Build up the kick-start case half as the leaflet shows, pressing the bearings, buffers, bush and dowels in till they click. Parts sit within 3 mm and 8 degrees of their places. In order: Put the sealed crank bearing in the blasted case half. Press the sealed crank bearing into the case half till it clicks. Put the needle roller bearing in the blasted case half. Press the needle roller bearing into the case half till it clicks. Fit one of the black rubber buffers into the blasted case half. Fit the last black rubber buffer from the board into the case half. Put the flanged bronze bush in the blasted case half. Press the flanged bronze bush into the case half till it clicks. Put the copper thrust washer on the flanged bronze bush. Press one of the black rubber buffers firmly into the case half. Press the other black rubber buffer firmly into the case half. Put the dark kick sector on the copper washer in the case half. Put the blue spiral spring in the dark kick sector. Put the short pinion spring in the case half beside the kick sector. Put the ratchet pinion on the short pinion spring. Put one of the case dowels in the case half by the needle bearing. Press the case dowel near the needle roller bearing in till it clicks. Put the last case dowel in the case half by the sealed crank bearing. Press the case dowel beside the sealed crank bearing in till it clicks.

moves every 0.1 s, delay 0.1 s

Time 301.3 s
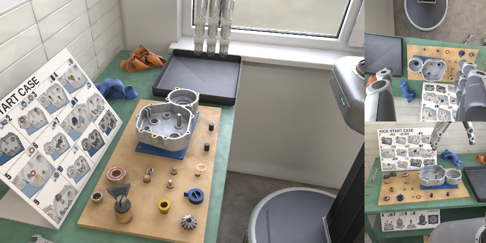C538 R518581441500600500482500402152t500408676i530590678m500590678r470590678e612481428

hold
Ri500503499r500503499
Ri500513494r500513494
Ri500520490r500520490
Ri500528483r500528483
Ri500521485r500521485
Ri500511491r500511491
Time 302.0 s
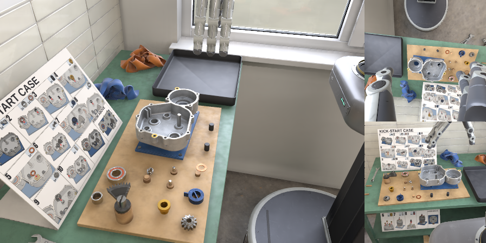C538 R518581441500600500482500402152t500407676i530616665m500590678r470616665e612481428

Ri500505496r500505496
Ri500509492r500509492
Rt500501500i500507494m500499500r500507494
R496504497500498500500t500509500m500491500
R491511493500494500500t500512500m500488500
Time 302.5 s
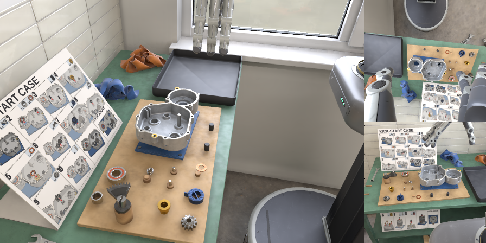C538 R518581441500600500482500402152t500408676i530624658m500589678r470624658e612481428

R481522485500488500500t500511499m500489499
R470534477500482500500t500509499m500490499
R463542472500478500500t500508500m500489500
R461545469500476500500t500507500m500488500
R460546469500476501500t500507500m500488500
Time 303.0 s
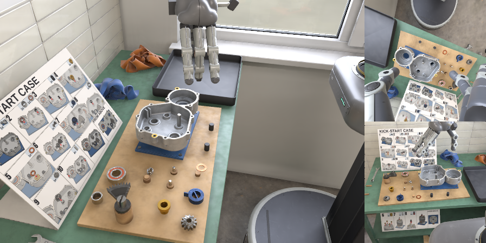C538 R505595431501600500508500400125t500423676i530625657m500572678r470625657e596486427

R460546469500475502500t500507500m500488500
R459547470499475502500t500507500m500488500
R459547470499476501500t500508500m500488500
R459547470500476501500t500509500m500488498
R460546468500475502500t500510500m500488492
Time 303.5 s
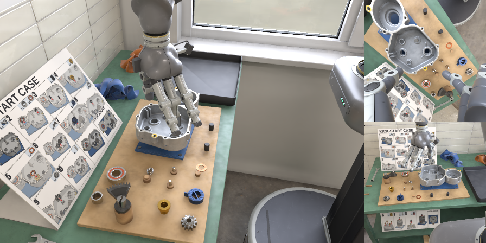C538 R481623412502600500556499417094t500434676i530625657m500551678r470625657e568502425

R461546468499475502500t500510500m500488487
R461545469499475502500t500510500m500489485
R461545470499476502500t500509500m500496493
R462543472500478501500t500509498m500497495
R470534478500483501500t500511491
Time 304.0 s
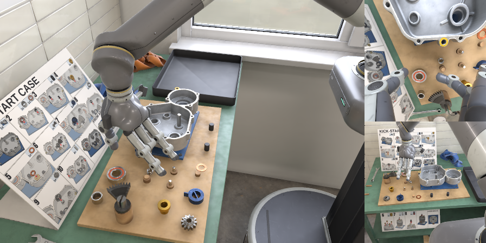C538 R461648394502600500588499452065t500447676i530625657m500535662r470625657e546529419

R481523487500489502500t500512487m500499498
R491512494499494502500t500511484
R496504499t500507496i500499500m500497499r500499500
Rt500499500i500500499m500500499r500500499
R500500500500500501500t500500497i500501499m500501500r500501499
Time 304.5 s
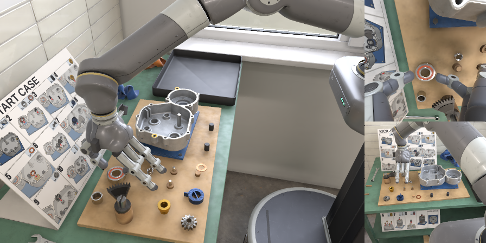C538 R453657389501600500594499465046t500463662i530623658m500533660r470623658e539546415

R500499500t500501498i500501499m500499500r500501499
Rt500502500i500497503m500494498r500497503
Rt500500498i500500501m500501500r500500501
Rt500500498
hold
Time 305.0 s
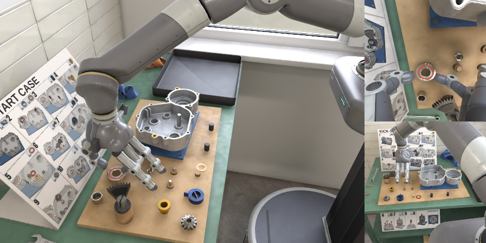C538 R453657389500600500594500465043t500464660i530623658m500530659r470623658e539546415

R500502500t500500499
R500506499r500501499
R501508499i500501499
R500507499
R500504500
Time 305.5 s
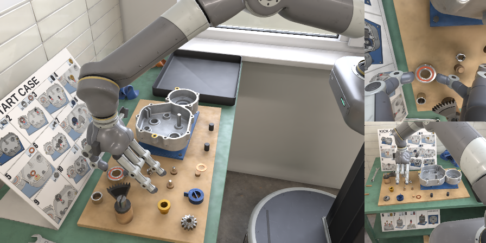C538 R453660389500600500594500465047t500464658i530623658m500534660r470624658e539547415

Ri500502498
hold
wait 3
R501498500
hold
R501499500
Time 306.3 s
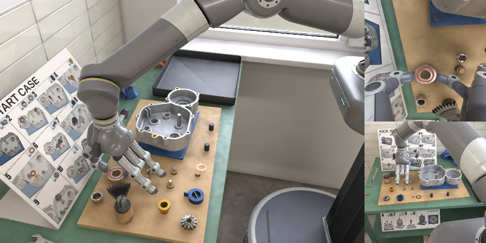C538 R453660389500600500594500465047t500464658i530623659m500534660r470623658e539547415

R501501500
R500502500
R500502500
hold
hold
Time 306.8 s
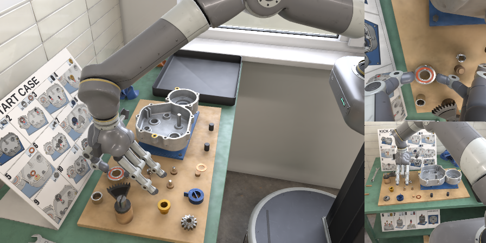C538 R454661389500600500594500465047t500464658i530623659m500534660r470623658e539547415

hold
R500500500t500504500i500502498m500495500
R500501500
hold
Rt500503499m500498499r500501499
Rt500505498i500500499m500495498r500499501
R501501500i500498501r500497502
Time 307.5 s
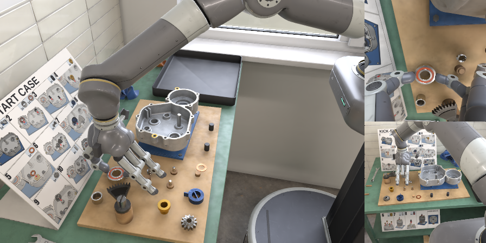C538 R454661389500600500594500465043t500465658i530622660m500532660r470623659e539548415

Ri500498502r500496503
hold
Ri500501499m500494498r500493505
Rt500506498i500499501m500493498r500492506
Ri500503498r500507494
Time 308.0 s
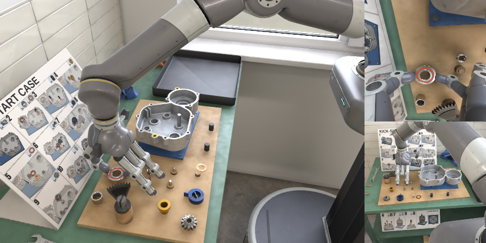C538 R454661389500600500594500465043t500465658i530617663m500532660r470618662e539547415

Ri500503498r500507495
Rr500507495
Ri500503498r500505495
Rr500502498
Ri500503498r500503498
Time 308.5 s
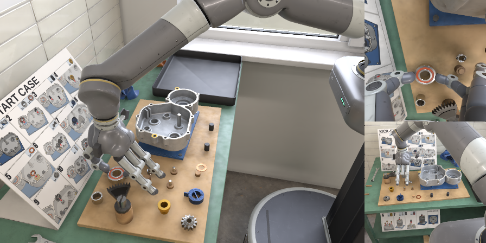C538 R454661389500600500594500465043t500465658i530619662m500532660r470623659e539547415

Rr500503498
hold
hold
hold
R502495502500502500500
R504487505500506500500
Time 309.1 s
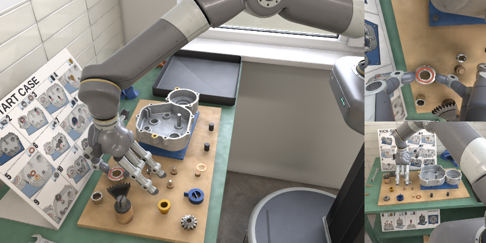C538 R454661389500600500594500465043t500465658i530621660m500532660r470624658e539547415

R507474513500516501500e510472502
R514464522500526500500
R520458529500535500500
R523459535500542499500
R524465537500544499500
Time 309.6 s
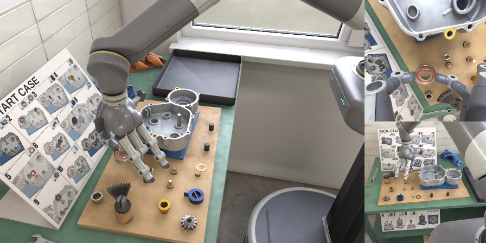C538 R459647398499600500574501433043t500466658i530621660m500532660r470623658e546530418

R524474537500544499500
R523486537500544499500
R523495537500545499500
R523500536500544499500e513485499
R523500535500543499500
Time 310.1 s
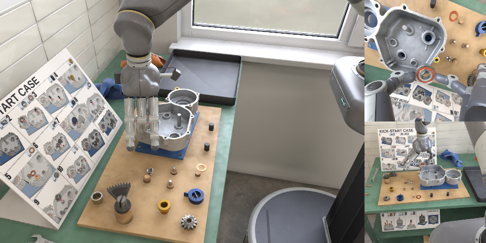C538 R472635420500600500497500400043t500466658i530621660m500532660r470623658e557513422

R524500536500544499500
R524500537501544499500
R523500537501543499500
R522500535500543500500
R523502536500544500500
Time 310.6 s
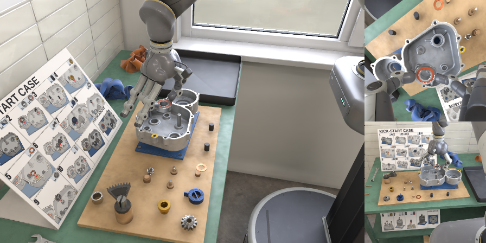C538 R485635441500600500423500436043t500466658i530621660m500532660r470623658e563507422

R523504537501543500500e503497498
R521509532501538500500e499501498
R517514525500530500500e495505501
R511514517500519499500
R505510509500510500500
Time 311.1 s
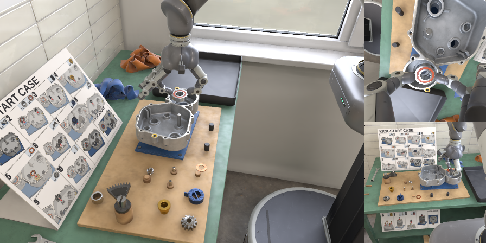C538 R498640459500600500400500507043t500466658i530621660m500532660r470623658e564506423

R502506502
hold
R500500500501500500500
hold
R500499500500500500500
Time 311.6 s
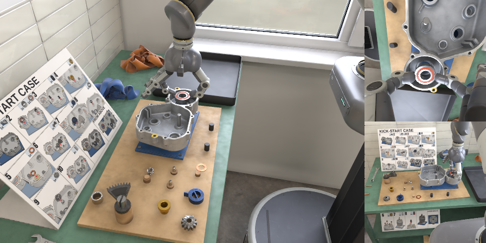C538 R499643461500600500401500516043t500466658i530621660m500532660r470623658e563507423

hold
hold
hold
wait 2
R501500499
R501502499
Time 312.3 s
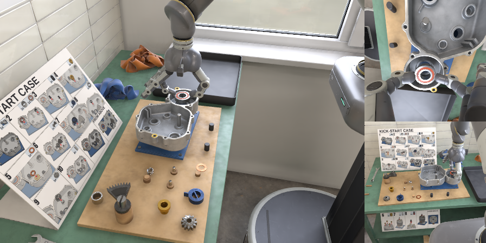C538 R499643461500600500401500516043t500466658i530621660m500532660r470623658e563507423

R501503500
hold
R500501500
hold
hold
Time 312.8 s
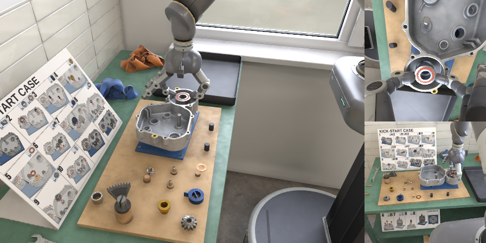C538 R499644461500600500401500516043t500466658i530621660m500532660r470623658e562508423

hold
R500500500t500503499i500502498m500496499
Rt500501500i500501500m500499500r500501500
Rt500498500m500502500r500501500
Rt500497500i500499501m500503500
Rm500502500
Ri500501499
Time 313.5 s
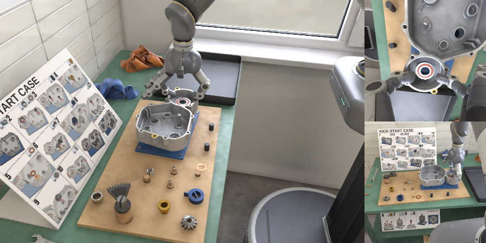C538 R499644461500600500401500516046t500465658i530621660m500534660r470624657e562508423

R501498500
R501494500t500499500
R500488500i500504497
R500481500i500504496r500501499
R500481500i500503497
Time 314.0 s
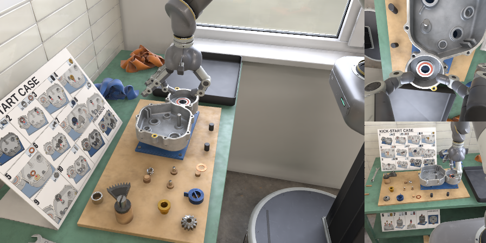C538 R499640461500600500401500516048t500463658i530622659m500534660r470624658e564506423

R500486500
R500492501i500501499
Rr500502498
R500499500
hold
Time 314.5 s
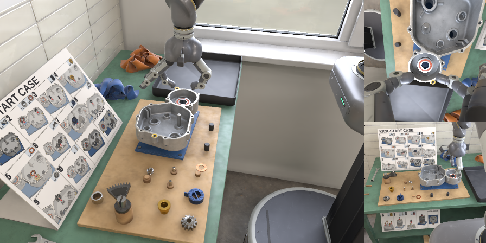C538 R500635461500600500401500516048t500463658i530624657m500534660r470623659e567504422

hold
Rt500498502m500502502
Rt500487512m500514511r500503497
Rt500469519m500534518
Rt500452515m500542515
Rt500460507m500535507
Rt500474500
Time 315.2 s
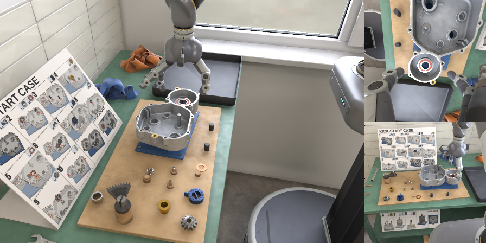C538 R500635461500600500401500516124t500426678i530624657m500574679r470622659e567504422

Rt500488498m500512499
hold
Rt500498499
Rt500508500m500491500r500502498
R500501500t500511500m500488500
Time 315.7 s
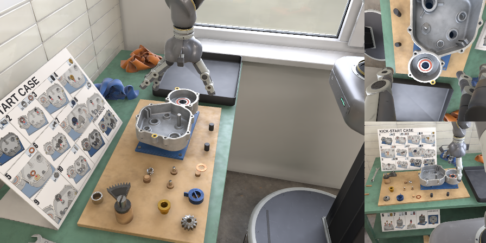C538 R500635461500600500401500516152t500408676i530624657m500590678r470622659e567504422

Rt500510499m500489499
R500501500t500509499m500490499
Rt500507499m500489499
R500501500t500507500m500488500
Rt500507500m500488500
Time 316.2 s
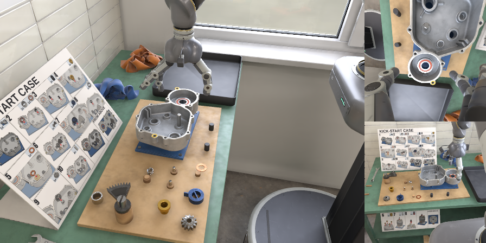C538 R500635461500600500401500516126t500423676i530624657m500572678r470621660e567504422

Rt500507500m500487501
R500500501t500508499m500488500
Rt500508499m500488500
Rt500508500m500488500
R500501500t500509500m500488500
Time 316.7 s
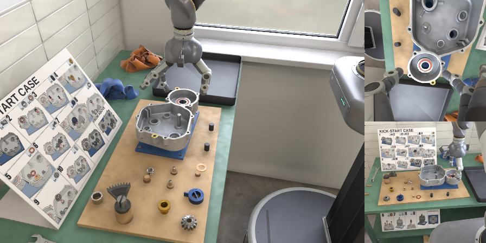C538 R499635461500600500401500516094t500434676i530624657m500552678r470621660e566504423

Rt500510500m500488500
Rt500510500m500488500
Rt500510500m500488500
R500500500499500500500t500509500m500488500
R499503500t500511500m500488500
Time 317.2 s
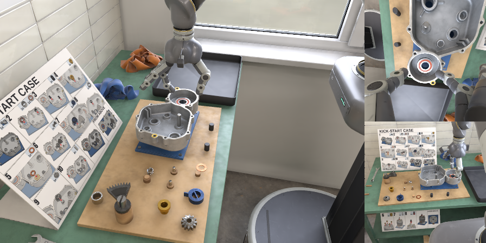C538 R499636461500600500401500516063t500447676i530624657m500534678r470621660e566504423

R500506501t500512500m500488500
R500510500t500512500m500487500
R500513500t500512500m500494500
R500514500t500512500m500494500
R500517500t500512500m500496500
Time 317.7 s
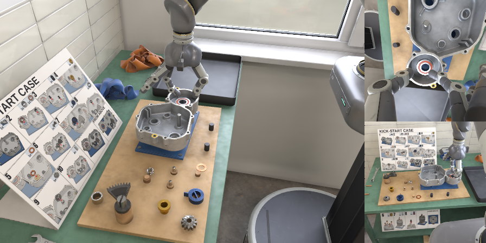C538 R500639461501600499401501516035t500460676i530624657m500518678r470621660e564506424

R499520500t500512500
R498523500t500512500
R497524500
R497525500
R497526500
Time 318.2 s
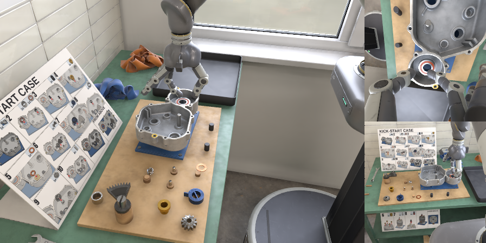C538 R500639461505600499402505517027t500464675i530624657m500514678r470621660e562508423

hold
hold
Rt500501501m500497499
Rt500505500i500496504m500491497r500501499
Rt500510499i500493506m500486494r500497503
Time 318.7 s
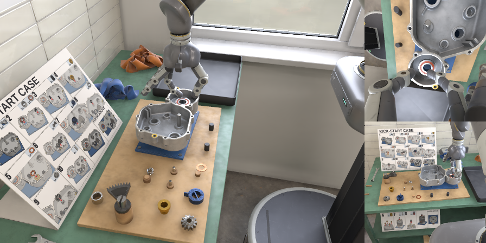C538 R500639461506600499402506517027t500462675i530624657m500513678r470621660e561509423

Rt500513498i500493506m500485493r500493505
Ri500492506m500490495r500492506
Ri500492506m500496498r500492506
Rt500511500i500492506r500492505
Ri500492505r500492505
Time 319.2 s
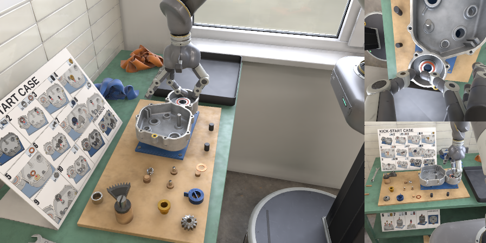C538 R501640461506600499402506517010t500464672i530613666m500498671r470612668e561509423

Ri500492505
Ri500492505r500493504
Ri500492504
Rr500495503
Ri500496502r500496502
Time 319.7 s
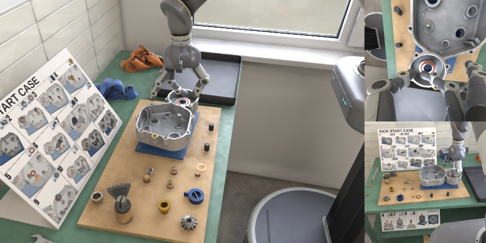C538 R501640461506600499402506517010t500464672i530601674m500498671r470601674e561509423

Ri500496502
Ri500496502
Ri500497501r500498500
Ri500498501
Ri500499500r500498501
Rr500498501
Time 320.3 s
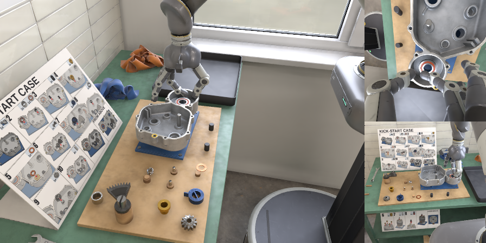C538 R501640461506600499402506517010t500464672i530594676m500498671r470596676e561509423

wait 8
R495520501
R495516501
R496511501
R496506500
R496501500
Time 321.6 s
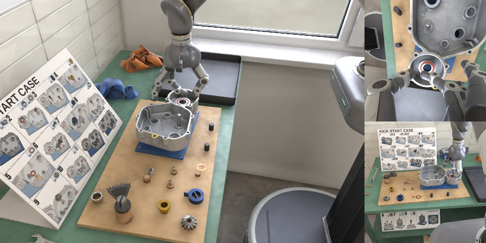C538 R500640461505600499401505517010t500464674i530594676m500498671r470594676e562508423

R498494501t500509499
R501488500t500506500
R501491500t500501503i500530481m500517507r500530480
Rt500506503
Rt500507502
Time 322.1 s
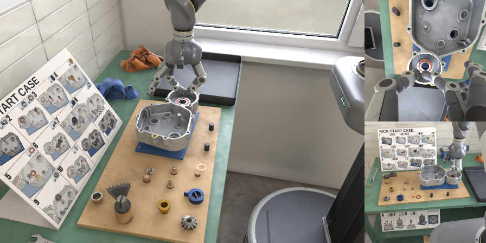C538 R499637461500600499401500516006t500476674i530610668m500505675r470609668e566505424

Rt500499500i500506495m500499500r500507495
Rt500502500i500503498m500502500r500503498
Rt500502499i500501499m500498499
R500500500t500508498i500497503m500493497r500495504
Rt500511497i500493506m500486494r500493506
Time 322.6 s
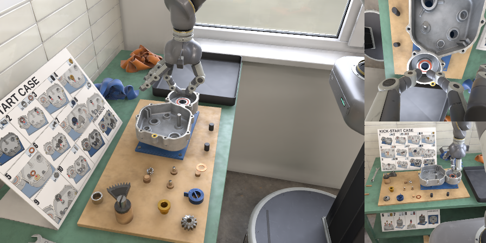C538 R499637461500600499401500516008t500481675i530624658m500512677r470625657e566505424

Rt500501501i500502498m500504502r500501499
R500501500
R500504499t500498502
R501508499
R501512500
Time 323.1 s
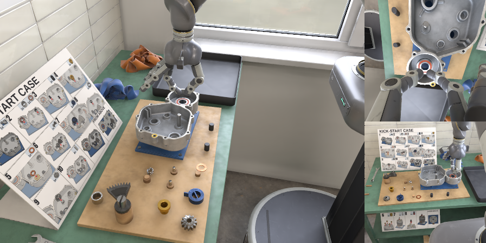C538 R499637461500600499401500516006t500483675i530624658m500513678r470624657e565505424

R500514500
R500513500
R500511500
R500508501
R500507501
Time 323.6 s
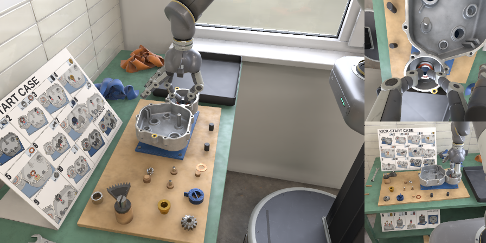C538 R499643461500600499401500516007t500483676i530624657m500514678r470624657e562508424

R500508501
R500509500
Re496505496
hold
hold
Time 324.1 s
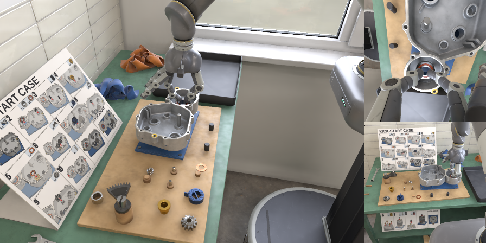C538 R499644461500600499401500516007t500484675i530624657m500514678r470624657e562508424

R500509501t500499501
Rt500494501m500505500
R500504501t500484501m500516500
R500496500t500477501m500522500
R499480498500502501500t500476501m500522500
R494466493499504501500t500489500m500517500
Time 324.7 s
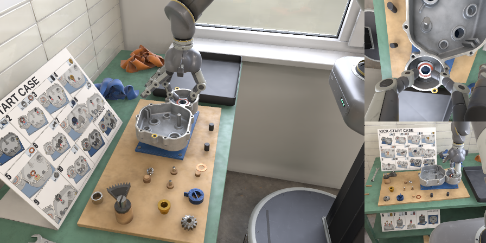C538 R499642461500600499401500517036t500469676i530624657m500528678r470624657e562508423

R488465481497508501500t500500499m500503500
R481471469494514501500t500505500m500495501
R474482458492519503500m500493501
R470492451491522504500
R469501448490523505500
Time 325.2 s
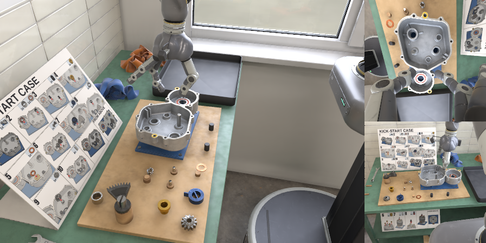C538 R490627445494599490409499541043t500466676i530625657m500533678r470624657e568503419

R469506447491524507500
R469510447492524508500
R470513446492524509500e497509474
R470515446493524510500
R470517446494524510500
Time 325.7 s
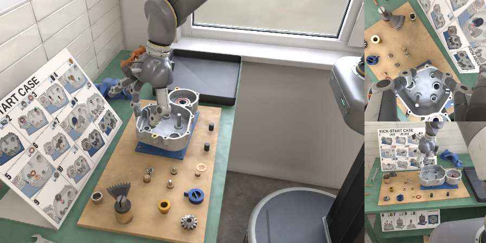C538 R473632415475595482437499577041t500467676i530625657m500531678r470624657e566507408

R469517447495524511500
R470519447496524511500
R471520447497524511500
R471522448498523511500
R474526455500520510500
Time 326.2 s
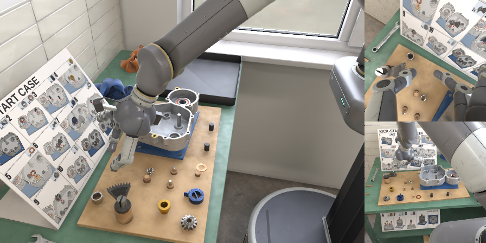C538 R458641388455588489474498596041t500467676i530625657m500531678r470624657e565518386

R479528464500516509500
R486523477500510507500
R493515490501505504500
R497507497
R499502499500500502500
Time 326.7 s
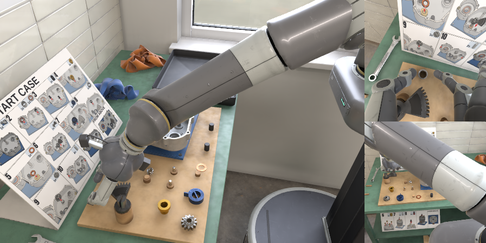C538 R448654371443582502500497600041t500467676i530625657m500531678r470624657e567540364

R500501500500500501500
hold
R500500500
hold
hold
hold
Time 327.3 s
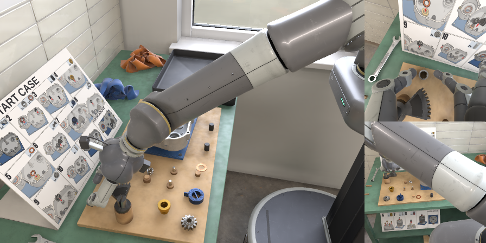C538 R447654371442582502500497600041t500467676i530625657m500531678r470624657e567540363

R501505499
R502509498
R502511498
R501509499
R500505500
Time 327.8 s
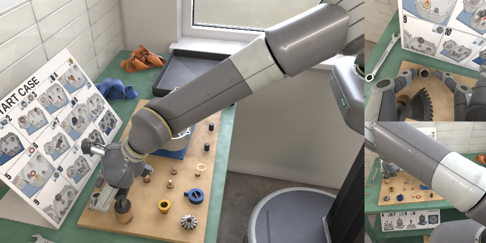C538 R448658370443582502500497600041t500467676i530625657m500531678r470624657e566542363

hold
R500500500
hold
Rt500505500m500495500
Rt500506500m500494500
R500501500m500494500
Rt500506500m500494500
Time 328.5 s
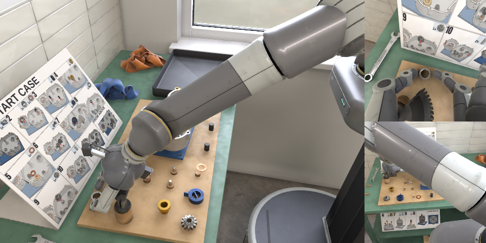C538 R448659370442582502500497600035t500470676i530625657m500528678r470624657e565543363

Rt500506500m500494500
Rt500506500m500494500
Rt500501499m500498499
Rt500503498i500498502m500494497r500498502
Rt500506498i500493506m500489496r500493506
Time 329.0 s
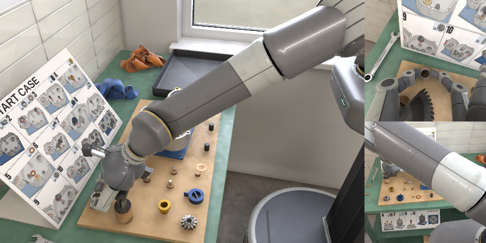C538 R448659370442582502500497600024t500475676i530625657m500523679r470624657e565543363

Rt500508497m500488496
Ri500492506r500492506
Ri500492506r500492506
Ri500492506r500492506
Rt500508498i500505496r500505496
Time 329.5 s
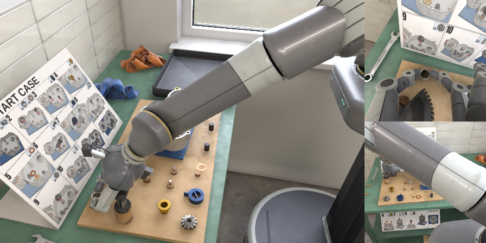C538 R448659370442582502500497600022t500475676i530615665m500521678r470615665e565543364

Ri500505496r500505496
hold
Ri500505496r500505496
Ri500505496r500505496
Ri500505496r500505496
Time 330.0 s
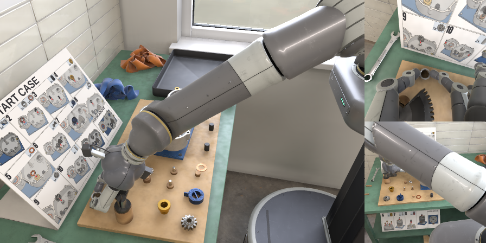C538 R448659370442582502500497600022t500475676i530618662m500521678r470618662e565543363

Ri500505496r500504496
hold
hold
hold
R501492501
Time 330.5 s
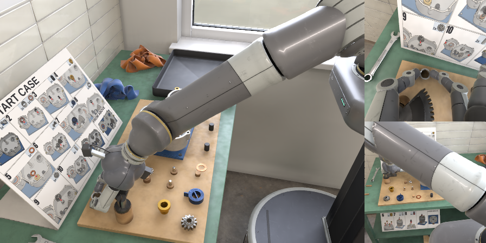C538 R448659370442582502500497600022t500476676i530625656m500521678r470624657e565543363

R502483503500498500500e504485504
R506471507500492500500e503468517
R510464512500487500500e500453534
R511468515499484500500e495450550
R512481516499482499500
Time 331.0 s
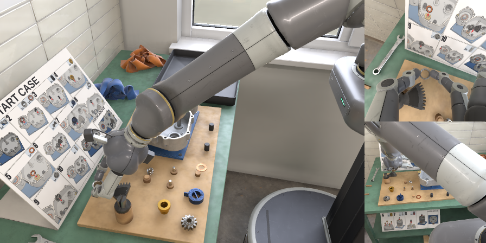C538 R450648373442581496489497599022t500476676i530625656m500521678r470624657e566530371

R513489516500481499500
R513489515500481500500
R515490516499479499500
R518493520499475499500
R520495524499471499500
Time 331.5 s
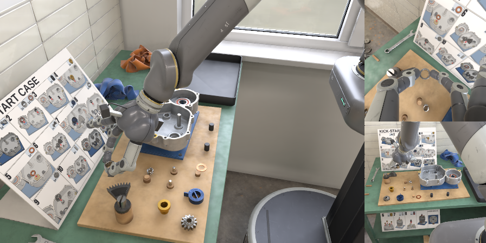C538 R457640382447582477455496589022t500476676i530625656m500521678r470624657e562513401

R521494527499468499500
R526494531499462499500
R530494536499455499500
R532494540499451499500
R533495540500451498500e484519533
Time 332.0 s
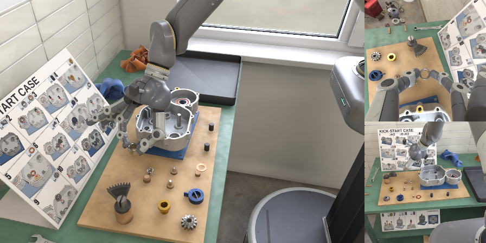C538 R470636397473581449409495541022t500476676i530625657m500521678r470624657e560510424

R533498538500451498500e483523526
R532503536500453498500
R527514532500459498500
R521524525500467498500
R513524514500480498500
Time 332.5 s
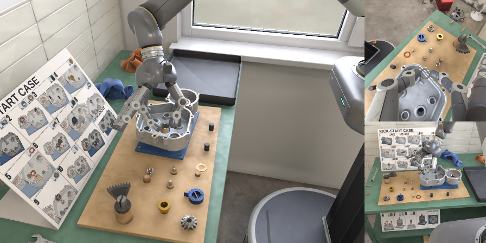C538 R486635415517582445407495463022t500476676i530625657m500521678r470624656e552521439

R507517507501491498500
R503509503
hold
hold
hold
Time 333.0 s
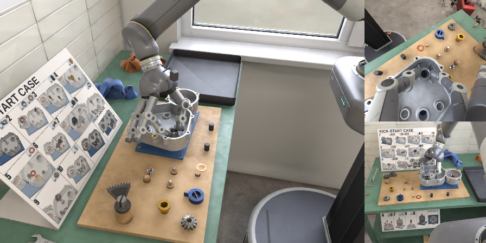C538 R491644420532582452420497440022t500476676i530625657m500521678r470624656e548528440

hold
R501501500
R502502500
R502503500
R501504500500502500500
R501504500500505500500
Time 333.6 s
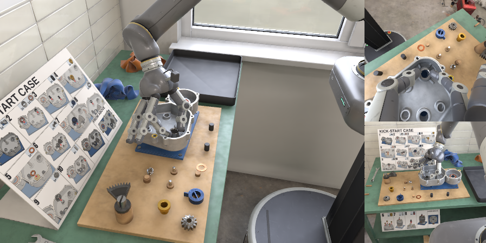C538 R491645420532582452420497441022t500476676i530625657m500521678r470624656e548528440

R501504499500507500500i500502498m500493498r500498502
R501503499500508500500
R501503500500508499500
R500502500500506499500
R500501500500503500500
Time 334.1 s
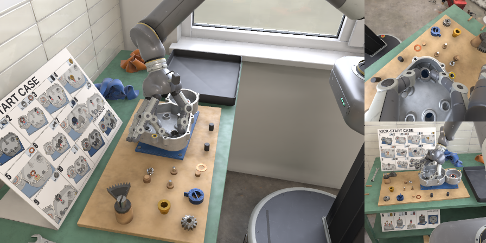C538 R492647420526581448412497452022t500476676i530627655m500522678r470623658e549526441

Rr500501500
hold
hold
Rt500503499m500496499r500500499
Rt500499500m500499500r500501499
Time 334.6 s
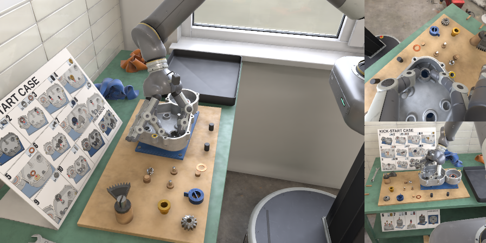C538 R492647420525582448412497453022t500476676i530627655m500522678r470624658e549526442

Rt500498500m500501500r500502498
Rt500497500m500503500r500501499
Rt500497500m500504500r500502498
hold
Rm500504500
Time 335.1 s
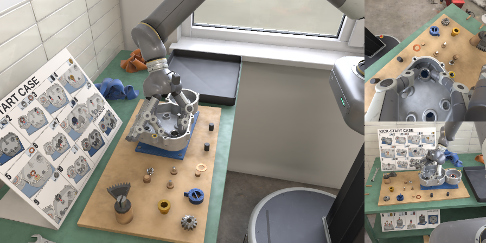C538 R492647420525582448412497453026t500474676i530627655m500523678r470624658e550525442

Rt500498500m500505500
hold
Rt500497500m500506501
R500498500r500502497
R500494500m500507501
R500491499m500507501
R500490499m500505501r500505495
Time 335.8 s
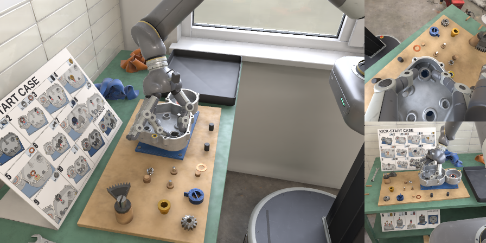C538 R492645420525582448412497453033t500472675i530627655m500528678r470622660e550525442

R500493500t500501500i500497503m500496499r500503497
R501497500t500504499i500495505m500489497r500501499
R500499500t500507498i500493507m500485496r500495504
Ri500491507r500493506
Rt500497501i500502498m500505502r500505496
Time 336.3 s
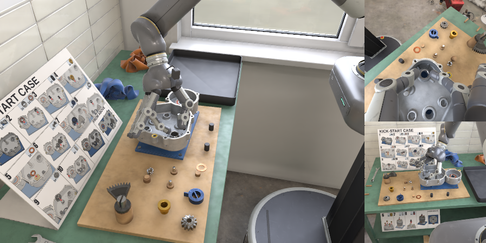C538 R492642420525582448412497453020t500476674i530621660m500519675r470616664e551523441

Rt500504502m500501503r500510491
Rt500507502r500509492
Rt500503501
Rt500505500m500495500
Rt500502499m500498499
Rt500505498i500501499m500494498r500502498
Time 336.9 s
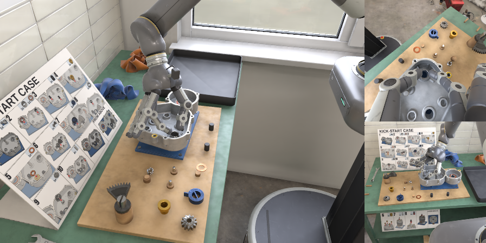C538 R492643420525582448412497453014t500480676i530622659m500518678r470621661e551523441

Rt500501500i500503498m500499500r500504496
Rt500503499i500501499m500495499r500503498
Rt500505498i500497502m500492497r500499501
Rt500500501i500502498m500500501r500504496
R500501500501499499500t500502500i500499500m500498500r500501499
R499504500502498497500t500497502i500504497m500505503r500503497
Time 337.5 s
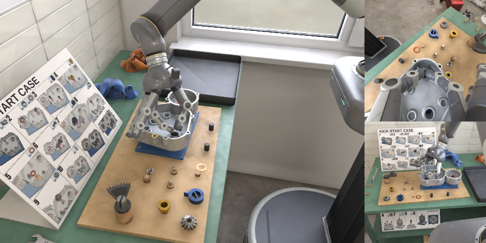C538 R492643420525582448412497453001t500486674i530621660m500510676r470621660e551523441

R498507500502498496500t500498501m500503501r500505496
R499508500501498498500
R500507500
R501508501m500502501r500501499
R501509501m500503502
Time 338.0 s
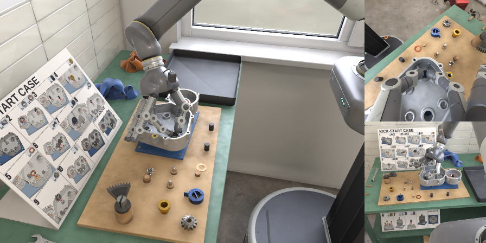C538 R491645420529582450413501450006t500483676i530624657m500513677r470625657e548527440

Rm500504503
Rm500505504
Rm500506504
Rm500507505
R502505502t500490500m500518504
R502499502t500489500m500522504
R502486501m500524504
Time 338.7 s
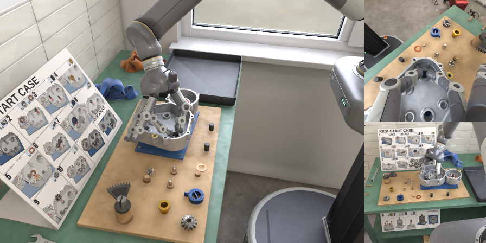C538 R491645420529581450413501450011t500479676i530624658m500514676r470625657e548527441

R501467500501499500500m500514502
R508458506504494503500m500498499e519470490
R520464514508486507500m500492498
R530480520511477512500
R539498527513470517500
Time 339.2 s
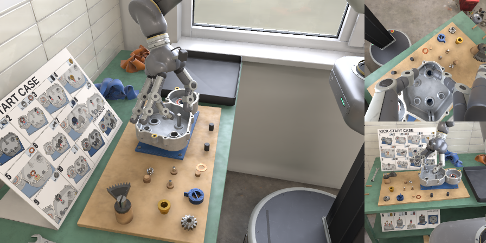C538 R497629425528588461421498438032t500473676i530624658m500528679r470625657e557514437

R543511530513467520500
R541520529510468521500
R537527528507471520500
R530535523505477516500
R522540516503483512500
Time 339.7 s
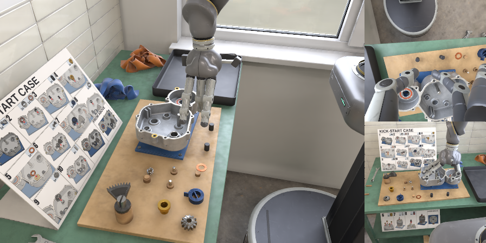C538 R517638440506599489469491405030t500472676i530624658m500526678r470625657e578496436

R512534508501490506500
R505522503
R501511501500500501500
hold
hold
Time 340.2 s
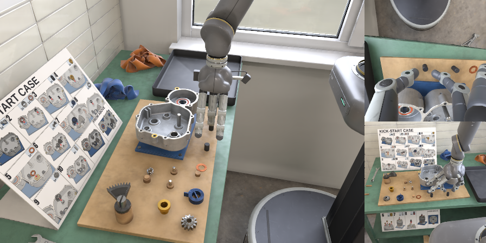C538 R521651443499600491482491402030t500472676i530624658m500526678r470625657e575498441

R500500500
hold
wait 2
R500505498501499500500
R500511497
R500513498
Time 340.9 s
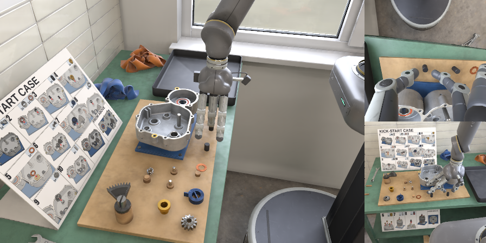C538 R522653443499600491482491402030t500472676i530624658m500526678r470625657e574499441

R500512500
R500507500
hold
hold
hold
Rt500505500m500495500
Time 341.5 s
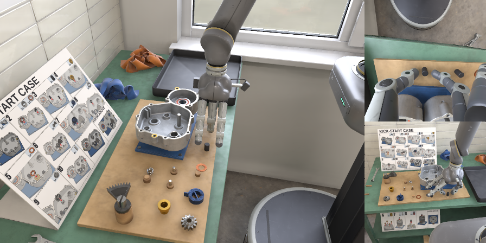C538 R521657442499600492482492402030t500472676i530624658m500526678r470625657e571501442

R500501500
Rt500505500m500495500
Rt500505500m500495500
Rt500505500m500495500
Rt500505500m500495500
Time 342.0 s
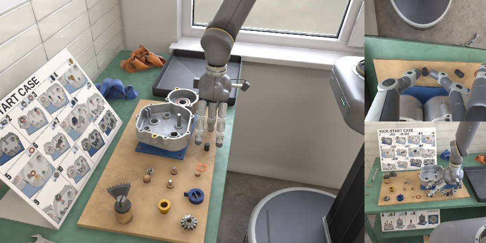C538 R521657442499600492482491402019t500478676i530624658m500520678r470625657e571502442

Rt500505500m500495500
Rt500502499m500496498
Rt500506498i500498502m500490496r500496503
Rt500510496i500494505m500484493r500493506
Rt500511495i500490508m500483493r500493506
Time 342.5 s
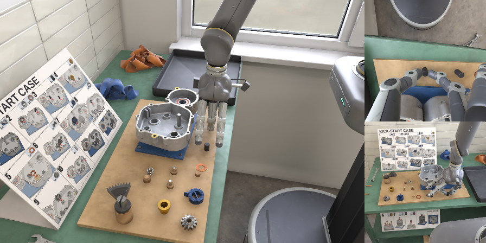C538 R521657442499600492482491402011t500481676i530623659m500516678r470622659e571502442

Rt500512495m500482493r500492506
Ri500492506r500492506
Ri500492505r500492506
Ri500504496r500507495
Ri500507495r500507495
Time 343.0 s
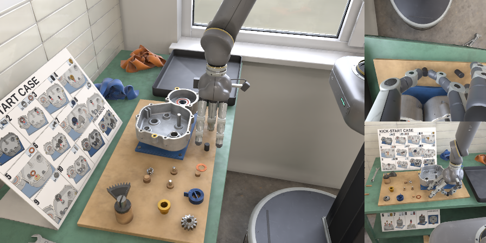C538 R521657442499600492482492402010t500482675i530610669m500516678r470612667e571502442

Ri500507495r500505496
Ri500507495r500503498
Ri500506495
Rr500503497
Ri500502498r500503498
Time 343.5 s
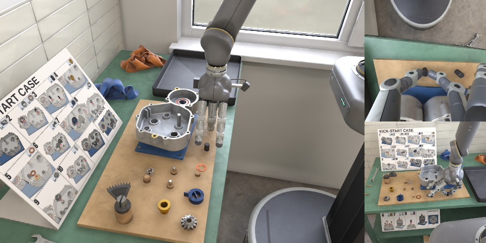C538 R521657442499600492482491402010t500482675i530623659m500516678r470620662e571502442

hold
hold
hold
R500493500
R499484500500502500500
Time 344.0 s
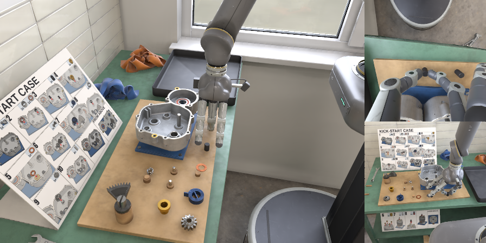C538 R521657442499600492482491402010t500482675i530621660m500516678r470622659e571502442

R497470500500505500500
R493458501500510500500
R485457501500521500500
R478464501500531500500
R472475501500539499500e501498480
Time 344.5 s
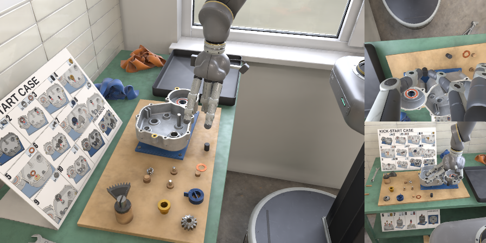C538 R517638443496600492459491409010t500482675i530621660m500516678r470623659e581493437

R468484502499544499500e492503480
R467494501500546500500
R467502501500546500500
R467508501500545500500
R467512501500545501500
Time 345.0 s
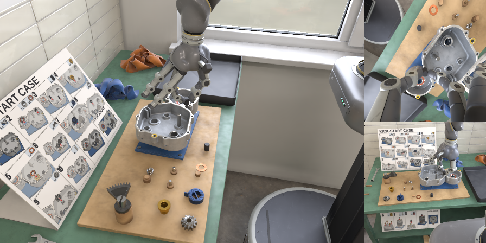C538 R500633445492600496405492471010t500482675i530621660m500516678r470623659e577496426

R470516501501541501500
R474518501501535501500
R482516501500524501500
R491511501500513501500
R497505502500506501500
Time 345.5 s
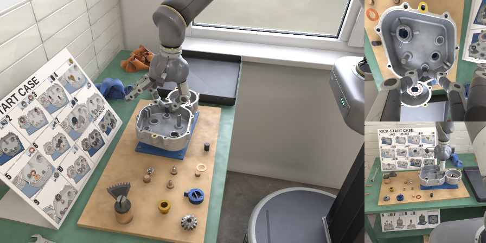C538 R487641445492600502406492534010t500482675i530621660m500516678r470623659e563508416

R499502500
hold
hold
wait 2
R501502499
R501504499
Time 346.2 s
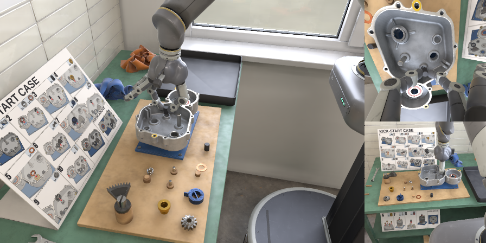C538 R487642445491600502407491537010t500482675i530621660m500516678r470623659e562509416

R500506499500498500500
R500506500500496500500
R500504500500493500500
R500504500500489500500
R500505500500487500500
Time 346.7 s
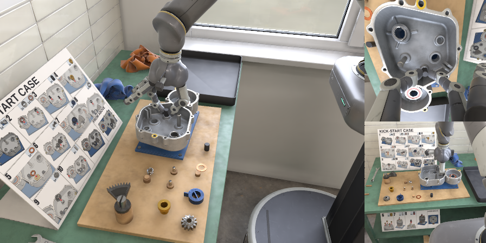C538 R487644445491600502405491531010t500482675i530621660m500516678r470623659e561509417

R500505500500486500500
R500504501500489500500
R501503500
R501505500
R500507500
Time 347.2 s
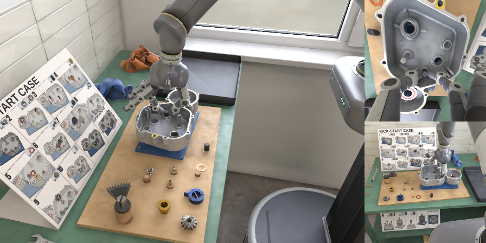C538 R487646445491600500401491511010t500482675i530621660m500516678r470623659e561509421

hold
R499500500
R500500500
hold
R500501500
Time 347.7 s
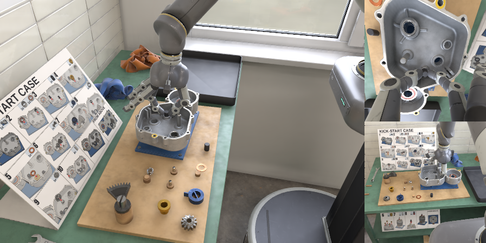C538 R487646445491600500401491512010t500482675i530621660m500516678r470623659e561510421

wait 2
Rt500510496m500484494r500503497
R501499500t500505499i500501499m500493498r500501499
R501494499t500499500i500501500m500501500r500499500
R503486498499503500500t500498500m500501500
R509473494496511501500t500497499i500501499m500502499r500499501
R517466489493521502500t500495500m500504500
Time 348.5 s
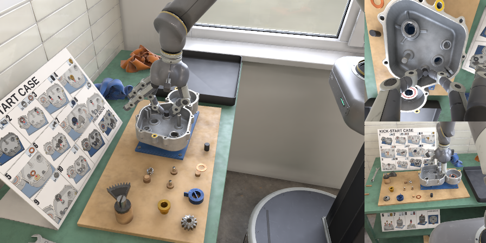C538 R487644445491600500401491513013t500481676i530620661m500517678r470622659e562508420

R525472482489531503500t500495500i500502498m500506500r500501500
R532483476486539505500i500502498r500501499
R535495474486542508500i500503498r500501499
R534502475489540510500t500498500r500501499
R524505483493527507500e524486509
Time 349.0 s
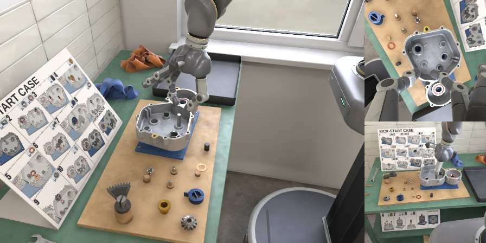C538 R500632435480597489423491563023t500476675i530623658m500523678r470623658e581493420

R512504492497513504500e511494511
R504504497498507502500i500502498e504497507
R504504496498506501500e502499505
R506503496499505502500e502498506
R505503496499505502500e503498505
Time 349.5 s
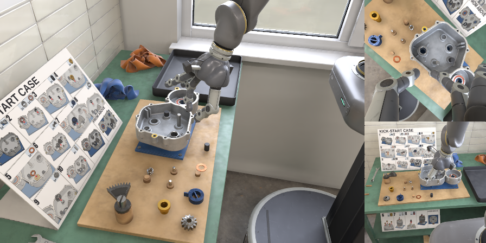C538 R509634428466594491454492588025t500475675i530623659m500523678r470624657e588489423

R505503496499506502500
R505503496499506502500
R505503496499506502500
R506504496499506502500
R505504496499506502500
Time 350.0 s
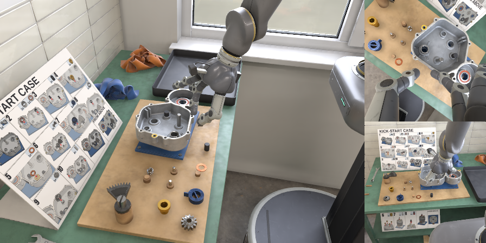C538 R513636426461592493465492594025t500475675i530623659m500523678r470624657e590489426

R506504497499506502500
R506504497499506502500
R505503496499506502500
R506509494499508503500
R509518492499512504500e480517537
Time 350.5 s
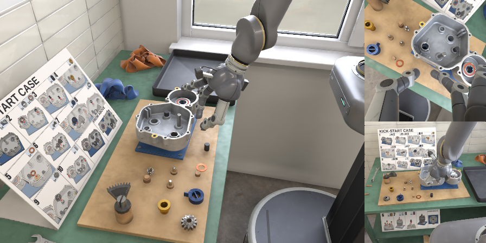C538 R515639424458591496476493597025t500475675i530623659m500523678r470624657e590489438

R509521491499513506500e473522533
R509522491499513506500
R507520491499509504500
R505517495499505502500
R502510499
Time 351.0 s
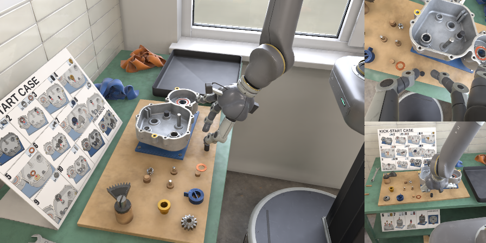C538 R520649419450587506499493600025t500475675i530623659m500523678r470624657e576500452

R501504500
hold
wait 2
Rt500498500m500502500
hold
R500503500
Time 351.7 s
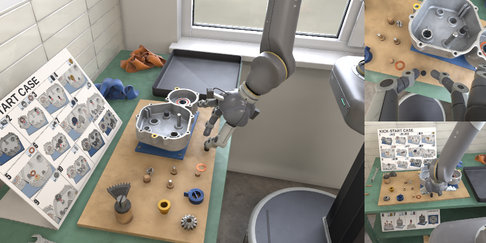C538 R521652419450586506501494600027t500474675i530623659m500524678r470624657e573503453

R500508499
R500512498
R500512499
R501509500
R501504500
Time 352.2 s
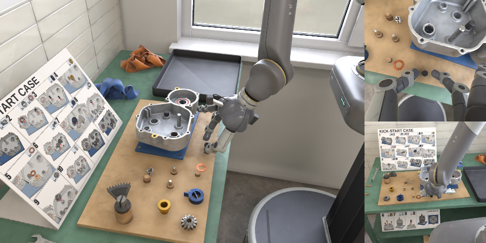C538 R521657418450586506501494600029t500473676i530623659m500525678r470624657e568507455

hold
R500500500
hold
Rt500504500i500502498m500495500
R500501500
Rt500504500m500495500
Rt500504501m500495500
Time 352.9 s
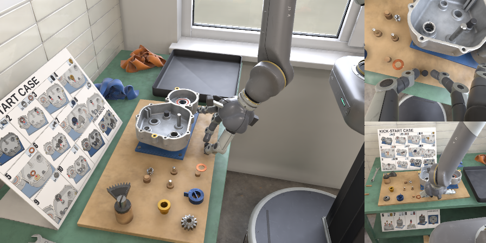C538 R521658418450586506501494600023t500475676i530622659m500522678r470624657e567509455

Rt500504501m500495500
Rt500505500m500495500
Rt500506500m500494500
Rt500501499m500498499
Rt500504498i500502498m500492497r500498502
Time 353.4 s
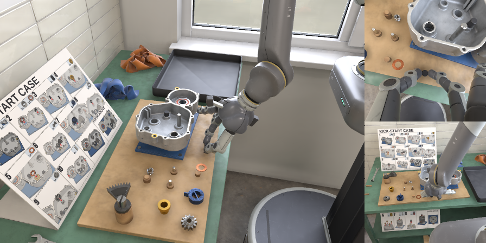C538 R521658418450586506501494600013t500480676i530622660m500516679r470624657e567509455

Rt500509496i500498502m500486493r500493506
Rt500512495i500494505m500482492r500493506
Ri500492506r500492506
Ri500492506r500492506
Ri500494504r500492506
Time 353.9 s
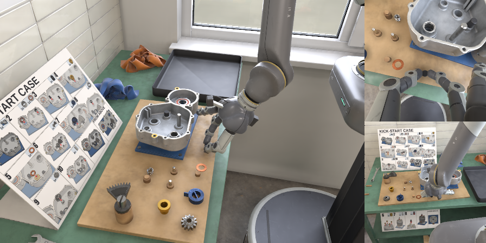C538 R521658418450586506501494600010t500481675i530615665m500515678r470617663e567509455

Ri500498501r500492505
Ri500503498r500507495
Ri500503498r500507495
Ri500503498r500507495
Ri500503498r500506495
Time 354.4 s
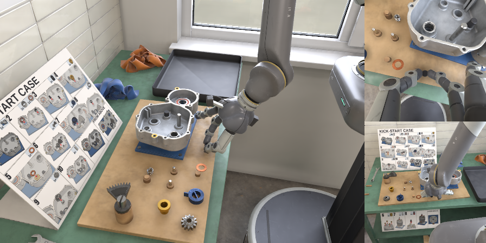C538 R521658418450586506501494600010t500481675i530607671m500515678r470616664e567509455

Ri500503498r500506495
Rr500506495
Ri500503498r500506495
hold
hold
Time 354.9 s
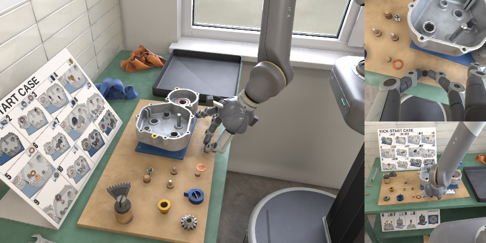C538 R521658418450586506501494600010t500481675i530609669m500515678r470623659e567509455

hold
R499494500
R498486500
R495472501500499500500e527474491
R489461503500497500500
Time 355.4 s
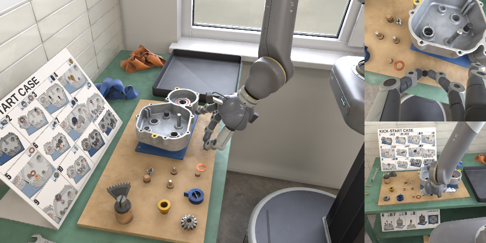C538 R520654418450586506501494600010t500481675i530611668m500515678r470626655e570506454

R480455505500494500500
R471457506500491500500
R461469508500488500500
R454484510500486500500
R452498511500486500500
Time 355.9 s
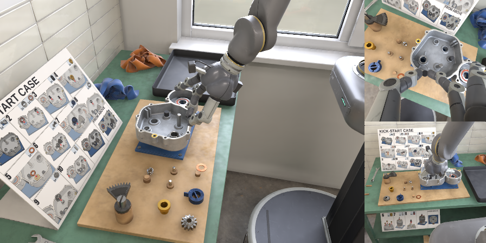C538 R505634421449586498485493599010t500481675i530611668m500515678r470626655e588491444

R453508511500486500500
R455513511500486500500
R455514511500486500500
R462513510500488500500
R476510507500493501500
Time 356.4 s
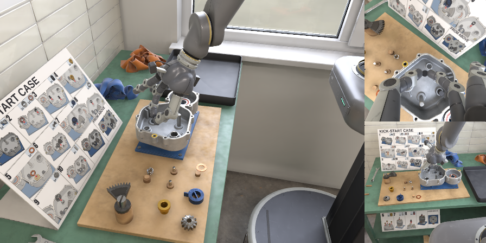C538 R479639427452586484459494591010t500481675i530611668m500515678r470626655e573499439

R488506504500497501500
R495502502
hold
hold
hold
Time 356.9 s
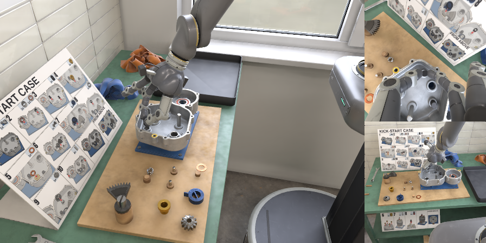C538 R474641429453586482455494589010t500481675i530611668m500515678r470626655e568504440

hold
hold
R500501501
R500503501499500500500
R500504501497499499500
R500505501496499499500
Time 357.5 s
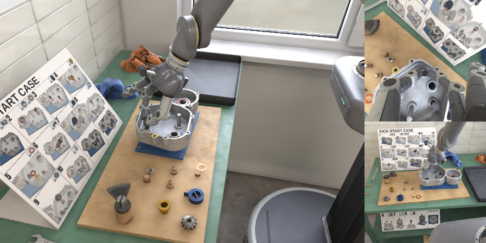C538 R474642429453586481455495589010t500481675i530611668m500515678r470626655e567504441

R500506500497500499500
R500506500497501499500
R499505500498502500500
R500505501499505500500
R501504500500508500500
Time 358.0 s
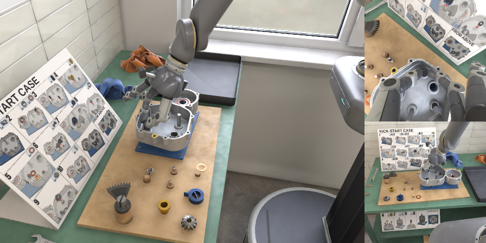C538 R474644429453585477456500590010t500481675i530611668m500515678r470626655e566507445

R501503498500511500500
R501503499500513500500
R501502499500514500500
R501503499500510500500
R500504500
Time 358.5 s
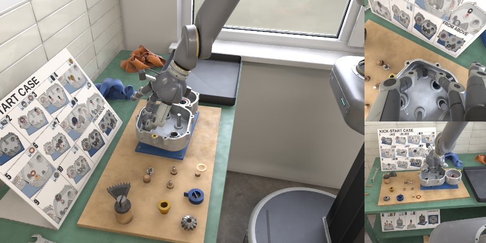C538 R475646428450585488478501597010t500481675i530611668m500515678r470626655e566507447

R499505500
R500505500
R500505500
hold
hold
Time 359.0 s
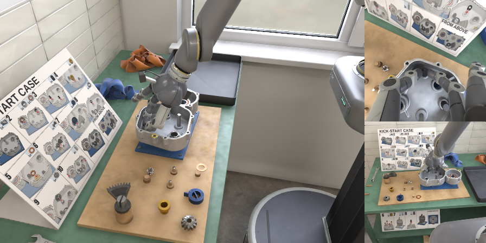C538 R474648428449585489479500598010t500481675i530611668m500514677r470626655e565509451

Rt500507497i500502499m500489496r500501499
R500502501t500502499i500501500m500497499
R501498501t500499500i500499500m500501500r500499500
R500492500t500498500i500499500m500503500r500499501
R500483500t500498500
R500475500i500501500
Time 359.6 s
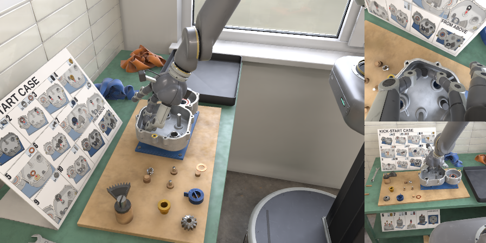C538 R475647428450586489479501598013t500479676i530610668m500516677r470626656e566507447

R501474499i500505497m500502500
R502472495501500499500i500509493m500503500r500499501e516485465
R503467487501500498500i500508493e521483465
R506470474502500497500i500505496m500502501r500499501e520486463
R510483458502500495500i500505496e515492460
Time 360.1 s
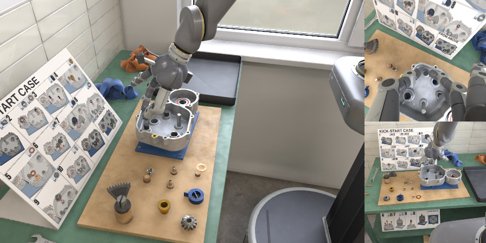C538 R475631426450586489479501598018t500478675i530616665m500519677r470626656e574498427

R512499447503500493500i500505496e508499459
R513509440503500493500i500505495e502505460
R513515439503500493500i500505496e500509459
R513517440503499493500i500505496e499513455
R514521441503499493500e499517453
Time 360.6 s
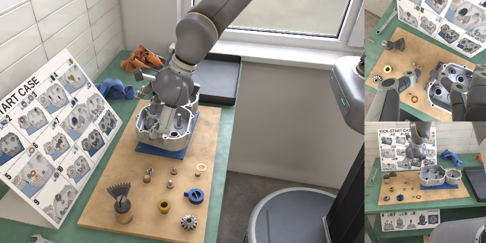C538 R482630398460591492479499598019t500478675i530620661m500521678r470625657e579497406

R514524442503499493500i500503497e498520455
R513529448503500494500e496524459
R510534457502500495500e493526465
R507531469501499496500e492523475
R504521483e493515486
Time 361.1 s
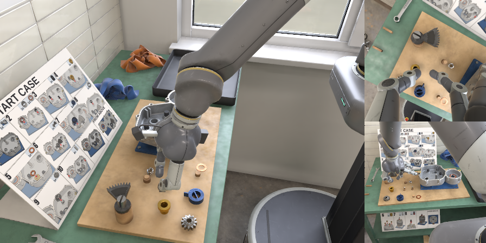C538 R489644369472596497478496597019t500478675i530624657m500520678r470625657e577509383

R502511493e496507494
R501504498500500500500e498503499
R500502499
hold
hold
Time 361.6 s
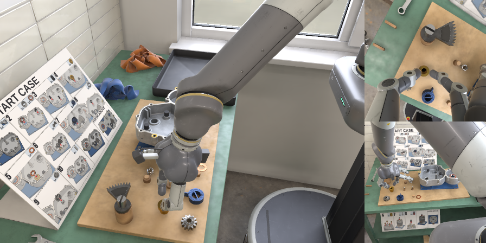C538 R490651364474596498477496597019t500478675i530625657m500520678r470625657e575514378

hold
Rt500491500m500508500
Rt500487500m500512500
hold
hold
hold
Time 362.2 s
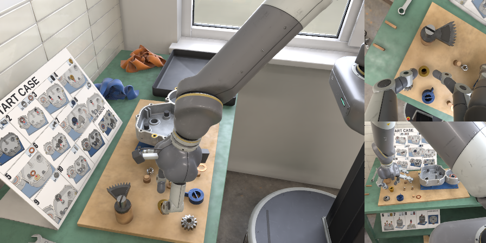C538 R490651364474596498477496597039t500468676i530625657m500530678r470625657e575514378

Rt500499500
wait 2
R500502500
R501507498
R501511498
R500511499
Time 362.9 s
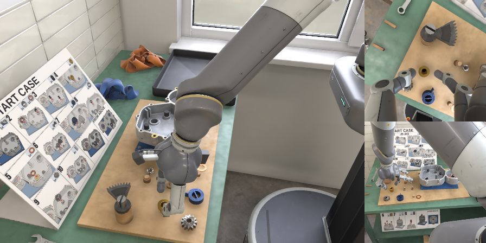C538 R490652363474596498477496597044t500465676i530625657m500532678r470625657e574514378

R500508500
hold
hold
hold
R500501500t500504500m500495500
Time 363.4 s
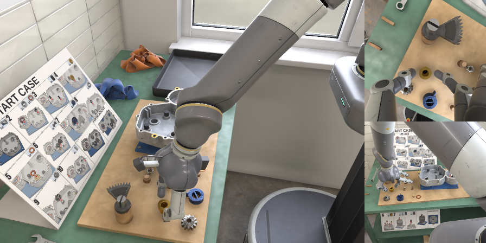C538 R490656363474596498477496597044t500465676i530625657m500532678r470625657e573516377

hold
R500501500t500504500m500495500
Rt500504500m500495500
Rt500504500m500495500
Rt500504500m500495500
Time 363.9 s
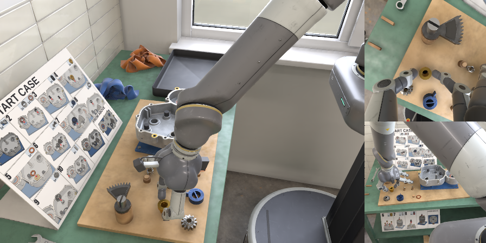C538 R490656363474596498477496597034t500469676i530625657m500527678r470625657e573517377

Rt500504501m500499500
Rt500501500
Rt500502499i500499501m500494498r500499501
Rt500504498i500494505m500489496r500496503
Rt500507498i500493506m500486496r500491507
Ri500492506m500488496
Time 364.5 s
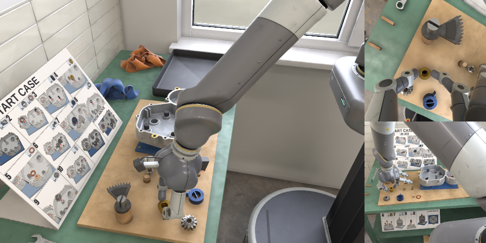C538 R490656363474596498477496597027t500472676i530622660m500523678r470622659e573517377

Ri500505496r500505496
Ri500505496r500505496
Rt500507498r500505496
Ri500502498r500502498
Ri500503498r500503497
Ri500503497
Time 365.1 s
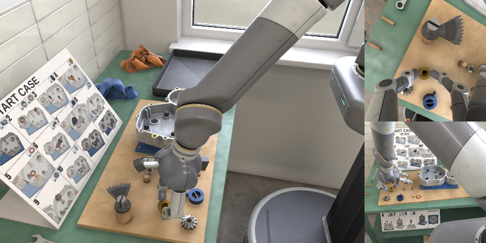C538 R490656363474596498477496597026t500473676i530624658m500522678r470624658e573517377

hold
hold
hold
hold
R500493503499501500500
R499484507499502500500
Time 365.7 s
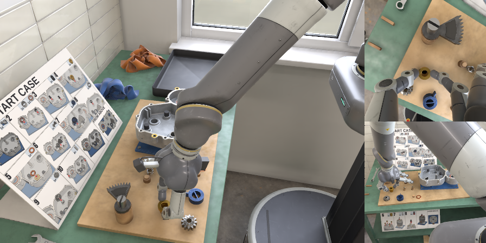C538 R490656363474596498477496597026t500473676i530622659m500522678r470626656e573517377

R497471517500506500500
R496462528500510500500
R494463541500514500500
R493470553500517500500
R491479560500519499500
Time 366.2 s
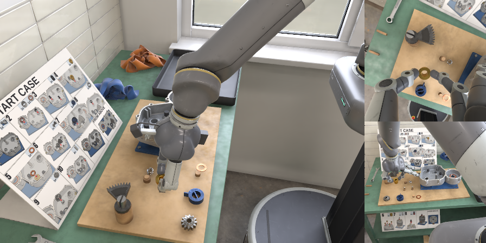C538 R489641375473596501492497600026t500472676i530622659m500522678r470626656e578508382

R491486563501521499500
R491492564501522500500
R491496564500522500500
R490503564500522500500
R489511562501521500500
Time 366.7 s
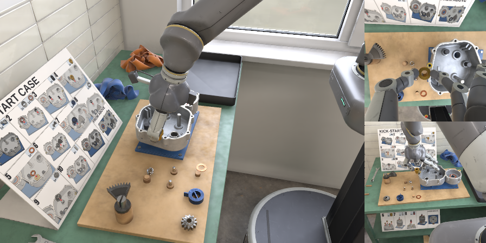C538 R484634409476596511531497595026t500472676i530622659m500522678r470626656e576506389

R490517555501518500500
R492519546501515500500
R495517531501511500500
R497511515500505500500
R499505505500502501500
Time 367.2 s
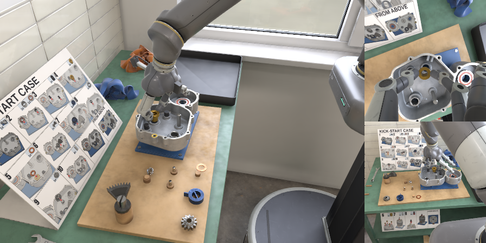C538 R479642435481597518558496581026t500473676i530622659m500522678r470626656e563515394

hold
R501500500
hold
hold
hold
R499499500
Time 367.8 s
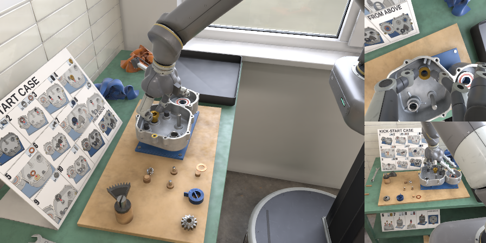C538 R479644437481596518561497579026t500473676i530622659m500522678r470626656e562516394

hold
R499501500500502500500
R500503500500504500500
R500503499500505500500
R500502499500507500500
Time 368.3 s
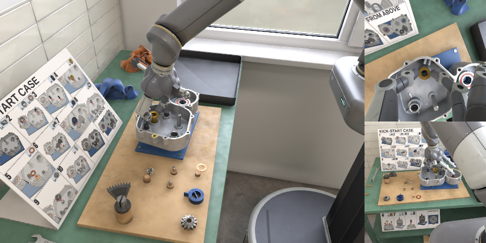C538 R478645437482596519564497577026t500473676i530622659m500522678r470626656e562517393

R500501500500507500500
R500500500500507500500
hold
R500500500
hold
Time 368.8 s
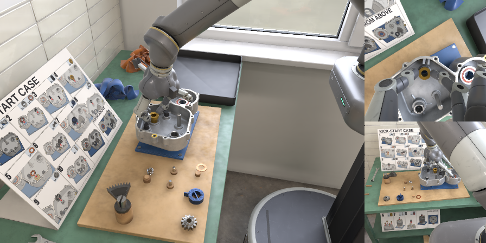C538 R478645437484596521572497569026t500472676i530622659m500522678r470626656e561520390

hold
Rt500505498i500502499m500492497
Rt500502499i500501499m500497499
Rt500499500i500499500m500501500
Rt500498500i500499501m500502500
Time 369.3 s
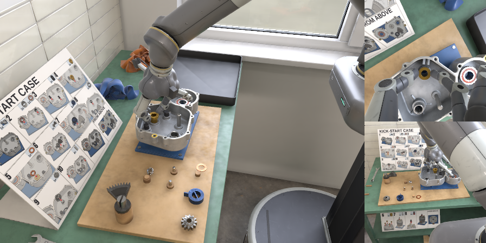C538 R478645437484596521572497570027t500472675i530623659m500523678r470626656e561520390

Rt500497500m500503500
hold
R500499500t500499500i500501499m500503500
R500496500r500499501
R500491500i500502498m500502500
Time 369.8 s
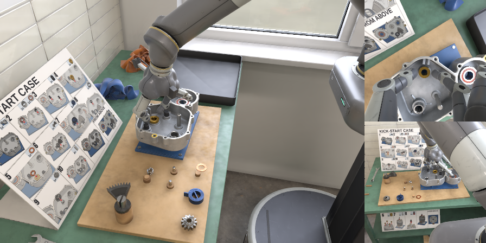C538 R478645437484596521572497570033t500469676i530622659m500526678r470626656e561520390

R501489500
R501490500
R500494500i500501499
hold
hold
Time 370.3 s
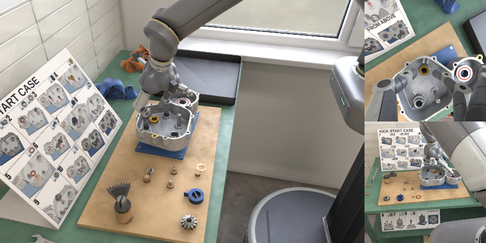C538 R478640437484596521572497570035t500469676i530624657m500528678r470625657e563518390

hold
Rt500508500m500492500
Rt500511500m500488500
Rt500511500m500488500
Rt500502500m500497499
Rt500505499i500496503m500493498r500496504
Rt500501500i500501500m500500501r500500501
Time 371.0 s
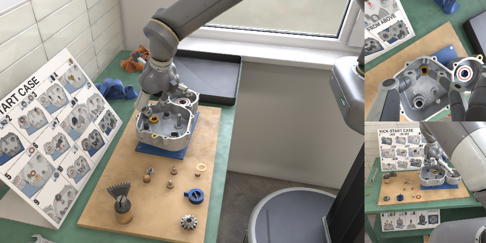C538 R478640437484596521572497570014t500479676i530625657m500517678r470625657e563518390

Rt500503499i500500501m500496499r500499501
Rt500502501i500502498m500500501r500501499
Rt500501500m500498499
Rt500503499i500498502m500494498r500499500
Rt500501500i500503497m500499500r500502498
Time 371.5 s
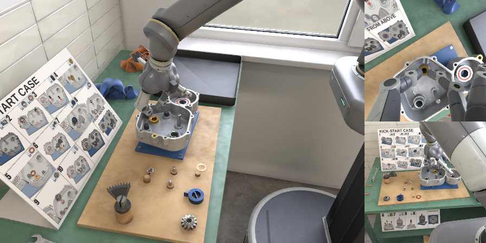C538 R478640437484596521572497570009t500482676i530622660m500514678r470622659e563518390

Rt500503499i500503497m500496499r500502498
R500502500t500499500i500504497m500502501r500505495
R501505500498500502500t500500501m500503502
R501508500497500502500i500504496r500503497
R501510501m500503501r500503497
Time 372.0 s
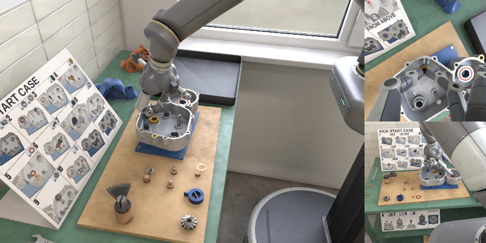C538 R478641436483596520572499570006t500483675i530623659m500512677r470620661e563517391

R501511500m500501500r500503497
R500510500r500503497
R500508501r500503497
R500508500r500505496
R499508499r500506495
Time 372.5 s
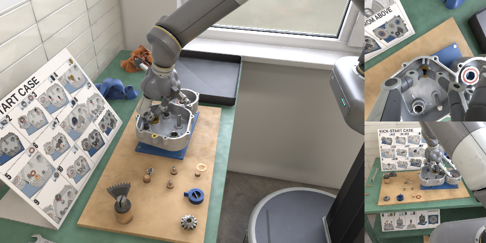C538 R479646437482597519572500570007t500483676i530624657m500513677r470617664e561519392

R499508499m500503502r500507494
Rr500505495
Rt500501499m500504502
Rt500504498i500498502m500499500r500501499
R499505499t500507498i500493506m500494499r500499501
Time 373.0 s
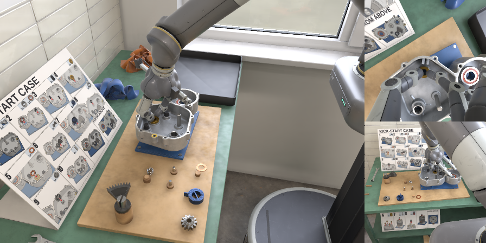C538 R479646437482597519572500570007t500483676i530625657m500513676r470621660e561519392

R500499499t500508497i500493506m500491498r500495504
R500489499i500492506r500493506
R500477501500500501500t500498501i500505496m500505503r500502498
R501472502i500507494r500506495
R501508499500500499500r500508493
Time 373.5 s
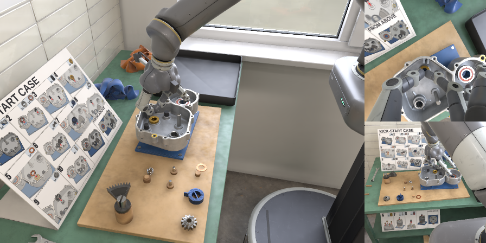C538 R478639437481596519572501570001t500486675i530621661m500510676r470616664e563516392

R499520499r500507494
Rt500499500
hold
hold
Rt500498501m500502501
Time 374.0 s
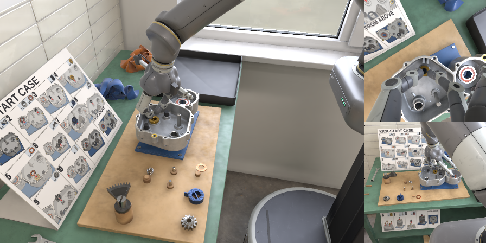C538 R479643437482597519572500570007t500484676i530624657m500514678r470625657e562518392

Rt500487505m500515505
Rt500464508m500533507
Rt500444505m500559503
Rt500443499m500558497
Rt500453495m500544497
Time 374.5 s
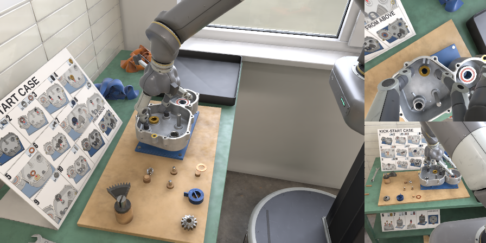C538 R479642437483597519571499570065t500456685i530624657m500545686r470625657e562517392

Rt500457492m500536495
Rt500456490m500542493
R494503499500498501500t500451487m500548490
Rt500446484m500554487
Rt500441481m500559483
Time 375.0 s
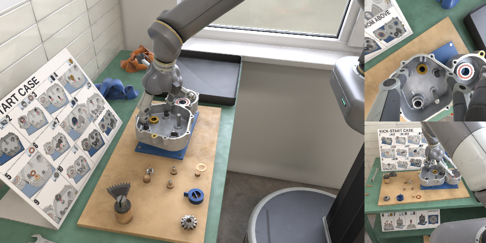C538 R480642437483597519574500567075t500450686i530624657m500549687r470625657e563517392

R493500499t500438478m500564479
R492496499t500436476m500569475
R492492498m500574470
R492489498t500438477m500576468
R492491500t500438477
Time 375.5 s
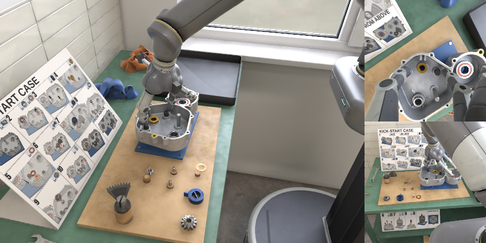C538 R481641436484597518573500568092t500442684i530624657m500558687r470625657e563517391

R493496509t500447475m500565467
Rt500449476m500565467
R495497508t500450477
R495497508t500451477
Rt500452477
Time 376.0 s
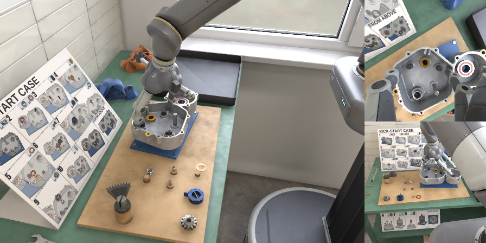C538 R480640435483597517572500570110t500429681i530624657m500562686r470625657e564516392

R495497507
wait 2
Rt500454479
hold
Rt500455480
Rt500455481
Rt500456481
Rt500457482
hold
R495496507t500481494m500540484
R497493505501500501500t500501496m500520491
R500489501500502501500t500503496m500515492
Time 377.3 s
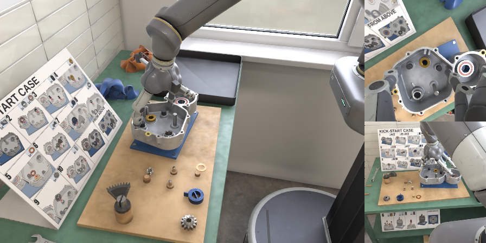C538 R480640435484597518572500570110t500429679i530624657m500562686r470625657e564516391

R509489493499507500500t500506497m500504495
R517492482498510498500t500511499m500492499
R523491473497512497500t500511500m500488500
R528492468495514496500m500488500
R531494466494516496500t500503500m500488500
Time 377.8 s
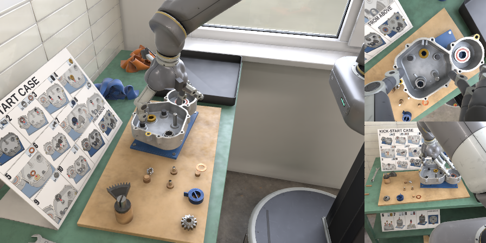C538 R486635428488598517581500559106t500438676i530624657m500567678r470625657e570513386

R533498464494518496500t500502500m500488500
R533503464494518496500t500504500m500488500
R531509467494516496500t500506500m500488497
R528520471494514497500t500508500m500488491
R524530475495512498500t500508500m500487485
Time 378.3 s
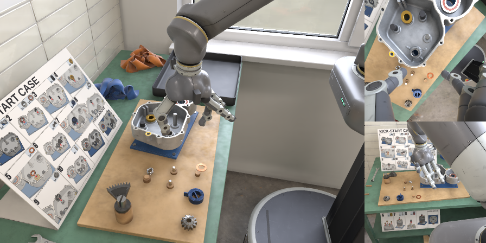C538 R503635409498600508595500531082t500443676i530624657m500549677r470625657e581509378

R519536481496509498500t500510493m500488486
R514536486497507499500t500511488m500489491
R509535490498505500500t500512484m500491496
R506530494498503500500t500511487m500498499
R503521498t500509492m500497500
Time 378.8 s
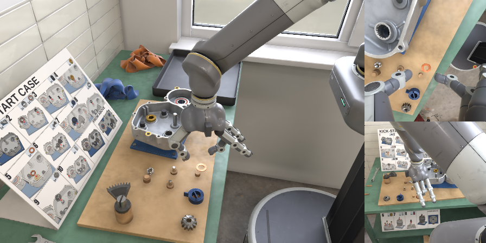C538 R513653398501600502599499514047t500459666i530624657m500529661r470625657e578516373

R501512500t500506497m500498500
R501505500t500505500
R500502500t500503501
Rt500495504i500498502m500494498r500498501
Rt500502501i500501500m500499500r500499500
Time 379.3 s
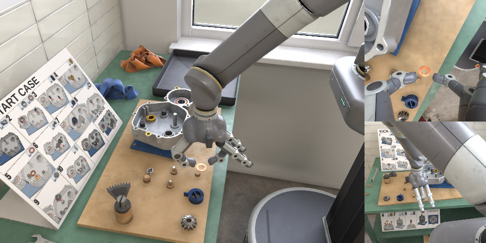C538 R514660398501600500599499513033t500470657i530624657m500527660r470625657e575519372

Rm500501500
Rt500504498r500502499
hold
hold
R501503501
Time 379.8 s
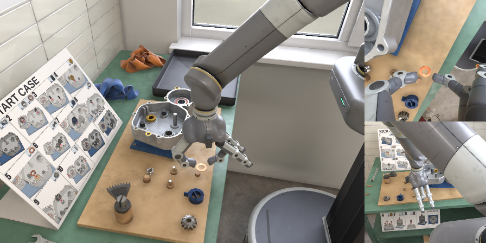C538 R513660398501600500599499513031t500471658i530623658m500526660r470625656e575519372

R501507502
R500509502
R500508500
R500504500
hold
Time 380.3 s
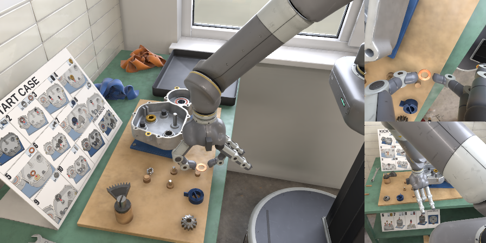C538 R514663398501600500599499513031t500472658i530623658m500526660r470625657e573521372

hold
R500500500
Rt500504500m500496500
Rm500495500
R500501500t500504500m500495500
Rt500503500m500495500
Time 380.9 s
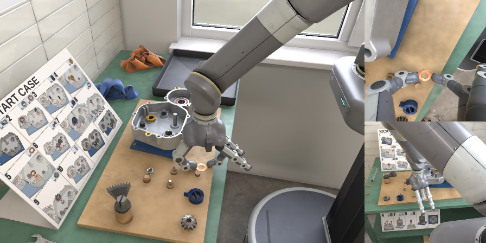C538 R514664398501600500599499513025t500474658i530623658m500523660r470625657e573521372

Rt500503500m500495500
Rt500499500m500499500
Rt500500499i500499500m500497498r500498502
Rt500501498i500495504m500495497r500494506
Rt500503499i500493506m500494498r500492507
Ri500495504m500495498r500492506
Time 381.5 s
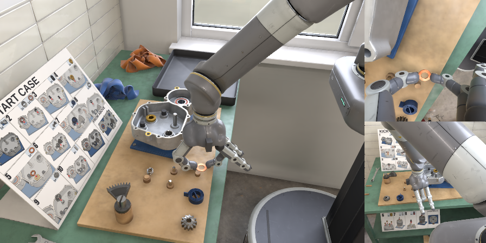C538 R514664398501600500599499513023t500475657i530619662m500521660r470623659e573521372

Ri500497502r500492506
Ri500497502r500493505
Ri500497502r500492505
R500499500i500496503r500493504
R499493501500499500500i500496503r500494504
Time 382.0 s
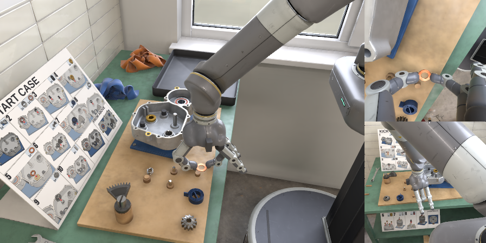C538 R514664398501600500599499513022t500475658i530612667m500521660r470612667e573521372

R497483503500497499500i500498501r500494503
R493467507501492498500i500501499r500495503
R487454513501485497500
R480451520502478495500i500498501r500497501
R473456528503471493500
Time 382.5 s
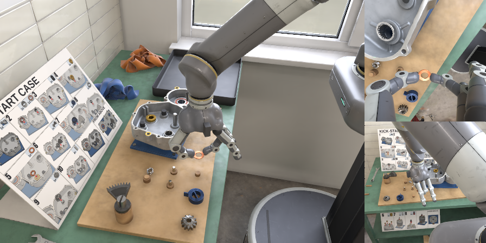C538 R511651401503600501597497526022t500475658i530610669m500520660r470602673e576514376

R467474534504463492500
R463492539506458492500i500496502m500495498
R460505542508455493500
R460511541509454495500i500496502
R464514539509456497500t500504498i500496502
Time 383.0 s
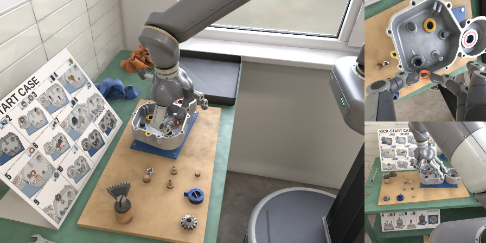C538 R493639421510598516555481581022t500475658i530604672m500520660r470599674e564517388

R468513535509461498500
R477510525507472500500
R487507514504484501500
R495503506501492501500
R498502502500497501500
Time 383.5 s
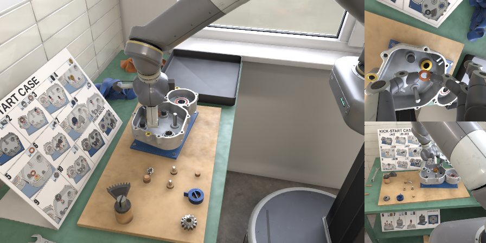C538 R479645437500595532500468595022t500475658i530601673m500520660r470599674e556524393

hold
hold
hold
hold
R497500501
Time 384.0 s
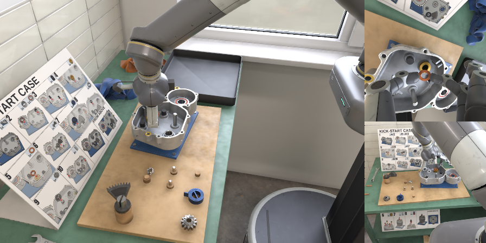C538 R478646438498595532496467594022t500475658i530601674m500520660r470599674e556524393

R494500503
R493500504
R494500503
R496500501
hold
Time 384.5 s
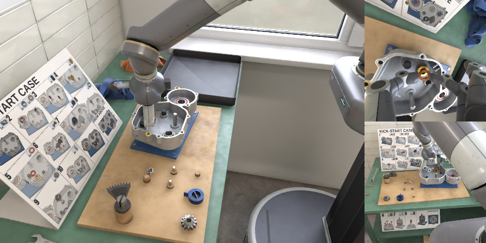C538 R476646440498595532496468594022t500475658i530601674m500520660r470599674e554526394

hold
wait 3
R499500501
R499501501
R500503500
R500504500
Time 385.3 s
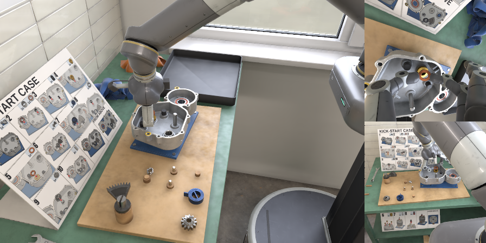C538 R475646440498595532496468594022t500475658i530601674m500520660r470599674e554526395

R500504500
R500503501
R500503501
R501503500
R500500500
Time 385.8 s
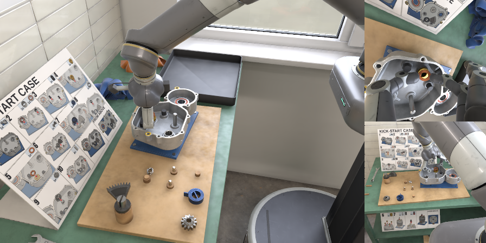C538 R475648440498595533496467594022t500475658i530601674m500520660r470599674e553527395

hold
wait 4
Rt500503499m500496499
Rt500501500m500499500
Rt500499500m500501500
Rt500498500m500502500
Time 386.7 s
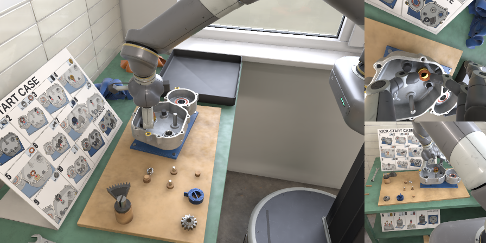C538 R475647440498595533496467594022t500475658i530601674m500520660r470599674e553527395

hold
Rt500499500
R501498500m500502500
R501492500
R500483500
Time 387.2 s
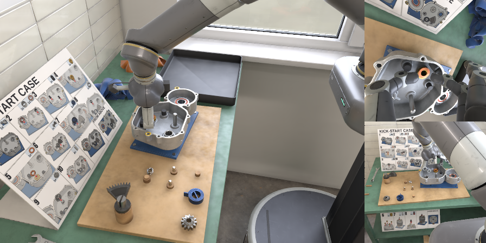C538 R475647440498595533496467594025t500473658i530601674m500522660r470599674e554527395

R500472500i500509495m500501500r500509495
R500466499t500501500i500516490r500517490
R500471500i500516489r500519488
R499480501i500514490r500515489
R499491500i500510492r500509493
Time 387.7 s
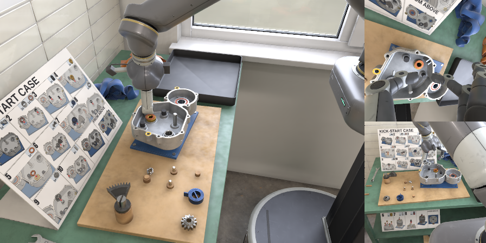C538 R475632440497595532496468594026t500474658i530616664m500523660r470617663e558520395

R500498500r500505495
Ri500502498r500503497
Ri500504497
R500500500t500499501m500501501
Rt500491509m500510509
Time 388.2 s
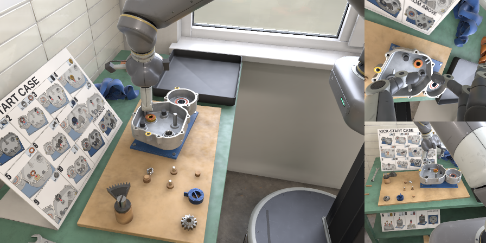C538 R475631440498595532496467594026t500474658i530623658m500523660r470624657e559519396

Rt500470520m500531519
Rt500451519i500501500m500547518
Rt500447509i500500501m500550509
Rt500460500m500533501
Rm500521497
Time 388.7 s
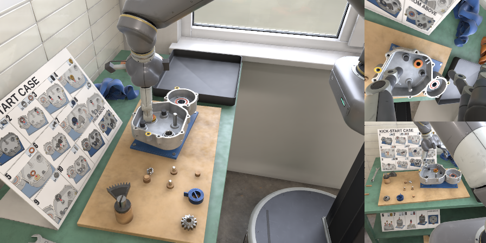C538 R475631440498595532496467594115t500431680i530626656m500569681r470624657e559519396

Rt500490497
hold
Rt500503499m500496499
Rt500511500m500488500
R501501501t500511500m500488500
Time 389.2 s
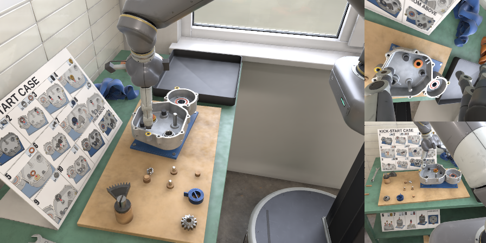C538 R475631440498595532496467594152t500411676i530625657m500586678r470624657e559519396

R503501501499500500500t500510500m500489500
R504501500498500500500t500507499m500489500
R504502500498500500500t500507499m500489500
R505502501497500500500t500506499m500489500
R507503501497500500500t500507500m500489500
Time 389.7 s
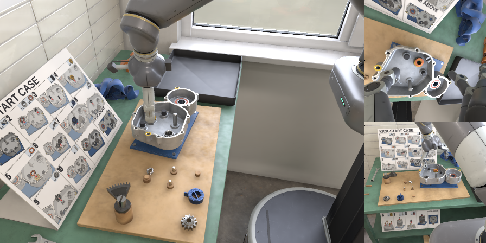C538 R477632440498595530496470595118t500425676i530625657m500567678r470624657e559518396

R508503501497500500500t500508500m500489500
R507503500496500500500t500508500m500489500
R507503501496500500500t500509500m500488500
R508503502496500500500t500509500m500488500
R508503501496500499500t500509500m500488500
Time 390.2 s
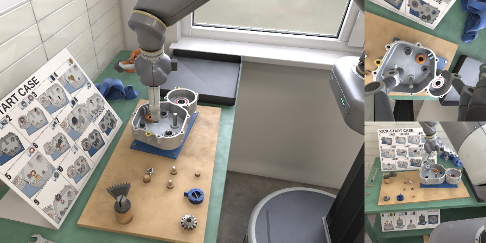C538 R481634440498597524496476597091t500436676i530625657m500550678r470624657e561515400

R507503500496500500500t500509500m500488500
R507503500496500500500t500509500m500488500
R507503501497500500500t500509500m500488500
R506503501497500500500t500511500m500487500
R505502500t500512500m500487500
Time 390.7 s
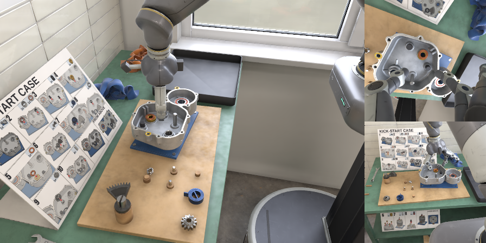C538 R484636440498599517496483598061t500448676i530625657m500532678r470624657e562512404

R503501501498500500500t500512500m500488500
R502501500t500512500m500494500
R502501500499500499500t500512500m500496500
R501500500t500513500
Rt500513500
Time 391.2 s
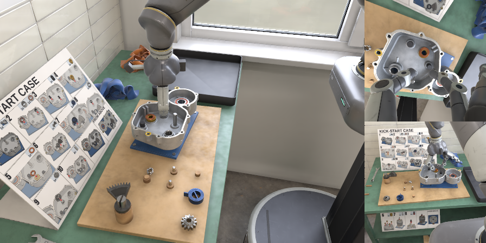C538 R486636440499599514495486599031t500465676i530625657m500520678r470624657e562511406

hold
Rt500503499i500499501m500494498r500499501
R500501500t500505500i500501500m500499500r500501500
R500506500t500504499i500499501m500495498r500500501
R501511501t500508497i500494505m500491496r500495505
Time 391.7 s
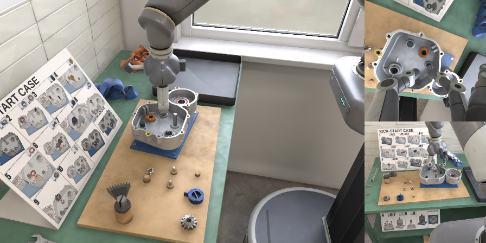C538 R486637440499599514496486599017t500476676i530625656m500516678r470625657e562511406

R501514501t500502500i500499500m500500499r500499501
R501514500i500505496m500506502r500501499
R500511500i500505496
R500507500i500505496m500504502
R500506500i500504496r500502498
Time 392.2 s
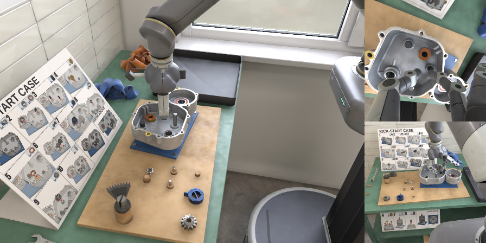C538 R486643441499599514496486599013t500479676i530622660m500516677r470623658e559514406

R500508499i500503497m500504502
hold
R500507499499500500500i500504496m500505503
Rm500505504
Rm500506504
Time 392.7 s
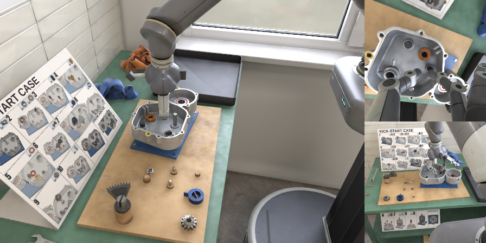C538 R486643441498599515496485599014t500479676i530622659m500516676r470623659e559515406

hold
R500509499m500507505
R500510499m500508505
Rm500509505
R500507499m500509505
R500500500m500510506
R500494500
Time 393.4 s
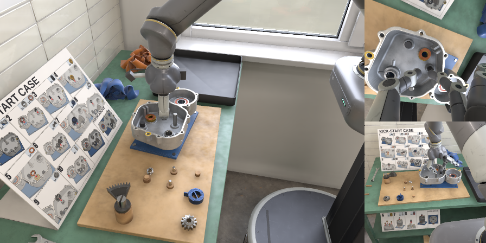C538 R486643440498599515496485599014t500479676i530622659m500517677r470623659e559514405

R499492500499498500500
R496491496498494500500m500499499
R488492487496486499500m500495497
R480494480494479499500m500494497
R475498475493473498500m500496498
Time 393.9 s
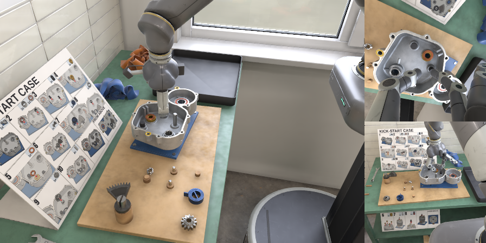C538 R484639438498599511485489598020t500479676i530622659m500523680r470623659e560513408

R475501475493472497500
R482502482495480498500
R490501490497489499500
R496500495
R499500498499499500500
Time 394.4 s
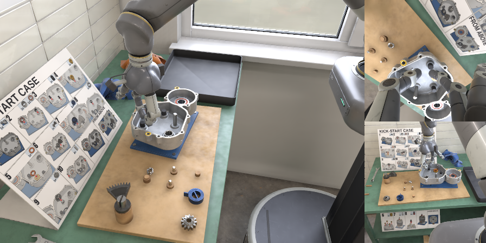C538 R473639428499600501448499586017t500479676i530622659m500519679r470623659e555518414

hold
hold
hold
R500505499
R500509499
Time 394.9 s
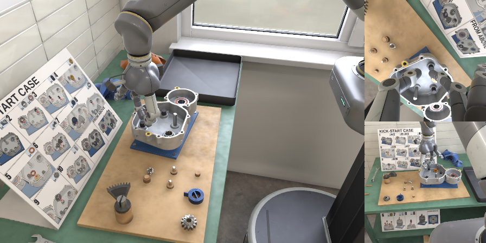C538 R473639427499600500446500584017t500479676i530622659m500519679r470623659e554518414

R500510499
R500508500
R500507499
R500508499
hold
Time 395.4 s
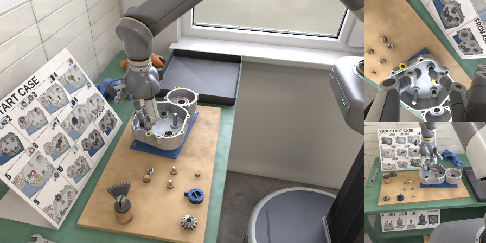C538 R472642427499600501446499584015t500479676i530622659m500517677r470623659e553520414

Rm500503502
hold
Rm500504503
hold
R501509498m500505503
R501510498m500505504
Rm500506504
R501510497
Rm500507505
Rm500508505
Rt500495500m500514505
R501505497t500492500m500519505
R501499496t500493500m500521505
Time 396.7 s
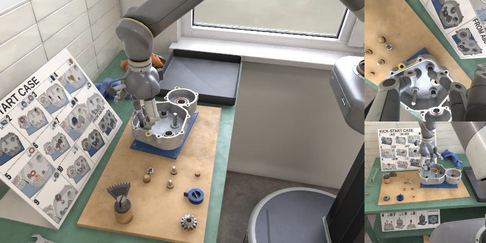C538 R472642427498600501447498585014t500478676i530622659m500516676r470623659e553520413

R499486494499501499500m500521505
R498474489499504500500m500517503
R497472474500509500500m500498499
R496480459501513500500m500490497
R494494447501516500500m500489497
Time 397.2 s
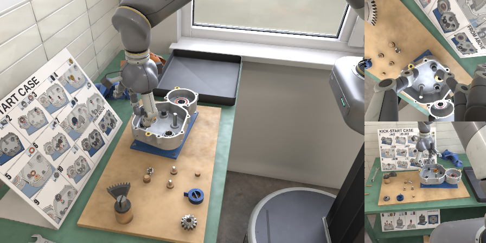C538 R472635423499600500451499587043t500472676i530622659m500538682r470623659e556516410

R493504441501519500500
R493508439501520500500
R494508439502520501500
R494508439502519501500
R493508440501519500500
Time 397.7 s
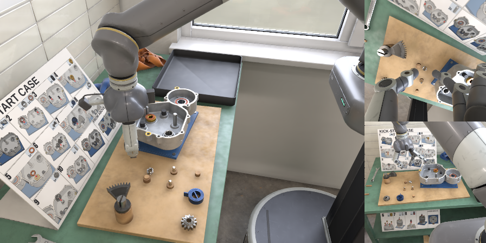C538 R469634392499600503483497599032t500471676i530622659m500527678r470623659e557524392

R493509444501518500500
R494510452501515501500
R497507467500510501500
R498505482499506500500
R498503493
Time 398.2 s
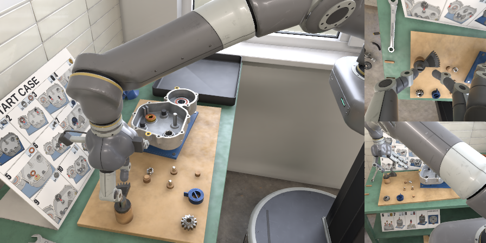C538 R465638360500600506517494598032t500471676i530622659m500527678r470623659e555540378

hold
hold
hold
hold
R500500500
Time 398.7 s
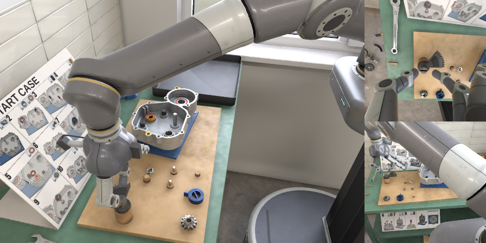C538 R465639359501600505519495598032t500471676i530622659m500527678r470623659e554542378

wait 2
R502502499500501500500
R503505498
R502509498
R501512499
R501511500500501500500
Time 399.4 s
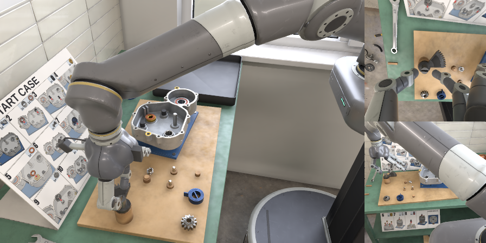C538 R466641358501600505520495598032t500471676i530622659m500527678r470623659e555542377

R500508500
hold
R500501500
hold
hold
R500500500t500504500i500503497m500495500r500502498
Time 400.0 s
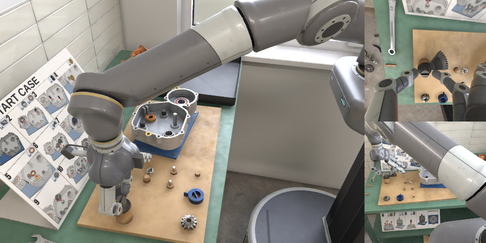C538 R466645358501600505521495598032t500471676i530622659m500527678r470623659e554544377

R500501500t500505500m500494500
Rt500505500
Rt500505500i500503497m500494500
Rt500505500m500494500
Rt500505500m500494500
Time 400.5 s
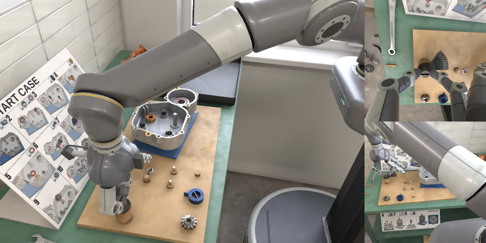C538 R466645358501600505521495598019t500477676i530621660m500520678r470622660e554544377

Rt500505500m500499499
Rt500505498i500503497m500491496r500502498
Rt500510495i500499501m500482492r500498502
Rt500514494i500495504m500474489r500494505
Rt500514494i500493505m500476489r500492506
Ri500492506m500476490r500492506
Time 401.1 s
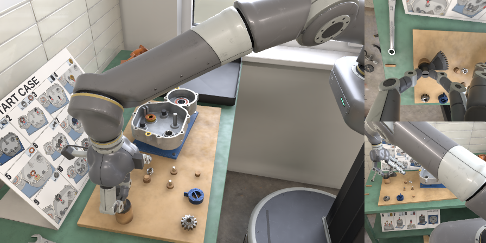C538 R466646358501600505521495598014t500480675i530617664m500517678r470617663e554544377

Ri500492505r500494504
Ri500492505r500498501
Ri500493504
Ri500492504r500503498
Ri500509494
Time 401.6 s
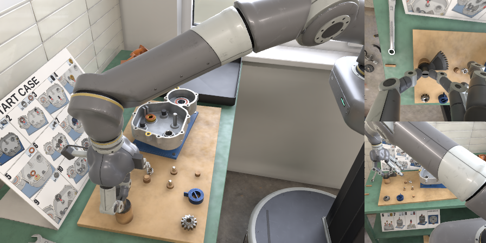C538 R466646358501600505521495598014t500480675i530606671m500517678r470604673e554544377

Ri500509494r500504498
Ri500509494r500504498
Ri500509494r500504498
Ri500509493r500503498
Ri500508493r500503498
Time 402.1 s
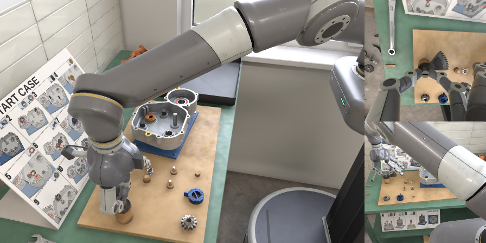C538 R466646358501600505521495598014t500480675i530615665m500517678r470608670e554544377

Ri500503497r500505496
hold
hold
hold
R500494500
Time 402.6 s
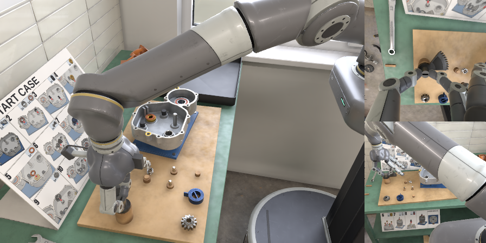C538 R466646358501600505521495598014t500480675i530618663m500517678r470608670e554544377

R500488500
R501478501
R501469501500499500500
R501463502500497500500
R501461506501493500500
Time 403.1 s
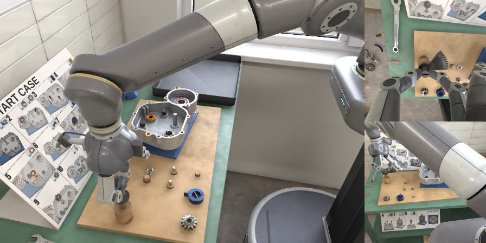C538 R466635358500600505520495598014t500480675i530618663m500517678r470608670e556540378

R502469516501483500500
R503479526501473501500
R505488536501464501500
R506494541501458501500
R505497543500456501500
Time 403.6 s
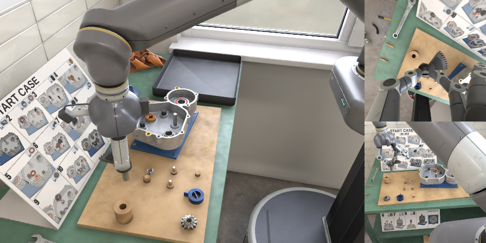C538 R467623369497600506480494598013t500480675i530618663m500517678r470608670e560525384

R505498543500455501500
R505498543500455501500
R506497543500456501500
R505498542500457501500
R504499541500457501500
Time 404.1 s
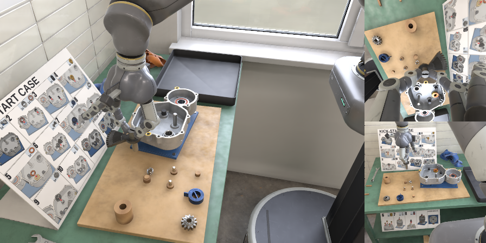C538 R469622396491600500409492541013t500480675i530618663m500517678r470608670e563511403

R504499540499458501500
R505499540499460500500
R504500539499460500500
R504503538499459500500
R504505539499459500500
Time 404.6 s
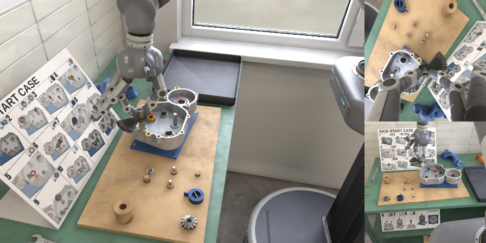C538 R470623415493599492405491471013t500480675i530618663m500517678r470608670e563507424

R504507539498460499500
R504510538498461499500
R503512536499463499500
R503510530499469500500
R502507518499480500500
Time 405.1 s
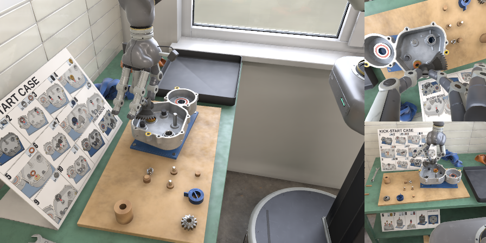C538 R472628437503599487456490411013t500480675i530618663m500517678r470608670e559513442

R501504509500490500500
R500502502
hold
hold
R500498501500500500500
hold
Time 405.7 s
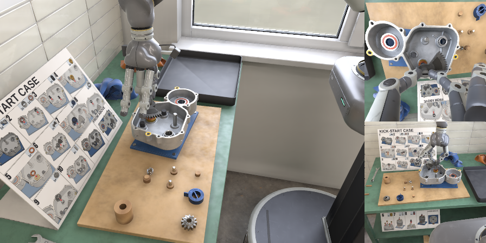C538 R472631441504599488469490405013t500480675i530618663m500517678r470608670e558515446

R500499500
hold
hold
R500500500499499499500
R500501501498499498500
R500502502498500497500
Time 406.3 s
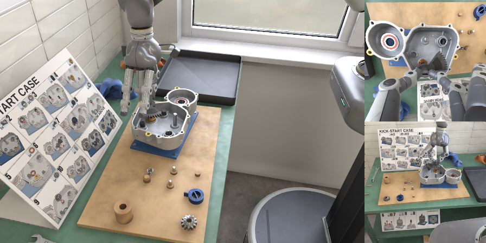C538 R472630441505599487470489405013t500480675i530618663m500517678r470608670e557516446

R500502501
R501502500
R502503500
R502505500
R501505500
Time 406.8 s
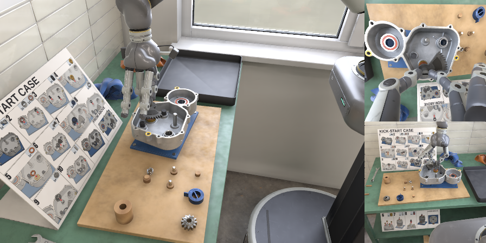C538 R472632441508599486470489405013t500480675i530618663m500517678r470608670e556518447

R501505500
R501505500
R500505500
R500504500
R500504500
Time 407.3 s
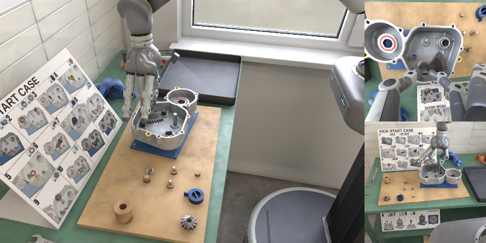C538 R473636441508599486470489405013t500480675i530618663m500517678r470608670e555519448

R500504500
R500505500
R500505500
R500504500
R500504500
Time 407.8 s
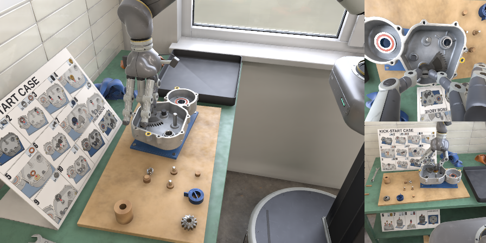C538 R473639441508599486470489405013t500480675i530618663m500517678r470608670e554521448

R500505500
R501505500
R500503500
hold
hold
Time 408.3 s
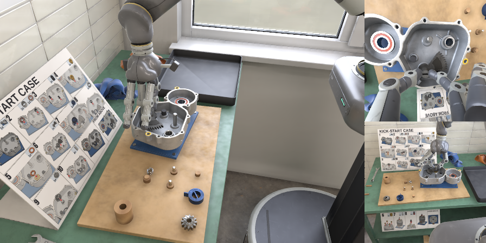C538 R473642441508599486470489405013t500481675i530618663m500517678r470608670e553522448

Rt500512495i500503497m500478491r500504498
R501498500t500506498i500502499m500490497r500502499
R501493499t500499500i500501500m500501500r500499500
R502488496t500498500m500501500r500498501
R508482486501499501500t500497500m500502499r500498502
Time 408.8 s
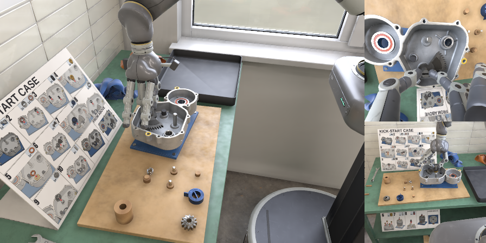C538 R473640440507599486470489405016t500479676i530619662m500519679r470608670e554521448

R515480473502499501500t500496500m500504500r500501500e514476481
R521486459503500501500i500503498m500505500r500506496
R526495449503500501500i500505496r500509493
R529501444503500501500i500505495r500508494
R529504442503500502500t500499500i500504496r500505496
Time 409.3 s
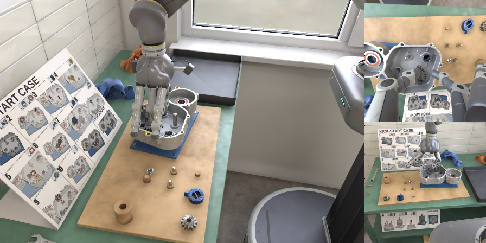C538 R483633421505599490471492405025t500475676i530621660m500523678r470613667e561510438

R529510442504500502500i500503497r500505496
R528516444503500501500r500505496
R527522446503500501500r500505496
R527527449503500501500r500505496
R524528453503499502500r500505496
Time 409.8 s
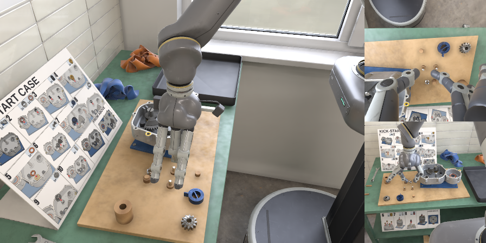C538 R499642390502600497470497405026t500475676i530624657m500524678r470616664e566505420

R520527460r500505496
R514520473501500501500r500505495
R508513486r500505496
R503506494r500505496
Rr500503497
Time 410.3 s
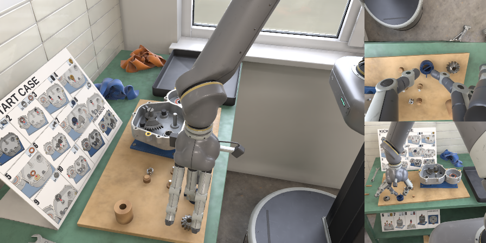C538 R507653374500600500471500404026t500475676i530624657m500524678r470621660e564509407

Rr500503497
hold
hold
Rt500492500m500508499
Rt500486500m500514499
Rt500487500m500512500
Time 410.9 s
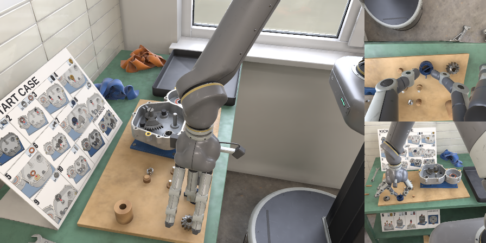C538 R507653374500600500471500404028t500473676i530624657m500525678r470625657e564509407

hold
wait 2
Rm500501500
hold
R500502499
R500507497500501500500
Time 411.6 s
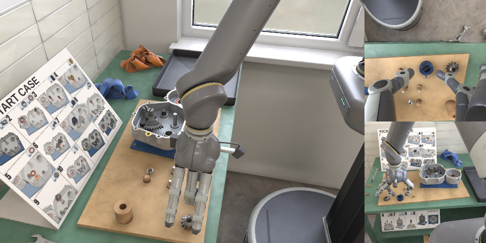C538 R507653374500600500471500404053t500461676i530624657m500537678r470625657e564509407

R500511497
R500512498
R501509500
R501505500
hold
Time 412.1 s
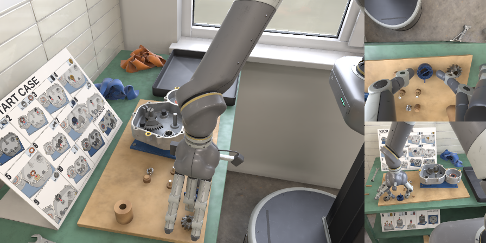C538 R507658373500600500470500405053t500461676i530624657m500537678r470625657e561513405

hold
hold
Rt500505500m500495500
R500501500
Rt500505500m500495500
Rt500505500m500495500
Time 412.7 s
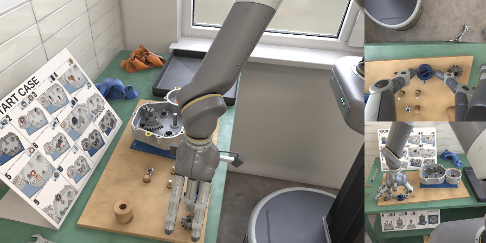C538 R507659373500600500470500405048t500463676i530624657m500534678r470625657e561513405

Rt500505500m500495500
Rt500505500m500495500
Rt500505500m500495500
Rt500502500m500496499
Rt500505498i500496503m500490497r500496504
Rt500508497i500493506m500485495r500493506
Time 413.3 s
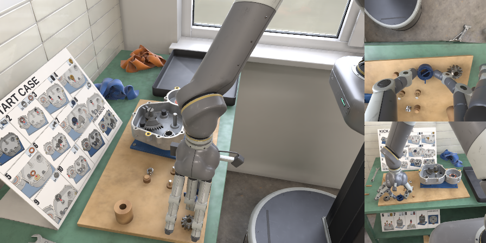C538 R507659373500600500470500405039t500468676i530624657m500530678r470625657e561513405

Rt500509497i500492506m500485495r500493506
Rt500510498i500492506m500485496r500492506
Ri500492506r500492506
Ri500492505r500492506
Ri500505496r500506496
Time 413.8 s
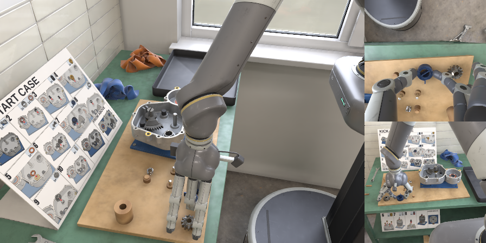C538 R507659373500600500470500405037t500468676i530612666m500529678r470613666e561513405

Rt500510497i500506496r500506495
Rr500504497
Ri500506495r500502498
Ri500506495r500503498
Ri500506495r500502498
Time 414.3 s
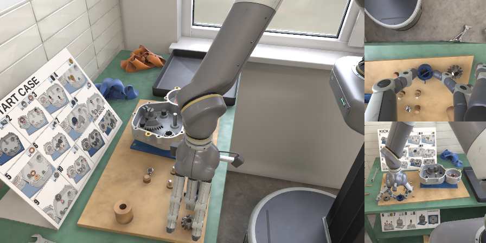C538 R507659373500600500470500405037t500469676i530618662m500529678r470615665e561513405

Ri500503498r500502498
hold
hold
hold
R498495503500501500500
R496488508500502500500
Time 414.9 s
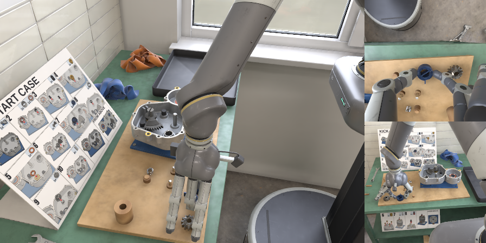C538 R507659373500600500470500405037t500469676i530623658m500529678r470617663e561513405

R490478519500505500500
R485471530500508500500
R479467540500511500500
R477467546500512499500
R476469549500512499500
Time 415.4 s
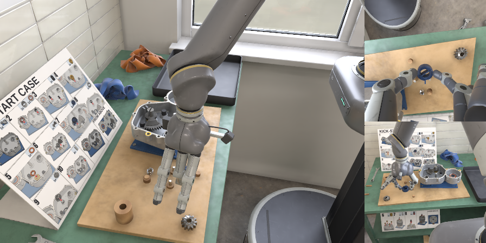C538 R500646385500600500459500409037t500469676i530623658m500529678r470617663e565507413

R475474551500513500500
R473483553500514500500
R472491555500514500500
R471496557500514500500
R472499557500515500500
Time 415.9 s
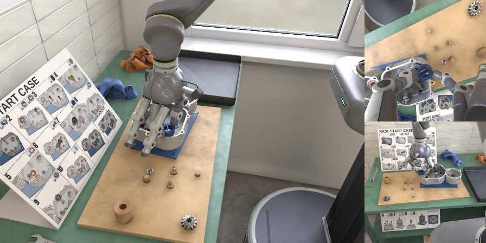C538 R486635414500600499437499422037t500469676i530623658m500529678r470617663e565505425

R474501552501514500500
R478504544501511500500
R485504529500507500500
R493504516500504501500
R497502505
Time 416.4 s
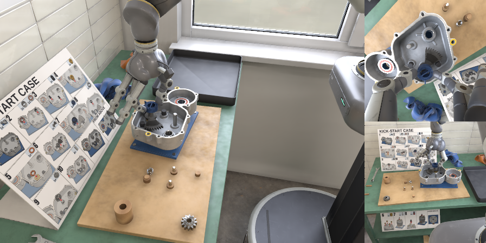C538 R473636440501600499421500438037t500469676i530623658m500529678r470617663e557514434

hold
hold
hold
hold
R501500500500501500500
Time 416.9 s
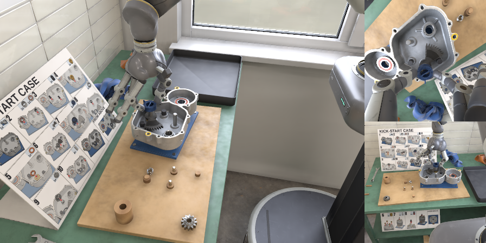C538 R473636441500600499420500439037t500469676i530623658m500529678r470617663e557514435

R501501499500503500500
R500502498500504500500
R500503499
R500504500
R501505500
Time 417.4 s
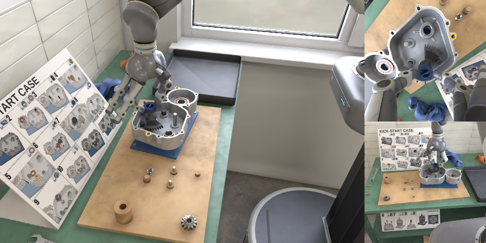C538 R473637441500600499418500443037t500469676i530623658m500529678r470617663e557514434

R501505500
R500505500
R500505500e497503496
R500505500
R500505499
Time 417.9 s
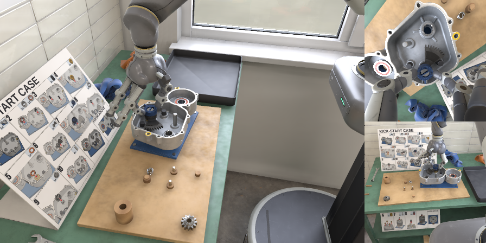C538 R473640441500600500418500443037t500469676i530623658m500529678r470617663e555516434

R500505500
R499504500
R500500500
R500499500
hold
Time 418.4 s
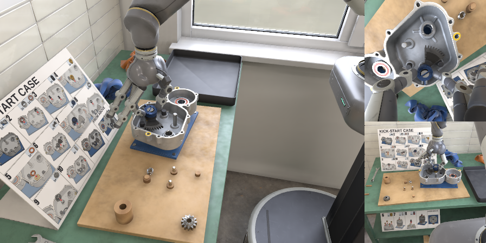C538 R473641441500600500418500443037t500468675i530623658m500528678r470617663e555516433

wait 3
Rt500505499i500502498m500492498r500503497
Rt500501500i500501500m500499500r500501500
Rt500499500m500501500r500500501
Rt500497500i500499501m500503500
hold
hold
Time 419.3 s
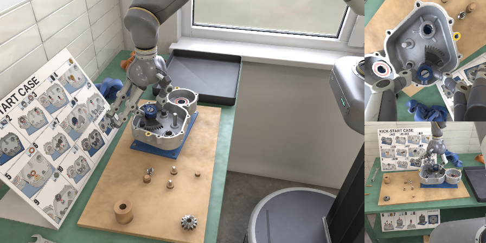C538 R473641441500600500418500443042t500466676i530623658m500531678r470617664e555516433

Rm500502500r500502498
R500500500i500502498r500503497
R500497500r500509492
R500492500
R500487500t500499500i500503497r500510491
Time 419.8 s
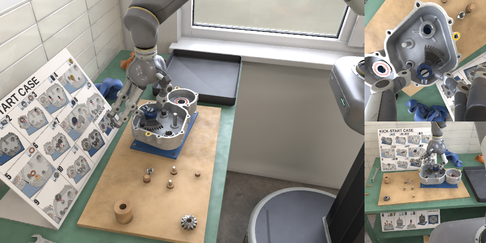C538 R473641441500600499418500443045t500465676i530622659m500533678r470615665e555516433

R500485500r500508493
R500488500i500504496r500505496
R500494500r500505496
Rr500501499
hold
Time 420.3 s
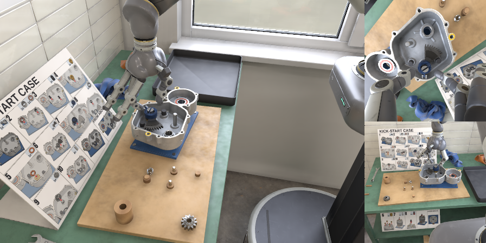C538 R473635441500600499418500443046t500464676i530622660m500533678r470624658e557513433

Ri500503497r500501499
Rt500498501i500504496m500502501
Rt500485505m500515504
Rt500465505m500535504
Rt500452501m500546500
Rt500458496m500541496
Rt500475495m500525495
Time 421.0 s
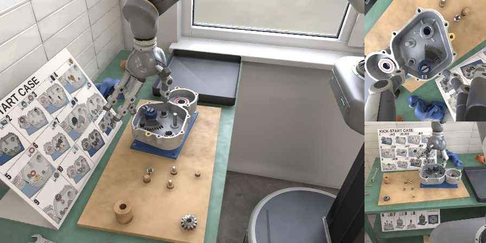C538 R473635441500600499418500443106t500435682i530621660m500565683r470623659e557513433

Rt500486496
Rt500491497m500504499
Rt500495498
R500499499t500506499i500503497m500492500r500502498
R500497496t500512500m500488500
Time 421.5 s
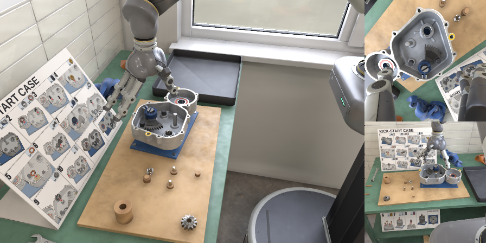C538 R473635441500600499418500443152t500408676i530621660m500590678r470623659e557513433

R501494490500502500500t500511500m500489500
R501493480500504500500t500510499m500490499
R501493471500505500500t500508499m500489499
R502494463500506500500t500507500m500489500
R502496457500507500500t500506500m500488500
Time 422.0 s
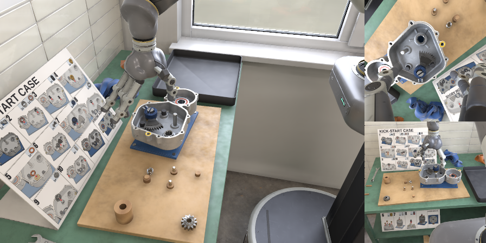C538 R473632432500600499415499447126t500423676i530620661m500572678r470622659e559511429

R502497453500508500500t500507500m500487500
R501500452500508500500t500508500m500488500
R502505455500508500500t500508500m500488500
R502514462500507499500t500509500m500488498
R501526471500505500500t500509499m500488493
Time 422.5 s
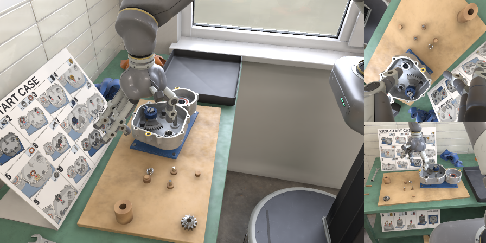C538 R475631408500600500408500461098t500433676i530620661m500554678r470622659e559511416

R501535480500503500500t500510500m500488488
R502539487t500510500m500487485
R501538493499501501500t500510500m500489489
R501534497t500509498m500490494
R500528499t500511491m500493498
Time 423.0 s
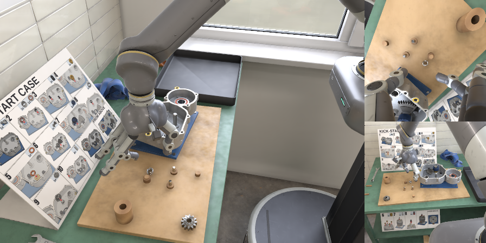C538 R475650397500600500406500466064t500446676i530620661m500533662r470622659e553521410

R500519499500500500500t500512487
R500511499t500512484
Rt500511489
R501501501t500509494m500499500
Rt500507498
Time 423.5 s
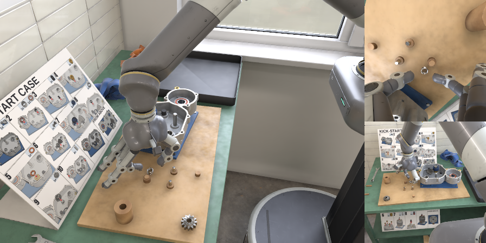C538 R475659397500600500406500466038t500464659i530620661m500526660r470622659e550526409

R500500500t500498503
Rt500497502i500503497m500495498r500501499
Rt500503500m500499500r500503497
Rm500501500
Ri500503497
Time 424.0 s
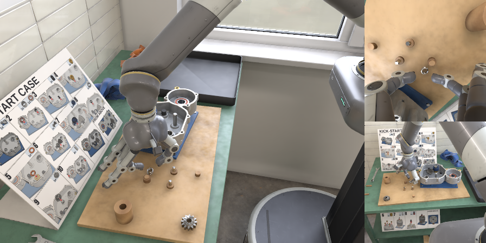C538 R475659397500600500406500466032t500467659i530619662m500523659r470622660e550526409

R500502499r500504496
R501505497i500503497
R502508496i500503497
R502510497i500503497
R501509499r500503497
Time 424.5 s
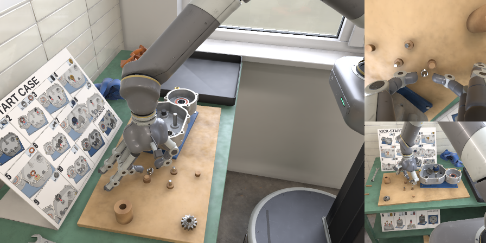C538 R476661396500600500406500466030t500472658i530617664m500526660r470622659e549527408

Ri500505496
Ri500507494r500504496
Ri500507494
R499500500500500500500i500506495r500503497
R500500500i500506494
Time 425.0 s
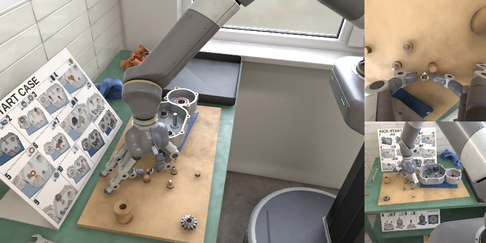C538 R476664395500600500406500466030t500472658i530619662m500526660r470621660e548528408

Ri500504496
Ri500502498
Rt500505500m500495500
R500500500
R500501500
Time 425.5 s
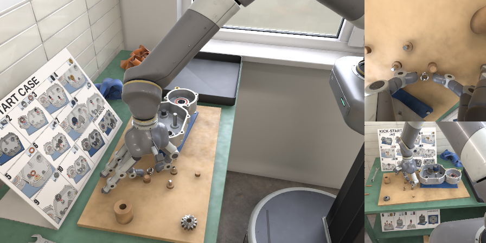C538 R476664395500600500406500466029t500473658i530625656m500525660r470620661e548528408

Rt500503500m500495500
Rt500503500m500495500
Rt500503500
Rt500504500m500495500
Rt500499500i500499501m500499500
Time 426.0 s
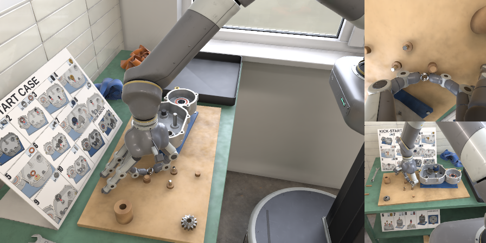C538 R476664395500600500406500466016t500478658i530625656m500518660r470620661e548529408

Rt500501499i500496503m500497498r500502498
Rt500502498i500493506m500495497r500497502
Ri500493506r500494505
Rt500504498i500492506m500495498r500492506
Ri500492506m500495498r500492506
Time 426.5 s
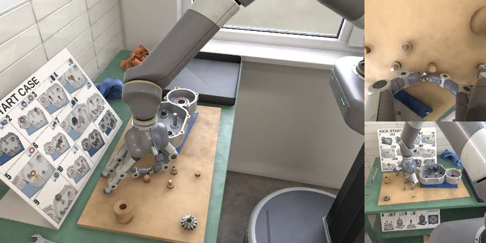C538 R476664395499600500406499466014t500478657i530619661m500516659r470618663e548528408

Ri500504497r500504497
Rt500503499i500504497r500504497
Ri500504497r500504497
Ri500504497r500504496
hold
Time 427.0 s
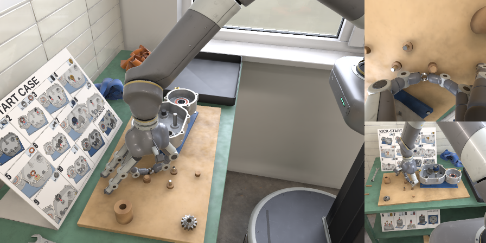C538 R476664395499600499406499466014t500479657i530620661m500516659r470620662e549528408

Rr500504496
hold
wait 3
R500494501
R500484501500499499500
R501469504500496499500r500504497
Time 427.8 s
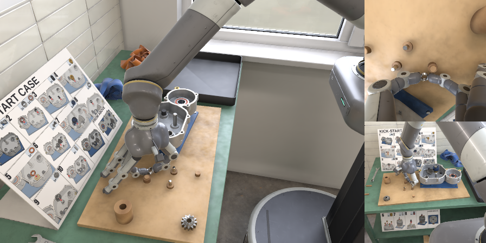C538 R476663395500600500406499466014t500479657i530622659m500516659r470619662e549528408

R503457509500491500500
R506452518500483500500
R511455528500474499500r500499501
R515469537500465499500
R518484543500459499500
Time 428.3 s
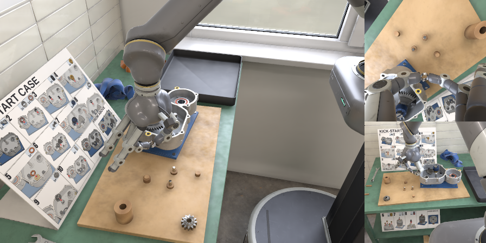C538 R478641403500600499418499443014t500479657i530622659m500516659r470622659e558514416

R520496545500456499500
R519502545500456499500
R518505543500458499500
R516505537500463499500
R512504526500475499500
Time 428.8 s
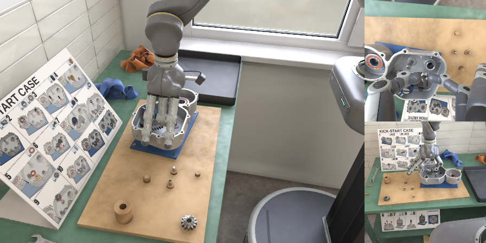C538 R488638425501600499486499401014t500479657i530622659m500516659r470621661e564506436

R507503514500486500500
R503502506501494500500
R501501502
hold
hold
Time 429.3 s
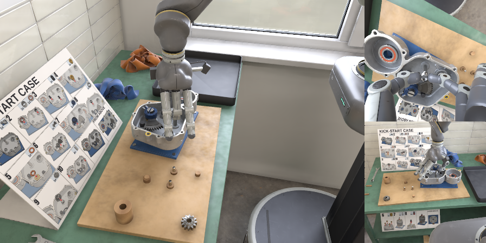C538 R492640433501600500513500401014t500479657i530622659m500516659r470621661e566505442

hold
R500501500
R500502499
R501503499
R501503500
R500504500
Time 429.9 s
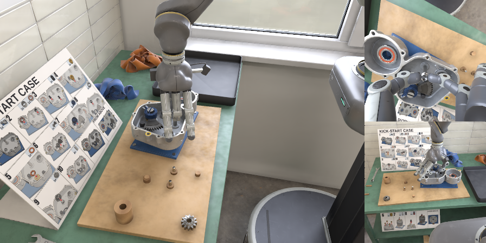C538 R492641432501600500512500401014t500479657i530622659m500516659r470621661e566506441

R500505500
R500505500500499500500
R500505500
R500506500
R500506500
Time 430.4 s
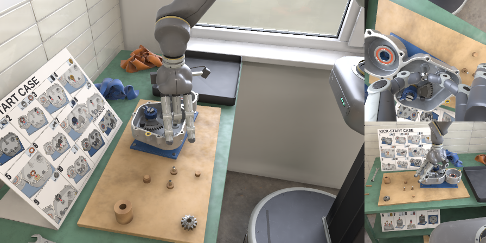C538 R492644432501600500513500401014t500479657i530622659m500516659r470621661e564507442

R500505500
R500505500e497502497
R500505500e497502497
R500505500e497503499
R500506500
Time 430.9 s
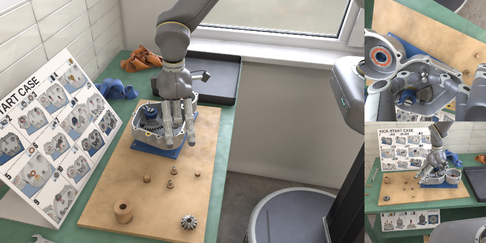C538 R492647432501600500513500401014t500479657i530622659m500516659r470621661e563508441

R500506500
R500505500
R500504500
R500503500
hold
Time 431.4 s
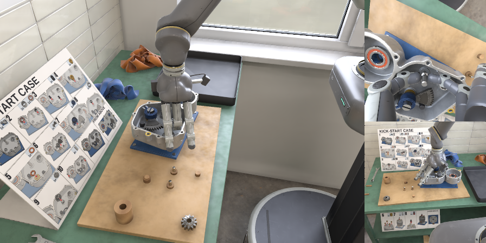C538 R492649432501600500513500401014t500479657i530622659m500516659r470621661e562510441

hold
Rr500498501
hold
Rt500501499m500497499r500499501
R500499501t500499500i500501500m500499500
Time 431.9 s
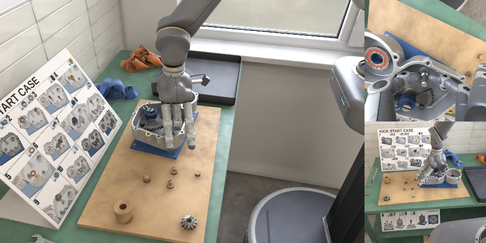C538 R492650432501600500513500401014t500479657i530622659m500516659r470619661e561510441

R500495501t500498500i500501500m500501500
R500489501t500497500m500503500r500501500
R500478500
R500464499t500499500r500501499
R501458491i500504497m500503500r500503497
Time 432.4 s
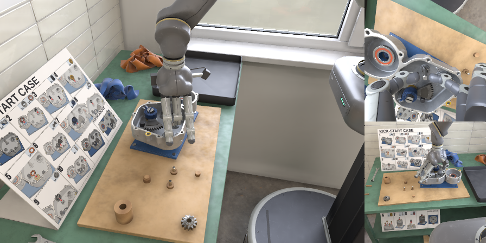C538 R492642433501600500513500401019t500476657i530619662m500519660r470619662e564507441

R502463479r500505496
R504477462i500505495
R507493445500501499500i500503497
R509507436r500504496
R508517435500501500500
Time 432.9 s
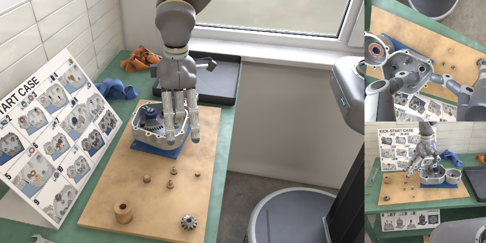C538 R494630413501600500512500401022t500476657i530623658m500521660r470622660e571500434

R508525437i500501499r500504496
R508529438
R508531439
R508532440499500501500
R508532442499501501500
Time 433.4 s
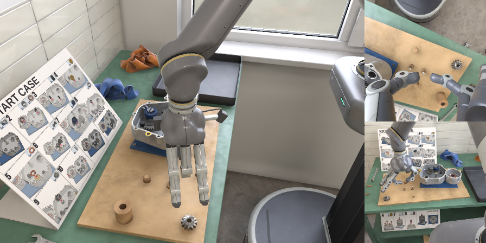C538 R498643382501600501511500401022t500476657i530625657m500521660r470621660e563507417

R506530444r500505496
R505525454
R504517471r500503497
R502508486
R500502495
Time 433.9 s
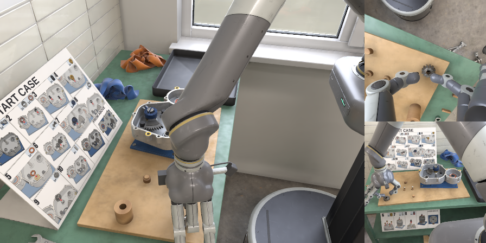C538 R502658355501600501510500401022t500476657i530625657m500521660r470625656e557519400

hold
R500500500
hold
hold
Rt500492500m500509500
Rt500490501m500510500
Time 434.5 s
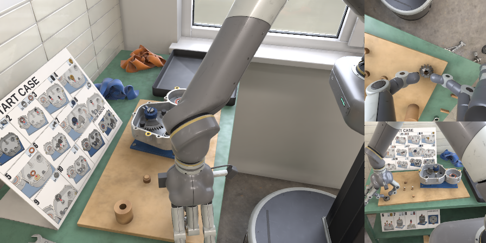C538 R502658354501600500510500401022t500476657i530625657m500521660r470625656e557520400

Rt500492501
hold
Rt500498500
hold
R501502499
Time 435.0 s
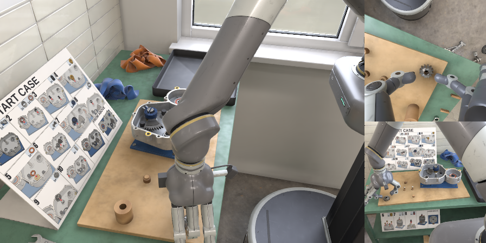C538 R502658354501600500510500401041t500467658i530625657m500531660r470625656e557520400

R501505497
R501508497r500499501
R500510498
R500508500
hold
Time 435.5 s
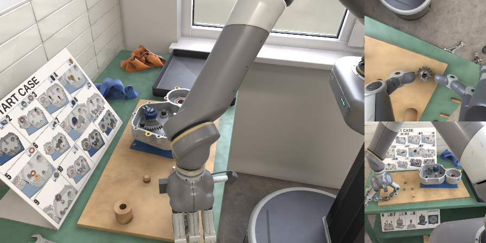C538 R502662353501600500510500401042t500466658i530625657m500531660r470625657e556522398

hold
hold
R500501500t500506500m500495500
hold
Rm500495500
R500500500t500504500m500495500
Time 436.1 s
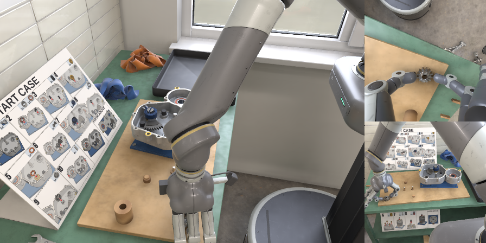C538 R502663353501600500510500401035t500470658i530625657m500528660r470624657e555523398

Rm500495500
Rt500498500m500495500
Rt500499499i500499501m500498499
Rt500501498i500495504m500496497r500496504
Rt500503499i500493506m500497498r500493506
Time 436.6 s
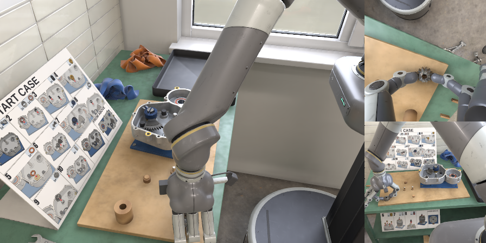C538 R502662353501600500510500401029t500471658i530625657m500523660r470624657e555523398

Rt500504499i500493506m500496499r500493506
Ri500493505r500495504
Ri500492506r500496503
Rr500497502
Ri500496503r500496502
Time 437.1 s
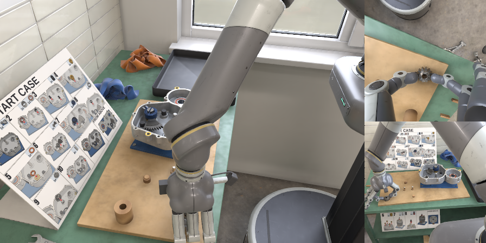C538 R502662353501600500510500401027t500472657i530614665m500523659r470616664e555522398

Ri500506496r500504497
Ri500506496
Ri500506496r500506496
Ri500504496r500505496
Rr500502498
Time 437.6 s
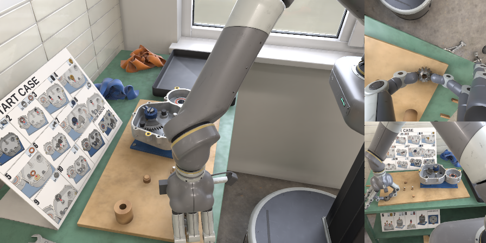C538 R502662353501600500510500401027t500472657i530617663m500523659r470620662e555522398

Ri500502498r500502498
Ri500502498r500502498
hold
hold
hold
R499497506
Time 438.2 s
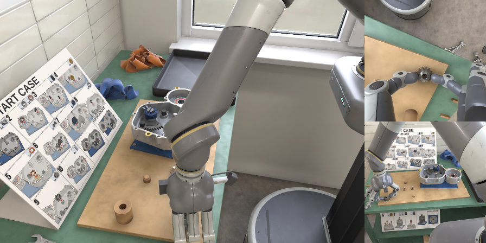C538 R502662353501600500510500401027t500472657i530614666m500523659r470623658e555522398

R498493514
R497486529
R496479543
R494475553
R493474557500499500500e512478532
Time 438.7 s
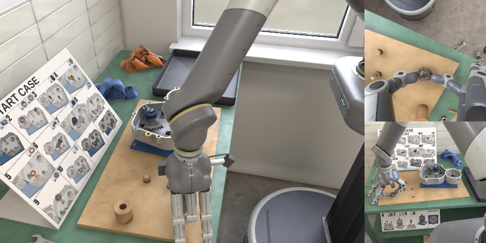C538 R501657365500600500510500401027t500472658i530614666m500523660r470623658e557516406

R493474558
R493474558
R492476559
R492479559
R492483560501499499500
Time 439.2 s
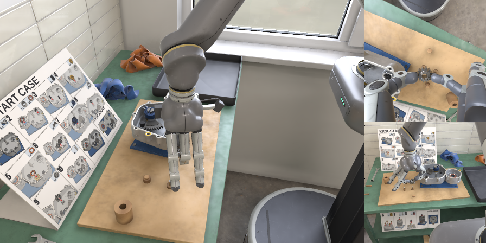C538 R497642397500600499511499401027t500472658i530614666m500523660r470623658e565505425

R493487560
R493493556
R494498548500500500500
R496502532
R498503518
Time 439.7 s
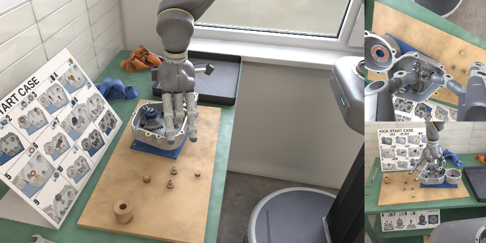C538 R493637428500600499513499401027t500472658i530614666m500523660r470623658e568503440

R499502507
R500501502
hold
hold
hold
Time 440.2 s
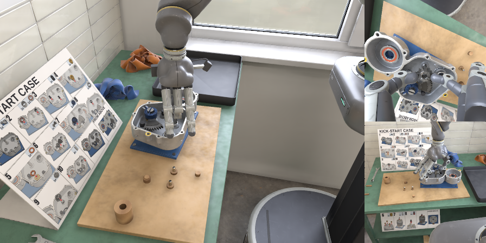C538 R492638433500600500513499401027t500472658i530614666m500523660r470623658e568504442

R499500499
R498502499
R498503499
R499504500
R500504500
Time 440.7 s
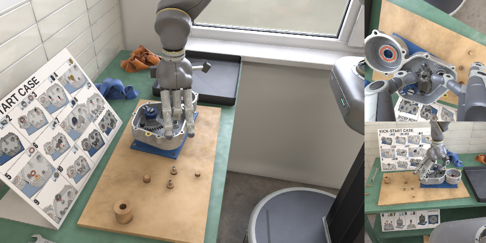C538 R492639432500600500513500401027t500472658i530614666m500523660r470623658e567505442

R500505500
R500505500
R500505500
R500505500
R500506500
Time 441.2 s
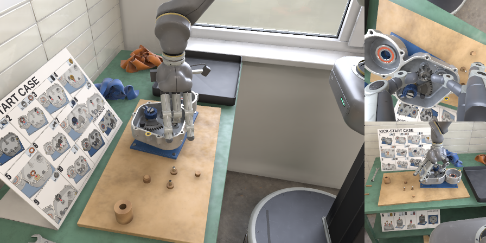C538 R492642432501600500512500401027t500472658i530614666m500523660r470623658e566506442

R500506500
R500506500
R500505500
R500505500
R500505500
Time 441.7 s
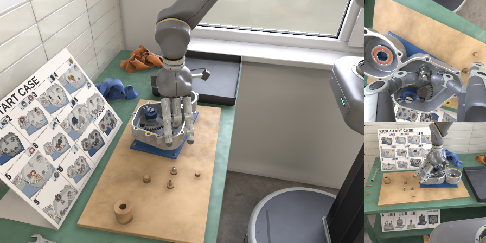C538 R492645432501600500513500401027t500472658i530614666m500523660r470623658e564508442

R500505500
R500504500
hold
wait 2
Rt500501499i500501499m500498499r500501499
R500499500t500500501i500501500m500499500r500501500
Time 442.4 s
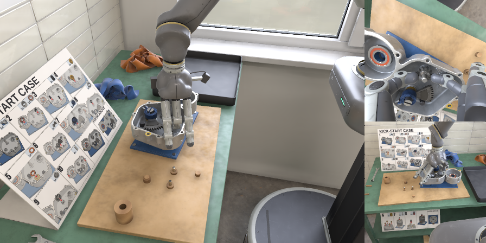C538 R492647432500600500513500401027t500472658i530614666m500522660r470623658e563509442

R501493500t500498500m500502500
R501485500t500497500m500503500r500499501
R500473499500501500500i500503498m500505500r500499501
R500463495500503500500i500507495m500504500r500501499
R499466482499511500500i500508494
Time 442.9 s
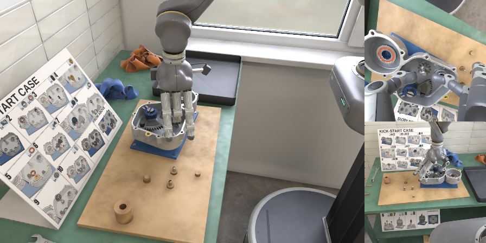C538 R492638432500600500511500401033t500470658i530615665m500526660r470623659e566505442

R499477468498521500500i500507494
R499496454497531500500m500501500r500502498
R500513445497537500500i500503497
R500527444497536500500
R500536449497533501500
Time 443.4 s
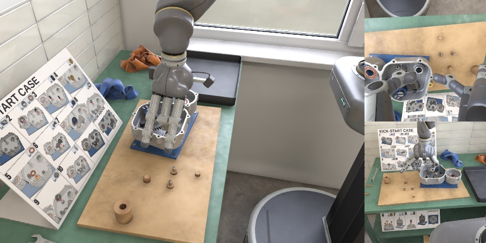C538 R492634410498600496460495408035t500469658i530623658m500528660r470623659e569502431

R500544463498524502500i500501499r500503497
R501547478498514502500
R501537490499507501500
R500523498
R500510500
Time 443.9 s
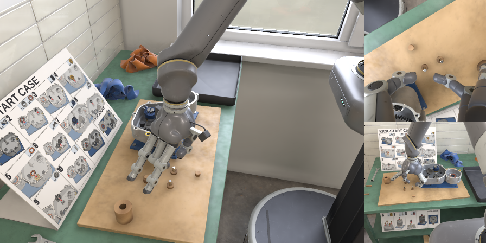C538 R492654396496600494433493426036t500469658i530624657m500528660r470622659e559512418

hold
hold
R500500500
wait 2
Rt500505500m500495500r500502498
hold
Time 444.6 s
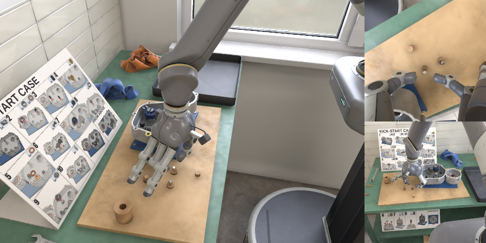C538 R492657396495600494433492426035t500469658i530624657m500528660r470622659e558513418

Rt500505500m500495500
Rt500503500m500495500r500503497
Rt500503500
hold
Rt500499500
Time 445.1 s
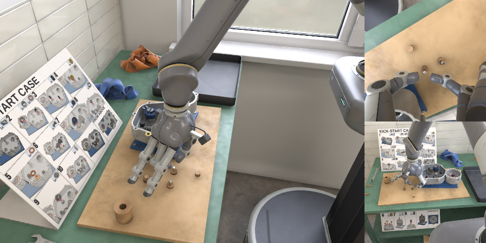C538 R492657396495600494433492426022t500475658i530624657m500520660r470621660e558513418

Rt500501499i500499501m500496498r500503498
Rt500501500i500501500m500500501r500504496
Rt500502499i500499500m500497499r500503497
Rt500502501i500500499m500502501
Rt500502500i500501499r500501499
hold
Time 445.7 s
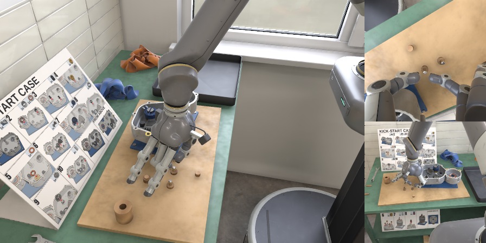C538 R492657396495600494433492426019t500476657i530623659m500518660r470624657e558513418

R500502500
R501506499
R501509498
R501510498499501500500
R500508500
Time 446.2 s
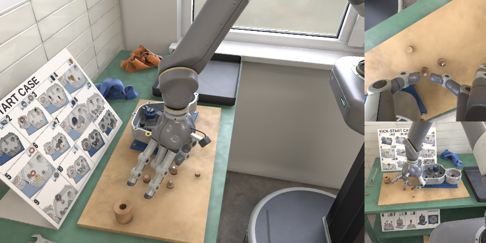C538 R492659396495600494433493426019t500478658i530623658m500520660r470625657e557515418

R500503501500500501500
R500500500
hold
hold
R500501501t500505500i500501499m500495500
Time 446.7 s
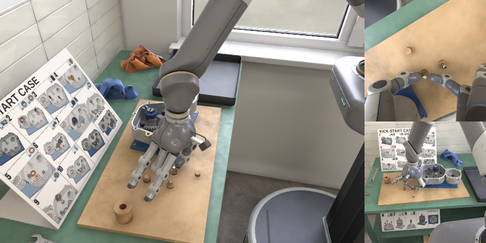C538 R492661395494600494433492426019t500478658i530623658m500520660r470625657e556516418

R500501500
Rm500495500
Rt500504500i500502498m500495500
Rm500495500
Rt500503500m500495500
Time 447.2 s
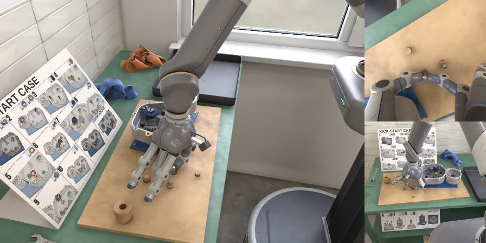C538 R492662395494600494433492426007t500483658i530622659m500514660r470625657e556516418

Rt500499500m500499500
Rt500501499i500502498m500497498r500498502
Rt500503497i500498502m500493495r500493506
Rt500505496i500494505m500491494r500493506
Rt500505497i500491507m500492496r500492506
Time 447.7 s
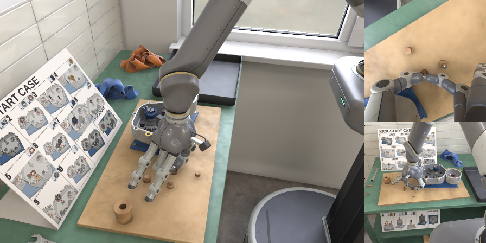C538 R492662395494600494433492426004t500484657i530620661m500511659r470621660e556516418

Rt500505498i500492506r500492506
R500499500i500494504r500492506
R500493500m500492496r500492505
R500484501t500505498i500500499r500492505
R497468503500498500500i500502498m500491496r500492505
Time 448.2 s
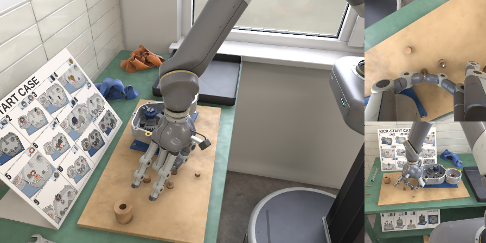C538 R492660395494600494433492426003t500485657i530605672m500511659r470609669e556515418

R493456507500495499500r500492505e518480507
R483454516500490499500r500492504
R474461525500485499500
R467479532500480499500
R465497534500479500500r500496501
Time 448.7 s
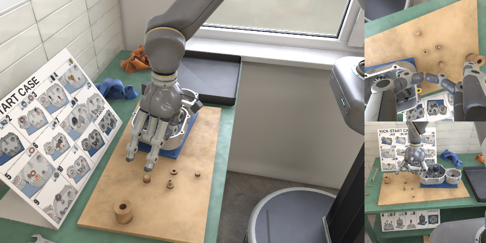C538 R483638403496600493448492415003t500485657i530602674m500510660r470598675e563508424

R474506525500484500500
R485506515500491500500
R494502506
R498501501500499500500
R499500500
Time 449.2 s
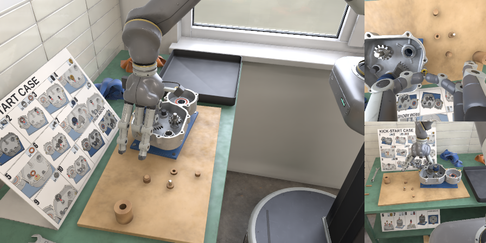C538 R473640413498600492466492406003t500485657i530602674m500510660r470594676e556515432

hold
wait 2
R500501500
R500502500500501500500
R500504500500505500500
R500505500500510500500
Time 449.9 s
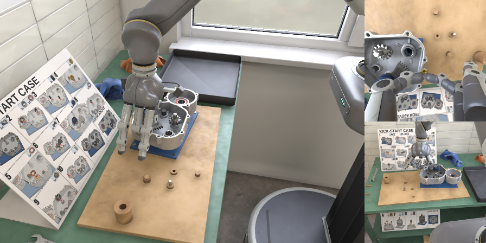C538 R473641413498600492466492406003t500485657i530602674m500510660r470594676e556515432

R500504500500515500500
R500503501500519500500
R500503501500521500500
R500502500500520500500
R500502500500513500500
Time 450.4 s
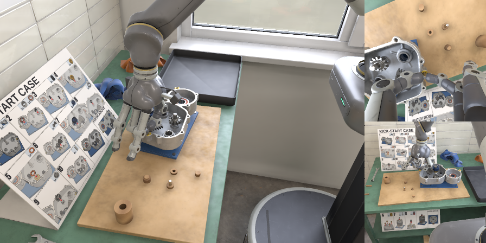C538 R473642413496600493443492418002t500485657i530602674m500510659r470594676e556515429

hold
hold
Rt500504499i500505497m500494497
Rt500501499i500502499m500498499
Rt500499500i500501500m500501500
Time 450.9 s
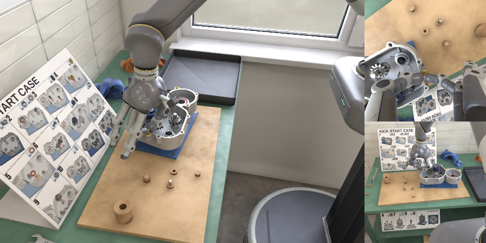C538 R473643413495600493431492428002t500485657i530602674m500510659r470594676e556515428

Rt500498500i500499501m500502500
Rt500496500m500503500
Rt500496500m500503500
Ri500504497m500504500r500506498
Rt500499500i500509494r500516492
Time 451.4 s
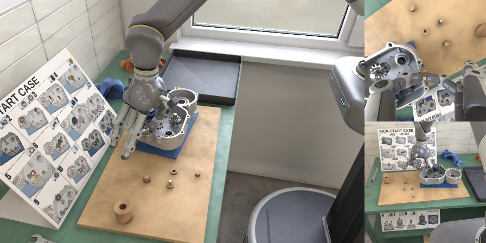C538 R473643413495600494431492428008t500482657i530601674m500513660r470594676e556515428

R500499500i500514491r500520489
R500493500t500500501i500521485r500519488
R501487501i500517488m500501500r500514490
R506488505i500508494r500510492
R509493509i500506494r500506495
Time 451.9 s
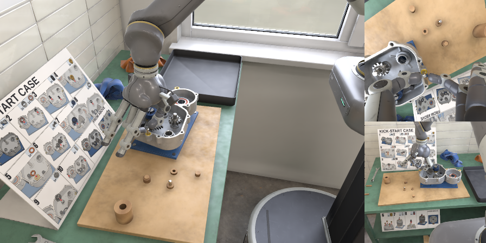C538 R473641413495600493431492428013t500480657i530615665m500517660r470616664e557513428

R507500508i500505496r500504497
R504506504
R501508502
R500508501
R501508501m500501502r500501499
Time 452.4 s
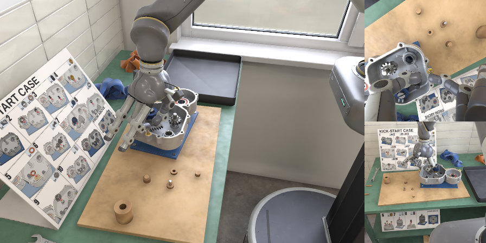C538 R476640416495600493431492428013t500480658i530624657m500517659r470624657e559511429

R501509501m500502503
Rm500502504
Rm500503505
R500505501r500502498
Rm500503505
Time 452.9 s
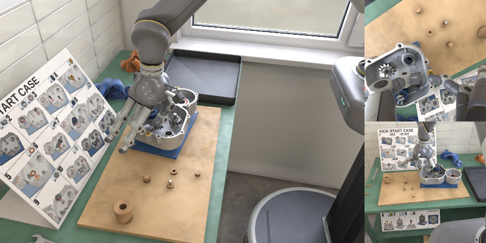C538 R476641416495600493431491428013t500480658i530624657m500516658r470623658e558512430

R500504501t500498500m500506505
R500499502m500507505
R501493501m500508505
R502484494501503500500m500507504
R505478485501507500500m500501500
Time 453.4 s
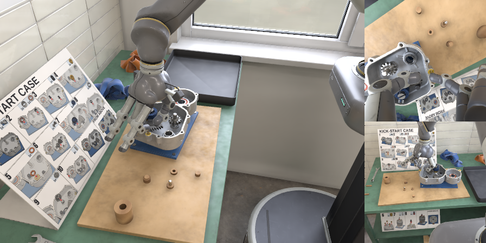C538 R476640417495600493431492428019t500478658i530624657m500521662r470623659e559511430

R511488473500514500500m500498497
R515507463500520500500m500497497
R517526457500523500500
R518537455500523500500
R517540459500521500500
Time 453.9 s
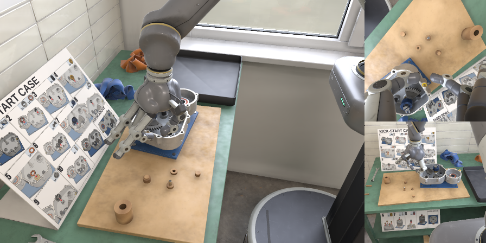C538 R483640401493600495413492451020t500478658i530624657m500521661r470623659e563508418

R515537466500519500500
R511527476500513500500
R506516487500507500500
R502507495500503501500
R501502498
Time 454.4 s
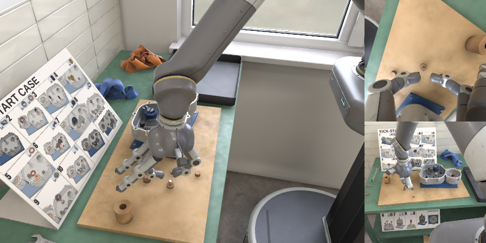C538 R490656385493600498402493479020t500478658i530624657m500521661r470623659e560515403

hold
R500500500
hold
hold
hold
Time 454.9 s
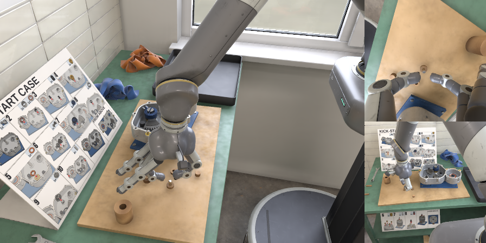C538 R490657385492600498402492480020t500478658i530624657m500521661r470623659e560515402

R501504499
R501508498500500499500
R501509498
R501508499
R501505500
hold
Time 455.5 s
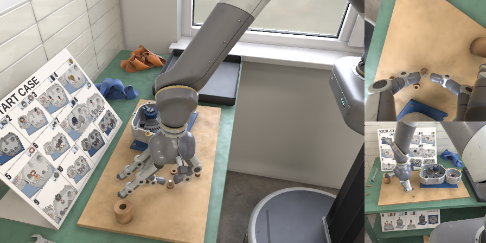C538 R491661384493600498402493480020t500478658i530624657m500521661r470623659e558517402

hold
R500500500t500504500m500495500r500502498
R500501500m500494500
Rt500504500
Rt500504500m500494500
Rm500494500
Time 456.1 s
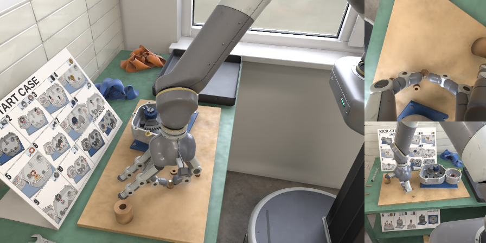C538 R491662384493600498402493480011t500481658i530624657m500516661r470622659e558518402

Rt500504500m500494500
Rt500501499m500499499
Rt500501498i500499501m500496497r500502498
Rt500503497i500496504m500493495r500498501
Rt500505497i500492506m500490494r500494505
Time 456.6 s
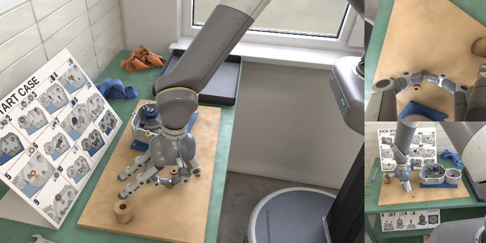C538 R491661384493600498402493480005t500483658i530624657m500512661r470622660e558518402

Ri500492507m500491495r500493506
Rt500505498i500492506r500494504
R500499500i500492506r500495503
R500494501i500492506r500495503
R500486504r500492505
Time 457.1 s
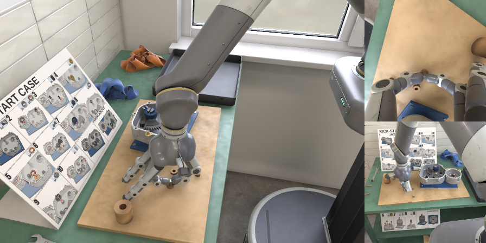C538 R491662384493600498402493480003t500484657i530614666m500510659r470611668e558518402

R501474515500502500500r500492505
R501465527500504500500
R501459540500506500500
R501459548500507500500r500498501
R502466554500507499500
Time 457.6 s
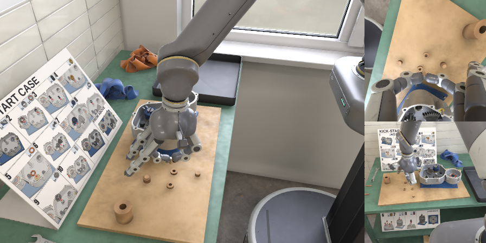C538 R491646395492600498401492485003t500484657i530608670m500510659r470602673e565508409

R502476558500508499500
R501487562500509499500i500499500r500498501
R502496565500509499500
R501502567500509500500
R501505567501509500500i500495503r500498500
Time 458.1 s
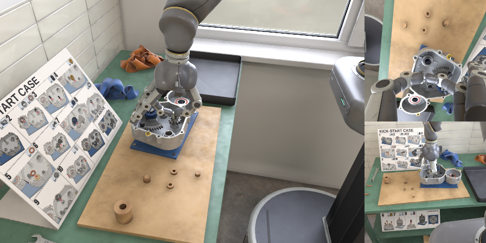C538 R492635428492600499400492501003t500484657i530607671m500510659r470600674e571500423

R501506566501509500500i500493504
R500507565500509500500r500498501
R501507562500509500500r500497501e492509522
R501506555501508500500
R501505537501505500500i500498501
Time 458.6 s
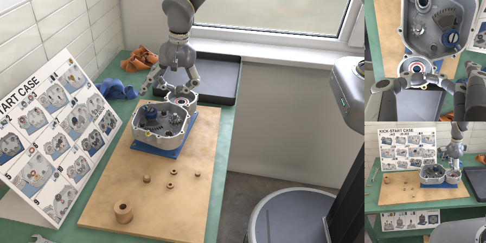C538 R493638464492600500402492518003t500484657i530601674m500510659r470597675e567504438

R501503521501503501500
R501502509
R501500503
R500500500500500500500
hold
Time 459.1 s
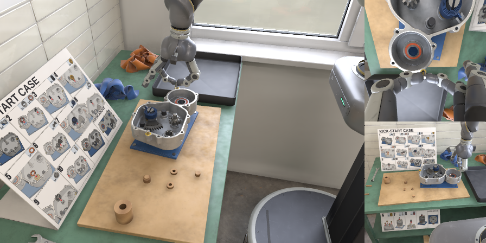C538 R493640475492600502403492523003t500484657i530599675m500510659r470594676e566506442

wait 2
R501500500
R502501500
R502502500500498500500
R501504500500493500500
R501505500500487500500
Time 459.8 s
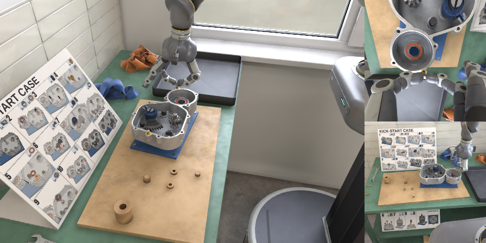C538 R494641475492600501403492521003t500484657i530599675m500510659r470594676e566506442

R500504500500482500500
R500502500500480500500
R500502499500479500500
R500502500500483500500
hold
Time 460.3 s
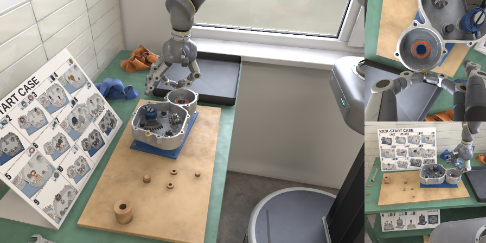C538 R493642475492600499401492486003t500484657i530599675m500510659r470595676e567507448

hold
hold
R501501500500500500500t500503499m500496499
Rt500500501m500499500
Rt500498500m500501500
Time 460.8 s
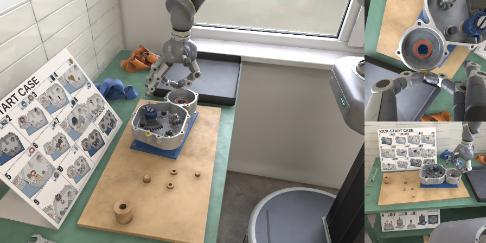C538 R493642475492600498402492482003t500484657i530599675m500511660r470595676e567507449

Rt500497500m500502500
Rt500496500m500504500
hold
Rt500499500i500502499m500503500r500502499
Ri500513492m500503500r500514492
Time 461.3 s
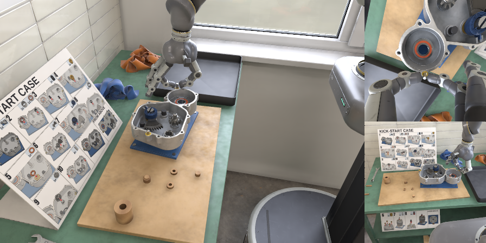C538 R494643475492600498402492482010t500480658i530599675m500514660r470595676e567507449

Ri500519488r500520489
Ri500519487r500518490
R500496500i500512491r500513491
R500490500i500507494r500511491
R504487501i500504496
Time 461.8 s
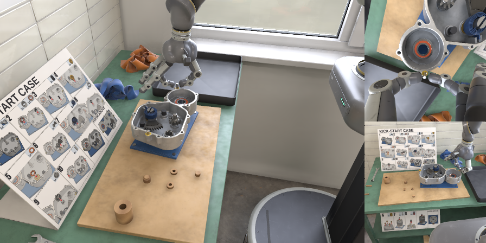C538 R493642475492600498402492482013t500480657i530620661m500517660r470617663e567506449

R510491502i500503497r500506495
R512498503i500504496
R507504502
R503508501
R501508500
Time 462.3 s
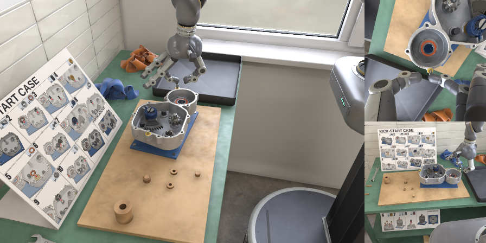C538 R497639476492600498402492482013t500480657i530621660m500517659r470624657e571503449

R501508499
R502509499m500501503
R502509499m500502504
Rm500502505
Rm500502505
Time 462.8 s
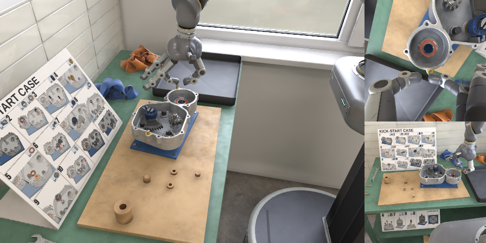C538 R497641476491600499402491482013t500480657i530621660m500517657r470624657e570504449

Rm500502506
R501505499
Rm500502505
R501503499t500491500m500513504
R502499499t500483501m500524504
R500491498t500481507m500534511
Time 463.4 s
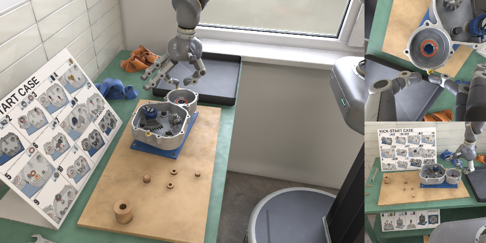C538 R497641476491600498402491482015t500479657i530621660m500518660r470624657e570504449

R497480496500500499500t500484508m500533511
R494471491500500498500m500510506
R490466484500500497500m500494500
R486466479501500496500m500489498
R484467477501500495500m500492498
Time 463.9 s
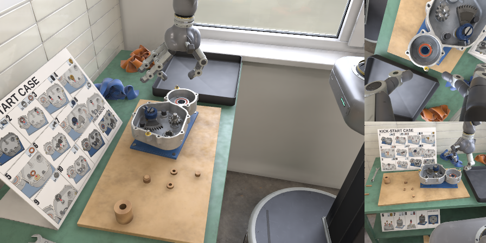C538 R496631473493600498402493482068t500459665i530621660m500551671r470624657e574500445

R486473479500500496500t500500499
R490482486500500497500
R495491493
R498497497
hold
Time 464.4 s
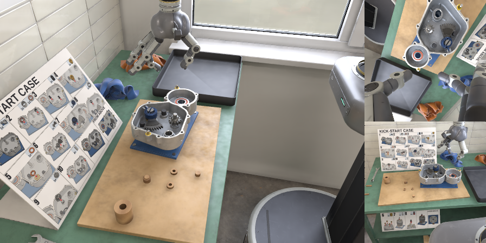C538 R489617463500600500402500482060t500458666i530621660m500541669r470624657e573500439

R500500500
hold
hold
hold
hold
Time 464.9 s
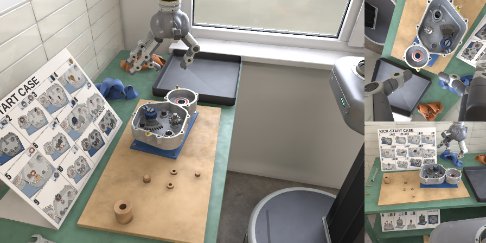C538 R489617463500600499402500482060t500457666i530621660m500541669r470624657e573500439

hold
hold
hold
hold
hold
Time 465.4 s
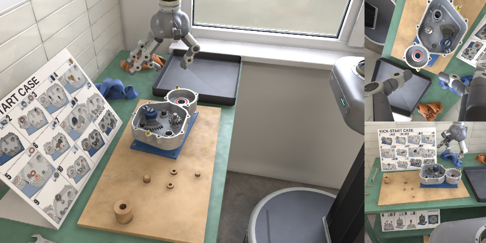C538 R489617463500600499402500482060t500457666i530621660m500541669r470624657e573500439

done
